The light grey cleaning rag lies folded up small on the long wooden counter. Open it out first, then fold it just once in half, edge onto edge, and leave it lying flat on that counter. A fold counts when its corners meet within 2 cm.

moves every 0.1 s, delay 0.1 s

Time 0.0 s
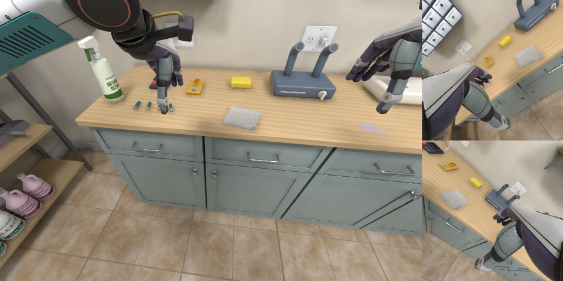C545 R569542328500600500512500599093t515490622i521603619m504605623r487605619l472601598e623533256 L472552340500600500489500401093t515510622i521397619m504395623r487394619l472398598e391530301

hold
Lm500501500
Li498500500m500515501r500508502l500502501
Li496500500m500539494r500536501l501519507
Li495500500m501557477r501558485l504543503
Lm502549466r503559464l509559481
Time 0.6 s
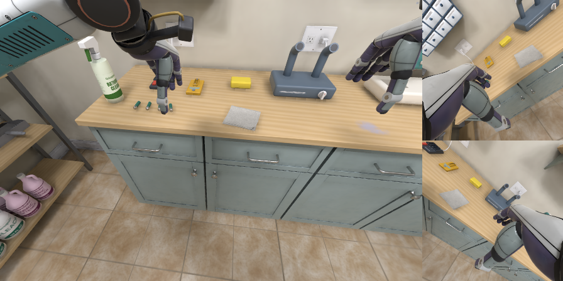C545 R569542328500600500512500599093t515490622i521603619m504605623r487605619l472601598e623533256 L472552340500600500489500401085t515510622i518397619m504424621r487419622l472411604e391530301

Lm502528471r504536463l509547467
Lm501510485r503514474
Lm501503494l503506489
Lm500501498r500501494l501502495
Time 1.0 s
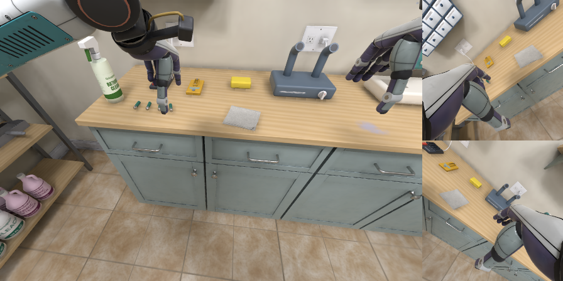C545 R569542328500600500512500599093t515490622i521603619m504605623r487605619l472601598e623533256 L472552340500600500489500401065t515510622i516397619m506463588r491468582l481467574e391530301

L505504505500505500500t500496500i500503501
L514511513499512501500t500492500i499506502l501500497
L520515518499516501500t500490500i499509503
L521516519499517500500t500490500i500510502
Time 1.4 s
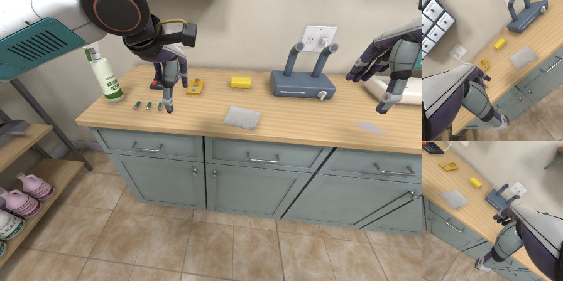C545 R569542328500600500512500599093t515490622i521603619m504605623r487605619l472601598e623533256 L476555344499600499477498403057t515504622i515401620m506464587r491468579l481468571e393531302

R500499499 L520516519499517500500t500490500i500510502
L520516519499517500500t500489500i500509502
L521516519499517500500t500490500i500507501
L521516519500517501500t500493500i500508501
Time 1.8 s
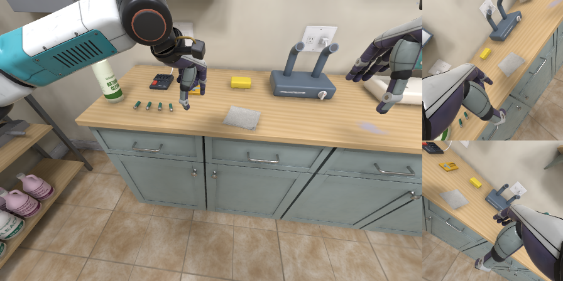C545 R569542328500600500512500599093t515490622i521603619m504605623r487605619l472601598e623533256 L485562352498600497453496412037t515491622i515413623m506464587r491468578l482468570e398536306

L520516519500517501500t500494500i500509500
L520516519499517500500t500496500i500510500
L520515519499517500500t500495500i500509500
L521515519500517500500t500494500i500503500
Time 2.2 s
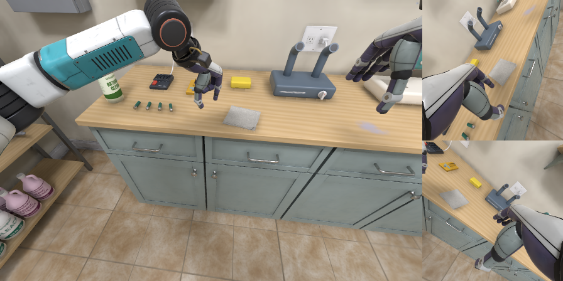C545 R569542328500600500512500599093t515490622i521603619m504605623r487605619l472601598e623533256 L495570362495600496429494430023t515483622i516426623m506464587r491468578l482468570e408540311

L521516519500516500500t500497500i500501500
L520517518499515501500t501492498i501514498m500501498r500501498l501500499
L519517518500514501500t500503500i500501500m500500499r500501499l501500500
L519518517500511500500t499502500i499498500m500499500l500500501
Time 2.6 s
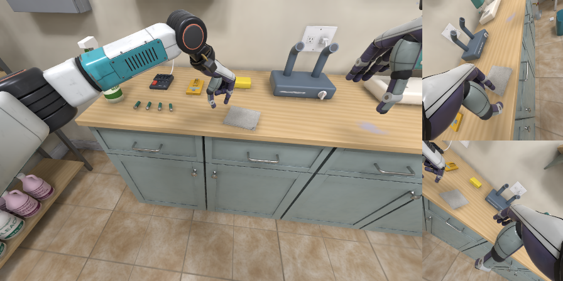C545 R569542328500600500512500599093t515490622i521603619m504605623r487605619l472601598e623533256 L503577369493600496416492446012t516477621i516434622m506464586r491469578l482468570e417543315

L518520517500508500500t499499501m500499501e525504506
L517521516500506500500t501484497i501513498m500501499r500500498l501500499
L517521516500504500500t500498500i500499500m500501500r501500500l501500500
L517523515t500502500r501500500
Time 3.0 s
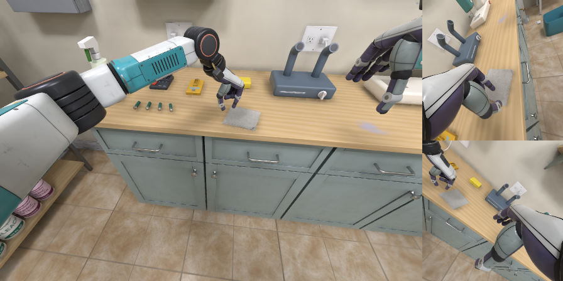C545 R569542328500600500512500599093t515490622i521603619m504605623r487605619l472601598e623533256 L511586377493600496410492457006t515471621i516436622m506464586r491469577l482468570e428545318

L517523515m500499501r500500501
L516523514r499500500
L511517511501500500500
L504508505
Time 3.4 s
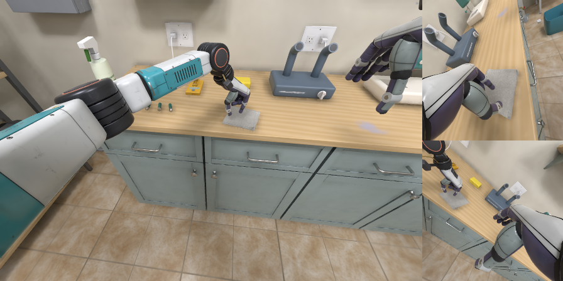C545 R569542328500600500511500599093t515490622i521603619m504605623r487605619l472601598e623533256 L518597384493600496410491457015t515476622i515429623m506463587r491469578l482468570e443549319

hold
hold
hold
hold
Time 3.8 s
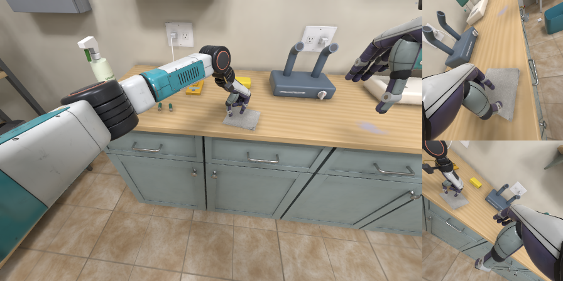C545 R569542328500600500511500599093t515490622i521603619m504605623r487605619l472601598e623533256 L518597384493600496410492457015t515476622i515429623m506463587r491469578l482468570e443549319

hold
L501498499
hold
hold
hold
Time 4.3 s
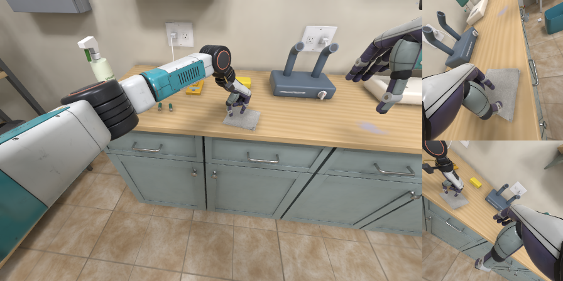C545 R569542328500600500511500599093t515490622i521603619m504605623r487605619l472601598e623533256 L518597384493600496410492457015t515476622i515429623m506463587r491469578l482468570e443549319

L495503500
L492507500
L492509500
L494509500
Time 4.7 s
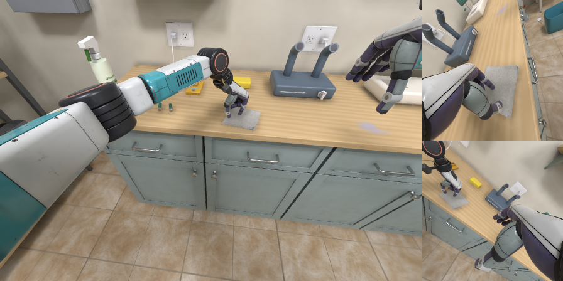C545 R569542328500600500512500599093t515490622i521603619m504605623r487605619l472601598e623533256 L516599384493600496410492458015t515476622i515429623m506463587r491469578l482468570e442550318

L496509500
L498509500
hold
hold
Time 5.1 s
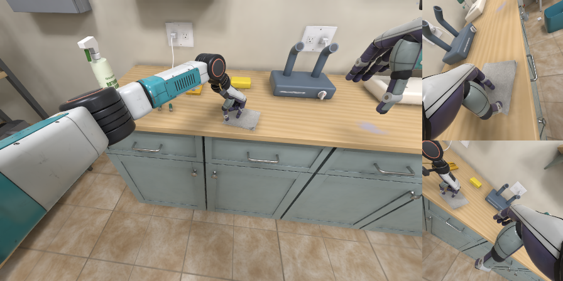C545 R569542328500600500512500599093t515490622i521603619m504605623r487605619l472601598e623533256 L515602384493600497410492457015t515476622i515429623m506463587r491469578l482468570e441552318

L499503499500500500500
hold
hold
L501502500499500501500t500498500
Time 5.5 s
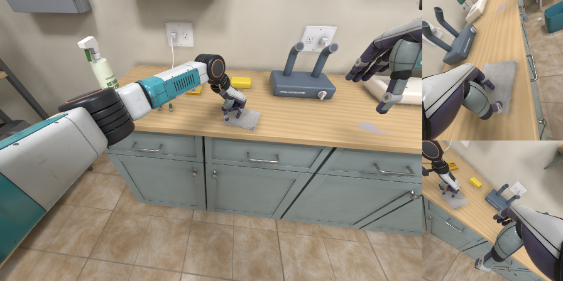C545 R569542328500600500511500599093t515490622i521603619m504605623r487605619l472601598e623533256 L515602384493600497410493457015t515476622i515429623m506463587r491469578l482468570e441553318

L503502501499500502500t500495500i500503500
L503502501499500503500
L503502501t500496500i500502500
L502502501499500502500t500497500i500502500
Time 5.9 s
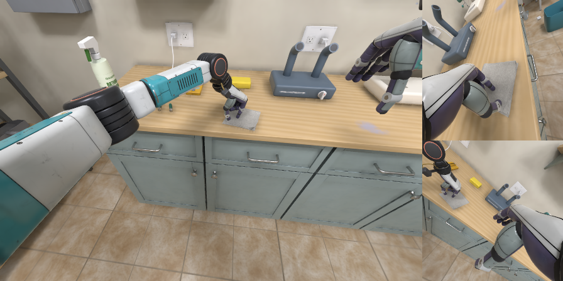C545 R569542328500600500511500599093t515490622i521603619m504605623r487605619l472601598e623533256 L516602385491600496410490458008t515472622i515434623m506463587r491469578l482468570e444552318

Lt501493498i501506499m500501499r500500499
Lt503476490i504524493m500502496r500501496l501500497
Lt505464480i507538483m500502496l502501496
Li506531484m500502496r500501496
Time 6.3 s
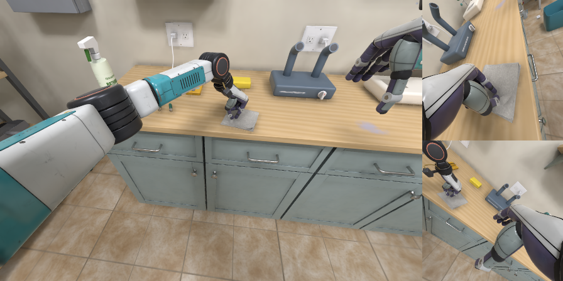C545 R569542328500600500511500599093t515490622i521603619m504605623r487605619l472601598e623533256 L516603385490599495410489458000t517458617i518448620m506465585r491469576l482468568e445551318

Lt503476489i505525487m500502496r500501496l502500496
Lt502484494i503518492m501502496r500501496l501501496
Lt501489498i502511496m501501496r500501496l501501496
R500500500 Lt501492499i502508497m500501496r500501496l501501496
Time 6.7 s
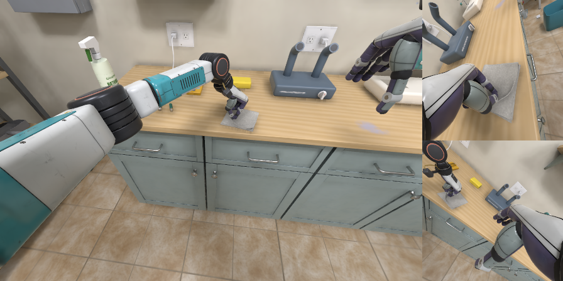C545 R569542328500600500511500599093t515490622i521603619m504605623r487605619l472601598e623533256 L516603385490599495410489458000t516456618i518447620m507465582r491471572l483470562e445551318

R501500500 L502500501t500494500i500506498m500501496r500501496l501500497
Lt500496500i500504498m500501496r500501496
Lt500498500i500503499m500501496r500500496l500499499
Lt500499500i501502499m500501496r500499498l500499501
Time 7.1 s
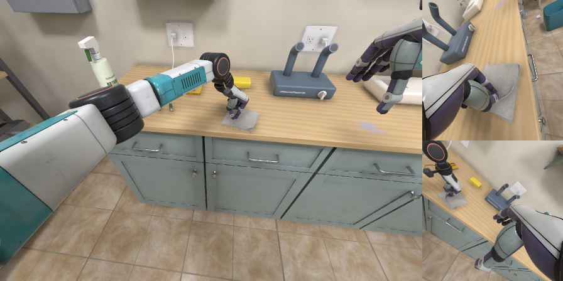C545 R569542328500600500512500599093t515490622i521603619m504605623r487605619l472601598e623533256 L517603385490599495410489458000t516456620i517445621m506465578r492472568l484470559e446551318

Lt500500501i500501500m500501498r500499500l500499504
L499498499t500501501i500501500m500501502r500499502l500499506
L499493500m500500504r500499503l500499506
R499499500 L499489500t500501501i500501500m500500504r500499503l500499505
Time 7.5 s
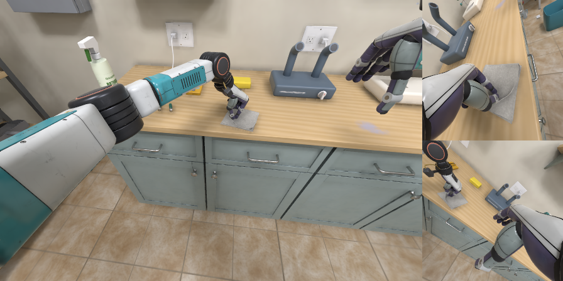C545 R569542328500600500512500599093t515490622i521603619m504605623r487605619l472601598e623533256 L517601385490599495410489458000t516458621i517444621m506466578r492470571l483469563e445551318

L500486499t499504501i499498501m500499504r500499503l500500504
L500489499t499506500i499495501r500499503l500500503
Lt499509500i499492502m500499503r499499503
Lt500508500i499492501m500499503l500499502
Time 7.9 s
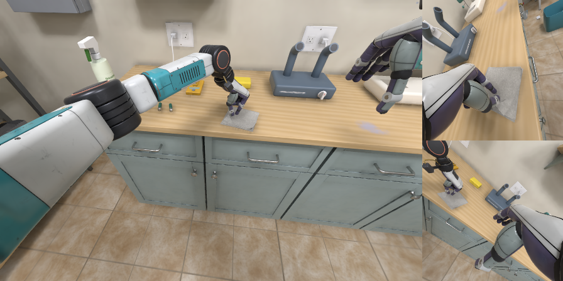C545 R569542328500600500512500599093t515490622i521603619m504605623r487605619l472601598e623533256 L517598385490599495410489458000t515463622i516441622m506465581r492469575l482469567e445549319

L500499500m500498505r500500502l500499502
Ll500499502
L499499499500501499500t500501500l500499502
L495499499501504498500t500504500i500497500m500500501
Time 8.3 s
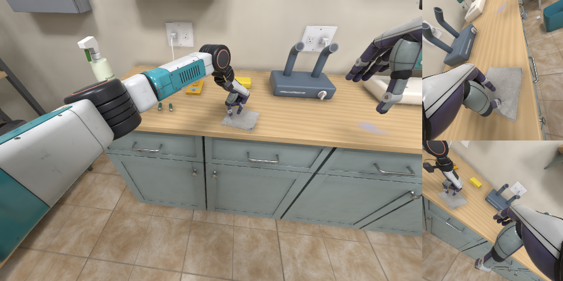C545 R569542328500600500512500599093t515490622i521603619m504605623r487605619l472601598e623533256 L517597385490599495410489458005t515469622i515435623m506463587r492469578l482468569e445549319

L491500499502506497500t500505500i500496500l500500502
L492501499502506496500l500500501
L494502499501504497500l500500501
L495503499500503498500
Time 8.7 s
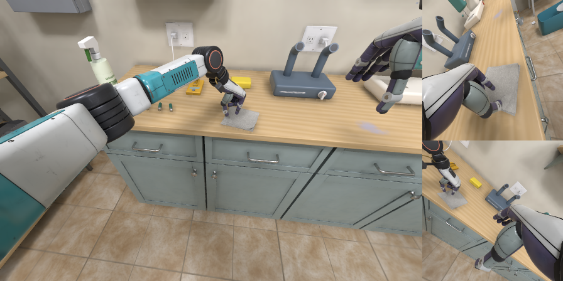C545 R569542328500600500512500599093t515490622i521603619m504605623r487605619l472601598e623533256 L514598385494600498407494465012t515474622i515431623m506464587r492469578l482468570e441551318

L496504499500503498500
L497506500
L498507500500501499500
L500507499
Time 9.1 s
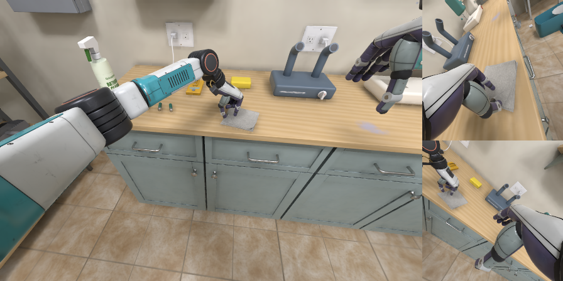C545 R569542328500600500512500599093t515490622i521603619m504605623r487605619l472601598e623533256 L512600385497600499405496468012t515474622i515431623m506464587r492469578l482468570e439553318

L500506500
L500503500
hold
hold
hold
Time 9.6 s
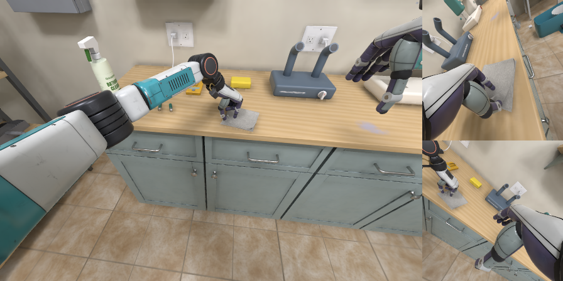C545 R569542328500600500512500599093t515490622i521603619m504605623r487605619l472601598e623533256 L512602385497600499405497468012t515474622i515431623m506464587r492469578l482468570e440554317

hold
L499500499
hold
Lt499500500
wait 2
Lt500498500i500505499
Lt500495500i500507499
Li500505499
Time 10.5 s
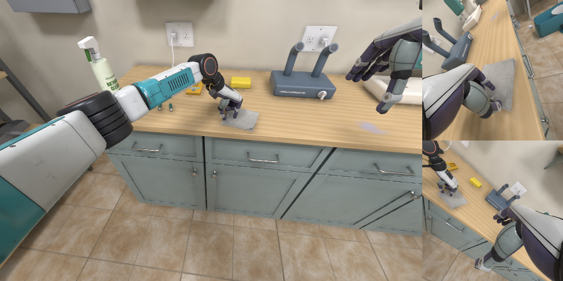C545 R569542328500600500512500599093t515490622i521603619m504605623r487605619l472601598e623533256 L512602385497600499405497468009t515473622i515434623m506464587r492469578l482468570e439554317

Lt500496500i500501500
Lt500496500
Lt500496500
Lt500496500i500501500
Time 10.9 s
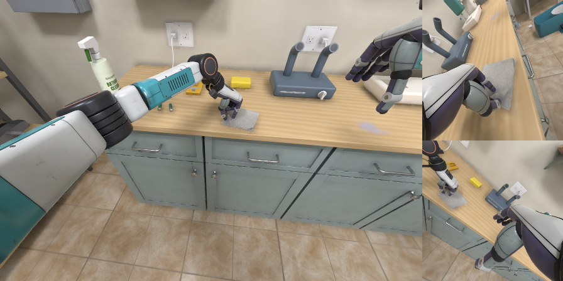C545 R569542328500600500512500599093t515490622i521603619m504605623r487605619l472601598e623533256 L512602385497600499405497468004t515469622i515436622m506464587r492469578l482468570e439554317

Lt500495500
Li500502500
Lt500496500i500504499
Li501505499
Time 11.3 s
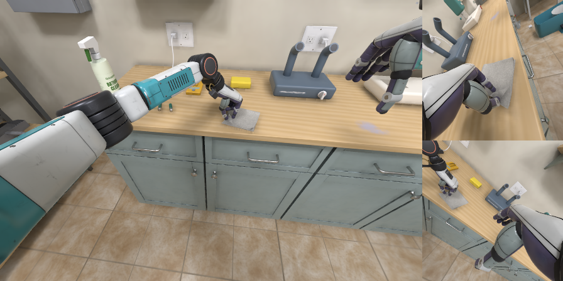C545 R569542328500600500512500599093t515490622i521603619m504605623r487605619l472601598e623533256 L512602385497600499405497468000t515464622i516437622m506464587r492469578l482468570e439554317

hold
Li499497501
hold
Li499498501
Li500503500
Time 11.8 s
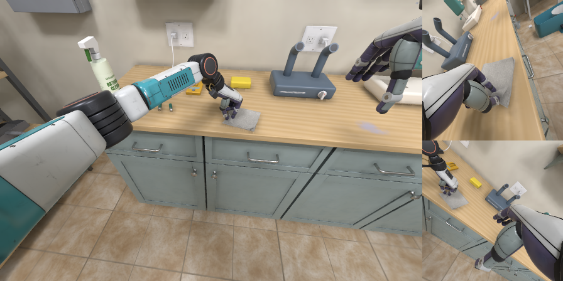C545 R569542328500600500512500599093t515490622i521603619m504605623r487605619l472601598e623533256 L512602385497600499405497468000t515463622i516438622m506464587r492469578l482468570e439554317

Li501504499
L499501500t502488496i502510498m500500499l501500500
Lt504474487i505524491m500502496r500501496l501501497
Lt506465479i507533483l501501496
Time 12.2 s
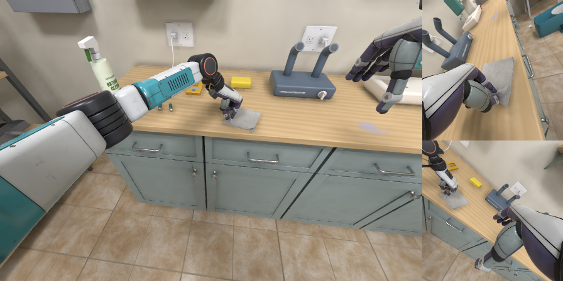C545 R569542328500600500512500599093t515490622i521603619m504605623r487605619l472601598e623533256 L512602385497600499405497468000t515459621i517444621m506464586r492469577l482468569e439554317

Lt505468483i506529486m500502496r500501496l502501496
Lt503476489i504521492m500502496r500501496l502500496
Lt502482493i503515495m500502496r500501496l502500496
Lt502486495i502511496m501502496r500501496l501501496
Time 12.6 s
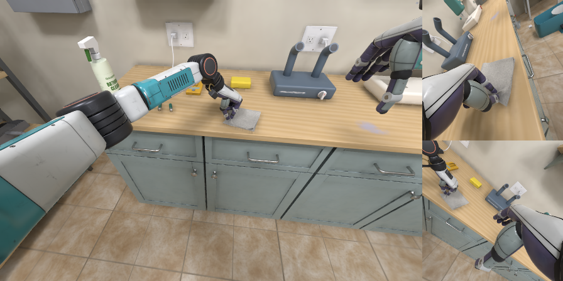C545 R569542328500600500512500599093t515490622i521603619m504605623r487605619l472601598e623533256 L512602385497600499405497468000t515459622i517445621m506464584r492470573l484469564e439554317

Lt501489497i501507498m501502496r500501496l500501496
L500501499t500491497i499505498m500502496r500501496
Lt500493498i500503499m500502496r500501496l500499499
Lt500494498i500502499r500499498l500499502
Lt500495499m501501496r500499500l500499504
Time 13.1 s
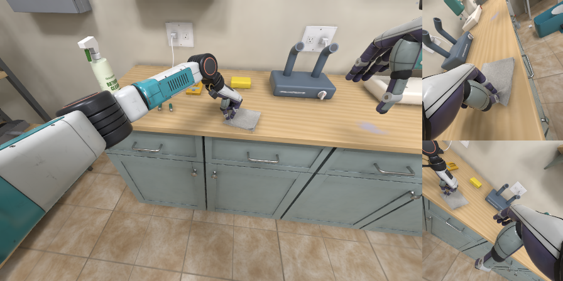C545 R569542328500600500512500599093t515490622i521603619m504605623r487605619l472601598e623533256 L512602385497600499405497468000t515459622i517444621m506465582r492471568l483469560e439554317

Li500502500m500501497r500499502l500500505
Lt500496499i500501500m500501499r499499503l500500505
Lm500501500r499500503l500500505
Lm500500501r500500503l500499504
Li500501500m500500501l500499503
Lm500500501r500499501l500499503
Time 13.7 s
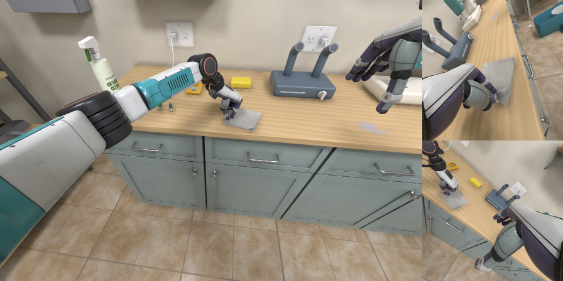C545 R569542328500600500512500599093t515490622i521603619m504605623r487605619l472601598e623533256 L512602385497600499405497468000t515459622i517443621m506464583r492470575l482469567e439554317

Lt500497499m500500502
Lt501490497i501508498
Lt503476488i504522491m500501499r500501497l501500499
Lt506463477i507535481m501502496r500501496l501501496
Lt508458470i509541474r500501496
Lm501501496r500501496l502500496
Lt508458470m500501496r500501496l502500496
L500500500m500501496r500501496l501500496
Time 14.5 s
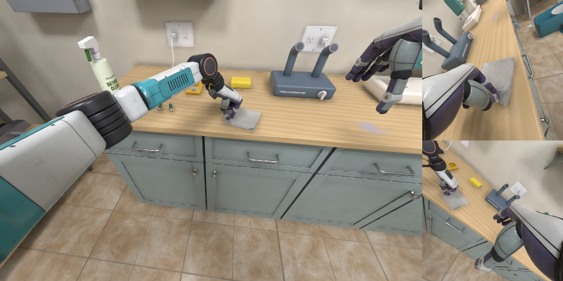C545 R569542328500600500512500599093t515490622i521603619m504605623r487605619l472601598e623533256 L512602385497600499405497468000t515458622i517444621m507464581r492470572l483469563e439554317

Lt508458470m500501496r500501496l500500497
Lm500501496r500501496l500500497
Lm500501496r500500496
Lm500501496
Lm501501496r500500497
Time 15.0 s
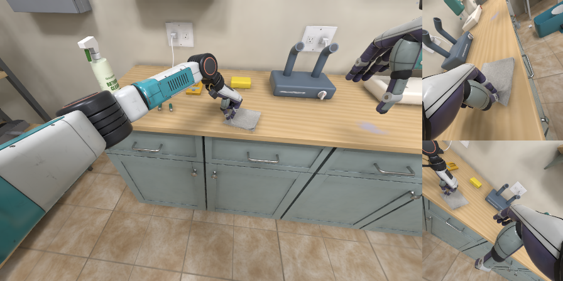C545 R569542328500600500512500599093t515490622i521603619m504605623r487605619l472601598e623533256 L512602385497600499405497468000t515458622i517444621m506465576r492472566l483469557e439554317

Lm501501496
hold
Lm500501497r499499498
hold
Lm500501498
Lm500501498
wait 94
L499492500
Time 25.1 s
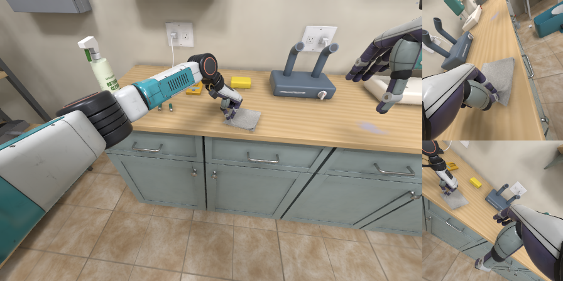C545 R569542328500600500512500599093t515490622i521603619m504605623r487605619l472601598e623533256 L512602385497600499405497468000t515458622i517444621m507467570r492471564l483469557e439554317

L499484500t506463477i507536480
L499480500t505467481i506531484
L499480499t504470484i505528487
L498480499t504473486i505525489
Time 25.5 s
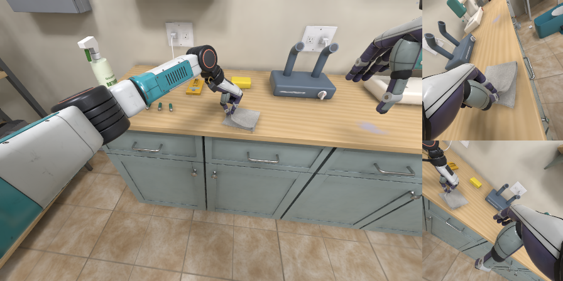C545 R569542328500600500512500599093t515490622i521603619m504605623r487605619l472601598e623533256 L512596385497600499405497468000t515458622i517444621m507467570r492471564l483469557e438552318

L498482500t503475487i504524490
L499489500t503476488i504522491
Lt503477489i504521492
hold
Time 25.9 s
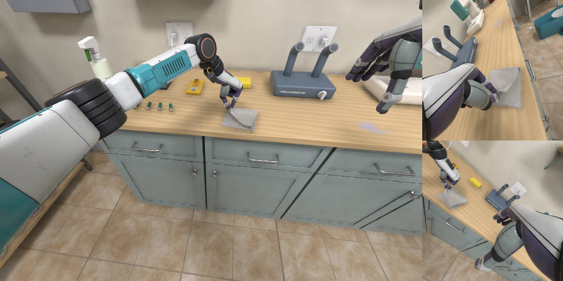C545 R569542328500600500512500599093t515490622i521603619m504605623r487605619l472601598e623533256 L511590385497600499405497468000t515458622i517444621m507467570r492471564l483469557e437549318

L500499499t503478490i504520492
hold
Lt502479490i503519493
hold
hold
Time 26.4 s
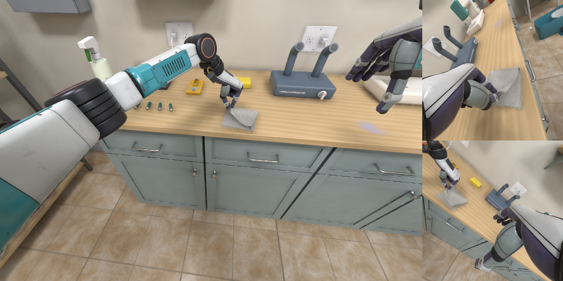C545 R569542328500600500512500599093t515490622i521603619m504605623r487605619l472601598e623533256 L511590385497600499405497468000t516458622i518443621m507467570r492471564l483469557e437549318

hold
Lt502478490
hold
Lt507479492i497513494
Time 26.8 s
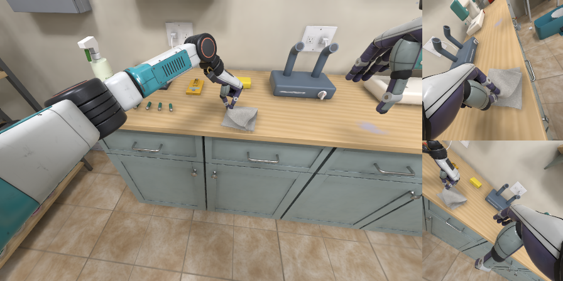C545 R569542328500600500512500599093t515490622i521603619m504605623r487605619l472601598e623533256 L511590385497600499405497468000t511456621i523450620m506467571r492471564l483469557e437549318

Lt507479492i497513494
Li499515493
hold
Lt511477491
hold
R499500500t500501500i500499500m500499500r500499500l500499500 L500498500
R492501503503503504500t500505500i500496501m500495500r500495500l500497502 L498486499501494500500
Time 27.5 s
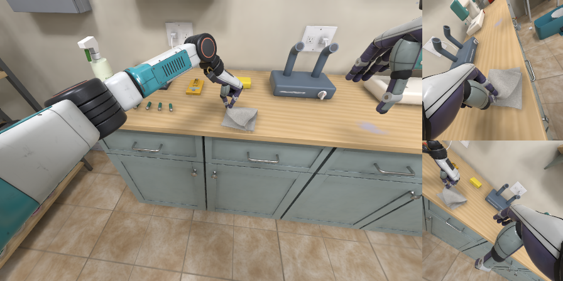C545 R569542328500600500512500599093t515490622i521603619m504605623r487605619l472601598e623533256 L511590385497600499405497468000t507457622i518450619m506466571r492471564l483469557e437549318

R485503506506507509500t500508500i500493502m500492500r500492500l500495503 L496471499502486500500e483486501
R481504507508509511500t500510500i500491503m500490500r500490500l500493504 L494464499503482500500e480481501
R480504507508509511500t500510500m500489500r500490500l501493503 L494464498503482500500
R481505508508509512500t500511500i500494501m500489500r500490500l501493503 L495464498502483500500
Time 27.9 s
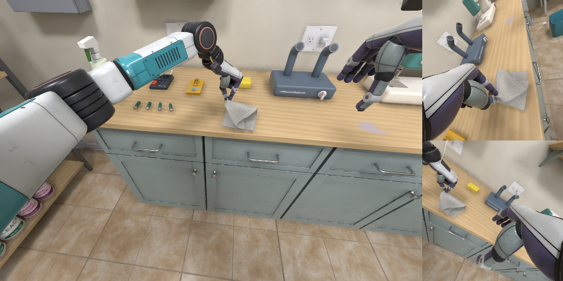C545 R562543331488599510522493597080t515500622i521595622m504595623r488595620l472595602e622536258 L509578385497600501414498449000t507457622i518450619m506466571r492471564l483469557e430542319

R481505508508509512500t500511500i500493501m500489500r500490500l500492503 L495464498502483500500
R481505507508509511500t500509500i500492501m500489500r500489500l500492503 L495464498502482500500
R481506506507508510500t500506500i500490501m500489500r500489500l500492502 L495466498502482500500
R482507507507508510500t500505500i500490500m500495500r500496500l500496501 L495468499502482500500
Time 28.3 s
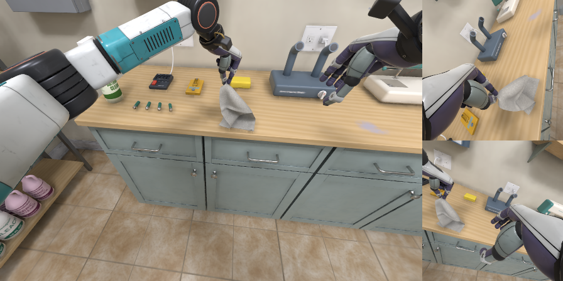C545 R554545334475594522535488593059t515511622i521587623m504583623r488584620l472586605e621539260 L507564384497600503428500431000t507457622i518450619m506466571r492471564l483469557e427536319

R483508508507508510500t500505500i500491500m500496500r500496500l500497501 L494470499502482500500
R484508506506507509500t500506500i500498500 L493471498503482500500
R484508505506506508500t500500499i500498500l500498501 L494473498503482500500e502482500
R485509505506506508500t500501500i500498500l500496501 L495474499502483500500e502481499
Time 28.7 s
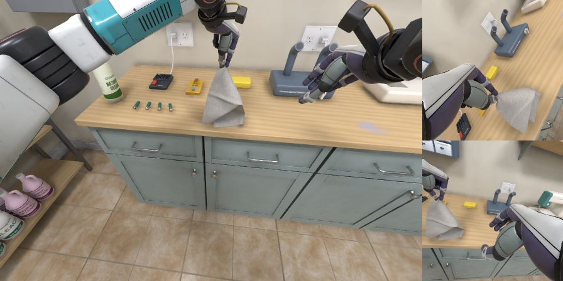C545 R546548338464587534548485587043t515518622i521577623m504576623r488577620l472581607e618544263 L505551384496600506449503414000t507457622i518450619m506466571r492471564l483469557e427529319

R486510506505507508500t500501500e493512508 L495474498502483500500
R487510505505507508500 L496475498502482500500
R485509505506507508500t500505499i500496500m500498500 L496474498503483500500
R486510505506507508500t500501500i500500499m500500499 L494476498502483500500
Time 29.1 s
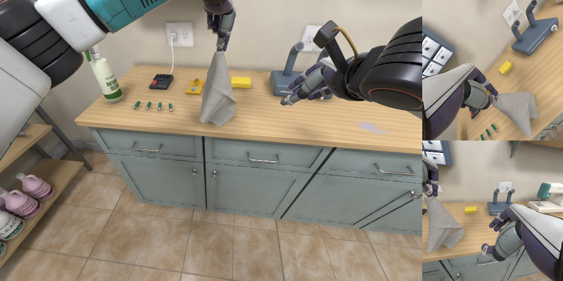C545 R540553341458579545558485580041t515519622i521575623m504575623r488576620l472577607e615550267 L502540383494600508474506404000t507457622i518450619m506466571r492471564l483469557e429521319

R485510506505506508500i500501500m500501500 L494476499502482500500
R486509505505506508500m500501500 L495478499502482500500
R487509505506506507500 L495481498503482500500
R487511505505506507500 L495485498503483500500
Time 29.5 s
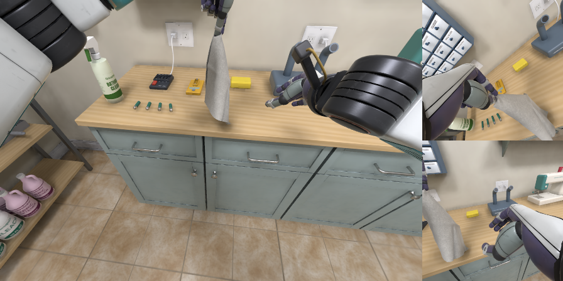C545 R534556344454569555567486573040t515520622i521575623m504575623r488576620l472577607e610558271 L500529383492599510501510400000t507457622i518450619m506466571r492471564l483469557e434514319

R487511505505506507500 L495488499502483500500
R487511504505505506500 L496492499502482500500
R488511504504505506500 L496495498502482501500
R489511504504505506500 L496497498502482501500e512489497
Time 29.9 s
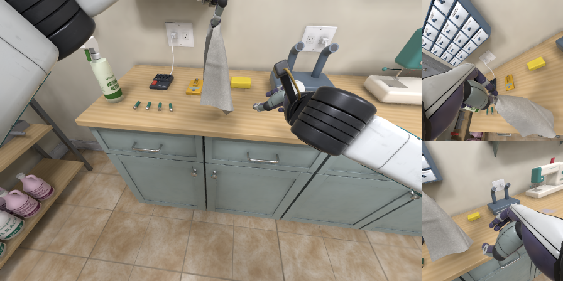C545 R528561346452560564574488566040t515520622i521575623m504575623r488576620l472577607e604566273 L498524382490599511528513405000t507457622i518450619m506466571r492471564l483469557e440510318

R488510504504505506500 L496499499503482500500e511485496
R489510504504505506500 L495499499503483500500e511485496
R489511504504505506500 L496500499502483500500e513488496
R489511504505505506500 L496499499502482500500e516489496
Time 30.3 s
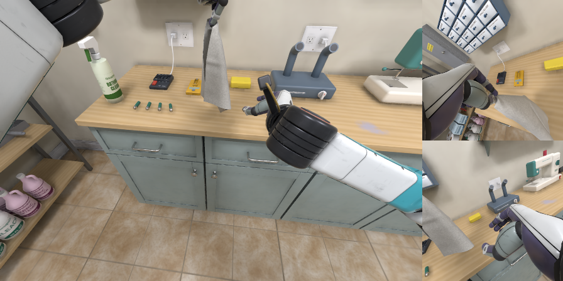C545 R523565349452552571580492559040t515520622i521575623m504575623r488576620l472577607e597573275 L496524382487598512552517416000t507457622i518450619m506466571r492471564l483469557e445505317

R488511504505505506500 L496499498502482500500e517490496
R488511504504504506500 L496500499502482500500e516490494
R489511504504504506500 L496500499502483500500e517486493
R489511503504505506500 L496499498503483500500e519485492
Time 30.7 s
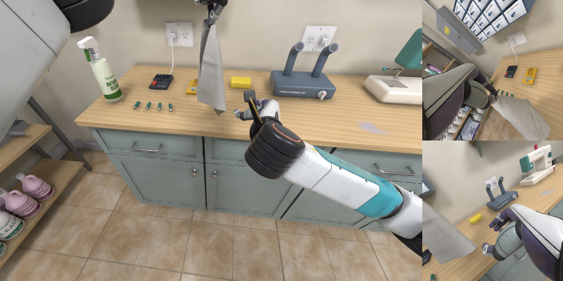C545 R517571351453541578585496553040t515520622i521575623m504575623r488576620l472577607e589581275 L494524382484598510575519437000t507457622i518450619m506466571r492471564l483469557e454498314

R489510503504505506500 L496498498503483500500e520486491
R493507503503503504500 L497500500501489500500e514492494
L500499501
hold
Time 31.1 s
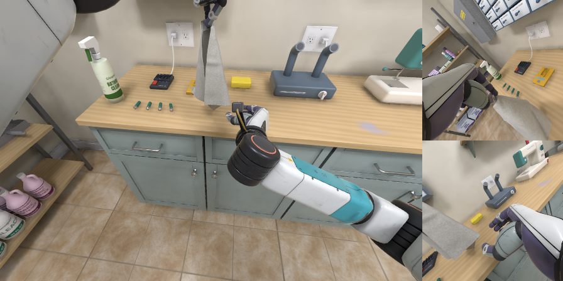C545 R514574353455534583588500548040t515520622i521575623m504575623r488576620l472577607e585585275 L492524381482598510586521453000t507457622i518450619m506466571r492471564l483469557e460495312

hold
L498500499
hold
L499499499
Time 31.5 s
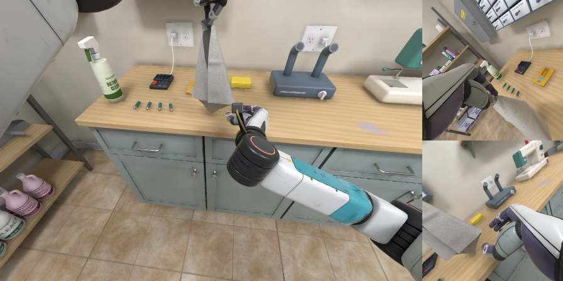C545 R514574353455534583588500548040t515520622i521575623m504575623r488576620l472577607e585585275 L492524382482598510586521453000t507457622i518450619m506466571r492471564l483469557e460495312

hold
hold
hold
hold
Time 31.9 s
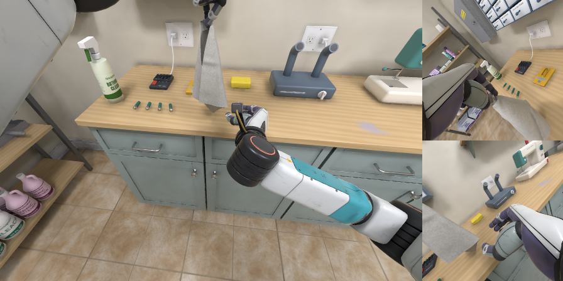C545 R514574353455534583588500548040t515520622i521575623m504575623r488576620l472577607e585585275 L492524381482598510586521453000t507457622i518450619m506466571r492471564l483469557e460495312

hold
hold
hold
hold
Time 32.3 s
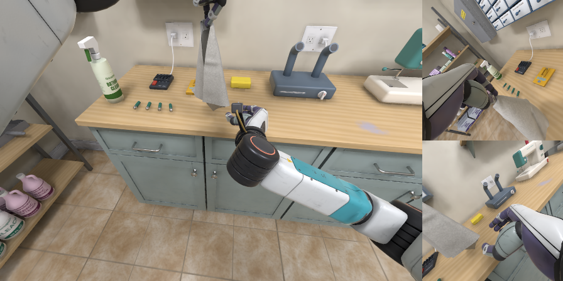C545 R514574353455534583588500548040t515520622i521575623m504575623r488576620l472577607e585585275 L492524381482598510586521453000t507457622i518450619m506466571r492471564l483469557e460495312

hold
hold
hold
hold
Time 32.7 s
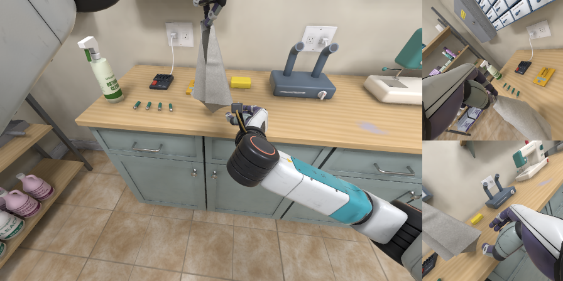C545 R514574353455534583588500548040t515520622i521575623m504575623r488576620l472577607e585585275 L492524381482598510586521453000t507457622i518450619m506466571r492471564l483469557e460495312

hold
hold
hold
hold
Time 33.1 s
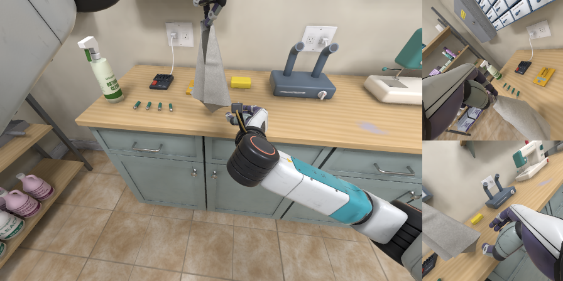C545 R514574353455534583588500548040t515520622i521575623m504575623r488576620l472577607e585585275 L492524381482598510586521453000t507457622i518450619m506466572r492471564l483469557e460495312

hold
hold
hold
hold
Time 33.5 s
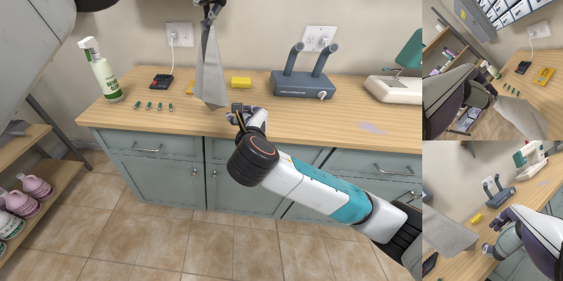C545 R514574353455534583588500548040t515520622i521575623m504575623r488576620l472577607e585585275 L492524381482598510586521453000t507457622i518450619m506466572r492471564l483469557e460495312

hold
hold
hold
hold
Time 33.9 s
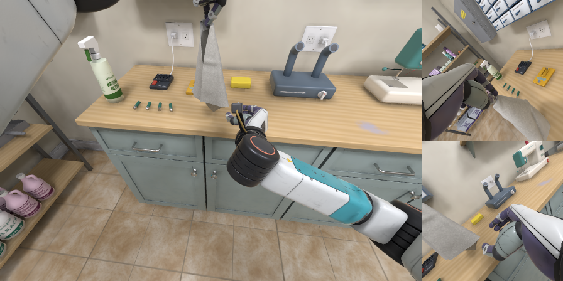C545 R514574353455534583588500548040t515520622i521575623m504575623r488576620l472577607e585585275 L492524381482598510586521453000t507457622i518450619m506466572r492471564l483469557e460495312

hold
hold
hold
hold
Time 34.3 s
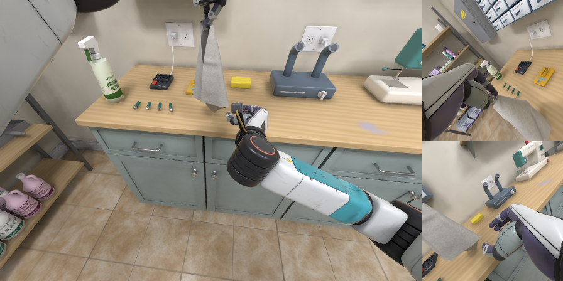C545 R514574353455534583588500548040t515520622i521575623m504575623r488576620l472577607e585585275 L492524381482598510586521453000t507457622i518450619m506466572r492471564l483469557e460495312

hold
hold
hold
hold
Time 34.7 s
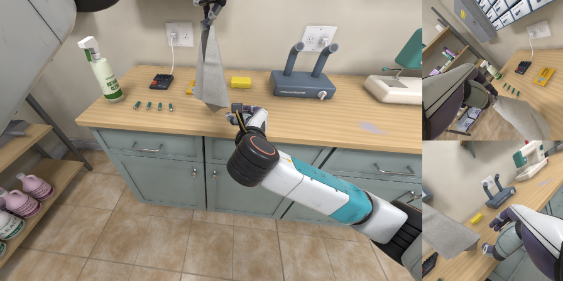C545 R514574353455534583588500548040t515520622i521575623m504575623r488576620l472577607e585585275 L492524381482598510586521453000t507457622i518450619m506466572r492471564l483469557e460495312

hold
hold
hold
hold
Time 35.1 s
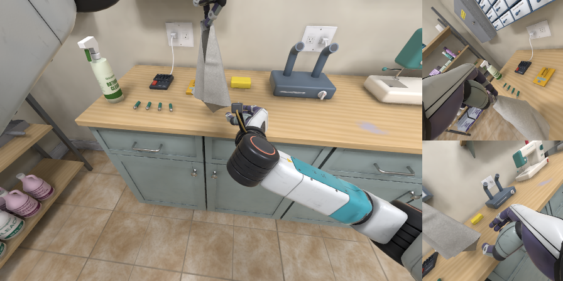C545 R514574353455534583588500548040t515520622i521575623m504575623r488576620l472577607e585585275 L492524381482598510586521453000t507457622i518450619m506466572r492471564l483469557e460495312

hold
hold
hold
hold
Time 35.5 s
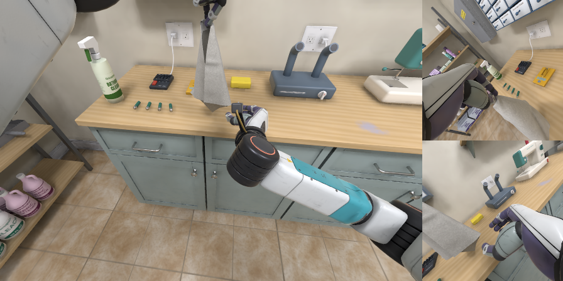C545 R514574353455534583588500548040t515520622i521575623m504575623r488576620l472577607e585585275 L492524381482598510586521453000t507457622i518450619m506466572r492471564l483469557e460495312

hold
hold
hold
R497499498501504500500 L499499498502494497500e501497498
R494499495501507500500e481511503 L498499497504489493500
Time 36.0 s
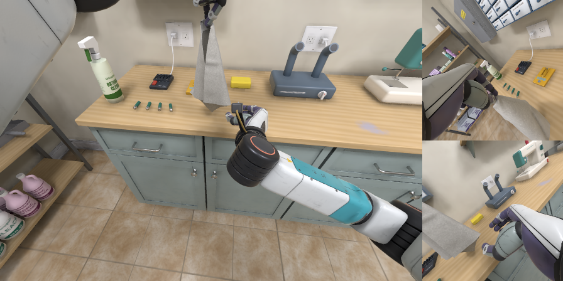C545 R514574353456534583588500547040t515520622i521575623m504575623r488576620l472577607e585585275 L492524381482598510586520454000t507457622i518450619m506466572r492471564l483469557e460495312

R493500494502508501500e477515501 L497499497504487492500e501494497
R494500495502509501500e476514500 L497500497504487492500
R494500495502509501500e476513500 L498498496505488493500e500493497
R493500494502508500500e476512499 L497499496504488493500e499494497
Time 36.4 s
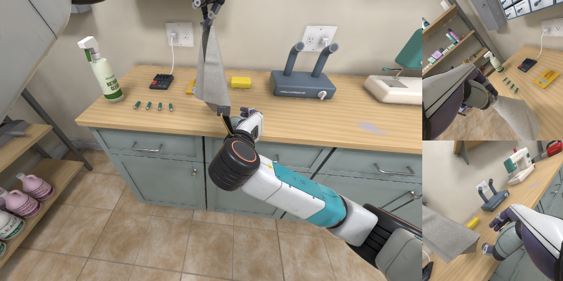C545 R511574351466531589593500536040t515520622i521575623m504575623r488576620l472577607e575590276 L491524380491599514595512473000t507457622i518450619m506466572r492471564l483469557e460493311

R493500494502508500500e476512498 L497499497504487492500e499495498
R494500495502509501500e476510498 L498499497504487492500
R494500495502509501500e476510498 L497499497503487493500e498497499
R493500496502508500500e476509498 L497500496503487493500
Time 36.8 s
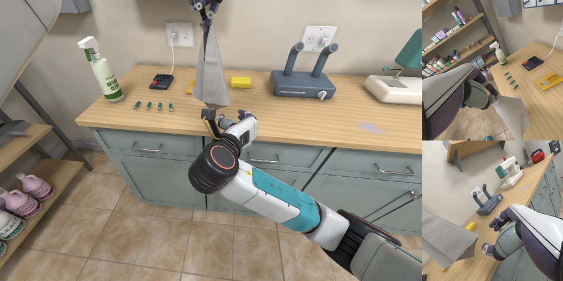C545 R509574348478528593597500523040t515520622i521575623m504575623r488576620l472577607e565595275 L491524379499598519600502492000t507457622i518451619m506466572r492471564l483469557e460491310

R493500496502508500500e477508497 L498500496503487493500e499497498
R493500496502508501500e477507497 L499500497502487493500e501496498
R493499497502508501500e477505498 L499499497502487494500
R493500497502508500500e477505498 L499499497502487494500e504498498
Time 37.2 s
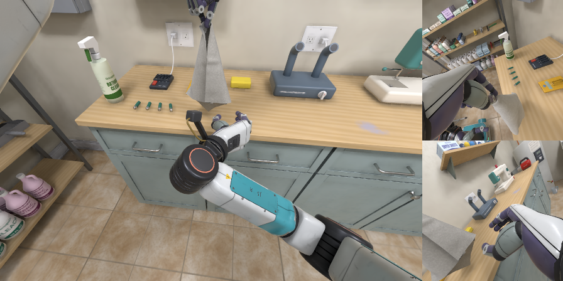C545 R506574347491525596600500510040t515520622i521575623m504575623r488576620l472577607e552599274 L490524378506597524599491515000t507457622i518451619m506466572r492471564l483469557e460489310

R492500498501507500500e477504497 L498500498501486494500
R492500498501507500500e478503497 L498499498501486494500e506498498
R492500499502508500500 L498500498500486494500
R493500499502508500500 L499499497500486494500e504499497
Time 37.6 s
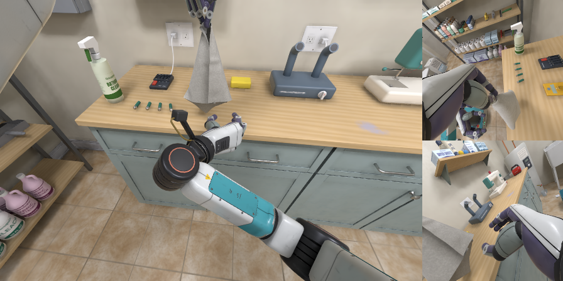C545 R503574346500524597600500500040t515520622i521575623m504575623r488576620l472577607e545601273 L489524378508596527593483532000t507457622i518451619m506466572r492471564l483469557e461489309

R493499498501507500500e481499500 L499500498500486494500
R492499498501507500500e478502496 L499499498501486494500e502498498
R492500498501507500500e476502494 L498500497501486494500
R493500498501507500500e478501494 L498499497501487494500
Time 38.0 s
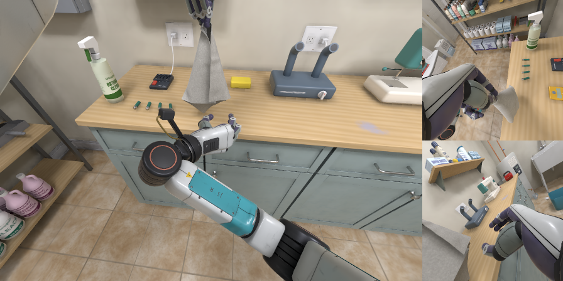C545 R501574346511522597599500488040t515520622i521575623m504575623r488576620l472577607e536601272 L489524377511595530582474551000t507457622i518451619m506466572r492471564l483469557e463489308

R496500499e486501496 L499499498500492496500
hold
hold
hold
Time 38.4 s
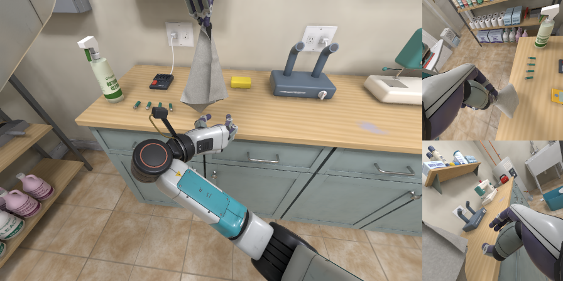C545 R499574345516521596599500483040t515520622i521575623m504575623r488576620l472577607e530601270 L489524376512594532575470559000t507457622i518451619m506466572r492471564l483469557e462489309

hold
L500500500
hold
hold
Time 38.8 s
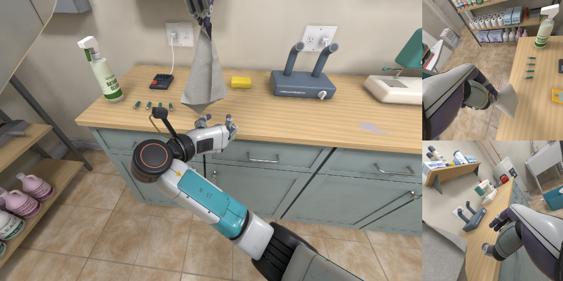C545 R499574345516521596599500484040t515520622i521575623m504575623r488576620l472577607e530601270 L489524376513594532575470559000t507457622i518451619m506466572r492471564l483469557e462489309

hold
hold
hold
hold
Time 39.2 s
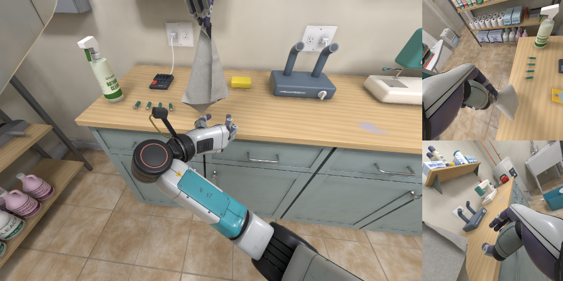C545 R499574345516521596599500484040t515520622i521575623m504575623r488576620l472577607e530601270 L489524376512594532575470559000t507457622i518451619m506466572r492471564l483469557e463489309

hold
hold
hold
hold
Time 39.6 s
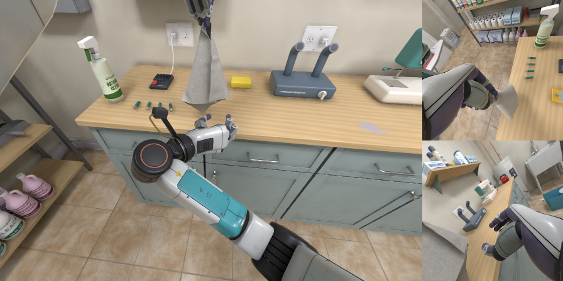C545 R499574345516521596599500484040t515520622i521575623m504575623r488576620l472577607e530601270 L489524376512594532575470559000t507457622i518451619m506466572r492471564l483469557e463489309

hold
hold
hold
hold
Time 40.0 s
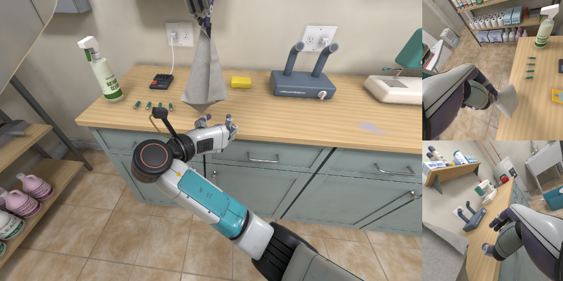C545 R499574345516521596599500484040t515520622i521575623m504575623r488576620l472577607e530601270 L489524376512594532575470559000t507457622i518451619m506466572r492471564l483469557e463489309

hold
hold
hold
hold
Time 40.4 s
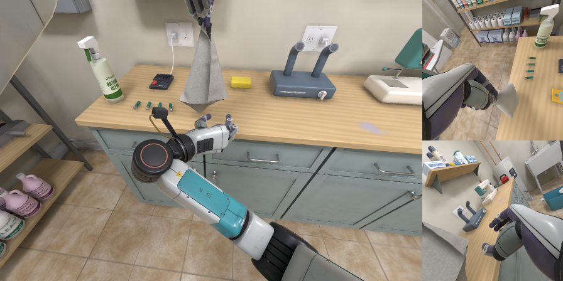C545 R499574345516521596599500484040t515520622i521575623m504575623r488576620l472577607e530601270 L489524376512594532575470559000t507457622i518451619m506466572r492471564l483469557e463489309

hold
hold
hold
hold
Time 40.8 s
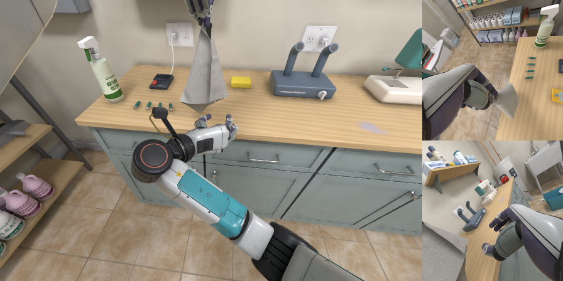C545 R499574345516521596599500484040t515520622i521575623m504575623r488576620l472577607e530601270 L489524376512594532575470559000t507457622i518451619m506466572r492471564l483469557e463489309

hold
hold
hold
hold
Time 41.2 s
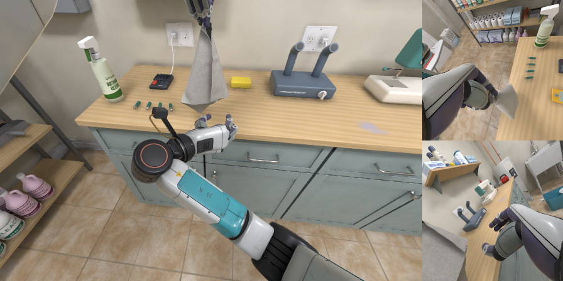C545 R499574345516521596599500484040t515520622i521575623m504575623r488576620l472577607e530601270 L489524376512594532575470559000t507457622i518451619m506466572r492471564l483469557e463489309

hold
hold
R496497512500504500500
R492495525500508500500
R491494529500509500500
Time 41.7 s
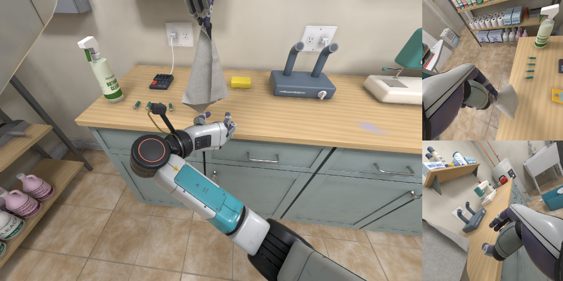C545 R498573349520521596598500480040t515520622i521575623m504575623r488576620l472577607e528600272 L489524376512594532575470559000t507457622i518451619m506466572r492471564l483469557e462489309

R493495526500507500500e481480517
R496496522500505500500e488481516
R498497519500503500500e492484514
R498498517500502500500e496486513
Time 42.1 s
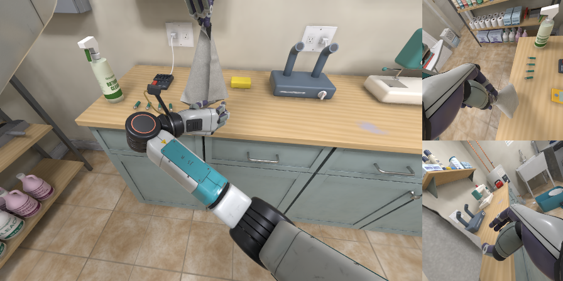C545 R496572361530521593595500469040t515520622i521575623m504575623r488576620l472577607e518589280 L489524376512594532575470559000t507457622i518451619m506466572r492471564l483469557e462489309

R500499515e499488512
R502499513e502490510
R502499511e502492508
R501499506500500500500
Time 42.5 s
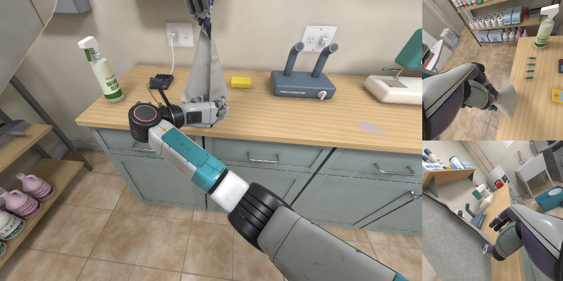C545 R496572367531521593595500468040t515520622i521575623m504575623r488576620l472577607e519585285 L489524376512594532575470559000t507457622i518451619m506466572r492471564l483469557e462489309

hold
hold
hold
hold
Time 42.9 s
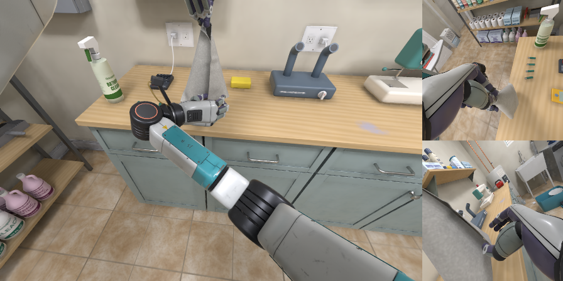C545 R496572368531521593595500468040t515520622i521575623m504575623r488576620l472577607e518584285 L489524376512594532575470559000t507457622i518451619m506466572r492471564l483469557e462489309

hold
hold
hold
hold
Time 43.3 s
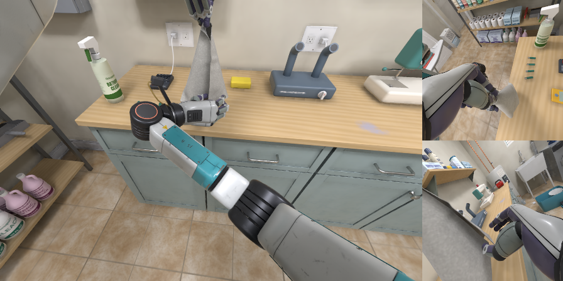C545 R496572368531521593595500468040t515520622i521575623m504575623r488576620l472577607e519584285 L489524376512594532575470559000t507457622i518451619m506466572r492471564l483469557e462489309

hold
hold
hold
hold
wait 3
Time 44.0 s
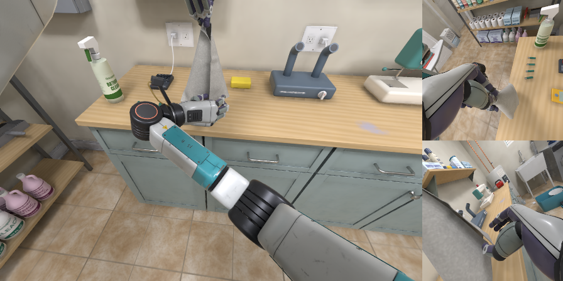C545 R496572368531521593595500468040t515520622i521575623m504575623r488576620l472577607e519584285 L489524376512594532575470559000t507457622i518451619m506466572r492471564l483469557e462489309

hold
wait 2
R500499503t500502500i500497500m500498500r500497500l500498500
R500499505t500505500i500493500m500495500r500494500l500494500e502494506
R501499505t500505500i500493500r500494500l500496500e504494507
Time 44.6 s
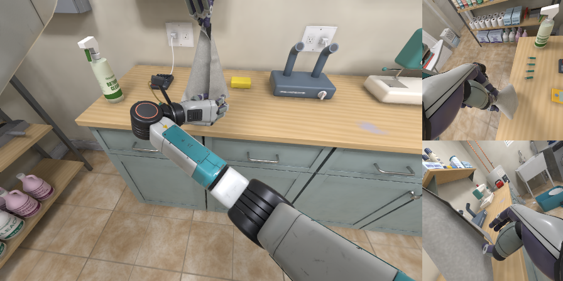C545 R496572369531521593595500468037t515521622i521573623m504574623r488574620l472575607e518584286 L489524376512594532575470559000t507457622i518451619m506466572r492471564l483469557e462489309

R503499504t500505500i500493500m500495500r500494500l500494500e505496506
R503499503t500504500i500493500m500495500r500494500l500493500
Rt500504500i500493499m500495500r500494500l501493500
R500500500t500504500i500494499m500495500r500494500l501494500
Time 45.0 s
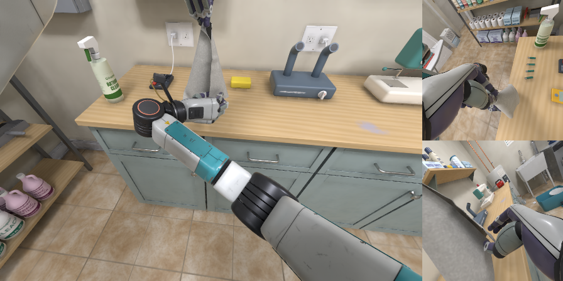C545 R497571370531521593595500468023t515527622i521564623m504567623r488566620l472567608e520582288 L489524376512594532575470559000t507457622i518451619m506466572r492471564l483469557e463489309

R500500500t500505500i500496499m500495500r500494500
R499500500t500505500m500495500r500494500l500497500
R498499500t500505500m500495500l500497500
R497499500t500505500i500501500m500495500l500497500
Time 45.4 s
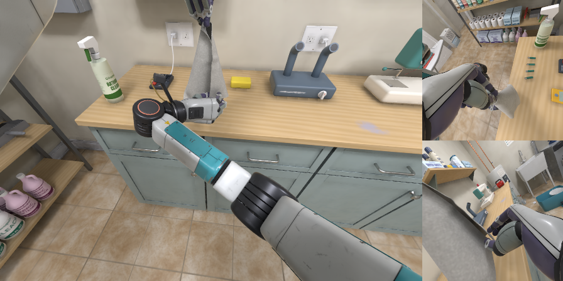C545 R497571371531521593595500468012t515533622i521559622m504561623r488559620l473562608e520582288 L489524376512594532575470559000t507457622i518451619m506466572r492471564l483469557e463489309

R497499500t499505500
R497500500
R498500501i500501501
Rt500501500
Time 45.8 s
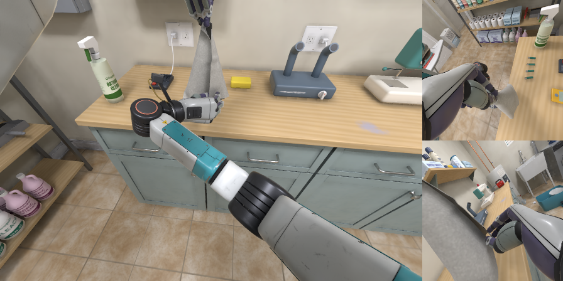C545 R496571371531521593595500468005t515538622i521560622m504557623r488557620l473559608e519581288 L489524376512594532575470559000t507457622i518451619m506466572r492471564l483469557e463489309

R499499500t501509497m500497499r500498500l500498500
Rt503524488i499491497m500493497
R500499499t505532481i499484494m500489495r500497500l500497500
Rt503520489i499489497m501492497
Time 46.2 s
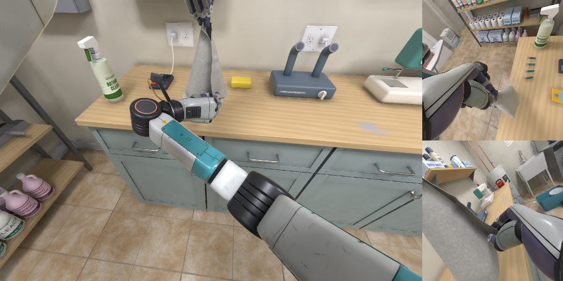C545 R495571371531521593595500468000t516547619i521559622m504555622r488556620l473558608e518581288 L489524376512594532575470559000t507457622i518451619m506466572r492471564l483469557e463489309

Rt503518490m501494497
Rt502516491i500490497m501495498
Rt501514493i500491497r500498500l500498500
Rt501508497i500494499m500496499
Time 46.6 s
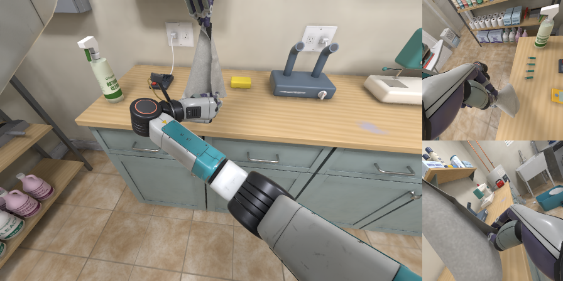C545 R496571371531521593595500468000t516547619i521560622m504554622r488554620l472556607e518581288 L489524376512594532575470559000t507457622i518451619m506466572r492471564l483469557e463489309

Rt500505498i499496499m500497499
Rt499502499i499498499m500498499
Rt499502500
Rt499500501i500499500m501498500
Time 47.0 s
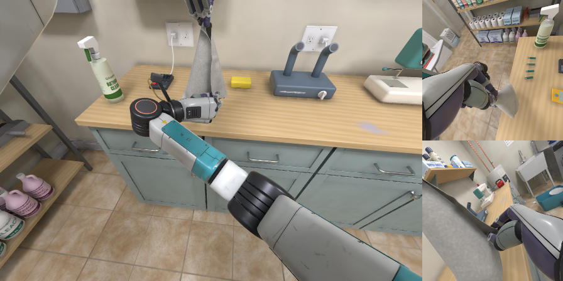C545 R496571371531521593595500468000t516547620i521560622m504553622r488552620l472554607e518581288 L489524376512594532575470559000t507457622i518451619m506466572r492471564l483469557e463489309

Rt499499501m501499500
Rt499498501i500499500
hold
hold
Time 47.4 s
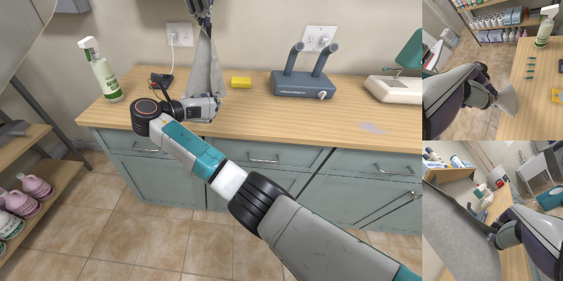C545 R496571371531521593595500468000t517546621i521560622m504554623r488552620l472554607e518581288 L489524376512594532575470559000t507457622i518451619m506466572r492471564l483469557e463489309

Rt498498501
Ri501500500
Rl500499500
Rr500499500
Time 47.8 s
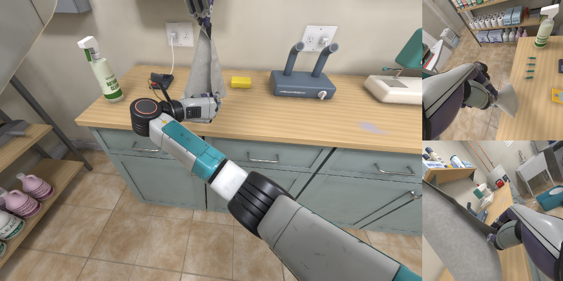C545 R496571371531521593595500468000t516544622i522560622m504553623r488552620l472553607e518581288 L489524376512594532575470559000t507457622i518451619m506466572r492471564l483469557e463489309

Ri499500500
hold
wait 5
R500499498t499499500r500501500l500501500
R500498497t499495500i500501500m500503500r500504500l500504501
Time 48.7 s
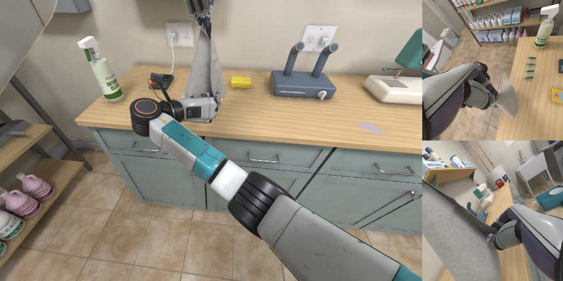C545 R496571371531521593595500468000t516544622i521560622m504553623r488551620l472553607e518581288 L489524376512594532575470559000t507457622i518451619m506466572r492471564l483469557e463489309

R500498495t499491500m500507500r500509500l500507501
R499498494t499491500m500508500r500510500l498511501
R499498495l500507500e498503496
R500499498l501503500
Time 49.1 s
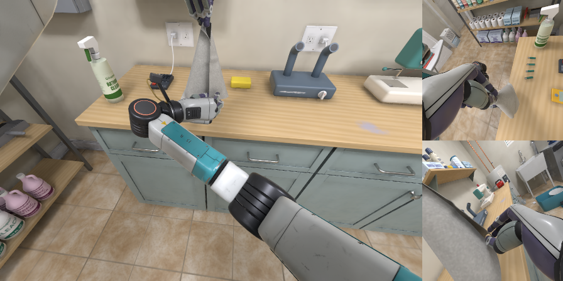C545 R495571369531521593595500468009t515536622i521561622m504559623r488559620l472561608e519582288 L489524376512594532575470559000t507457622i518451619m506466572r492471564l483469557e463489309

hold
hold
hold
hold
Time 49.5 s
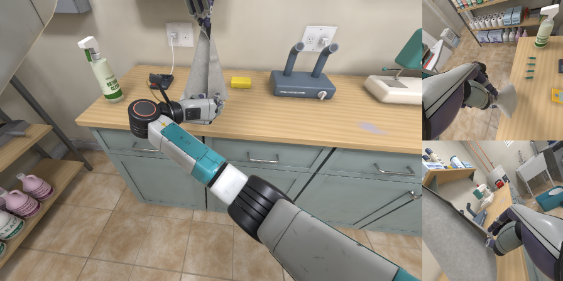C545 R495571369531521593595500468013t515534622i521561622m504562623r488563620l473564608e518582287 L489524376512594532575470559000t507457622i518451619m506466572r492471564l483469557e462489309

hold
hold
hold
hold
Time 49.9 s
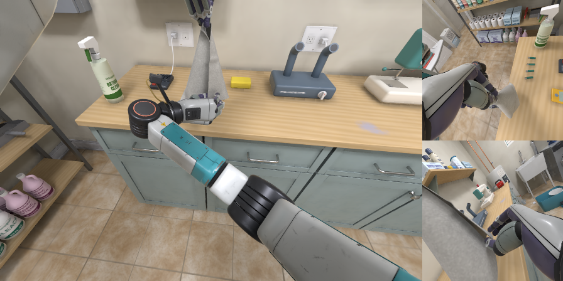C545 R495571369531521593595500468013t515534622i521561622m504562623r488563620l473564608e518582287 L489524376512594532575470559000t507457622i518451619m506466572r492471564l483469557e462489309

hold
hold
hold
hold
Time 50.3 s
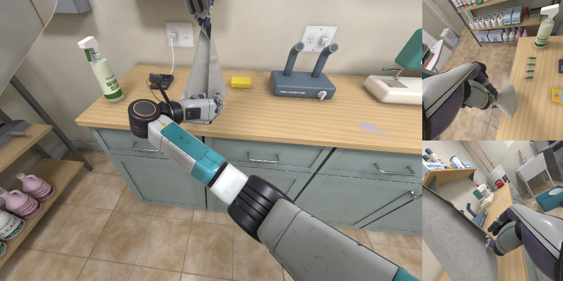C545 R495571369531521593595500468013t515534622i521561622m504562623r488563620l473564608e518582287 L489524376512594532575470559000t507457622i518451619m506466572r492471564l483469557e462489309

hold
hold
hold
hold
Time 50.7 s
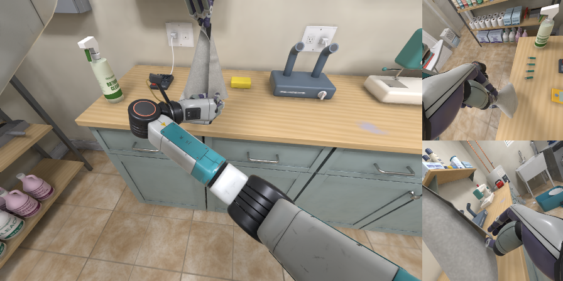C545 R495571369531521593595500468013t515534622i521561622m504562623r488563620l473564608e518582287 L489524376512594532575470559000t507457622i518451619m506466572r492471564l483469557e462489309

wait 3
R500500500t500504500m500497500r500495500l500494500
R499500501t500505500i500499500m500495500r500494500l500493499
Rt500505500r500494500l500493499
R499499501t500504500i500498500m500495500r500494499l500496499
Rt500504500i500498499m500495500r500494499l500499500
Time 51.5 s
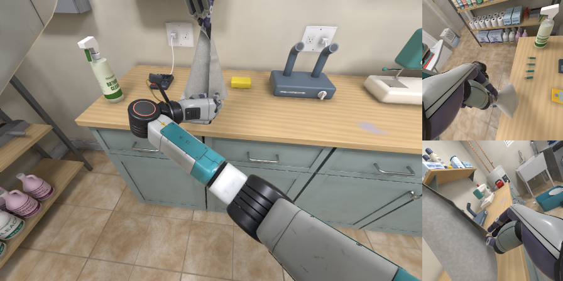C545 R495571369531521593595500468006t515538622i521561622m504557623r488557620l473557607e518582287 L489524376512594532575470559000t507457622i518451619m506466572r492471564l483469557e463489309

Rt500504500i500496499m500495500r500494500
Rt500504500i501500500m500495500
Rt500504500i500502501m500495500r500496500l500499500
Rt500505500i500502501m500495500
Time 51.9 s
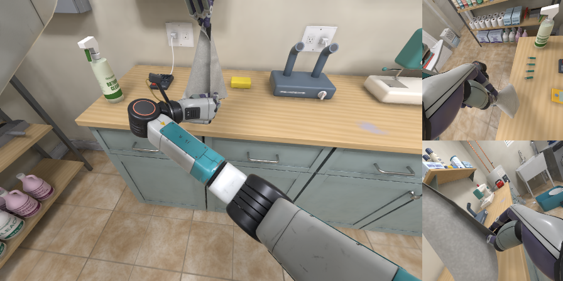C545 R495571370531521593595500468000t515542622i521558622m504553623r488550620l472556607e518582287 L489524376512594532575470559000t507457622i518451619m506466572r492471564l483469557e462489309

Rt500506499m500495499l500498500
Ri500497499l500496499
Ri500496499l500496499
Ri500498500l500497499
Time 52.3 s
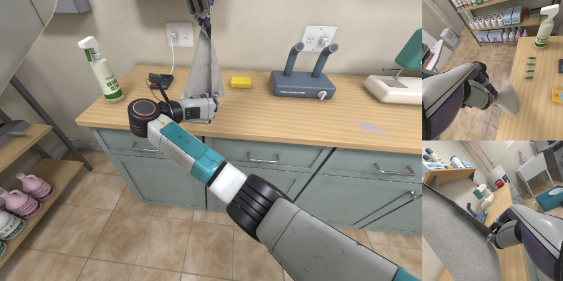C545 R495571370531521593595500468000t515543623i521559622m504551625r488547619l472553607e518582287 L489524376512594532575470559000t507457622i518451619m506466572r492471564l483469557e462489309

Rt500502499i500502501
Ri500501500
Ri500497499
Ri500497499
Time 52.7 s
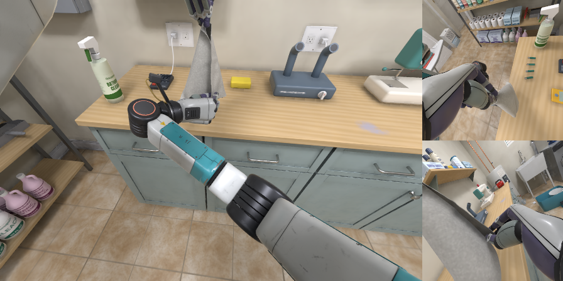C545 R495571370531521593595500468000t516542623i521559622m504551625r488547619l472550606e518582287 L489524376512594532575470559000t507457622i518451619m506466572r492471564l483469557e462489309

Ri500502501
hold
hold
Ri500498500
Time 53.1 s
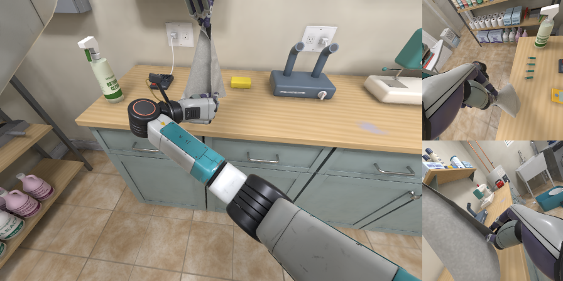C545 R495571370531521593595500468000t516542623i521559622m504551625r488547619l472550606e518582287 L489524376512594532575470559000t507457622i518451619m506466572r492471564l483469557e462489309

Ri500496499
Ri500495499
hold
Ri500497499
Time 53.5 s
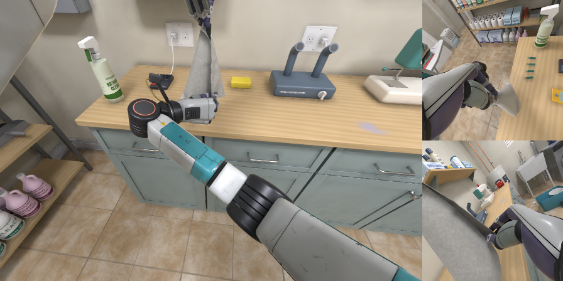C545 R495571370531521593595500468000t516542623i521557622m504551625r488547619l472550606e518582287 L489524376512594532575470559000t507457622i518451619m506466572r492471564l483469557e462489309

Ri500496499
hold
Ri500497499
Ri500495499
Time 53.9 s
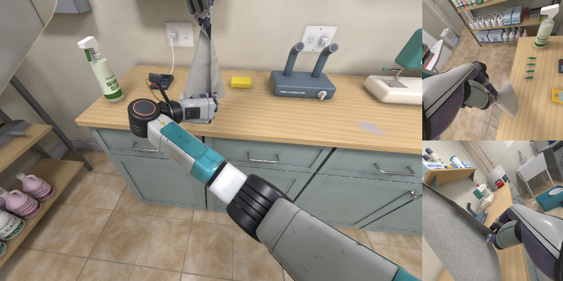C545 R495571370531521593595500468000t516542623i521556621m504550624r488547619l472550606e518582287 L489524376512594532575470559000t507457622i518451619m506466572r492471564l483469557e462489309

hold
hold
Ri500495498
hold
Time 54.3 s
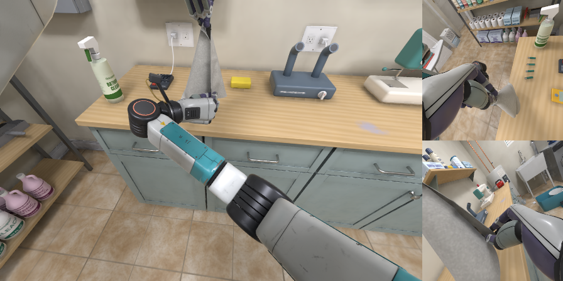C545 R495571370531521593595500468000t516541623i522555621m504550624r488547619l472550606e518582287 L489524376512594532575470559000t507457622i518451619m506466572r492471564l483469557e462489309

hold
Ri499505501
hold
Ri499505501
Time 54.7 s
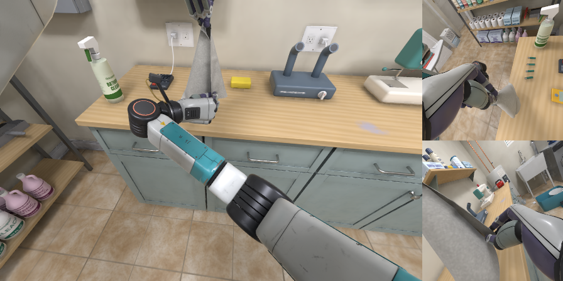C545 R495571370531521593595500468000t516541623i522555621m504550624r488547619l472550606e518582287 L489524376512594532575470559000t507457622i518451619m506466572r492471564l483469557e462489309

hold
Rt500509497i500503501m500496498r500503500l500503501
Rt501516493i500498500m500493497
Rt502523488i499493498m501491495
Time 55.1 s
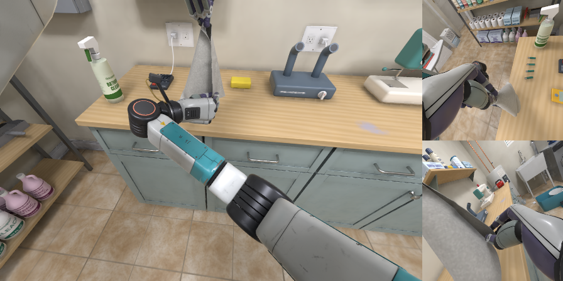C545 R495571370531521593595500468000t517544623i521561622m504550624r488549619l472552606e518582287 L489524376512594532575470559000t507457622i518451619m506466572r492471564l483469557e462489309

Ri499491498l500499500
hold
hold
hold
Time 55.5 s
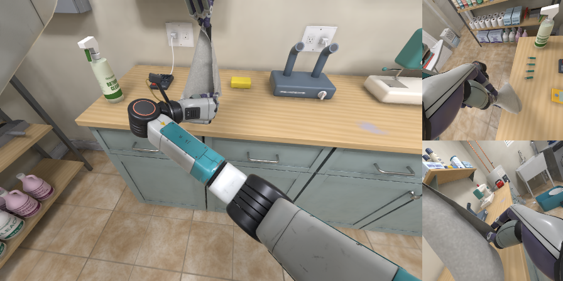C545 R495571370531521593595500468000t518547621i521562623m504550624r488550619l472552607e518582287 L489524376512594532575470559000t507457622i518451619m506466572r492471564l483469557e462489309

hold
hold
hold
hold
hold
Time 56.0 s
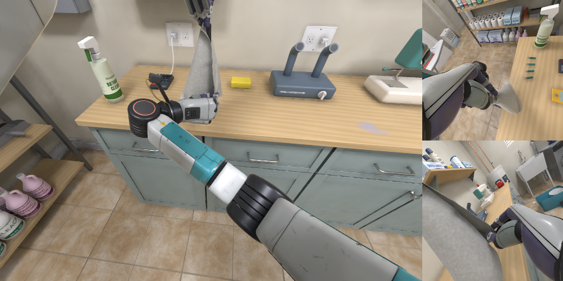C545 R495571370531521593595500468000t518547621i521562623m504550624r488550619l472552607e518582287 L489524376512594532575470559000t507457622i518451619m506466572r492471564l483469557e462489309

hold
hold
hold
hold
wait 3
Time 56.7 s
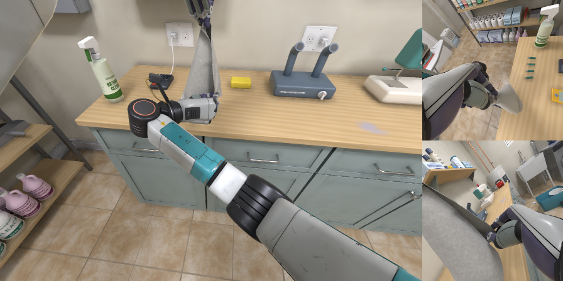C545 R495571370531521593595500468000t518547621i521562623m504550624r488550619l472552607e518582287 L489524376512594532575470559000t507457622i518451619m506466572r492471564l483469557e462489309

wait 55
Rt500519490
hold
hold
hold
hold
hold
hold
hold
hold
hold
hold
hold
hold
hold
hold
hold
hold
hold
hold
R506496499496495496500e517503504 L498498500501506502500
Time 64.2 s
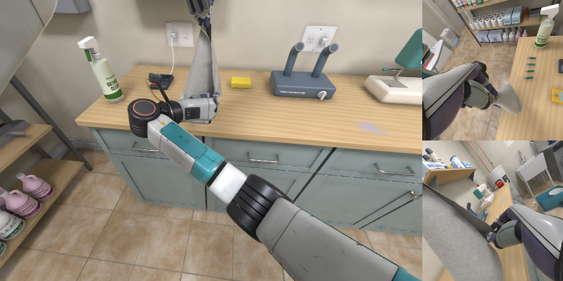C545 R495571370531521593595500468000t518547621i521562623m504550624r488550619l472552607e518582287 L489524376512594532575470559000t507457622i518451619m506466572r492471564l483469557e462489309

R512492499491490492500e533505507 L496496500501513504500
R516490499489488491500e538503508 L496495500501515505500e492487494
R514490498489488491500e538499509 L496496500501515506500
R514489499490488491500e538495509 L495497500501515505500
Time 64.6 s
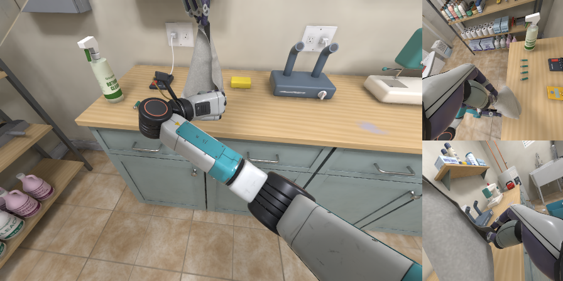C545 R500568369521530593598486483000t518547621i521562623m504550624r488550619l472552607e528583289 L487523377512594531586475544000t507457622i518451619m506466572r492471564l483469557e460485307

R514489500490488491500e535495506 L495498500501515505500
R515489499490488491500e530499501 L494497500501515505500
R515489499489488491500 L494499499501515505500
R515488500489488490500 L495500500501514505500
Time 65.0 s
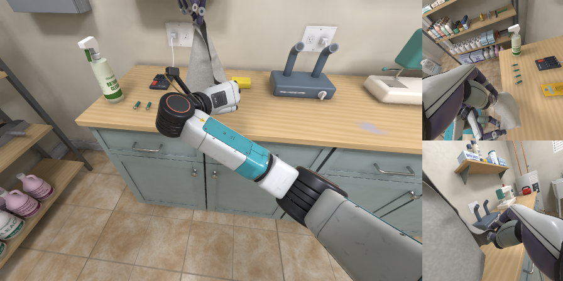C545 R506564369509542590596472504000t518547621i521562623m504549624r488550619l472552607e544582292 L485522377512595529596481522000t507457622i518451619m506466572r492471564l483469557e455481305

R515487500490488490500 L495502500500514505500
R515487500490488491500 L495502500500515505500
R515487500490488491500 L494503499501515505500
R514486500490488491500 L494504499501515505500
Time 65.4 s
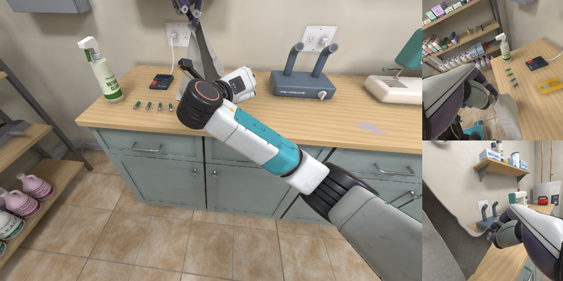C545 R512559369500556583588460527000t518547621i521562623m504549624r488550619l472552607e556579293 L482523377511596527599489500000t507457622i518451619m506466572r492471564l483469557e449478304

R514486501489488491500 L495505500501515505500
R513486501489488491500e524485503 L496506499501514505500
R512487501490488491500e523484503 L496508499501514505500e483503501
R511486501490488491500e521484502 L497508499501515505500
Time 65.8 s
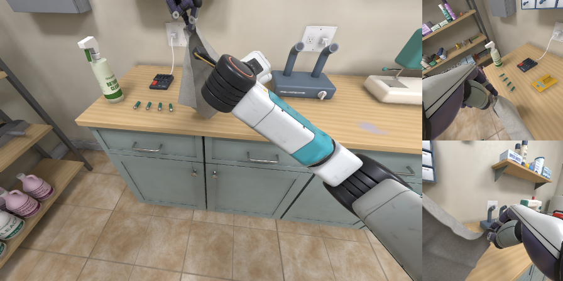C545 R518553369494570571573455551000t518547621i520562623m504549624r488550619l472552607e569572294 L480526377509596526597498475000t507457622i518451619m506466572r492471564l483469557e440477302

R511487501489488491500e519483502 L498509499501515505500
R510486501489488491500 L499509499501515505500
R510487501490488491500e518478503 L499510498501515505500
R509488502490488491500e518477503 L499510499501515505500
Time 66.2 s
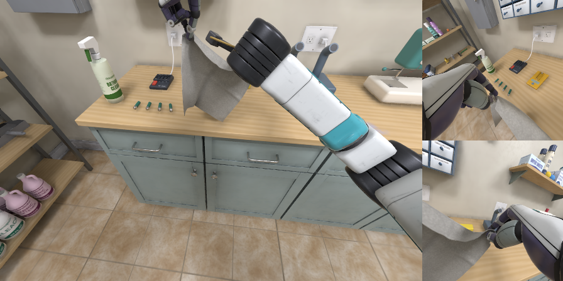C545 R522548369493582557555455570000t518547621i520562623m504549623r488550619l472552607e577564295 L479531376507596526588506453000t507457622i518451619m506466572r492471564l483469557e434477302

R507488502489488491500e514479503 L500509499501514505500
R507488502489488491500 L501509498501514505500
R507489502490488491500 L502510498501515505500
R505491501490487491500 L502510499501515505500
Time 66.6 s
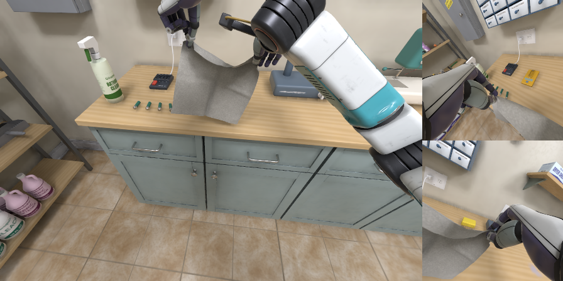C545 R526543370496590542535461586000t518547621i520562623m504549623r488550619l472552607e581555297 L480535376505597526575513435000t507457622i518451619m506466572r492471564l483469557e429477301

R505491502489488491500 L502510499501515505500
R505491502489488491500 L503509498501515505500
R504492501490489492500 L503508498501514505500
R503495500494493495500 L502505499500508503500
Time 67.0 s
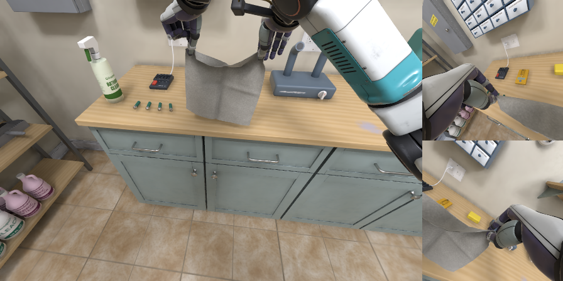C545 R528541370501596529516471595000t518547621i520562623m504548623r488550619l472552607e582549298 L481539376504597526559519422000t507457622i518451619m506466572r492471564l483469557e426478301

R501497500
R500499500
hold
hold
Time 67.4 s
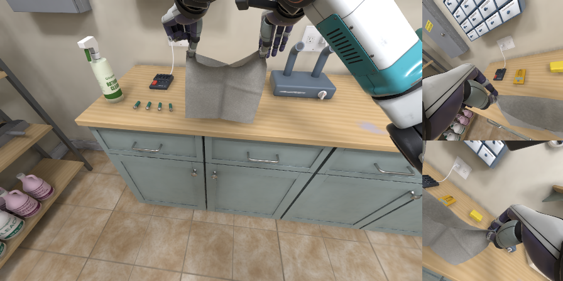C545 R528540370503597525511474596000t518547621i520562623m504548623r488550619l472552607e582547298 L481540376503597526555520419000t507457622i518451619m506466572r492471564l483469557e425479301

hold
hold
hold
hold
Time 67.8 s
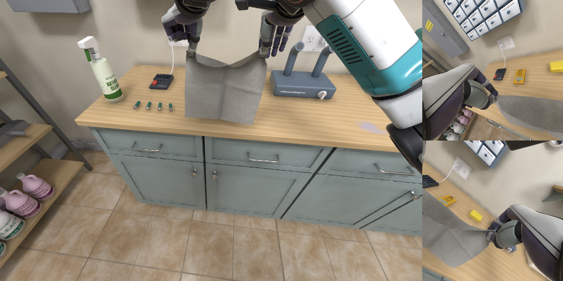C545 R528540370503597525511474596000t518547621i521562623m504548623r488550619l472552607e582547298 L481540376503597526556520419000t507457622i518451619m506466572r492471564l483469557e425479301

hold
hold
hold
hold
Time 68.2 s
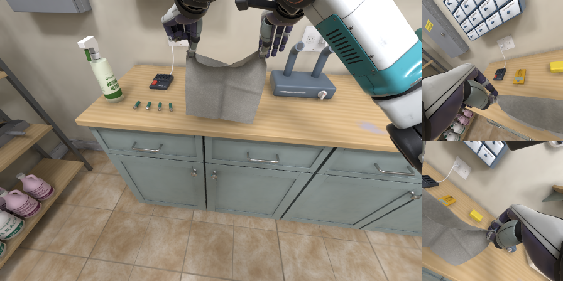C545 R528540370503597526511474596000t518547621i521562623m504548623r488550619l472552607e582547298 L481540376503597526556520419000t507457622i518451619m506466572r492471564l483469557e425479301

hold
hold
hold
hold
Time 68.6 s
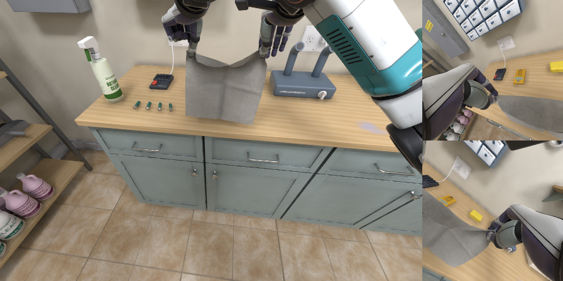C545 R528540370503597526511474596000t518547621i521562623m504548623r488550619l472552607e582547298 L481540376503597525556520419000t507457622i518451619m506466572r492471564l483469557e425479301

hold
hold
hold
hold
hold
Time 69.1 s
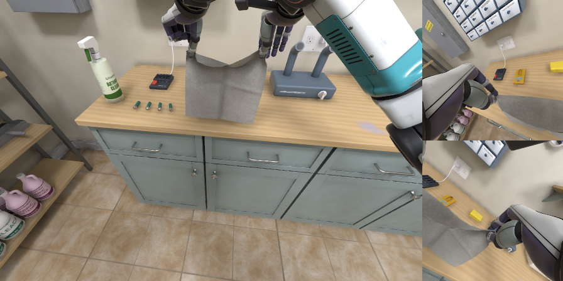C545 R528540370503597526511474596000t518547621i521562623m504548623r488550619l472552607e582547298 L481540376503597525556520419000t507457622i518451619m506466572r492471564l483469557e425479301

hold
hold
hold
hold
hold
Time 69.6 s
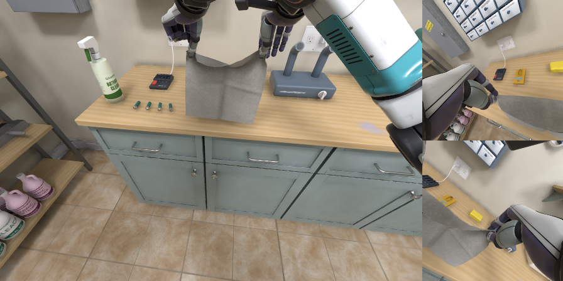C545 R528540370503597526511474596000t518547621i521562623m504548623r488550619l472552607e582547298 L481540376503597525556520419000t507457622i518451619m506466572r492471564l483469557e425479301

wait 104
R501494500501495494500 L501504497503499496500
R501488500502491488500 L502509495506498491500e492502499
R500485500503490486500 L502511495507498489500
R500486500503489486500 L503511495507497489500
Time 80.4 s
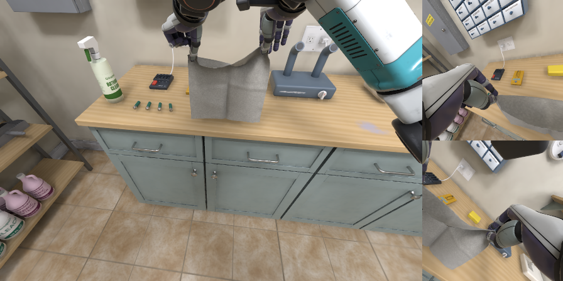C545 R529537370512595528500472596000t518547621i521562623m504548623r488550619l472552607e583544299 L482543375511594531559519421000t507457622i518451619m506466572r492471564l483469557e423479301

R500487500503489486500 L505513494507497489500e490513506
R499486500503489486500 L507513494507497489500e488519509
R497486501502490486500 L507514494507497489500e491519509
R496486501502490486500 L507515494507498489500e493521509
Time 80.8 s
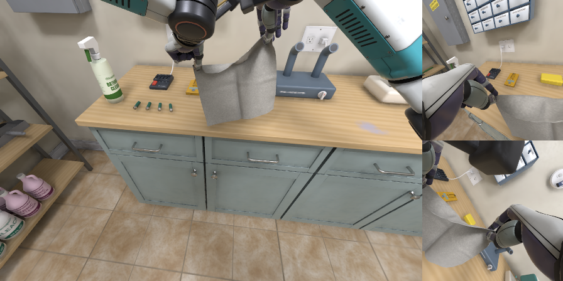C545 R529530371529589536475470592000t518548621i521562623m504548623r488550619l472552607e584537299 L486549372526587543566517427000t507457622i518451619m506466572r492471564l483469557e418487304

R495487501503489486500 L510515494507498489500t510476490e493525511
R495488501503489486500 L511515494507497489500e495529513
R494489501503490486500 L512515494507497489500e498529513
R493491500502490486500 L513515494507497490500e500531513
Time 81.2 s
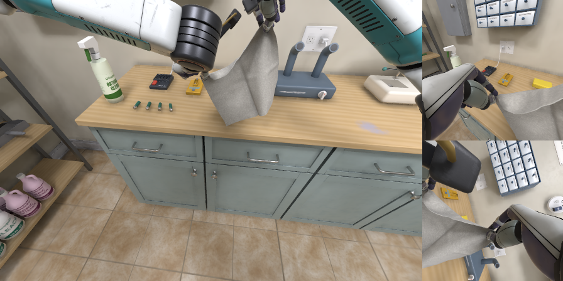C545 R527524372541579545455474585000t518548621i521562623m504548623r488550619l472552607e584532299 L491555370537576553571513431000t507458622i518451619m506466572r492471564l483469557e416498309

R491491500502489487500 L513515494507497490500e503534513
R491493501503489487500 L514515494507498489500e503533511
R491494500503489486500 L515514494507498489500e504532510
R491497500502490486500 L515513494507497489500e507534510
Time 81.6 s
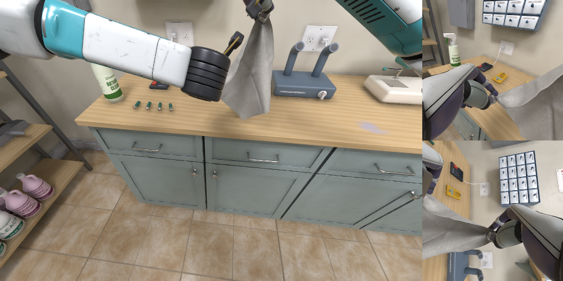C545 R523521373548568555437483576000t518548621i521562623m504548623r488550619l472552607e584528300 L497561368546564562576508435000t507458622i518451619m506466572r492471564l483469557e417513314

R491497500503490486500 L516513495508497489500e508544509
R492499500503489486500 L516514495508498489500e505555506
R492499500503489486500 L514512496507498489500e506556502
R493502499502490487500 L513510495507497490500e507552499
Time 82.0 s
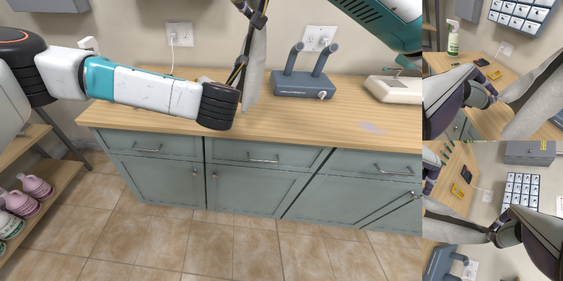C545 R520520373551556565425493565000t518548621i520562623m504548623r488550619l472552607e583526300 L503566367552550569579503438000t507458622i518451619m506466572r492471564l483469557e419528317

R496501499501494492500 L508506497504498494500e505533498
hold
L500499500501500499500
hold
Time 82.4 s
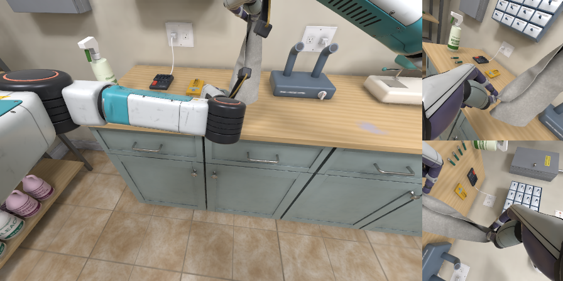C545 R519520374552550570420500560000t518548621i520562623m504548623r488550619l472552607e584525299 L506568366554543573580500440000t507458623i518451619m506466572r492471564l483469557e421543316

hold
hold
hold
hold
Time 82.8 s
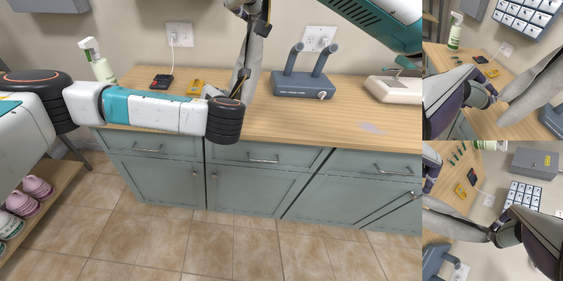C545 R519520374552550569420500560000t518548621i520562623m504548623r488550619l472552607e584525299 L506568366554542573580500440000t507458623i518451619m506466572r492471564l483469557e421543316

hold
hold
hold
hold
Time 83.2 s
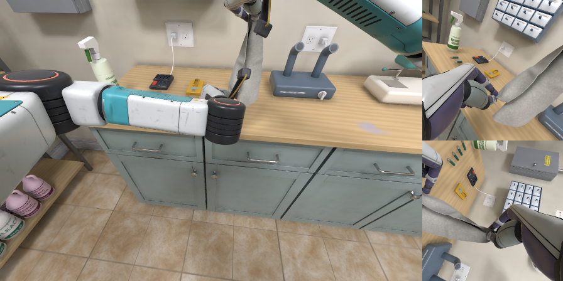C545 R519520374552550569420500560000t518548621i520562623m504548623r488550619l472552607e584525299 L506568366554542573580500440000t507458623i518451619m506466572r492471564l483469557e421543316

hold
hold
hold
hold
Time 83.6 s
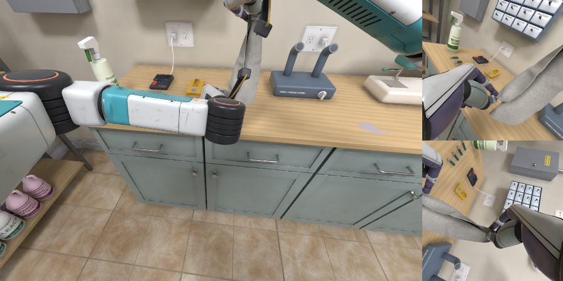C545 R519520374552550569420500560000t518548621i520562623m504548623r488550619l472552607e584525299 L506568366554542573580500440000t507458623i518451619m506466572r492471564l483469557e421543316

hold
hold
hold
hold
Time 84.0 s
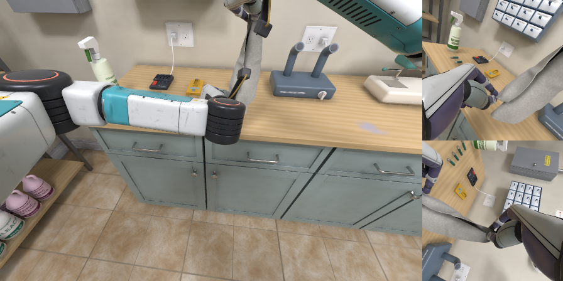C545 R519520374552550569420500560000t518548621i520562623m504548623r488550619l472552607e584525299 L506568366554542573580500440000t507458623i518451619m506466572r492471564l483469557e421543316

hold
hold
hold
hold
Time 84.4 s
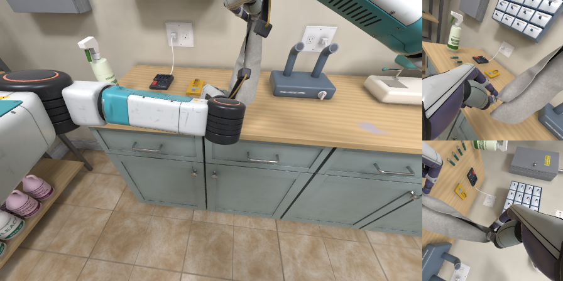C545 R519520374552550569420500560000t518548621i520562623m504548623r488550619l472552607e584525299 L506568366554542573580500440000t507458623i518451619m506466572r492471564l483469557e421543316

hold
hold
hold
hold
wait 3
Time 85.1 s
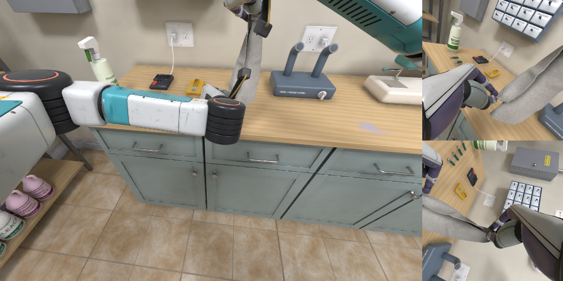C545 R519520374552550569420500560000t518548621i520562623m504548623r488550619l472552607e584525299 L506568366554542573580500440000t507458623i518451619m506466572r492471564l483469557e421543316

hold
hold
hold
hold
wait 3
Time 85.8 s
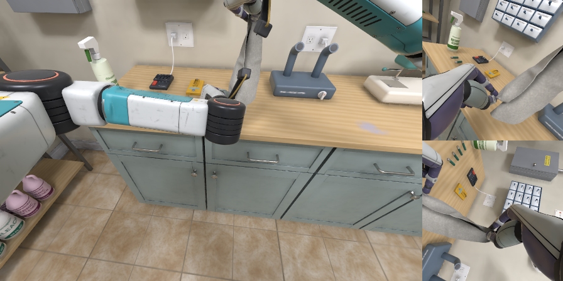C545 R519520374552550569420500560000t518548621i520562623m504548623r488550619l472552607e584525299 L506568366554542573580500440000t507458623i518451619m506466572r492471564l483469557e421543316

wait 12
Lt510476490m501501499r500500499
Lt509487495i500504499m501501501r500500502l500500502
Lt508508499i498485503m501500508r500499506l500500505
Lt507523500i497473504m500498513r500500509l500499512
Lt508525500i497470504m500498513r499498510l500499508
Lt503517500i499483501m500498508
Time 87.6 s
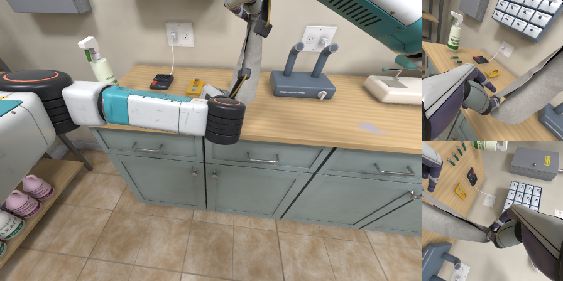C545 R519520374552550569420500560000t518548621i520562623m504547623r488550619l472552607e584525299 L506568366554542573580500440008t514472623i516432623m506465581r492471572l483469565e421543316

Lt501506499i500495499m500499503l500499502
Lm500499502r500499502l500499504
Li500501500
hold
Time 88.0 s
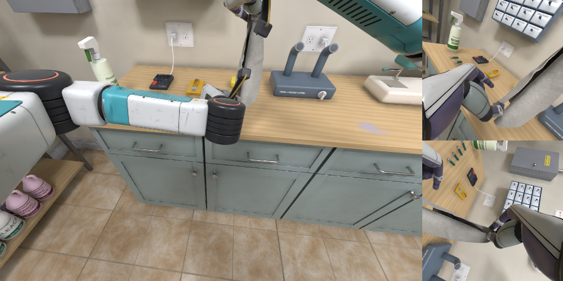C545 R519520374552550569420500560000t518548621i520562623m504547623r488550619l472552607e584525299 L506568366554542573580500440024t515482622i515423623m506464587r491469578l482468569e421543316

L499500499
L498500497l500500501
L495501494e495508497
L491502489e490516494
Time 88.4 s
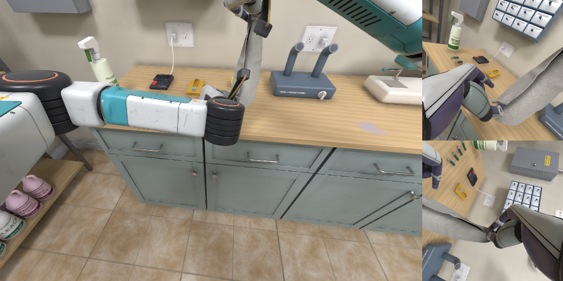C545 R519520374552550569420500560000t518548621i520562623m504547623r488550619l472552607e584525299 L506568365554542573580500440024t515483622i515423623m506464587r491468579l482468570e421543316

L487502485e486519492
R499499499 L484503483e484519490
L483503482e484520488
L485503483e485519488
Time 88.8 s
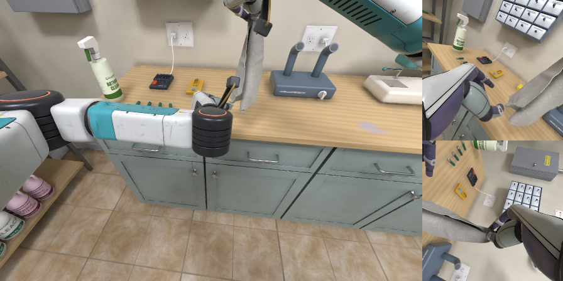C545 R519520373552550569420500560000t518548621i520562623m504547623r488550619l472552607e584525299 L500569359554542573580500440024t515483622i515423623m506464587r491468579l482468570e415550313

L488503486e489517489
L493501492e494510494
hold
hold
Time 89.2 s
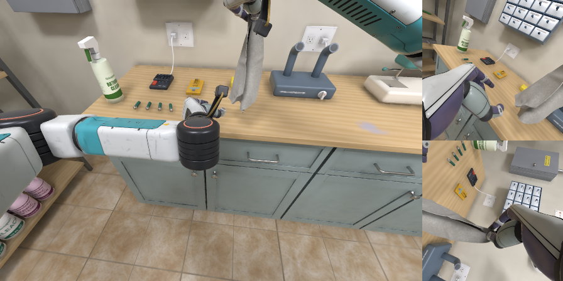C545 R519520373552550569420500560000t518548621i520562623m504547623r488550619l472552607e584525299 L495570354554542573580500440024t515483622i515423623m506464587r491468579l482468570e410557308

hold
hold
hold
R500500500
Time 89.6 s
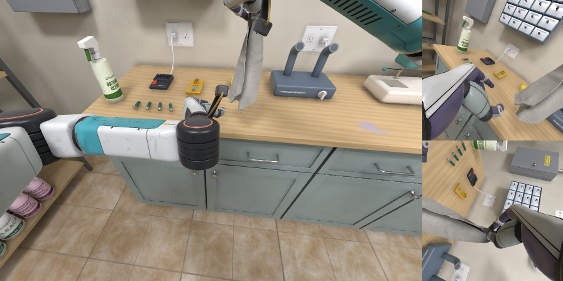C545 R519520373552550569420500560000t518548621i520562623m504547623r488550619l472552607e584525299 L495570354554542573580500440024t515483622i515423623m506464587r491468579l482468570e410557308

Lt500501501i500498500
L500500499t500506502i501492500m499495507r500499505l500500502
Lt500516502i501483498m498481526r498492523l498495514
Lt500522500i504479496m497453534r496464540l494477530
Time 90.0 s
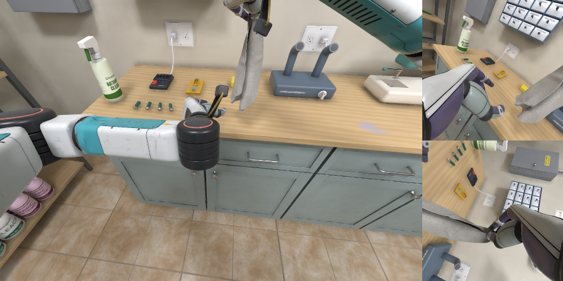C545 R519520374552550569420500560000t518548621i520562623m504547623r488550619l472552607e584525299 L495570354554542573580500440033t515487623i516417623m506461592r491468582l482468572e410557308

Lt500520498i505482496m499446525r497437534l490448530
Lm500458510r498439516l492443514
Li502496499m500477501r500464501
Lm500487500r500485497l500479494
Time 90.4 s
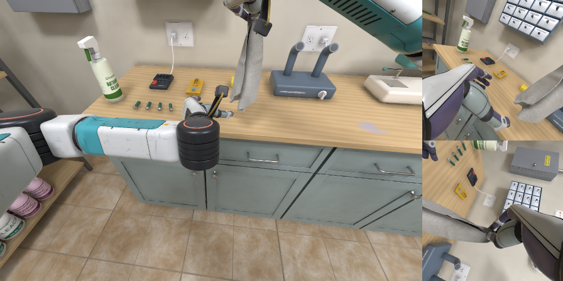C545 R519520374552550569420500560000t518548621i520562623m504547623r488550619l472552607e584525299 L495570354554542573580500440093t515509622i521397619m504404623r487404622l472413604e410557308

Lt500501500r500494498l500490496
hold
hold
hold
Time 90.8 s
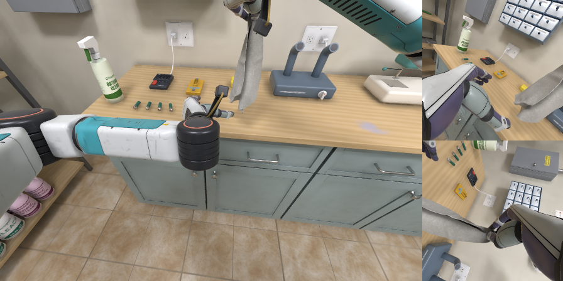C545 R519520374552550569420500560000t518548621i520562623m504547623r488550619l472552607e584525299 L495570354554542573580500440093t515510622i521396619m504395623r487395619l472399599e410557308

hold
hold
hold
hold
hold
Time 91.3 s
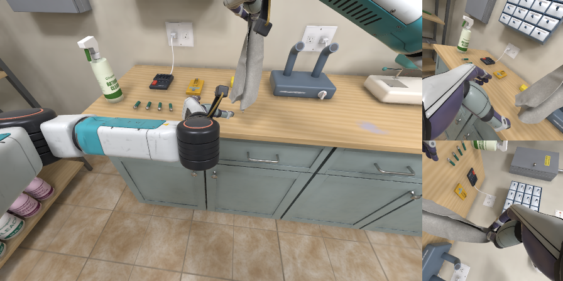C545 R519520374552550569420500560000t518548621i520562623m504547623r488550619l472552607e584525299 L495570354554542573580500440093t515510622i521396619m504395623r487395619l472399599e410557308

hold
hold
hold
hold
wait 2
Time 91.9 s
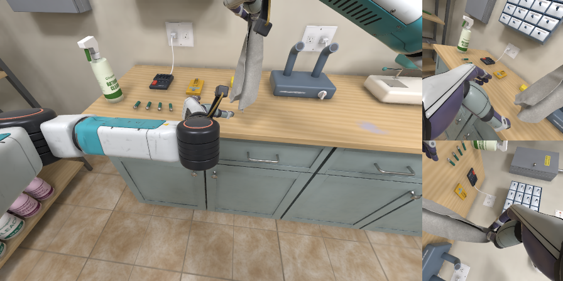C545 R519520374552550569420500560000t518548621i520562623m504547623r488550619l472552607e584525299 L495570354554542573580500440093t515510622i521396619m504395623r487395619l472399599e410557308

hold
hold
hold
hold
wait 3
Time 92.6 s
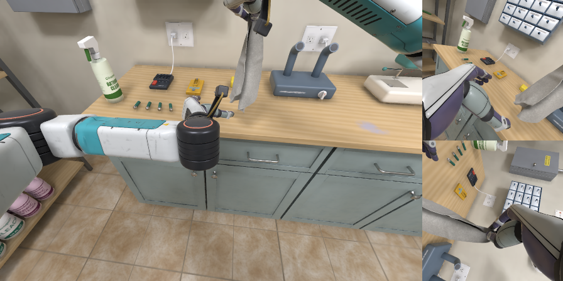C545 R519520374552550569420500560000t518548621i520562623m504547623r488550619l472552607e584525299 L495570354554542573580500440093t515510622i521396619m504395623r487394619l472399599e410557308

hold
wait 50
L503498499501497500500t500498500i500501500m500502499r500502500l500501501
L507497498502494500500t500494500i500504501m500505499r500505500l500503502e519511504
L509496498502492500500t500491500i500507502m500508500r500508500l500506503e523514504
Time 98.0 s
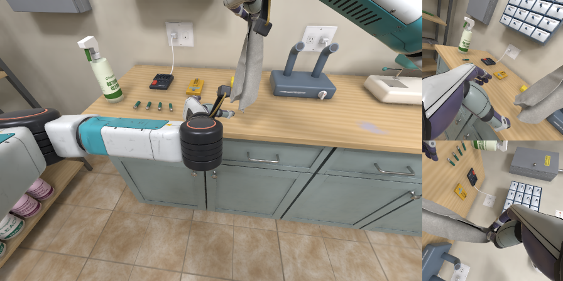C545 R519520374552550569420500560000t518548621i520562623m504547623r488550619l472552607e584525299 L497570354551541576583501444093t515507622i521398619m504397623r488397620l472400599e414559309

L510496498502493499500t500490500i500509503m500510500r500510500l500507504e524519501
L515494496503495498500t500490500m500511500r500510500l501508504e530548486
L509496498502493499500t500489500i500506501m500511500r500510500l501507503e537575467
L501499499501490500500t500489500i500507501m500511500r500511500l501508503e534560468
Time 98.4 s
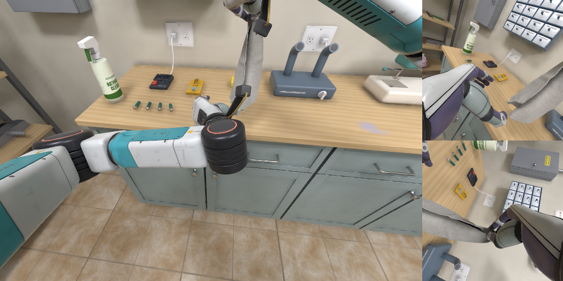C545 R519520374552550569420500560000t518548621i520562623m504547623r488550619l472552607e584525299 L501568353545539580587501451074t515496622i521407622m504409623r488408620l472409603e423570308

L501499499502491500500t500491500i500508501m500511500r500511500l500508503e529531481
L506496499503492499500t500494500i500510501m500511500r500511500l500509502e529520487
L508497498502492499500t500495500i500510500m500505500r500504500e532522484
L508497498502492499500t500495500i500511500m500505500r500504500e532519483
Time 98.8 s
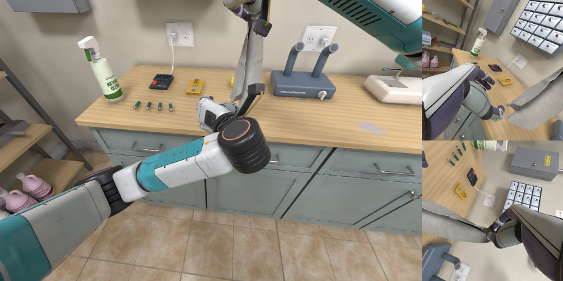C545 R519520374552550569420500560000t518548621i520562623m504547623r488550619l472552607e584525299 L502567353534537586593501463050t515486622i521418623m504423623r488422620l472419607e437588298

L507497498502492499500t500494500i500504500r500504500l500502501e529514486
L507496498502492500500t500499500i500502500l500503501e527510488
L508497498502493500500i500502500m500501500e526508489
L508496498502493499500t500498500e525505490
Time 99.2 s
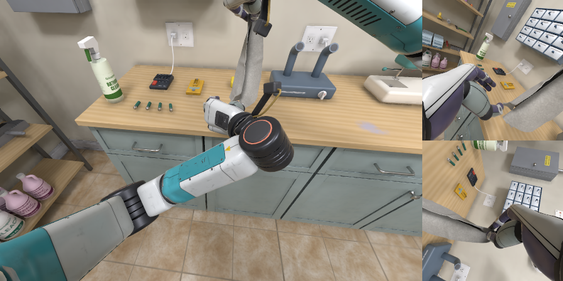C545 R519520374552550569420500560000t518548621i520562623m504547623r488550619l472552607e584525299 L505566352524535591597501474041t515481622i521424623m504426623r488426620l472423607e450595291

L507497498502492499500t500494499i500505500m500502500e525504490
L507496499502492499500t500499500i500501500m500501500e524503491
L508497498502493500500t500499500i500499500e523502491
L508497499502493500500t500501500m500499500e521500492
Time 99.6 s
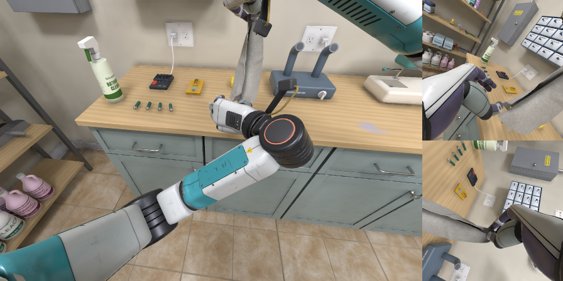C545 R519520374552550569420500560000t518548621i520562623m504547623r488550619l472552607e584525299 L508564352514532594599501485036t515478622i521428623m504427623r488426620l472424607e461596287

L507497500502493499500e519498495
L506498503501495499500e515497498
L506499506501496500500
L505500508501497500500
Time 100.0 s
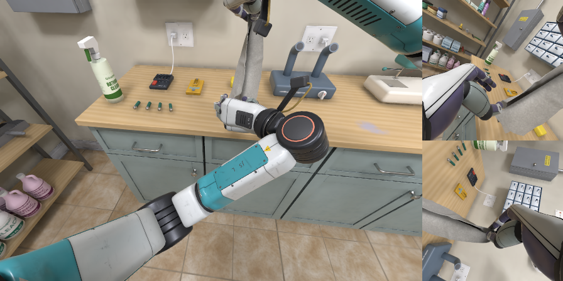C545 R519520374552550569420500560000t518548621i520562623m504547623r488550619l472552607e584525299 L511563353506530595600500494037t515479622i521426623m504426623r488426620l472424607e470596285

L504501509501498500500e504494505
L502502510e500494507
L500503512e498494508
L500503512e497494508
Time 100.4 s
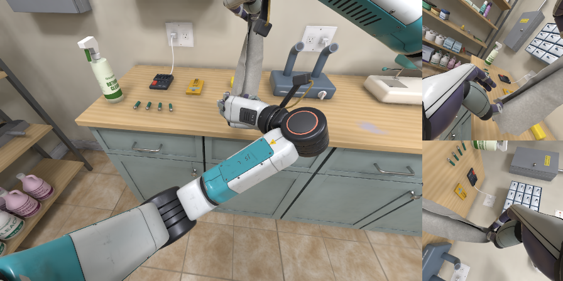C545 R519520374552550569420500560000t518548621i520562623m504547623r488550619l472552607e584525299 L512565358503529596600501497037t515479622i521426623m504426623r488426620l472424607e471593288

L499502510500500499500e496495508
L499501506e497497505
hold
hold
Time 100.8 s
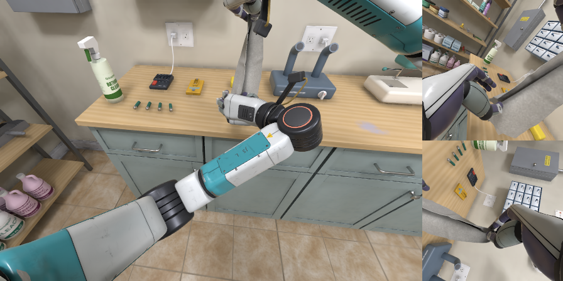C545 R519520374552550569420500560000t518548621i520562623m504547623r488550619l472552607e584525299 L512565361503529596600500497037t515479622i521426623m504426623r488426620l472424607e470591290

hold
hold
hold
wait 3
L500498501t500497500i500505500m500504500r500505500l500504500
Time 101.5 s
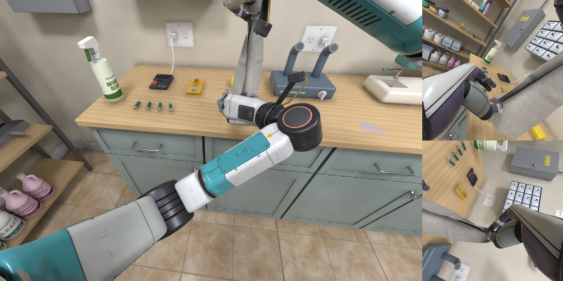C545 R519520374552550569420500560000t518548621i520562623m504547623r488550619l472552607e584525299 L512565361503529596600500497037t515479622i521426623m504426623r488426620l472424607e470592290

L501497502t500493500i500509500m500507500r500508500l500507500e499495506
L501497502t500490500i500511499m500510500r500510500l500510500
L499499502t500489500i500507499m500510500l500506500
Lt500497500i500506499m500505500r500506500l500506500
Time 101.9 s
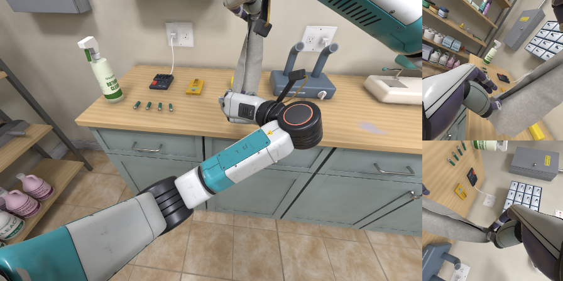C545 R519520374552550569420500560000t518548621i520562623m504547623r488550619l472552607e584525299 L512565362503529596600500497017t515469622i521437622m504437623r488436620l472434608e470590291

Lt500497500i500502500m500504500l500504500
Lt500497500
L501499499t501493498m500503499r500503500l500503500
Lt503477490i499511497m500508497r500505500l500506500
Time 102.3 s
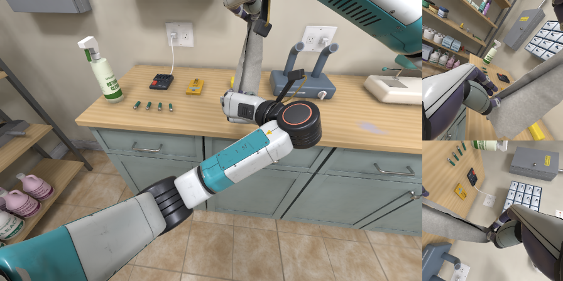C545 R519520374552550569420500560000t518548621i520562623m504547623r488550619l472552607e584525299 L512565362503529596600500497011t515466622i521439622m504440623r488440620l472438608e470590291

L502499498t505466481i499520493m501512495r500505500
Lt503477488i500515495m500509497r500504499l500504500
Lt502486493i500511496m500505498r500503499l500503500
Lt501492497i499508498m500504500r500503500l500503500
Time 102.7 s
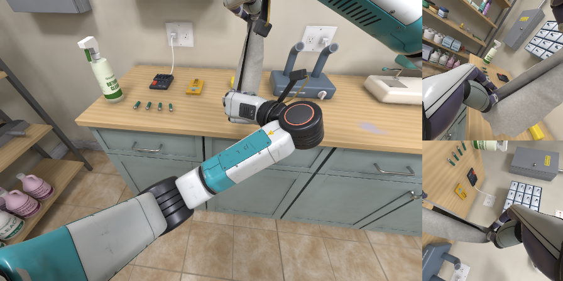C545 R519520374552550569420500560000t518548621i520562623m504547623r488550619l472552607e584525299 L513565362503529596600500497000t516455618i522442622m504446622r488446619l472443607e470590291

Lt500495499i499507498r500503500l501503499
Lt500499501i499505499m500503500
Lt499499500i500504499r500502500
Lt499500500i500503499m500502499l500501500
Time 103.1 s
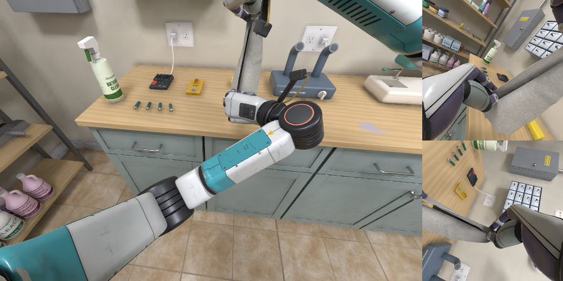C545 R519520374552550569420500560000t518548621i520562623m504547623r488550619l472552607e584525299 L513565362503529596600500497000t516456620i521442622m504446623r488449619l473447606e470590291

Lt499501501
Lt499502501i500502500m500501500
Li500501500
Lr500501500l500501500
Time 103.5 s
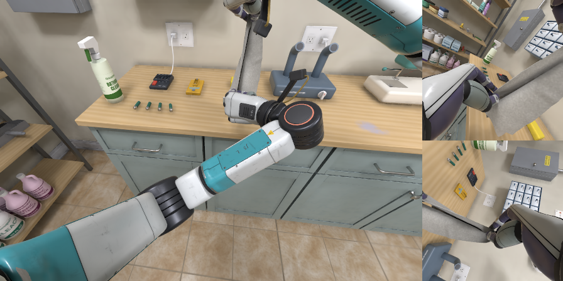C545 R519520374552550569420500560000t518548621i520562623m504547623r488550619l472552607e584525299 L512565362503529596600500497000t516458621i521444621m504447623r488450619l473448607e470590291

hold
hold
Lt499501501
hold
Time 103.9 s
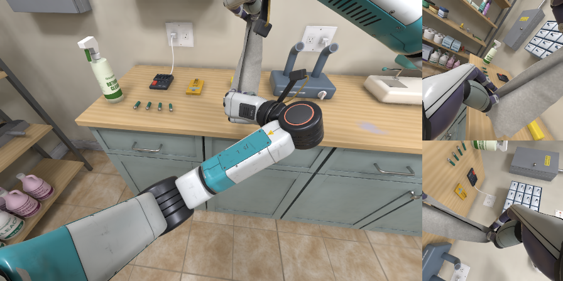C545 R519520374552550569420500560000t518548621i520562623m504547623r488550619l472552607e584525299 L512565362503529596600500497000t516459621i521444621m504447623r488451619l473449606e470590291

hold
Lt500499500r500501500
Lm500501500l500501500
hold
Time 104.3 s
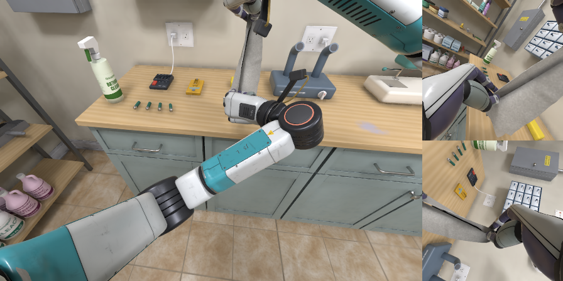C545 R519520374552550569420500560000t518548621i520562623m504547623r488550619l472552607e584525299 L512565362503529596600500497000t515460622i521444621m504447623r488451620l472449606e470590291

Li500501500
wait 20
L500499500t500501500i500499500m500499500r500499500l499498500
L500498500t500506500i500495501m500493500r499490501l499492501
L500497501t500511500i500489501m500488500r500483500l499485502
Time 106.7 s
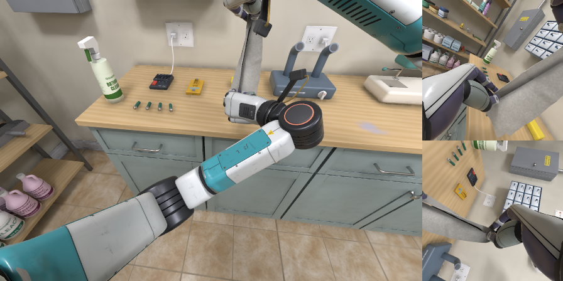C545 R519520374552550569420500560000t518548621i520562623m504547623r488550619l472552607e584525299 L513564362503529596600500497000t515460622i521444622m504447623r488451620l472448607e470590291

L499495501t500512500i500489501m501488499r500483500l500484501
L498493502m500491500l501490500
L497493503m500495500r500495500l502496500
L495495504l501497500
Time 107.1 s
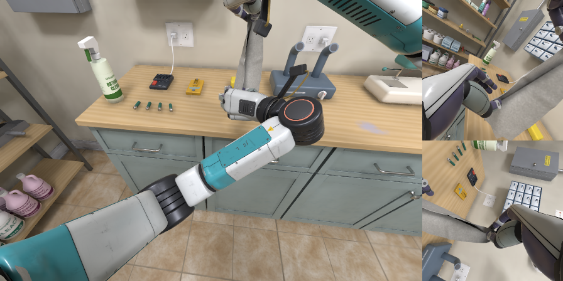C545 R519520374552550569420500560000t518548621i520562623m504547623r488550619l472552607e584525299 L512562363503529596600500497026t515473622i521432623m504432623r487432620l472432608e470589292

L492496504
L491497502l500498500e492499504
L492499501e492499504
L495500500
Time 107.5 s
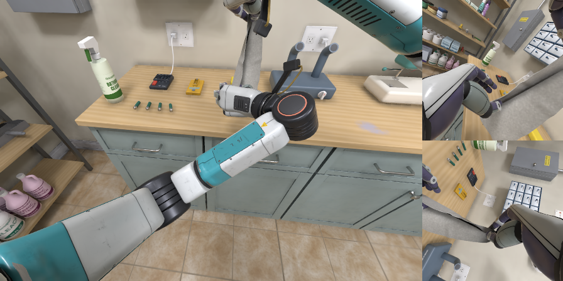C545 R519520374552550569420500560000t518548621i520562623m504547623r488550619l472552607e584525299 L509561364503529596600500497027t515473622i521432623m504431623r487431620l473429608e468589293

L498500500
hold
hold
hold
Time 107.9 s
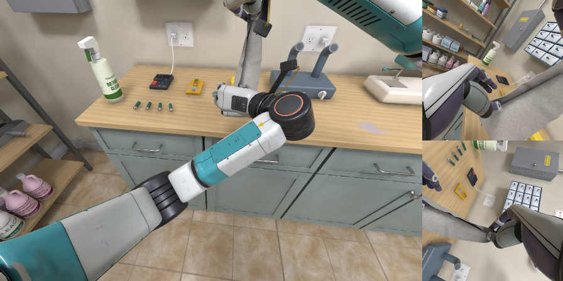C545 R519520374552550569420500560000t518548621i520562623m504547623r488550619l472552607e584525299 L508561364503529596600500497027t515473622i521432623m504431623r487431620l473429608e467589294

hold
hold
hold
hold
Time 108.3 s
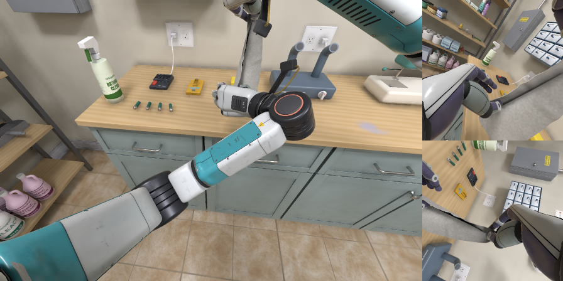C545 R519520374552550569420500560000t518548621i520562623m504547623r488550619l472552607e584525299 L508561364503529596600500497027t515473622i521432623m504431623r487431620l473429608e467589294

hold
hold
hold
hold
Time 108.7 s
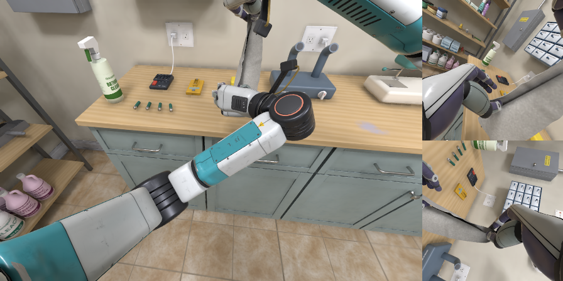C545 R519520374552550569420500560000t518548621i520562623m504547623r488550619l472552607e584525299 L508561364503529596600500497027t515473622i521432623m504431623r487431620l473429608e467589294

hold
hold
hold
hold
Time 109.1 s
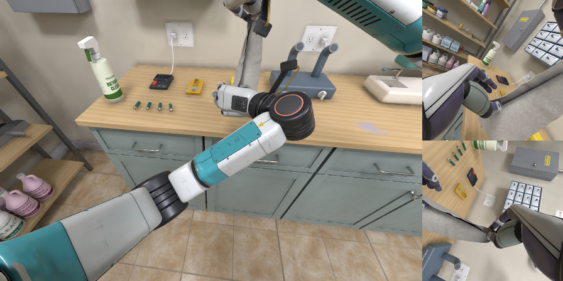C545 R519520374552550569420500560000t518548621i520562623m504547623r488550619l472552607e584525299 L508561364503529596600500497027t515473622i521432623m504431623r487431620l473429608e467589294

hold
hold
hold
Lt500497500i500505500m500503500r500503500l499501500
Lt501494500i500508499m500509500r500508500
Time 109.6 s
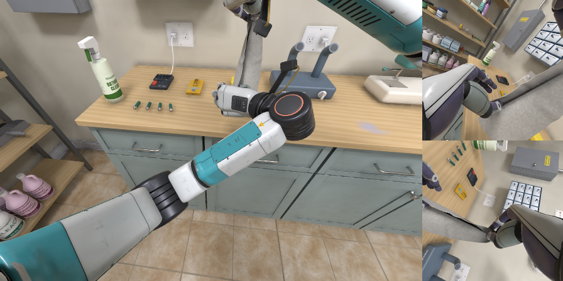C545 R519520374552550569420500560000t518548621i520562623m504547623r488550619l472552607e584525299 L508561364503529596600500497027t515473622i521432623m504432623r487431620l473429608e467589294

Li500508499m500509500l500502500
Li500508499m500507500l501503500
Lt500499500i500506499
Li500501500l500501500
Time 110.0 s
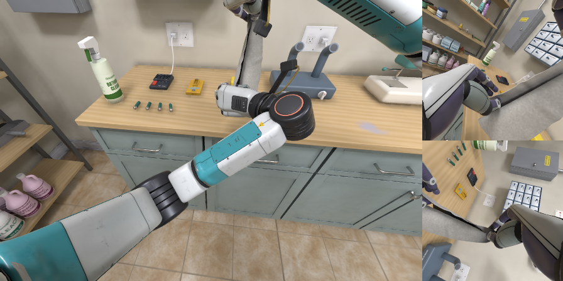C545 R519520374552550569420500560000t518548621i520562623m504547623r488550619l472552607e584525299 L508561364503529596600500497011t516468622i521442622m504441623r487439620l472432608e467589294

hold
hold
hold
hold
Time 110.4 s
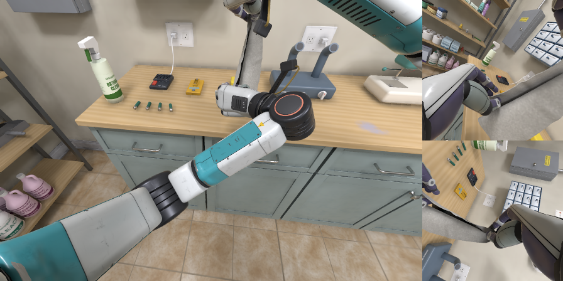C545 R519520374552550569420500560000t518548621i520562623m504547623r488550619l472552607e584525299 L508561364503529596600500497010t516468622i521442622m504442623r487439620l472433608e467589294

hold
hold
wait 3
L501503498
L502506497
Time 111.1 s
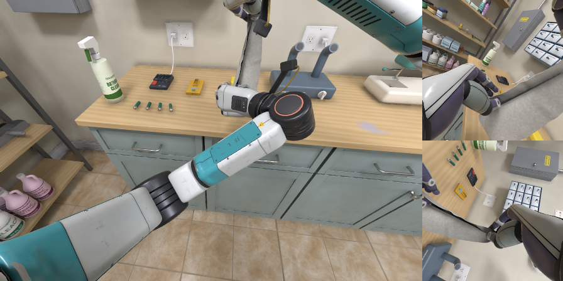C545 R519520374552550569420500560000t518548621i520562623m504547623r488550619l472552607e584525299 L508561364503529596600500497011t516468622i521442622m504442623r487439620l472433608e467589294

L502507497
L501508497
L500509497
L500508497e497502499
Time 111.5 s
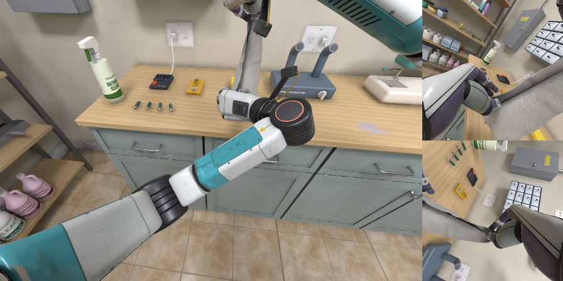C545 R519520374552550569420500560000t518548621i520562623m504547623r488550619l472552607e584525299 L509564363503529596600500497011t516468622i521442622m504442623r487439620l472433608e467590292

L500507497
L500506497
L499504498
hold
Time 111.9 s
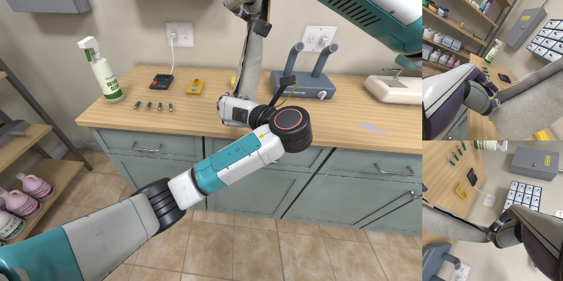C545 R519520374552550569420500560000t518548621i520562623m504547623r488550619l472552607e584525299 L509568362503529596600500497011t516468622i521442622m504442623r487439620l472433608e466592291

L500500499
hold
hold
hold
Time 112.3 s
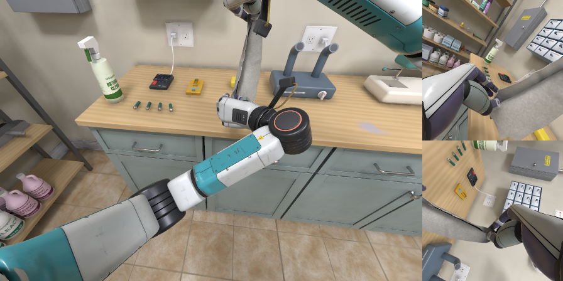C545 R519520374552550569420500560000t518548621i520562623m504547623r488550619l472552607e584525299 L509568362503529596600500497011t516468622i521442622m504442623r487439620l472433608e466592291

hold
hold
hold
hold
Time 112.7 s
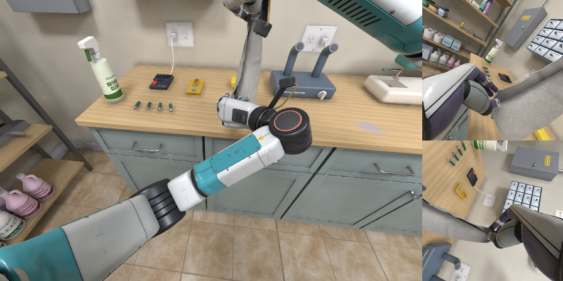C545 R519520374552550569420500560000t518548621i520562623m504547623r488550619l472552607e584525299 L509568362503529596600500497011t516468622i521442622m504442623r487439620l472433608e466592291

hold
hold
hold
Lt499500500m500501500r500502500l500503500
L501501501t499496500i500501500r500504500l500507500
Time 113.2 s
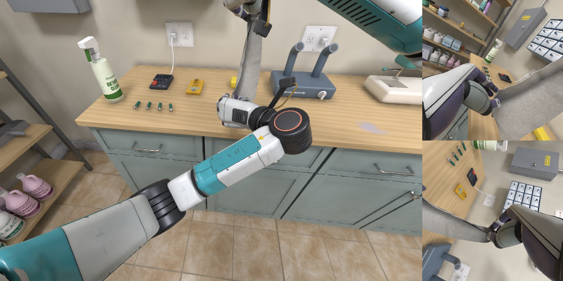C545 R519520374552550569420500560000t518548621i520562623m504547623r488550619l472552607e584525299 L509568362503529596600500497010t516468622i521442622m504442623r487439620l472433608e466592291

L503503502t499495500l500508500e500498502
L503503501t500495500e501498503
L503502500t501492497i499505499m500504499r500504499l500506499e501498502
Lt500499500i500501500m500501500r500500499l500501500e502499501
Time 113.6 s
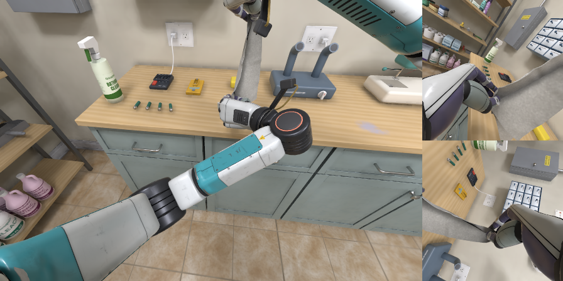C545 R519520374552550569420500560000t518548621i520562623m504547623r488550619l472552607e584525299 L510570362503529596600500497002t515461621i521444621m504444623r487444620l472442608e466591292

L502499500t500498499i500502499m500501499r500501500l500501500
Lt500493498i500504499m500502499r500504500l500503499
Lt501491497r500506500l501505499
Lt501488495i499506498m500503499
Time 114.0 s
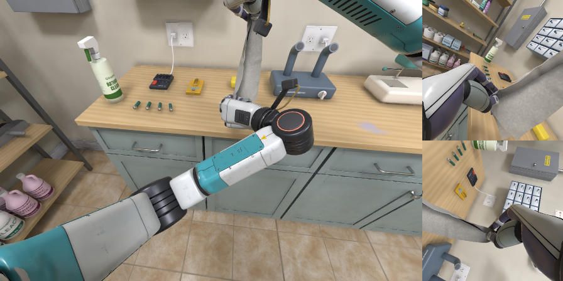C545 R519520374552550569420500560000t518548621i520562623m504547623r488550619l472552607e584525299 L510570363503529596600500497000t515459621i521445621m504446622r487447619l472445607e466591292

Lt502485494i499509497m501504499l500502500
Lt502490496i499507498m501502500r500501500l500502500
Lt501494498i500505499m500501500
Lt501496499r500501500
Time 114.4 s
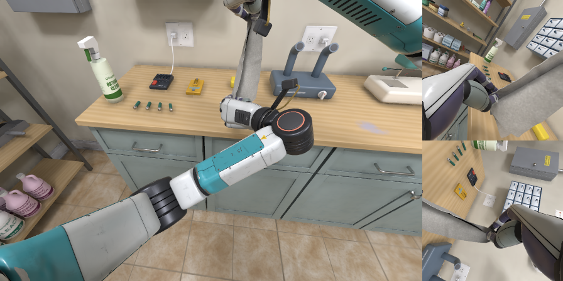C545 R519520374552550569420500560000t518548621i520562623m504547623r488550619l472552607e584525299 L510570363503529596600500497000t515458621i521445621m504447622r487450619l472448607e466591292

Lt501497499i500504499
Lt501498499i500503499
Lt500499500i500502499m501500500r500501500
hold
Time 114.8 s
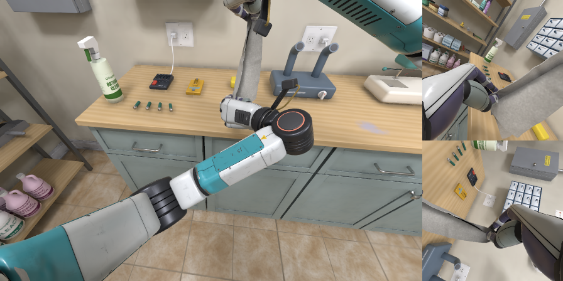C545 R519520374552550569420500560000t518548621i520562623m504547623r488550619l472552607e584525299 L510570363503529596600500497000t515459621i521445621m504447622r487451619l472449606e466591292

Lt501500500
Li500501500m499500500l500501500
hold
hold
hold
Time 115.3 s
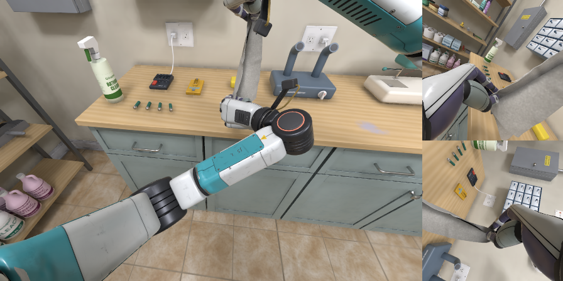C545 R519520374552550569420500560000t518548621i520562623m504547623r488550619l472552607e584525299 L510570363503529596600500497000t515459621i521446621m504447622r487452619l472450606e466591292

Lt500500501
hold
hold
Li500501500
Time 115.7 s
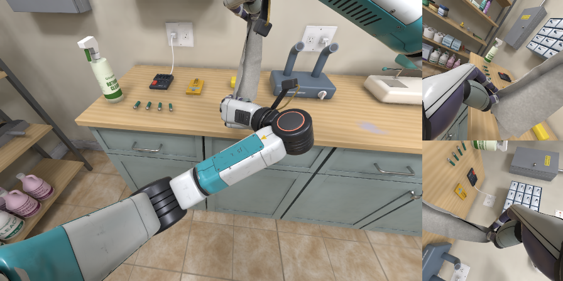C545 R519520374552550569420500560000t518548621i520562623m504547623r488550619l472552607e584525299 L510570363503529596600500497000t515460622i521446621m504447622r487452619l472450606e466591292

Lt500499499r500501500
Lm500501500
hold
hold
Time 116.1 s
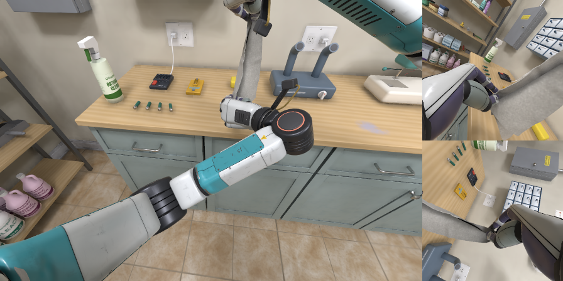C545 R519520374552550569420500560000t518548621i520562623m504547623r488550619l472552607e584525299 L510570363503529596600500497000t515460622i521446621m504447622r487453619l472450606e466591292

hold
hold
hold
hold
hold
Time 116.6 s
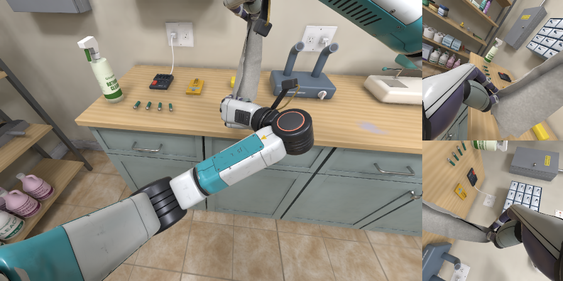C545 R519520374552550569420500560000t518548621i520562623m504547623r488550619l472552607e584525299 L510570363503529596600500497000t515460622i521446621m504448622r487453619l472450606e466591292

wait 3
Lt500497499i500502499
Lt501490496i499505498m501502499
Lt502483493i499509497m501504498
Lt503480491i499511496m501505498
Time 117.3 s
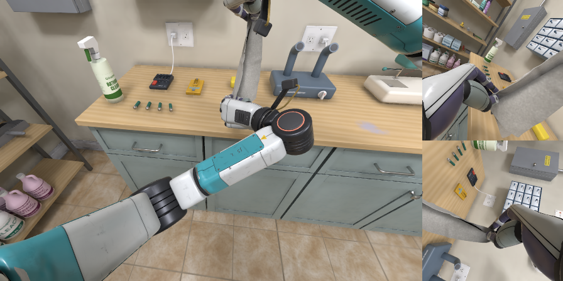C545 R519520374552550569420500560000t518548621i520562623m504547623r488550619l472552607e584525299 L510570363503529596600500497000t515459621i521446621m504448622r487453619l472450606e466591292

R501499499500501501500 L499499499499501501500i499512496
R504497497498504504500 L496496498497506505500e487499505
R508496495496507507500 L492494498495510509500e476497510
R509496494495508508500 L490492498494512511500
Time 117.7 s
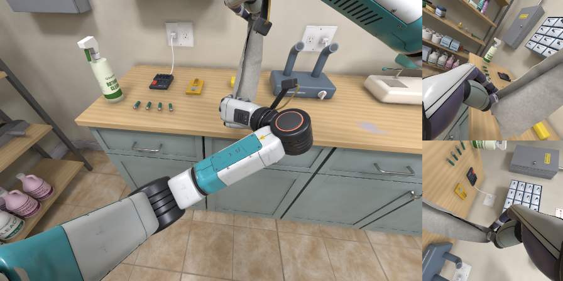C545 R519520373552552567421499562000t518548621i520562623m504547623r488550619l472552607e584525299 L510569362506531595600503493000t515458621i521446621m505448623r487453619l472450606e464591293

R510496494495508508500 L491492497493513511500
R510496494495508508500 L492491497494513511500
R510497494495509508500 L491491498494512511500
R511498494494509508500 L490491499494512510500
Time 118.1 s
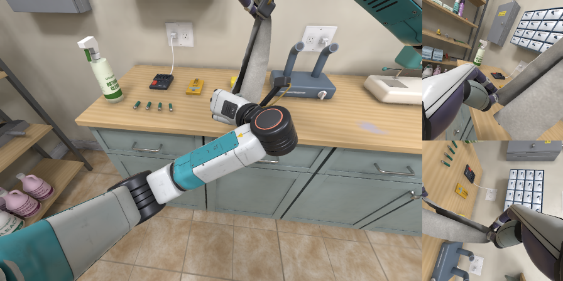C545 R524519370552564557430494571000t518548621i520562623m504547623r488550619l472552607e584524299 L506566361517542589595518473000t515458621i521446621m505448623r487453619l472450606e453590296

R512499494494508508500 L490490499494512510500e477492508
R512499494495508508500 L491489499493513511500e477490509
R511500494495509507500 L491488499493513511500e479490508
R511501493495509508500 L490488499494512510500e480490507
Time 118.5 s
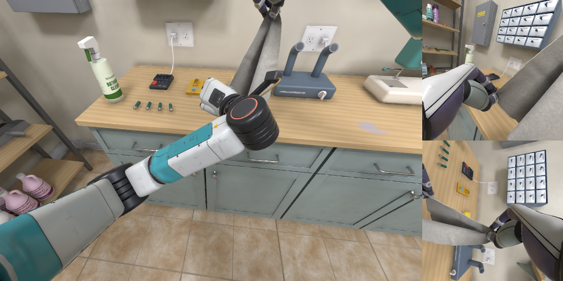C545 R529519367550574544440493580000t518548621i520562623m504547623r488550619l472552607e585524299 L503562360525554580584529454000t515458621i521446621m505448623r487453619l472450606e443587299

R511502493495508508500 L490488500494512510500
R512503493495508508500 L491487500493512511500
R511503493495508508500 L492487500493513511500
R511504493495509508500 L492486500494513510500
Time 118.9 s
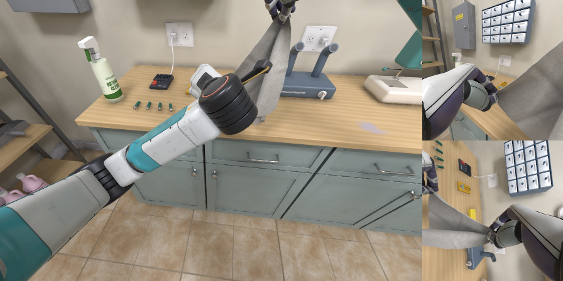C545 R534521364545584531453493588000t518548621i520562623m504547623r488550619l472552607e587525298 L498557360530568567566536434000t515458621i521446621m505448623r487453619l472450606e433581303

R510505493495509508500e505500497 L492485500494512510500
R510506493495508508500e509495494 L494485500494512511500
R510506492495508508500e510492493 L495485499493513511500
R509506492495508508500e511492492 L495484499494513510500
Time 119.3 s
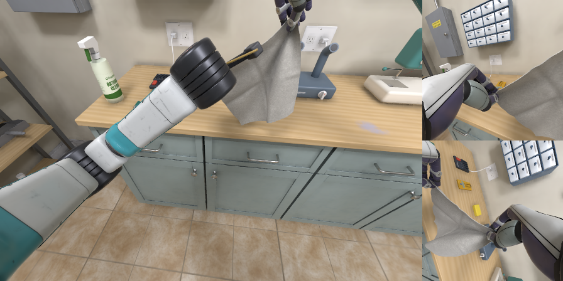C545 R538523361538590520464494593000t518548621i520562623m504547623r488550619l472552607e589525296 L496552360530577556549538422000t515458621i521446621m505448623r487453619l472450606e429576305

R507506493495508508500e509493493 L495485500494512510500
R507506493495508508500e509496493 L496485500493512510500
R507507492494508508500e509497493 L497485500493512511500
R507507493494508508500e509497493 L498486499494513511500
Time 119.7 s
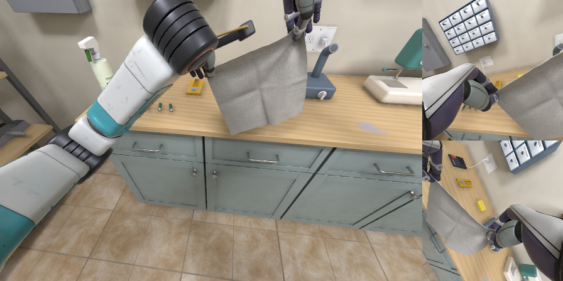C545 R541526357529595509477498597000t518548621i520562623m504547623r488550619l472552607e594523293 L494546359527587542527535410000t515458621i521446621m505448623r487453619l472450606e425568309

R506506494495509508500e506498495 L499486499494513510500
R505507493495509508500e507498494 L499486499494512510500
R504507493495508508500e509496492 L500486499494512510500e495472509
R505507493495508508500e508499494 L500488499493513511500e491469509
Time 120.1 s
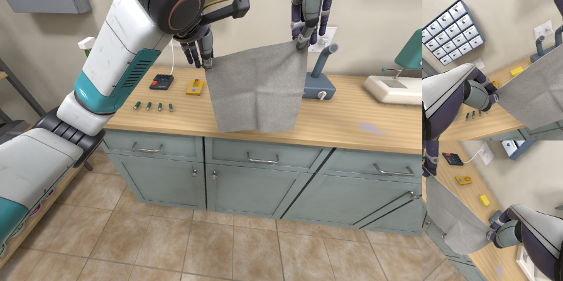C545 R544531354515599496491505599000t518548621i521562623m504547623r488550619l472552607e599521289 L493540358518594528501528404000t515457621i521447621m505448623r487453619l472450606e424556314

R504506494495508508500 L500487499493513511500e492467507
R504505494495508508500 L501487499494512510500e494467505
R504505494495508507500 L501489498494511509500e495471504
R502503496497505504500 L500494499e497483502
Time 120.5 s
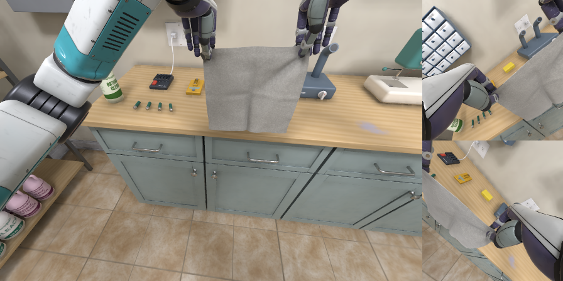C545 R545533351504599489501511599000t519548621i521562623m504547623r488550619l472552607e600522288 L493535358507598517481518403000t515457621i521447621m505448623r487453619l472450606e421545316

R501501499 L499498500499502502500
hold
hold
hold
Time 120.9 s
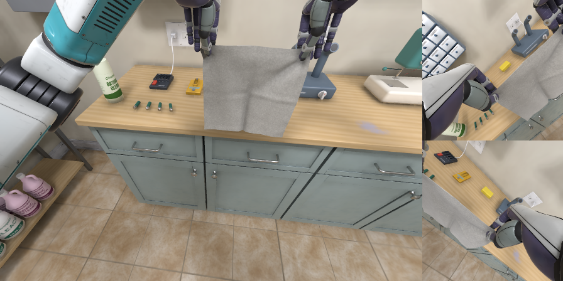C545 R545534350499599486505514599000t519549621i521562623m504547622r488550619l472552607e601523287 L493534357503599513474514404000t515457621i521447621m505448623r487453619l472450606e421540316

hold
hold
hold
hold
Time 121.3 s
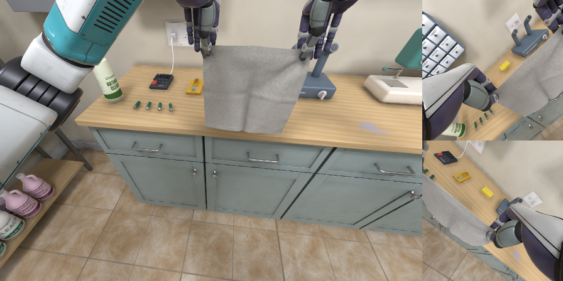C545 R545534350499599486505514599000t519549621i521562623m504547622r488550619l472552607e601523287 L493534357503599513474514404000t515457621i521447621m505448623r487453619l472450606e421540316

hold
hold
hold
hold
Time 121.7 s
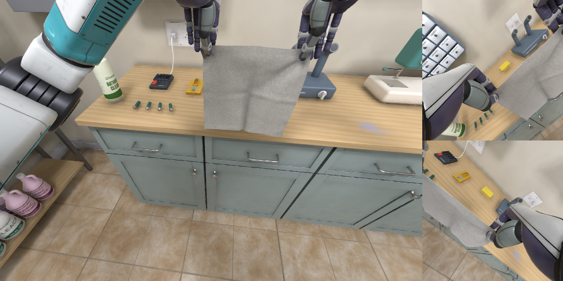C545 R545534350499599486505514599000t519549621i521562623m504547622r488550619l472552607e601523287 L493534357503599513474514404000t515457621i521447621m505448623r487453619l472450606e421540316

hold
hold
hold
hold
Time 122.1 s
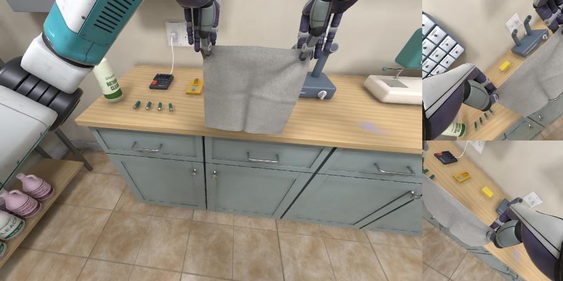C545 R545534350499599486505514599000t519549621i521562623m504547622r488550619l472552607e601523287 L493534357503599513474514404000t515457621i521447621m505448623r487453619l472450606e421540316

hold
hold
hold
R500501500 L499502501
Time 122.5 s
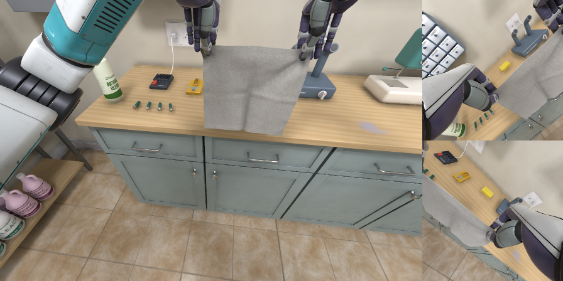C545 R545534350499599486505514599000t519549621i521562623m504547622r488550619l472552607e601523287 L493534357503599513474514404000t515457621i521447621m505448623r487453619l472450606e421540316

R500506500e498514504 L499507501e504513501
R501514500e496527507 L499515501e507524503
R501522501e496535508 L500523501e507531504
R501526501500500500500e497537508 L500526501e506533503
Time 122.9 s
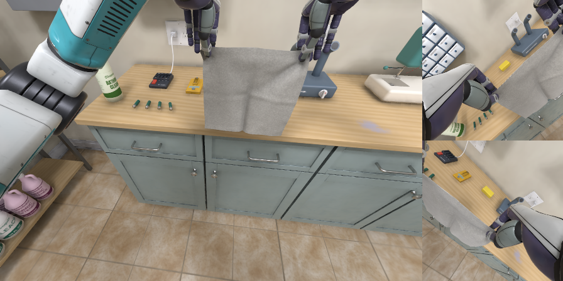C545 R545534350499599486505514599000t519549621i521562623m504547622r488550619l472552607e600526288 L493534357503599513474514404000t515457621i521447621m505448623r487453619l472450606e422543317

R500526500e498535506 L499526500e505532503
R500522500e498530506 L499522500e505528504
R500520500e498528507 L500521500e505527504
R501520499e498528506 L499520500e505526504
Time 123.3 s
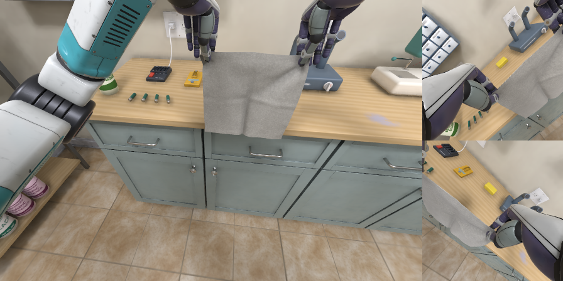C545 R545536348499599486505514599000t519549621i521563623m504547622r488550619l472552607e598531289 L493536355503599513474514404000t515457621i521447621m505448623r487453619l472450606e424547316

R501519499e498527506 L499519499e504525504
R500519499e498526507 L500518499e505524505
R500518499e497527508 L500518499e505523506
R500514499e497523508 L499514499e503518507
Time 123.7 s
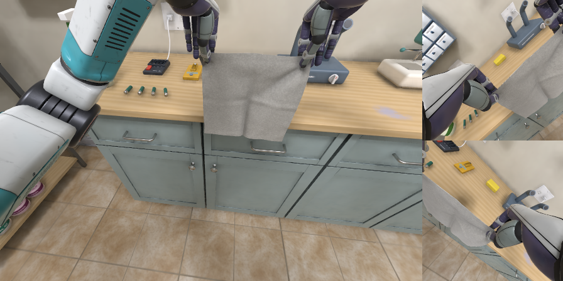C545 R545536345499599486505514599000t519549621i521563623m504547622r488550619l472552607e597534290 L492536353503599513475514404000t515457621i521447621m505448623r487453619l472450606e426549316

R500506499e498512505 L499506499e500509505
R500499498 L499500498
hold
hold
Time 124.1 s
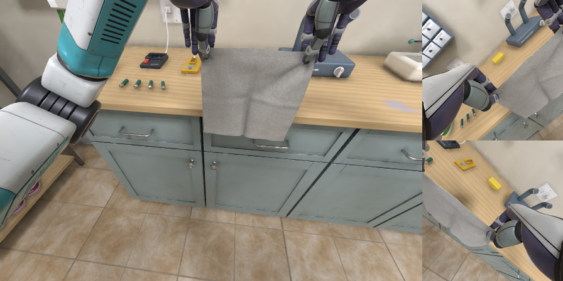C545 R544533343499599486505514599000t519549621i521563623m504547622r488550619l472552607e596534290 L492533351503599514475514404000t515457621i521447621m505448623r487453619l472450606e426547316

hold
hold
hold
hold
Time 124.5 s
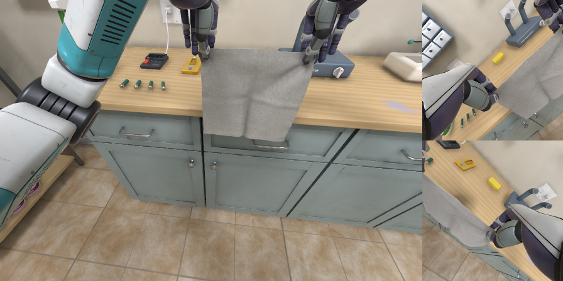C545 R544533343499599486505514599000t519549621i521563623m504547622r488550619l472552607e596534290 L492533350503599514475514404000t515457621i521447621m505448623r487453619l472450606e426547316

hold
hold
R501500500
hold
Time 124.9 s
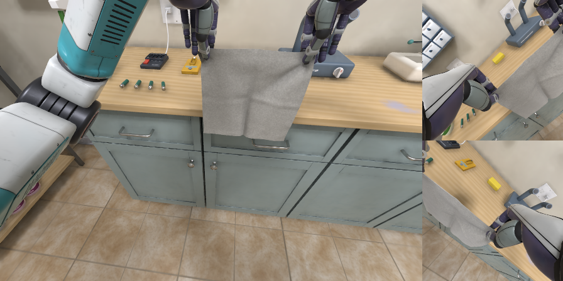C545 R544533343499599486505514599000t519549621i521563623m504547622r488550619l472552607e596534290 L492533350503599513475514404000t515457621i521447621m505448623r487453619l472450606e426547316

hold
R500510512501500500500e504498497 L499510513e488498498
R499520525502500500500e506495496 L499519526e477495495
R499524531502500500500e504496497 L497523531e480496495
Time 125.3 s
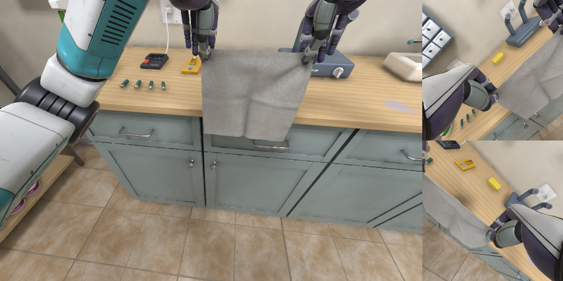C545 R544534345499599487505513599000t519549621i521563623m504547622r488550619l472552607e597534290 L492535353503599514475514404000t515457621i521447621m505448623r487453619l472450606e424547316

R499522530503500500500e499502501 L497523530499500499500e489503496
R500523529503500500500 L498523530e496508497
R500524530503500500500 L498523531
R500523530503500500500 L499523531500500500500
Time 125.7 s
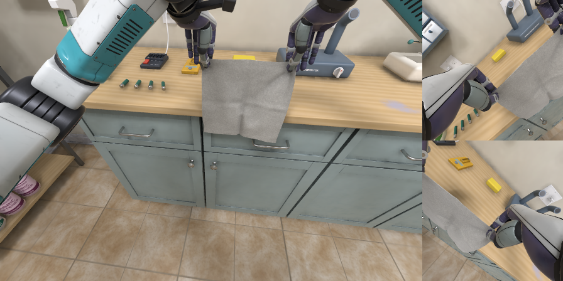C545 R544544358500599490504510599000t519549621i521563623m504547622r488550619l472552607e596534290 L491544366504599512475513404000t515457621i521447621m505448623r487453619l472450606e419547314

R500523530503500500500 L500523531
R501523531504500500500 L500522531500499500500
R502522531505500499500 L501522531
R503521530505500499500 L502521531500500500500
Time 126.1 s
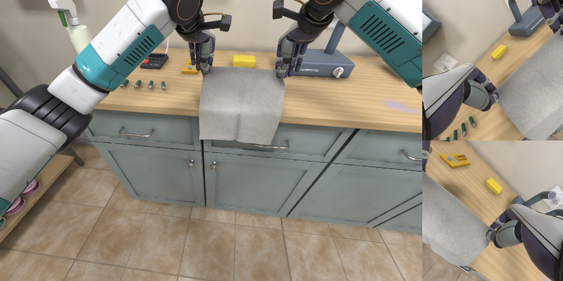C545 R543555374500600494504506600000t519549621i521563623m504547622r488550619l472552607e591540293 L491555381503599511475512404000t515457621i521447621m505448623r487453619l472450606e423551314

R504521531505501500500 L502521532499500500500
R504520530505500500500 L503520532
R504519529504500500500 L503518530
R504516528504500500500 L503516528500500501500
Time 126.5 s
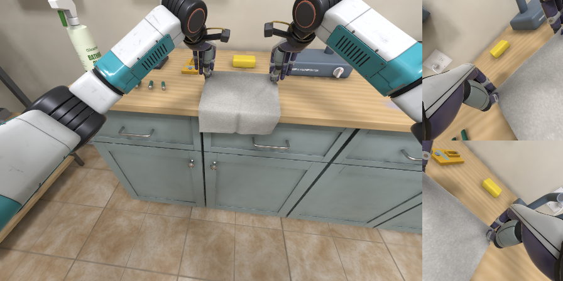C545 R545564387500600500504500600000t519549621i521563623m504547622r488550619l472552607e585543296 L493564394503600509475510404000t515457621i521447621m505448623r487453619l472450606e430552315

R504514526504500499500 L503514527
R504513524504500499500 L503513525
R503511523 L502511524
R503510523503500500500 L501509523
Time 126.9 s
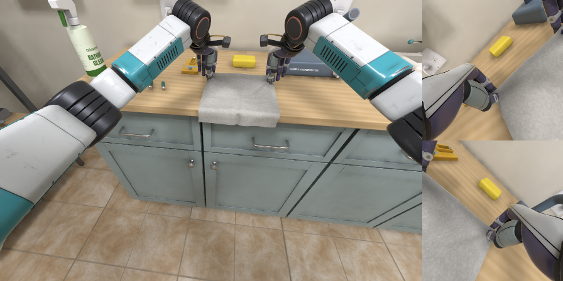C545 R546570397500600504504496600000t519549621i521563623m504547622r488550619l472552607e580544299 L494570404502600509475509404000t515457621i521447621m505448623r487453619l472450606e436550317

R504509522 L502509522500499500500
R504508521503501499500 L503508522
R503507520 L502507520
R502505512502500500500 L500505512
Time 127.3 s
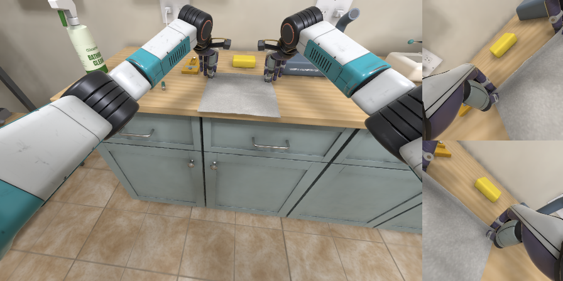C545 R547574408500600508505492600000t519549621i521563623m504547622r488550619l472552607e570542303 L495574415502600508475508403000t515457621i521447621m505448623r487453619l472450606e448544318

R501502504
hold
L499501501500500500500
hold
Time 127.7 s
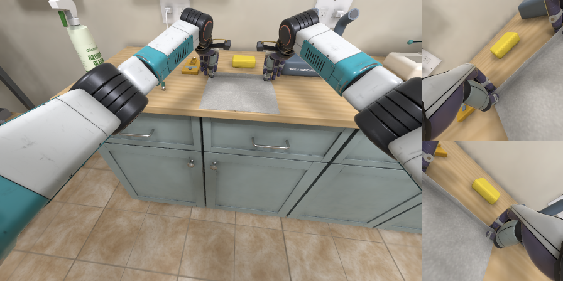C545 R547575410500600509504491600000t519549621i521563623m504546622r488550619l472552607e569542304 L495575417502600509475509404000t515457621i521447621m505448623r487453619l472450606e449543319

hold
R501500504501500499500t499517491m500495498 L500500503502500500500r500499500
R502499507503500499500t498508495i500494498m500502499r500504501l499505501 L501498505503500499500t502489494i500505498m500500498r500494501l499495501
R501499506504500500500t497491500i500501500m500511501r500513501l499511502 L501498504503500499500t501505499i500493501m499492499r499486501l499487502
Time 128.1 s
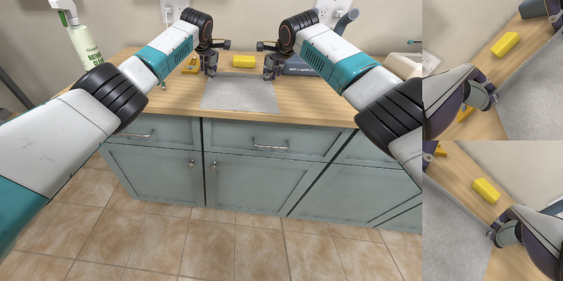C545 R547574411501599510504490599000t519549621i521563623m504546622r488550619l472552607e569542304 L496575418503599510475510404000t515457621i521447621m505448623r487452619l472450606e450543319

R501498503504500500500t496478501i500506500m500519501r500516501l500518501 L501497503503500499500t500516501i500484503m499488500r499478502l500481501
R501498503503500500500t496476502i500507500m500523502r500514499 L501498503504500499500t500518501i500484502m499485501r501486500
R500499503503500500500m500515500l502507500 L501498502504500499500t500513501r501493499l502494500
R499499503504500500500t499489500m500506499r500504499l501504500 L500498502503500499500t500505500i500497499r501497498l501496500
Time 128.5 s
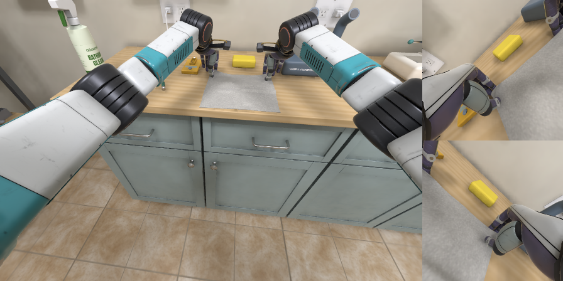C545 R548574413501599515504485599018t516533621i521567623m504564623r487566620l472568608e569543304 L496574420504599514475515404021t515470622i521433623m504436622r487433621l472432608e449544319

R500500502504500500500t500492500 L501498503503500499500i500500499r500498499
R500500502503500500500t500494501m500499500 L501498503504500499500
R500499503503500500500 L501499502504500499500
R500499503504500500500 L500498502503500499500
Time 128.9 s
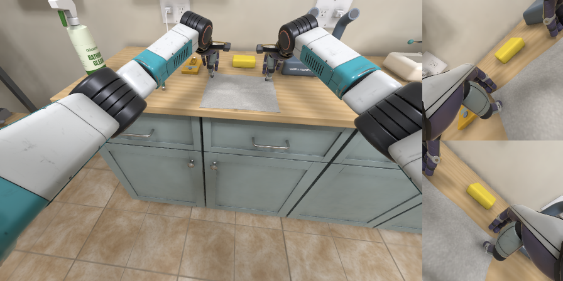C545 R548573415501598520504480598032t515523621i521570623m504570623r487570619l472572608e570544303 L496573422505598520476521405029t515475622i521430623m504431623r487430619l473428608e447546318

R500500503504500500500t500499501 L501498502503500499500
Rt500500501
Rt500501501
Rt500502500
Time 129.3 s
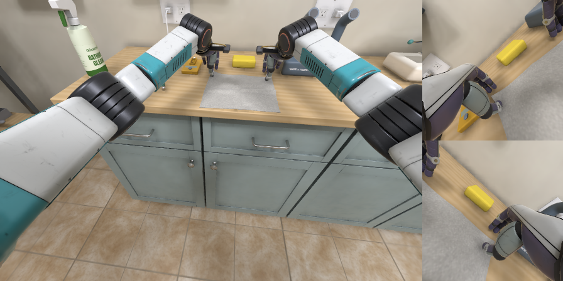C545 R548573416501597524504476597032t515522622i521570623m504570623r487570619l472572608e571545303 L496573422506597523476524406030t515475622i521430623m504431623r487430619l473428608e447547318

R500501500t500502500
Rt500502500
hold
Rt500501500
hold
R499497497t500497500i500503500m500503500r500503500l500503500 L500496498t500503500i500496500m500496500r500496500l500496500
R499488491t500493500i500506500m500506500r500506500l500506499 L499488492t500505500i500494500m500494500r500494500l500494499e489498500
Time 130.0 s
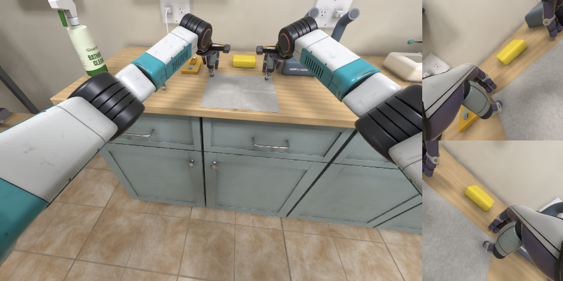C545 R548573416501597524504476597029t515526622i521570623m504570623r487570619l472572608e571545303 L496573422506597523476524406030t515475622i521430623m504431623r487430619l473428608e447547318

R498481483500501500500 L498482483500499500500e481500500
R497482474499501500500t500497500 L497482472499498501500
R496488466497501500500 L496488465497497501500
R495491461497502500500 L496491460496497500500
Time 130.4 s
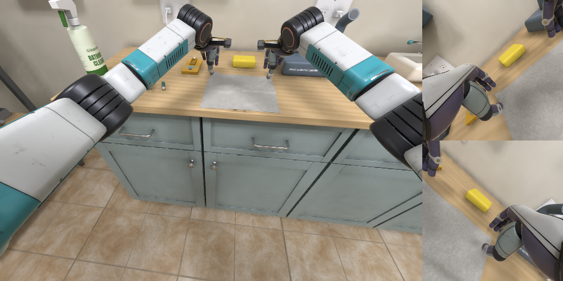C545 R547567407501597523505477597041t515519622i521575623m504575623r487576619l472578607e580546298 L496566413505597523478523405040t515480622i521424623m503425623r487424619l473422607e437549317

R494491456497502500500e526503486 L496493455496496500500
R493494452496502500500e526502484 L495494452496495501500
R494497451495502501500e522503485 L495497451496496501500
R494499453496502501500e519504485 L495499452496496501500
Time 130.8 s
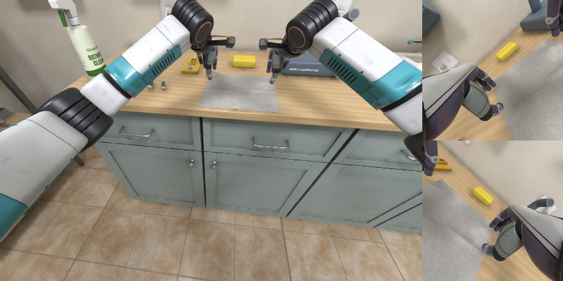C545 R545564390502598520508480598041t515519622i521576623m504576623r487576619l472578607e589547293 L494564396504598519483519403040t515480622i521424623m503425623r487424619l473422607e429553315

R494501455497502500500e517505486 L495502454496497501500
R495504458497501500500e515505487 L496504457497498500500
R495508461497501500500e513506487 L496508461498498500500
R495511464e512507487 L495511465
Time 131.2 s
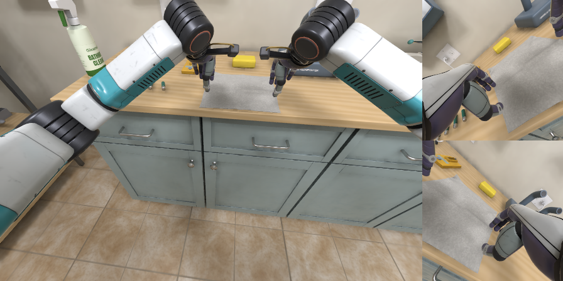C545 R542565368502599516511484598041t515519622i521576623m504576623r487576619l472578607e599550285 L492565374503599515488516402040t515480622i521424623m503425623r487424619l473422607e420559310

R496511472 L497511472
R498507486 L498507485
hold
hold
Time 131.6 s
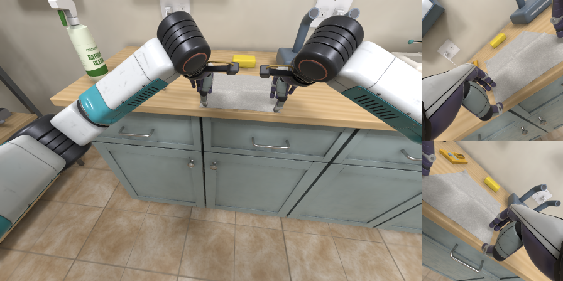C545 R541568359502599515511485598041t515519622i521576623m504576623r487576619l472578607e601552282 L491568365502599515489515402040t515480622i521424623m503425623r487424619l473422607e417562308

L501499500499500500500
hold
R501503499502500500500 L499503500503500500500
R502512498510500499500 L498512498510500499500
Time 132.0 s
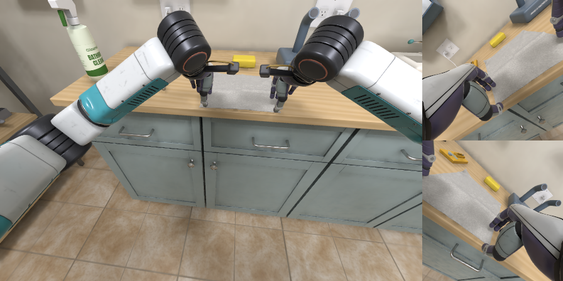C545 R541568359502599514511486598041t515519622i521576623m504576623r487576619l472578607e601552282 L491568365502599514489514402040t515480622i521424623m503425623r487424619l473422607e417562308

R502518497515500498500 L498518496514500498500e483515485
R501517497513500499500 L499518496513500498500
R501514498509500499500 L499514498509500499500
R501511499 L500511499
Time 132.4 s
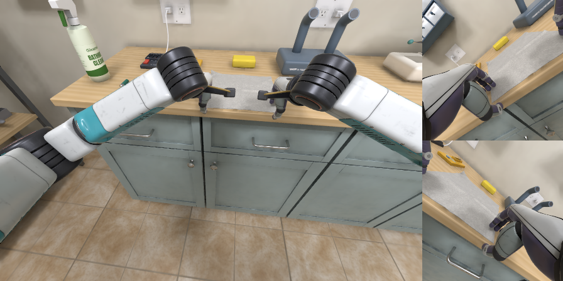C545 R542575359504595532511468594041t515519622i521576623m504576623r487576619l472578607e605559275 L490576364504595532489532406040t515480622i521424623m503425623r487424619l473422607e411569302

R501506498501500500500 L499506498501500500500
R500504496 L499503496
R499503494 L499502495
R499503492 L499502492m501502500
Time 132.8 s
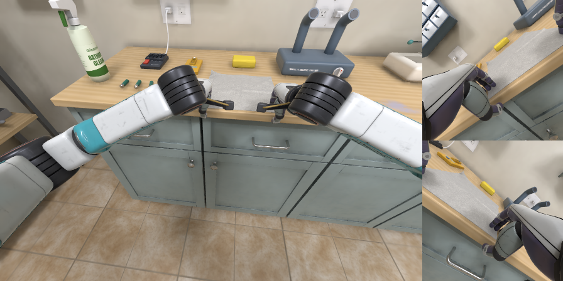C545 R542577358504594535511465593042t515519622i521576623m504578623r487576619l472578607e605560274 L490578364504594534489535407041t515480622i521424623m504423623r487424619l473422607e410570301

R499503490m500496500 L499502490
R499503488 L499502489
R499502489i500498500m500495499 L499502490m500503500
R499502491m500494499 L499501492i500501501m500504500
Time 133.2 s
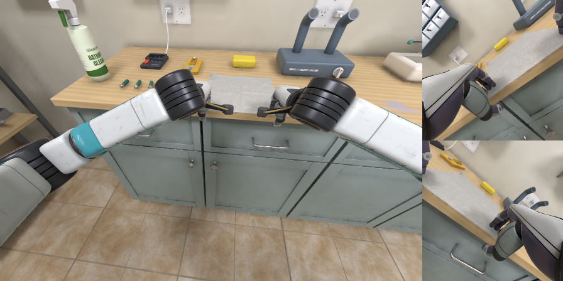C545 R541577354504593535511464593043t515519622i521577623m504579623r487576619l472578607e606561272 L489578360504594535489535407042t515480622i521424623m504422623r487424619l473422607e409571300

R499501494501500500500m500494499 L499500495501500500500
R499501496505500499500 L500500497505500500500i500502500
R499500498509500499500 L500500498510500499500m500503500
R500500499513500499500 L500499499514500498500e491506491
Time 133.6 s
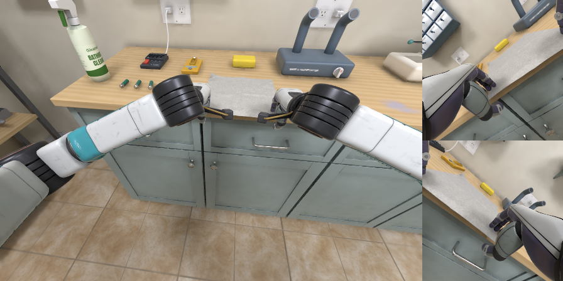C545 R541577352505592539511461591040t515519622i521575623m504574623r487576619l472578607e607561270 L489577358504592538489538408040t515480622i521425623m504425623r487424619l473422607e408572299

R500500500517500498500i500501500 L500500500517500498500i500499500m500499500
R501503502518500498500m500502500e503511487 L500503502518500498500
R500505504517500498500m500503500 L500506503517500498500m500498500
R500505505514500498500 L501505505514500498500
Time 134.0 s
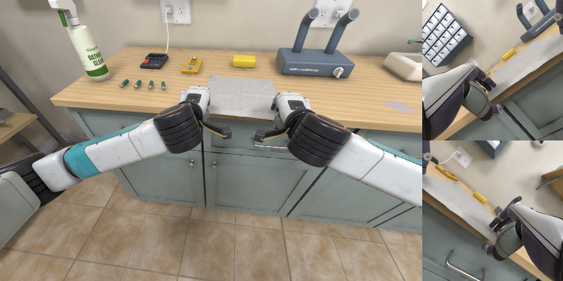C545 R541577353507580559509441580040t515519622i521576623m504573622r487576619l472578607e609566265 L489577359507580559491559420040t515480622i521425623m504426623r487424619l473422607e405575294

R500503507509500499500 L501503507509500498500
R501501509504500499500 L501500509504500499500
R501499509 L501499509
R501499505501500500500
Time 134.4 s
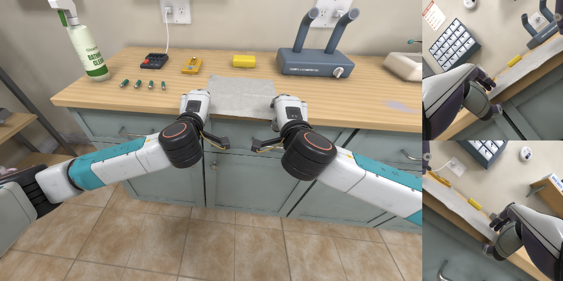C545 R542578356508571570508430571041t515519622i521576623m504575622r487576619l472578607e608569263 L490579362508571570492570430040t515480622i521425623m504425623r487424619l473422607e404578291

L500500501
hold
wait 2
R500499499r500499500l500499500 L500499499i500503500m500502500r500501500l500501500
R500498499i500496500m500497500r500496500l500496501 L500498499i500506500m500505500r500504500l500504501
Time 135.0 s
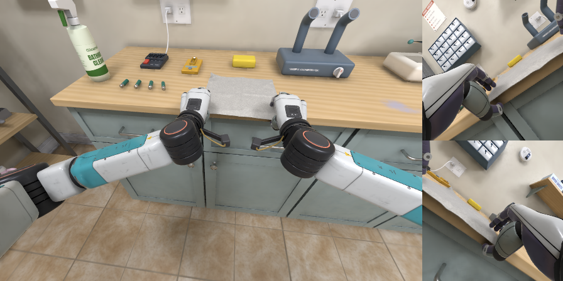C545 R542578357508570571508429570041t515519622i521576623m504575622r487576619l472578607e607570264 L490578363508571570492571430041t515480622i521425623m504425623r487424619l473422607e405578292

R500498498m500496500r500495500l500495501 L500497498i500507500m500506500r500505500l500505501
R500498497i500496500r500495500l500494500 L500498497i500507500m500506500r500505500l500506500
R500498497i500496500m500496500r500495500 L499498497i500507500m500506500r500505500
R499498498i500496500m500496500r500495500l500496500 L499498497i500507499m500506500r500505500l500504500
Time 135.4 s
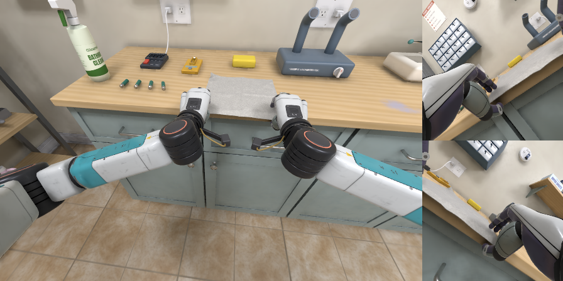C545 R542578357508570571508429570038t515519622i521572623m504572622r487571619l472572608e608569264 L490578363508571570492571430034t515480622i521432623m504431623r487429619l473428608e405578292

R499498498i500496500m500496500r500495500l500494500 L500498498t500501500i500507499m500506500r500505500l500506500e499497501
R500497497t500501500i500496500m500496501r500495500l500494500 L500498498m500506499r500505500e499497501
R500498497i500496500m500496501r500495500l500495500 L500497497m500506500r500505500l500505500e499498501
R500498497i500496500m500495500r500495500l500496500 L500498497i500503499m500505500r500505500l500504500
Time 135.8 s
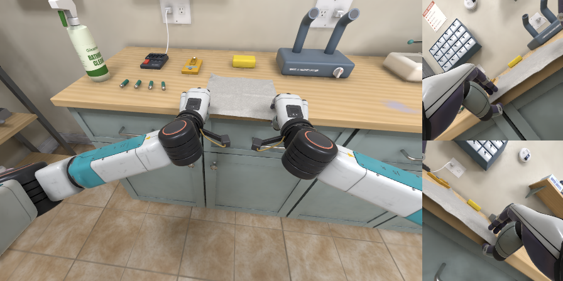C545 R542577356508570571508429570031t515520622i521566623m504566623r487564619l472565608e608569263 L490577362508571570492570429026t515481622i521441622m504440623r487436619l473435608e404578292

R499498498i500496500m500494500r500495500l500496500 L499498498t501487498i500505499m500502499r500506500l500506500
R500498498i500495500m500494500r500496500l500496500 L499497498t500497500i501500500m500501500r500501500l500500501
R499498497i500495499m500495500r500497500 L499497497t500496501i500498501r500502500l500502500
R500498497i500495499 Lt500497501i500499500l500502500
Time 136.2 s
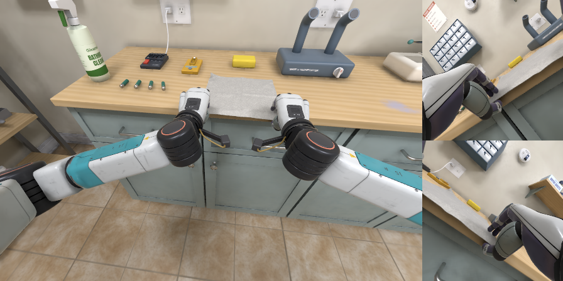C545 R542576355508570571508429570025t515520622i521562623m504560623r487559619l472560608e608569263 L490576361508571570492570429016t515474621i521444621m504443622r487441619l472439608e404577292

Rt501515497i500495499m500497499 L500499499t500494500r500502500
Rt503532489i499487496m500493496 Lt500493500
Rt506543479i499479491m501487494r500495500l500495499 Lt500493500i500498501
Rt499494503i501504501m500502501r500501500l500499500 L500499499t500494500i500497501
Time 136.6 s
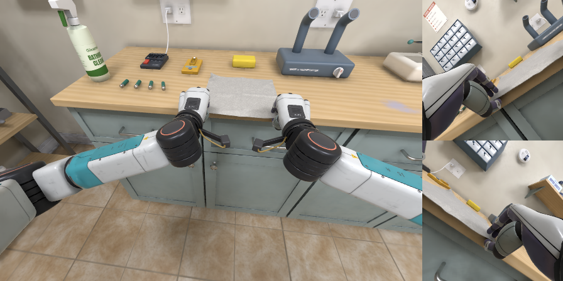C545 R542576354508570570508429570003t516535619i520553621m504555622r487557619l472559608e608569263 L490576360508571570492570429012t515470622i521443621m504443623r487443619l472441608e404577292

Rt500500501i500495498m500503501r500499500l500499500 Lt500494500
Rt502516494i499484494m500497499r500496500l500497500 Li500502500
Rt505532481i498478489m500490495r500492500l500493499 Lt501486494i499508498m500505498r500503500l500503500
Rt504530483i498480490m500491496 Lt503473486i499516495m500510496r500506500l500505499
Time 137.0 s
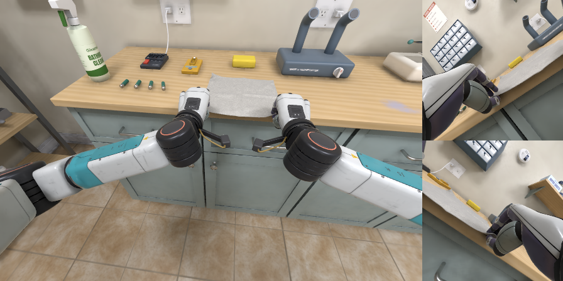C545 R542576354508570570508429570000t516539619i521551620m505553621r487554620l472556607e608569263 L490576360508571570492570430006t515463622i521441622m504443623r487443619l472441608e404577292

Rt503525487i497482491m500492498 Lt499501501i500499500m500499500r500501500l500501500
R500500500t502517493i498485494m501495500 Lt499505503r500497500l500497500
Rt501509497i499489495m501497500 Lm500495502
R500501500t501506498i499490496 Lt499505502m500498501
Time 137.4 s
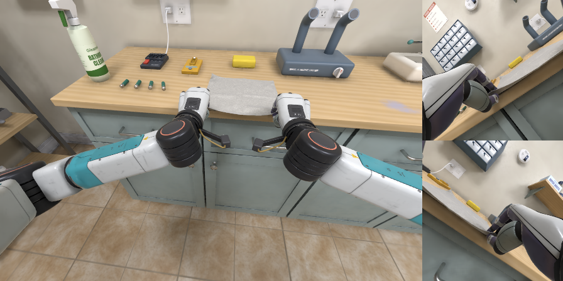C545 R542576354508570571508429570000t515542619i521552620m503550622r487548619l472550606e608569263 L490576360508571570492571430000t515459621i521443622m504445622r487445619l472443608e404577292

Rt501505499i500491497m500498500
Rt501502500i499493498m500499500 Lt500501500m500501500
Rt501501500 Lt501499500
Rt500501500i499495498 Lt501498499
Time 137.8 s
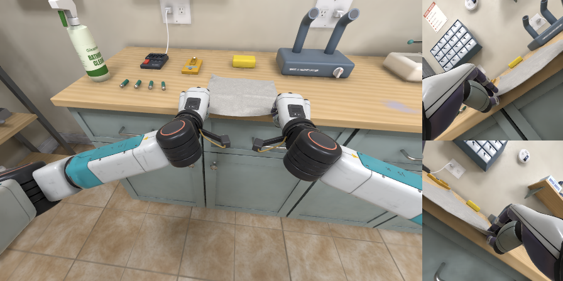C545 R542576354509570571508429570000t515539621i521551620m504551623r487548619l472550606e608569263 L490576360508571570492571430005t514464623i521443622m504443623r487443619l472441608e404577292

Rt500501500 Lt501497499m500501500r500501500l500501500
Rt502513495i499491496m500496498 Lt500494499i500503499m500504500r500504500l500504499
Rt504527486i498484492m501492496 Lt500499500i500504499m500506500r500505500l500505499
Rt507539475i497477487m501488494 Lm500506499r500505500
Rt507538475i497476487 Lm500506500r500505500l501500500
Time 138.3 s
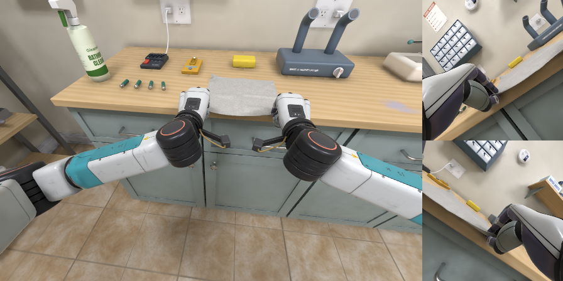C545 R542576354509570571508429570000t515539621i521550620m504551622r487548619l472550606e608569263 L490576360508571570492570430000t515461623i521445621m504447623r487446620l472445607e404577292

Rt506534478i497478488m500489494 Li500503499r500505500
Rt506535477m499487493 Li500504499r500503500
Rt506536476
Rt507537475i497477487m500486493 Ll500496501
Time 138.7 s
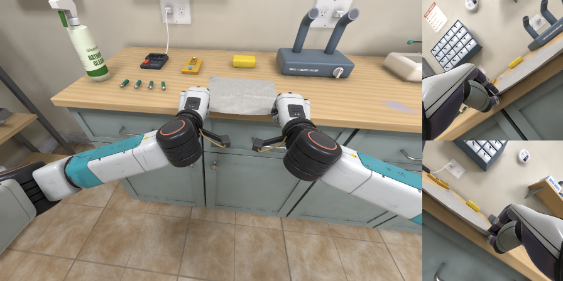C545 R541575354508570571508429570000t515541621i521550620m505550623r487548619l472550606e608569263 L490575360508571570492571430000t515463623i521449620m504451624r487452620l473445607e404577292

Rt507538475i497476487m501486493 Lt501488496i500503499m500505497
Rt507538474 L500501501500500500500t504472486i499512495m501510494l500499500
Lt505466481i499515493m501512493l500502500
L500501500t504472486i498512495m501510495l500501500
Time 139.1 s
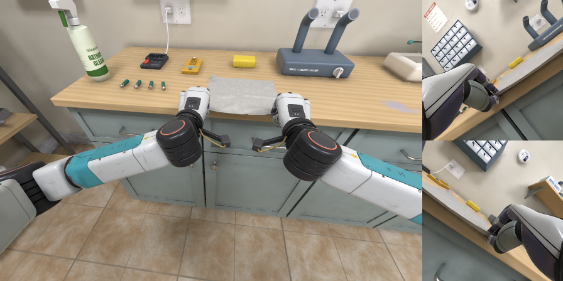C545 R541575354508570571508429570000t514541621i521550620m504550623r487548619l472550606e608569263 L490575360508571570492571430000t515461622i521450620m504451624r487452620l473442608e404577292

Rm502486492 Lt503477490i499510496m500508496l500499500
L500501501t502483493i502507497m499506497l501500500
Lt502489496i503504499m499505498l500501500
L500500501t501490497m500504498l500501500
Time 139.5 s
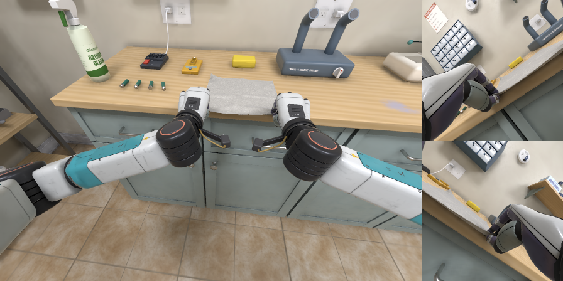C545 R541575354508570571508429570000t514541621i521550620m503550623r487548619l472550606e608569263 L490575360508571570492571430000t515461623i521449620m504451624r487452620l473443607e404577292

hold
hold
R501492504493500501500t507536477i497477488m502487493 L500491505493500501500t501490496
R502483508486500502500t506532481i498480490m502489494e500479518 L501482509487500502500
R502476512483500502500t505528484i498482491m501490495 L502477512484500502500
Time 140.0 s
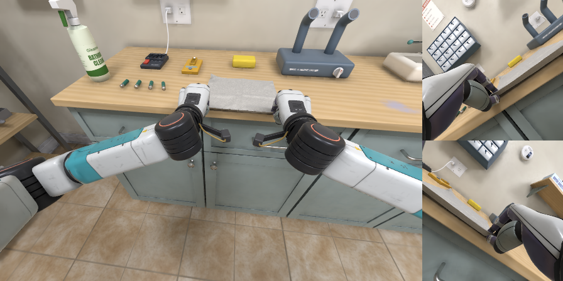C545 R542573355508575566509434575000t514541621i521550620m504549623r487548619l472550606e608568264 L489573361508576565491566425000t515461623i521449620m504451624r487452620l473443607e404576293

R502475514483500502500t504526486i498484492m501491495 L503476514483500502500t501489496m500504498
R503476517483500502500t504524488i498485493m501491496 L502476517483500502500t501488495i499504498
R503478520483500502500t504523489m500492496 L503478520483500502500t501486495i499505498e518473523
R503480524483500502500t504522490i498486494 L503480524483500502500m501505498e520472522
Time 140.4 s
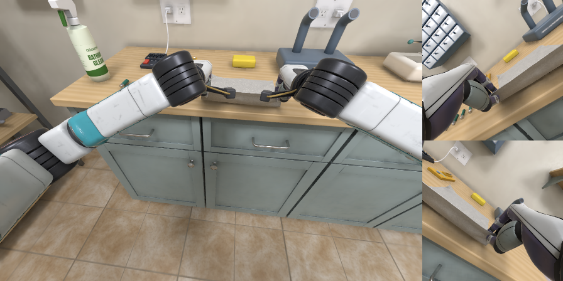C545 R543564361505590544510456589000t515541621i522550620m504550623r487548619l472550606e606557275 L490564368505590544490544411000t515461622i521449620m504452623r487452620l473443607e411567303

R503483526483500502500t503521490 L504482526483500502500t502485494i500507498
R504487529483500502500 L504487529483500502500t502484493i500508497m501506497
R505492532483500502500t504520491 L504492532484500502500t502483493
R505498534484500502500i499487494 L505498534485500502500t502482492i499509497
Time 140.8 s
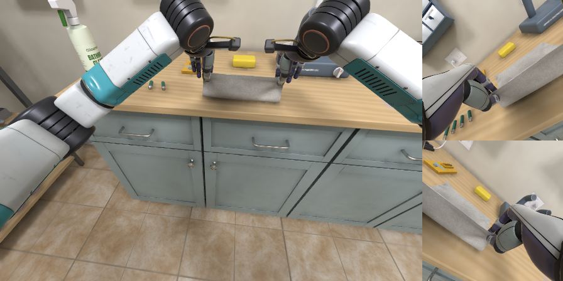C545 R544558374502599516511484598000t514541621i520551620m503549623r487548619l472550606e596546289 L492558381502599516489516402000t516460622i522448620m504451624r487452620l473443607e424553314

R505503534486500502500m502493497 L505502534486500502500t502480491m501507496l500501500
R505507533489500502500t503519491e473485520 L504507533488500501500i499510496
R504511531491500501500i494490496 L504511531490500501500t502478490i499511496
R504514528493500500500 L503514529493500501500t502477489m500508496l500501500
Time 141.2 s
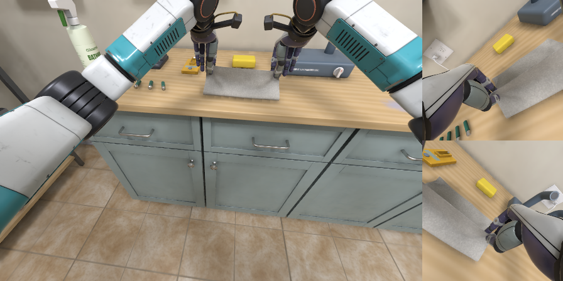C545 R546560387499600498511502599000t516541621i526549619m504549623r487548619l472550606e586541296 L494560393500600498488498401000t516460622i522449620m504451624r487452620l472444607e434546317

R504516526495500500500 L503516527496499501500
R504517523i496489495 L503517523
R504515519 L502516518l500501500
R503510511 L501509510
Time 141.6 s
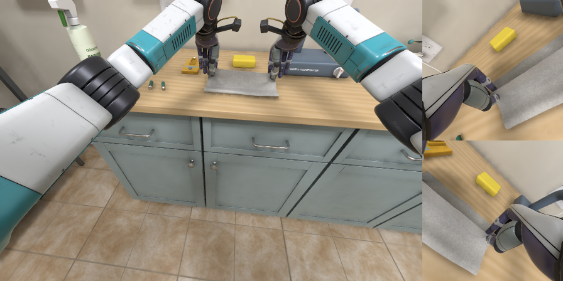C545 R547567397499600491511509599000t515541621i524550620m504549623r487548619l472550606e574538302 L496567403499600491489491401000t516459622i523449620m503453623r487452620l472445607e446541319

L500503504501500500500
Ll500501500
hold
hold
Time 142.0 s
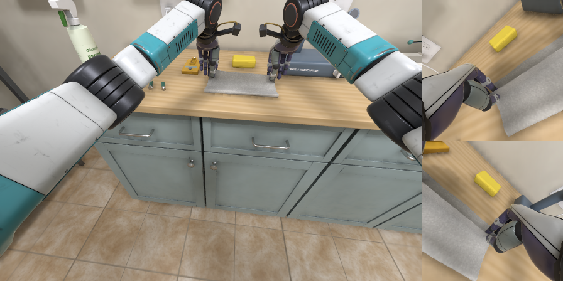C545 R548568399499600492511508599000t515541621i524550620m504549623r487548619l472550606e572538303 L496569405499600491489491401000t516459622i523449620m502453623r487452620l472446607e448540319

Ll501501500
hold
hold
hold
hold
hold
hold
hold
hold
hold
hold
hold
hold
hold
L500499499
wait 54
R500503503501500500500 L500502503501500500500
R500506506503500500500 L501505506503500500500
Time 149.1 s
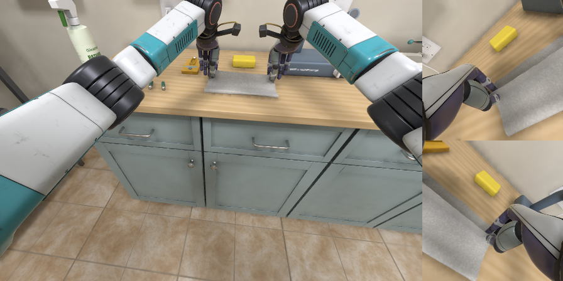C545 R548569399499600492511508599000t515541621i524550620m504549623r487548619l472550606e572538303 L496569405499600492489492401000t516459622i523449620m503453623r487452620l473447607e448541319

R501507506503500500500 L501507507504500500500
R501506506503500499500 L500507506503500500500
R501506505503500499500 L500506505503500499500
R500506504503500500500 L500506504503500499500
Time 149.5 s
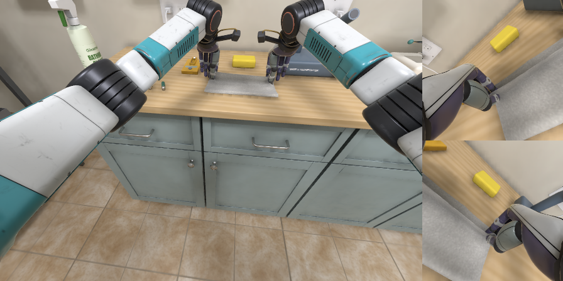C545 R548572403500600497511503599000t515541621i524550620m504549623r487548619l472550606e571540303 L496572409500600497489497401000t516459622i523449620m503453623r487452620l473447607e449542319

R501506504503500500500 L500506503502500500500
R501505504 L501504503502500500500
R501502502501501500500 L501503502
hold
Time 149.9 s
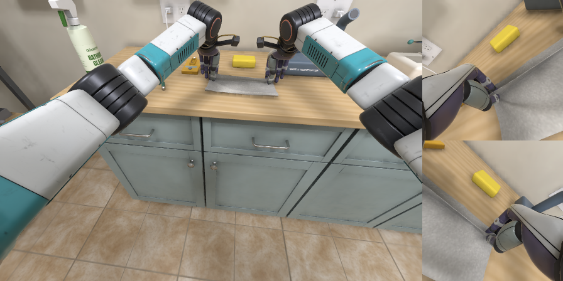C545 R548574404500600499511501599000t515541621i524550620m504549623r487548619l472550606e571541303 L496574410500600500489500401000t516459622i523449620m503453623r487452620l473447607e449544319

hold
R500500501502499499500 L500499501502500500500m502506497
R500500503504499499500t502510495i497494498m500500499r500505501l499505501 L500499503504500499500t501486493i498505498m501499499r500494501l499495501
R500499503505500500500t501495499i498508502m499512500r500512501l499512502 L500499503505500499500t499503498i499492502m501487501r500487501l499490501
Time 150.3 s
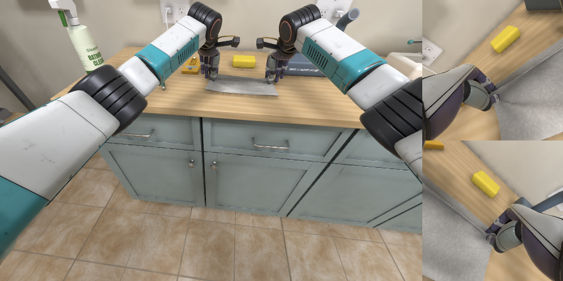C545 R548574405501600503511497599000t515541621i523550620m504550623r487549620l472552607e572542303 L496574411500600503489503401000t516459622i523449620m503452623r487451620l473446607e448545318

R500499503505500500500t500485501i498520504m500516500r500518501l500520501 L500499502505500499500t499515500i500484503m500480500r500480500l500484501
R500499503505500500500t501483502i499519503m500517500r500517499 L501498503505500500500t500517500i499482502m501480499r500483499l500489500
R500498502505500499500t500488501i499513501m500511499r500512499l501508500 L500498503505500500500i499487501m501488499l501494500
R500499502504500499500t500493501r500505499l501504500 L500498503504500499500t500505500i499495500l500495500
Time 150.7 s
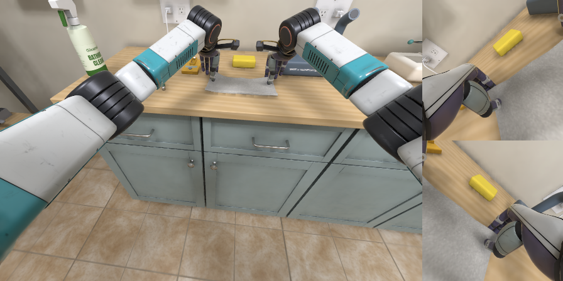C545 R548574407501600509511491599024t515528622i521568623m504567623r487568620l471570608e573544302 L497574413501600509489509401026t515473622i522432623m504432623r487431620l472432608e447546318

R501499503504500500500t500495500i500501500 L500499503504500499500
R501499503505500500500m500501500 L501498502505500499500
R501499503505500499500 L501499502505500500500
R500499502505500499500 L500498502505500500500
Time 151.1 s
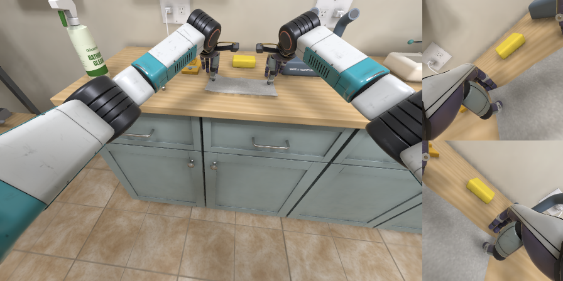C545 R549573409502599517511483598033t515522622i521570623m504571623r487571619l472573608e575545301 L497573414502599517489517402031t515476622i521429623m504429623r487429620l472428608e444549318

R500499502504500500500 L500498502504500499500
R500499501503500500500t501501500
hold
Rt501502501
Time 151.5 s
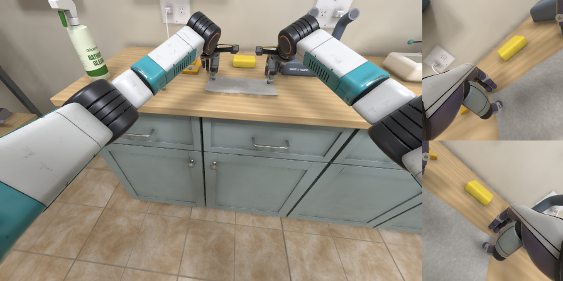C545 R549573409502598521511479597033t515522622i521570623m504571623r487571619l472573608e576546300 L497573415503598520489521403031t515476622i521429623m504429623r487429620l472428608e444550317

hold
R500498500t500499501i500503500m500502501r500503500l500503500 L500498500t500501500i500498500m500499500r500498500l500498500
R500492499t500494500i500506500m500506500r500506500l500506499 L500491499t500505500i500495500m500495500r500495500l500495499e497494501
R500483496t500489499i500509500m500509500r500509500l500509499e505490500 L499483496t500508500i500492500m500492500r500492500l500492499e494491502
R502477490t500489499i500510500m500511500r500510500l500509498 L495477491t500511500i500490500m500490500r500490500l500491498
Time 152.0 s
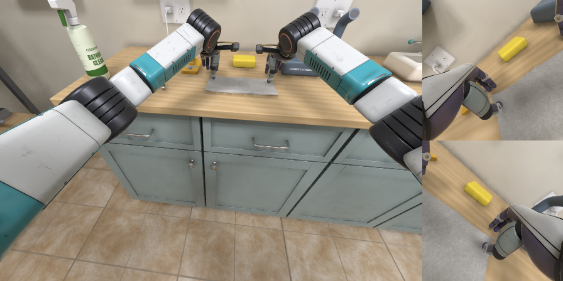C545 R549571409502598521511479597039t515520622i521575623m504575623r487575619l472577607e576546300 L497570415503598520489520403037t515478622i521426623m504426623r487426620l472424608e443548317

R505476485t500489500i500511500m500511500r500511500l500509498 L492477486t500511500i500489500m500490500r500489500l500491498
R507478481t499491500i500510499m500510500r500511500l500509497 L488478483t500511500i500489499m500489500r500489500l500491498
R509478478 L485478481500500500500t500508500r500492500l500492498
R511479474t500497500 L479480478
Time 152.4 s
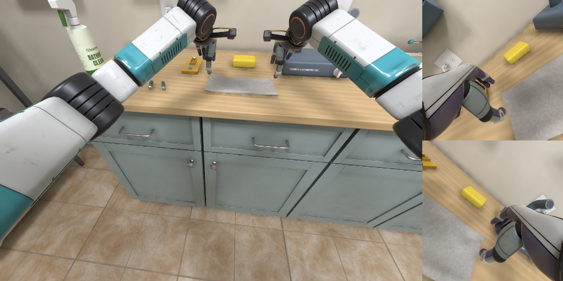C545 R551561402502598521511479597066t515507622i521588623m504588623r487589620l472589604e583543298 L493561409503598521489521403064t515492622i521412623m504413623r487412620l472413605e437547317

R513481471 L474483476
R515484470 L469487476
R517487469499500500500 L465490476
R518490469 L462495476
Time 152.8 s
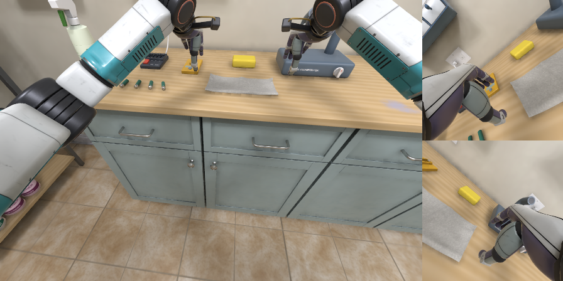C545 R557553390503598522511478597069t515505622i521590623m504590623r487591619l472590604e593542291 L481554398503598521489521403069t515495622i521410623m504410623r487410620l472409604e424548315

R518492470e525497478 L459498477e459503483
R518494470 L457500478
R519494470 L456500478
R519495471 L457500478
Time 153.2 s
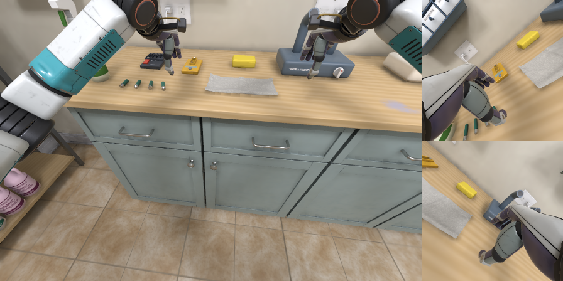C545 R566550375503598521511479597069t515505622i521590623m504590623r487591619l472591604e607542279 L460553387503598521489521403069t515495622i521410623m504410623r487410620l472409604e402551305

R518495473 L460500480
R510497482 L475500487
hold
hold
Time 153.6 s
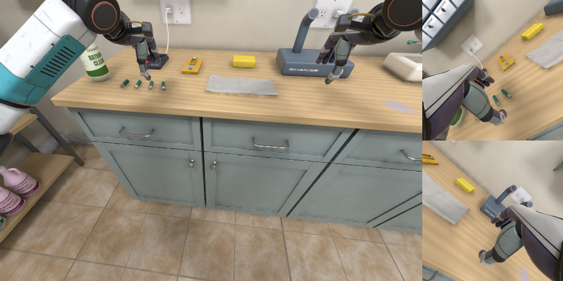C545 R571548367503598521511479597069t515505622i521590623m504590623r487591619l472591604e612542273 L449553381503598521489521403069t515495622i521410623m504410623r487410620l472409604e393551298

hold
L499499499
hold
hold
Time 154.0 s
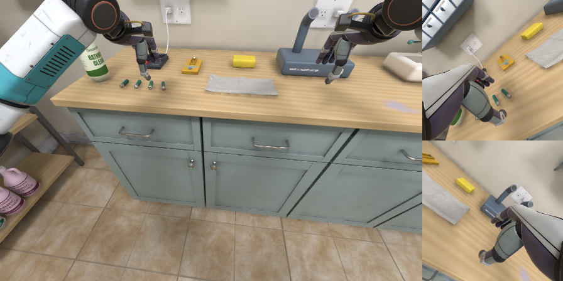C545 R571548367503598521511479597069t515505622i521590623m504590623r487591619l472591604e612541273 L449554381503598521489521403069t515495622i521410623m504410623r487410620l472409604e392551298

hold
hold
hold
hold
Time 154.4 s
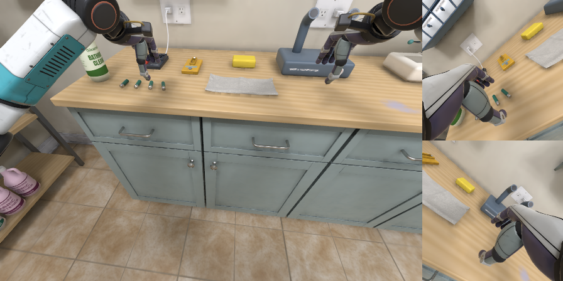C545 R571549367503598521511479597069t515505622i521590623m504590623r487591619l472591604e612541273 L449554381503598521489521403069t515495622i521410623m504410623r487410620l472409604e392551298

hold
hold
hold
hold
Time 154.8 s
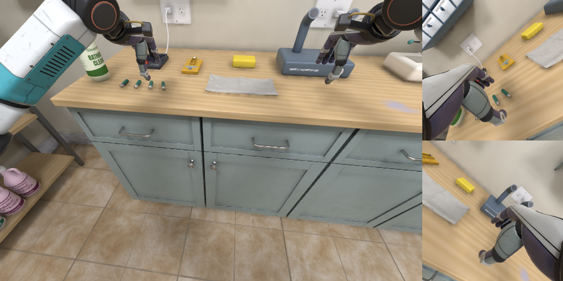C545 R571548367503598521511479597069t515505622i521590623m504590623r487591619l472591604e612541273 L449554381503598521489521403069t515495622i521410623m504410623r487410620l472409604e392551298

done
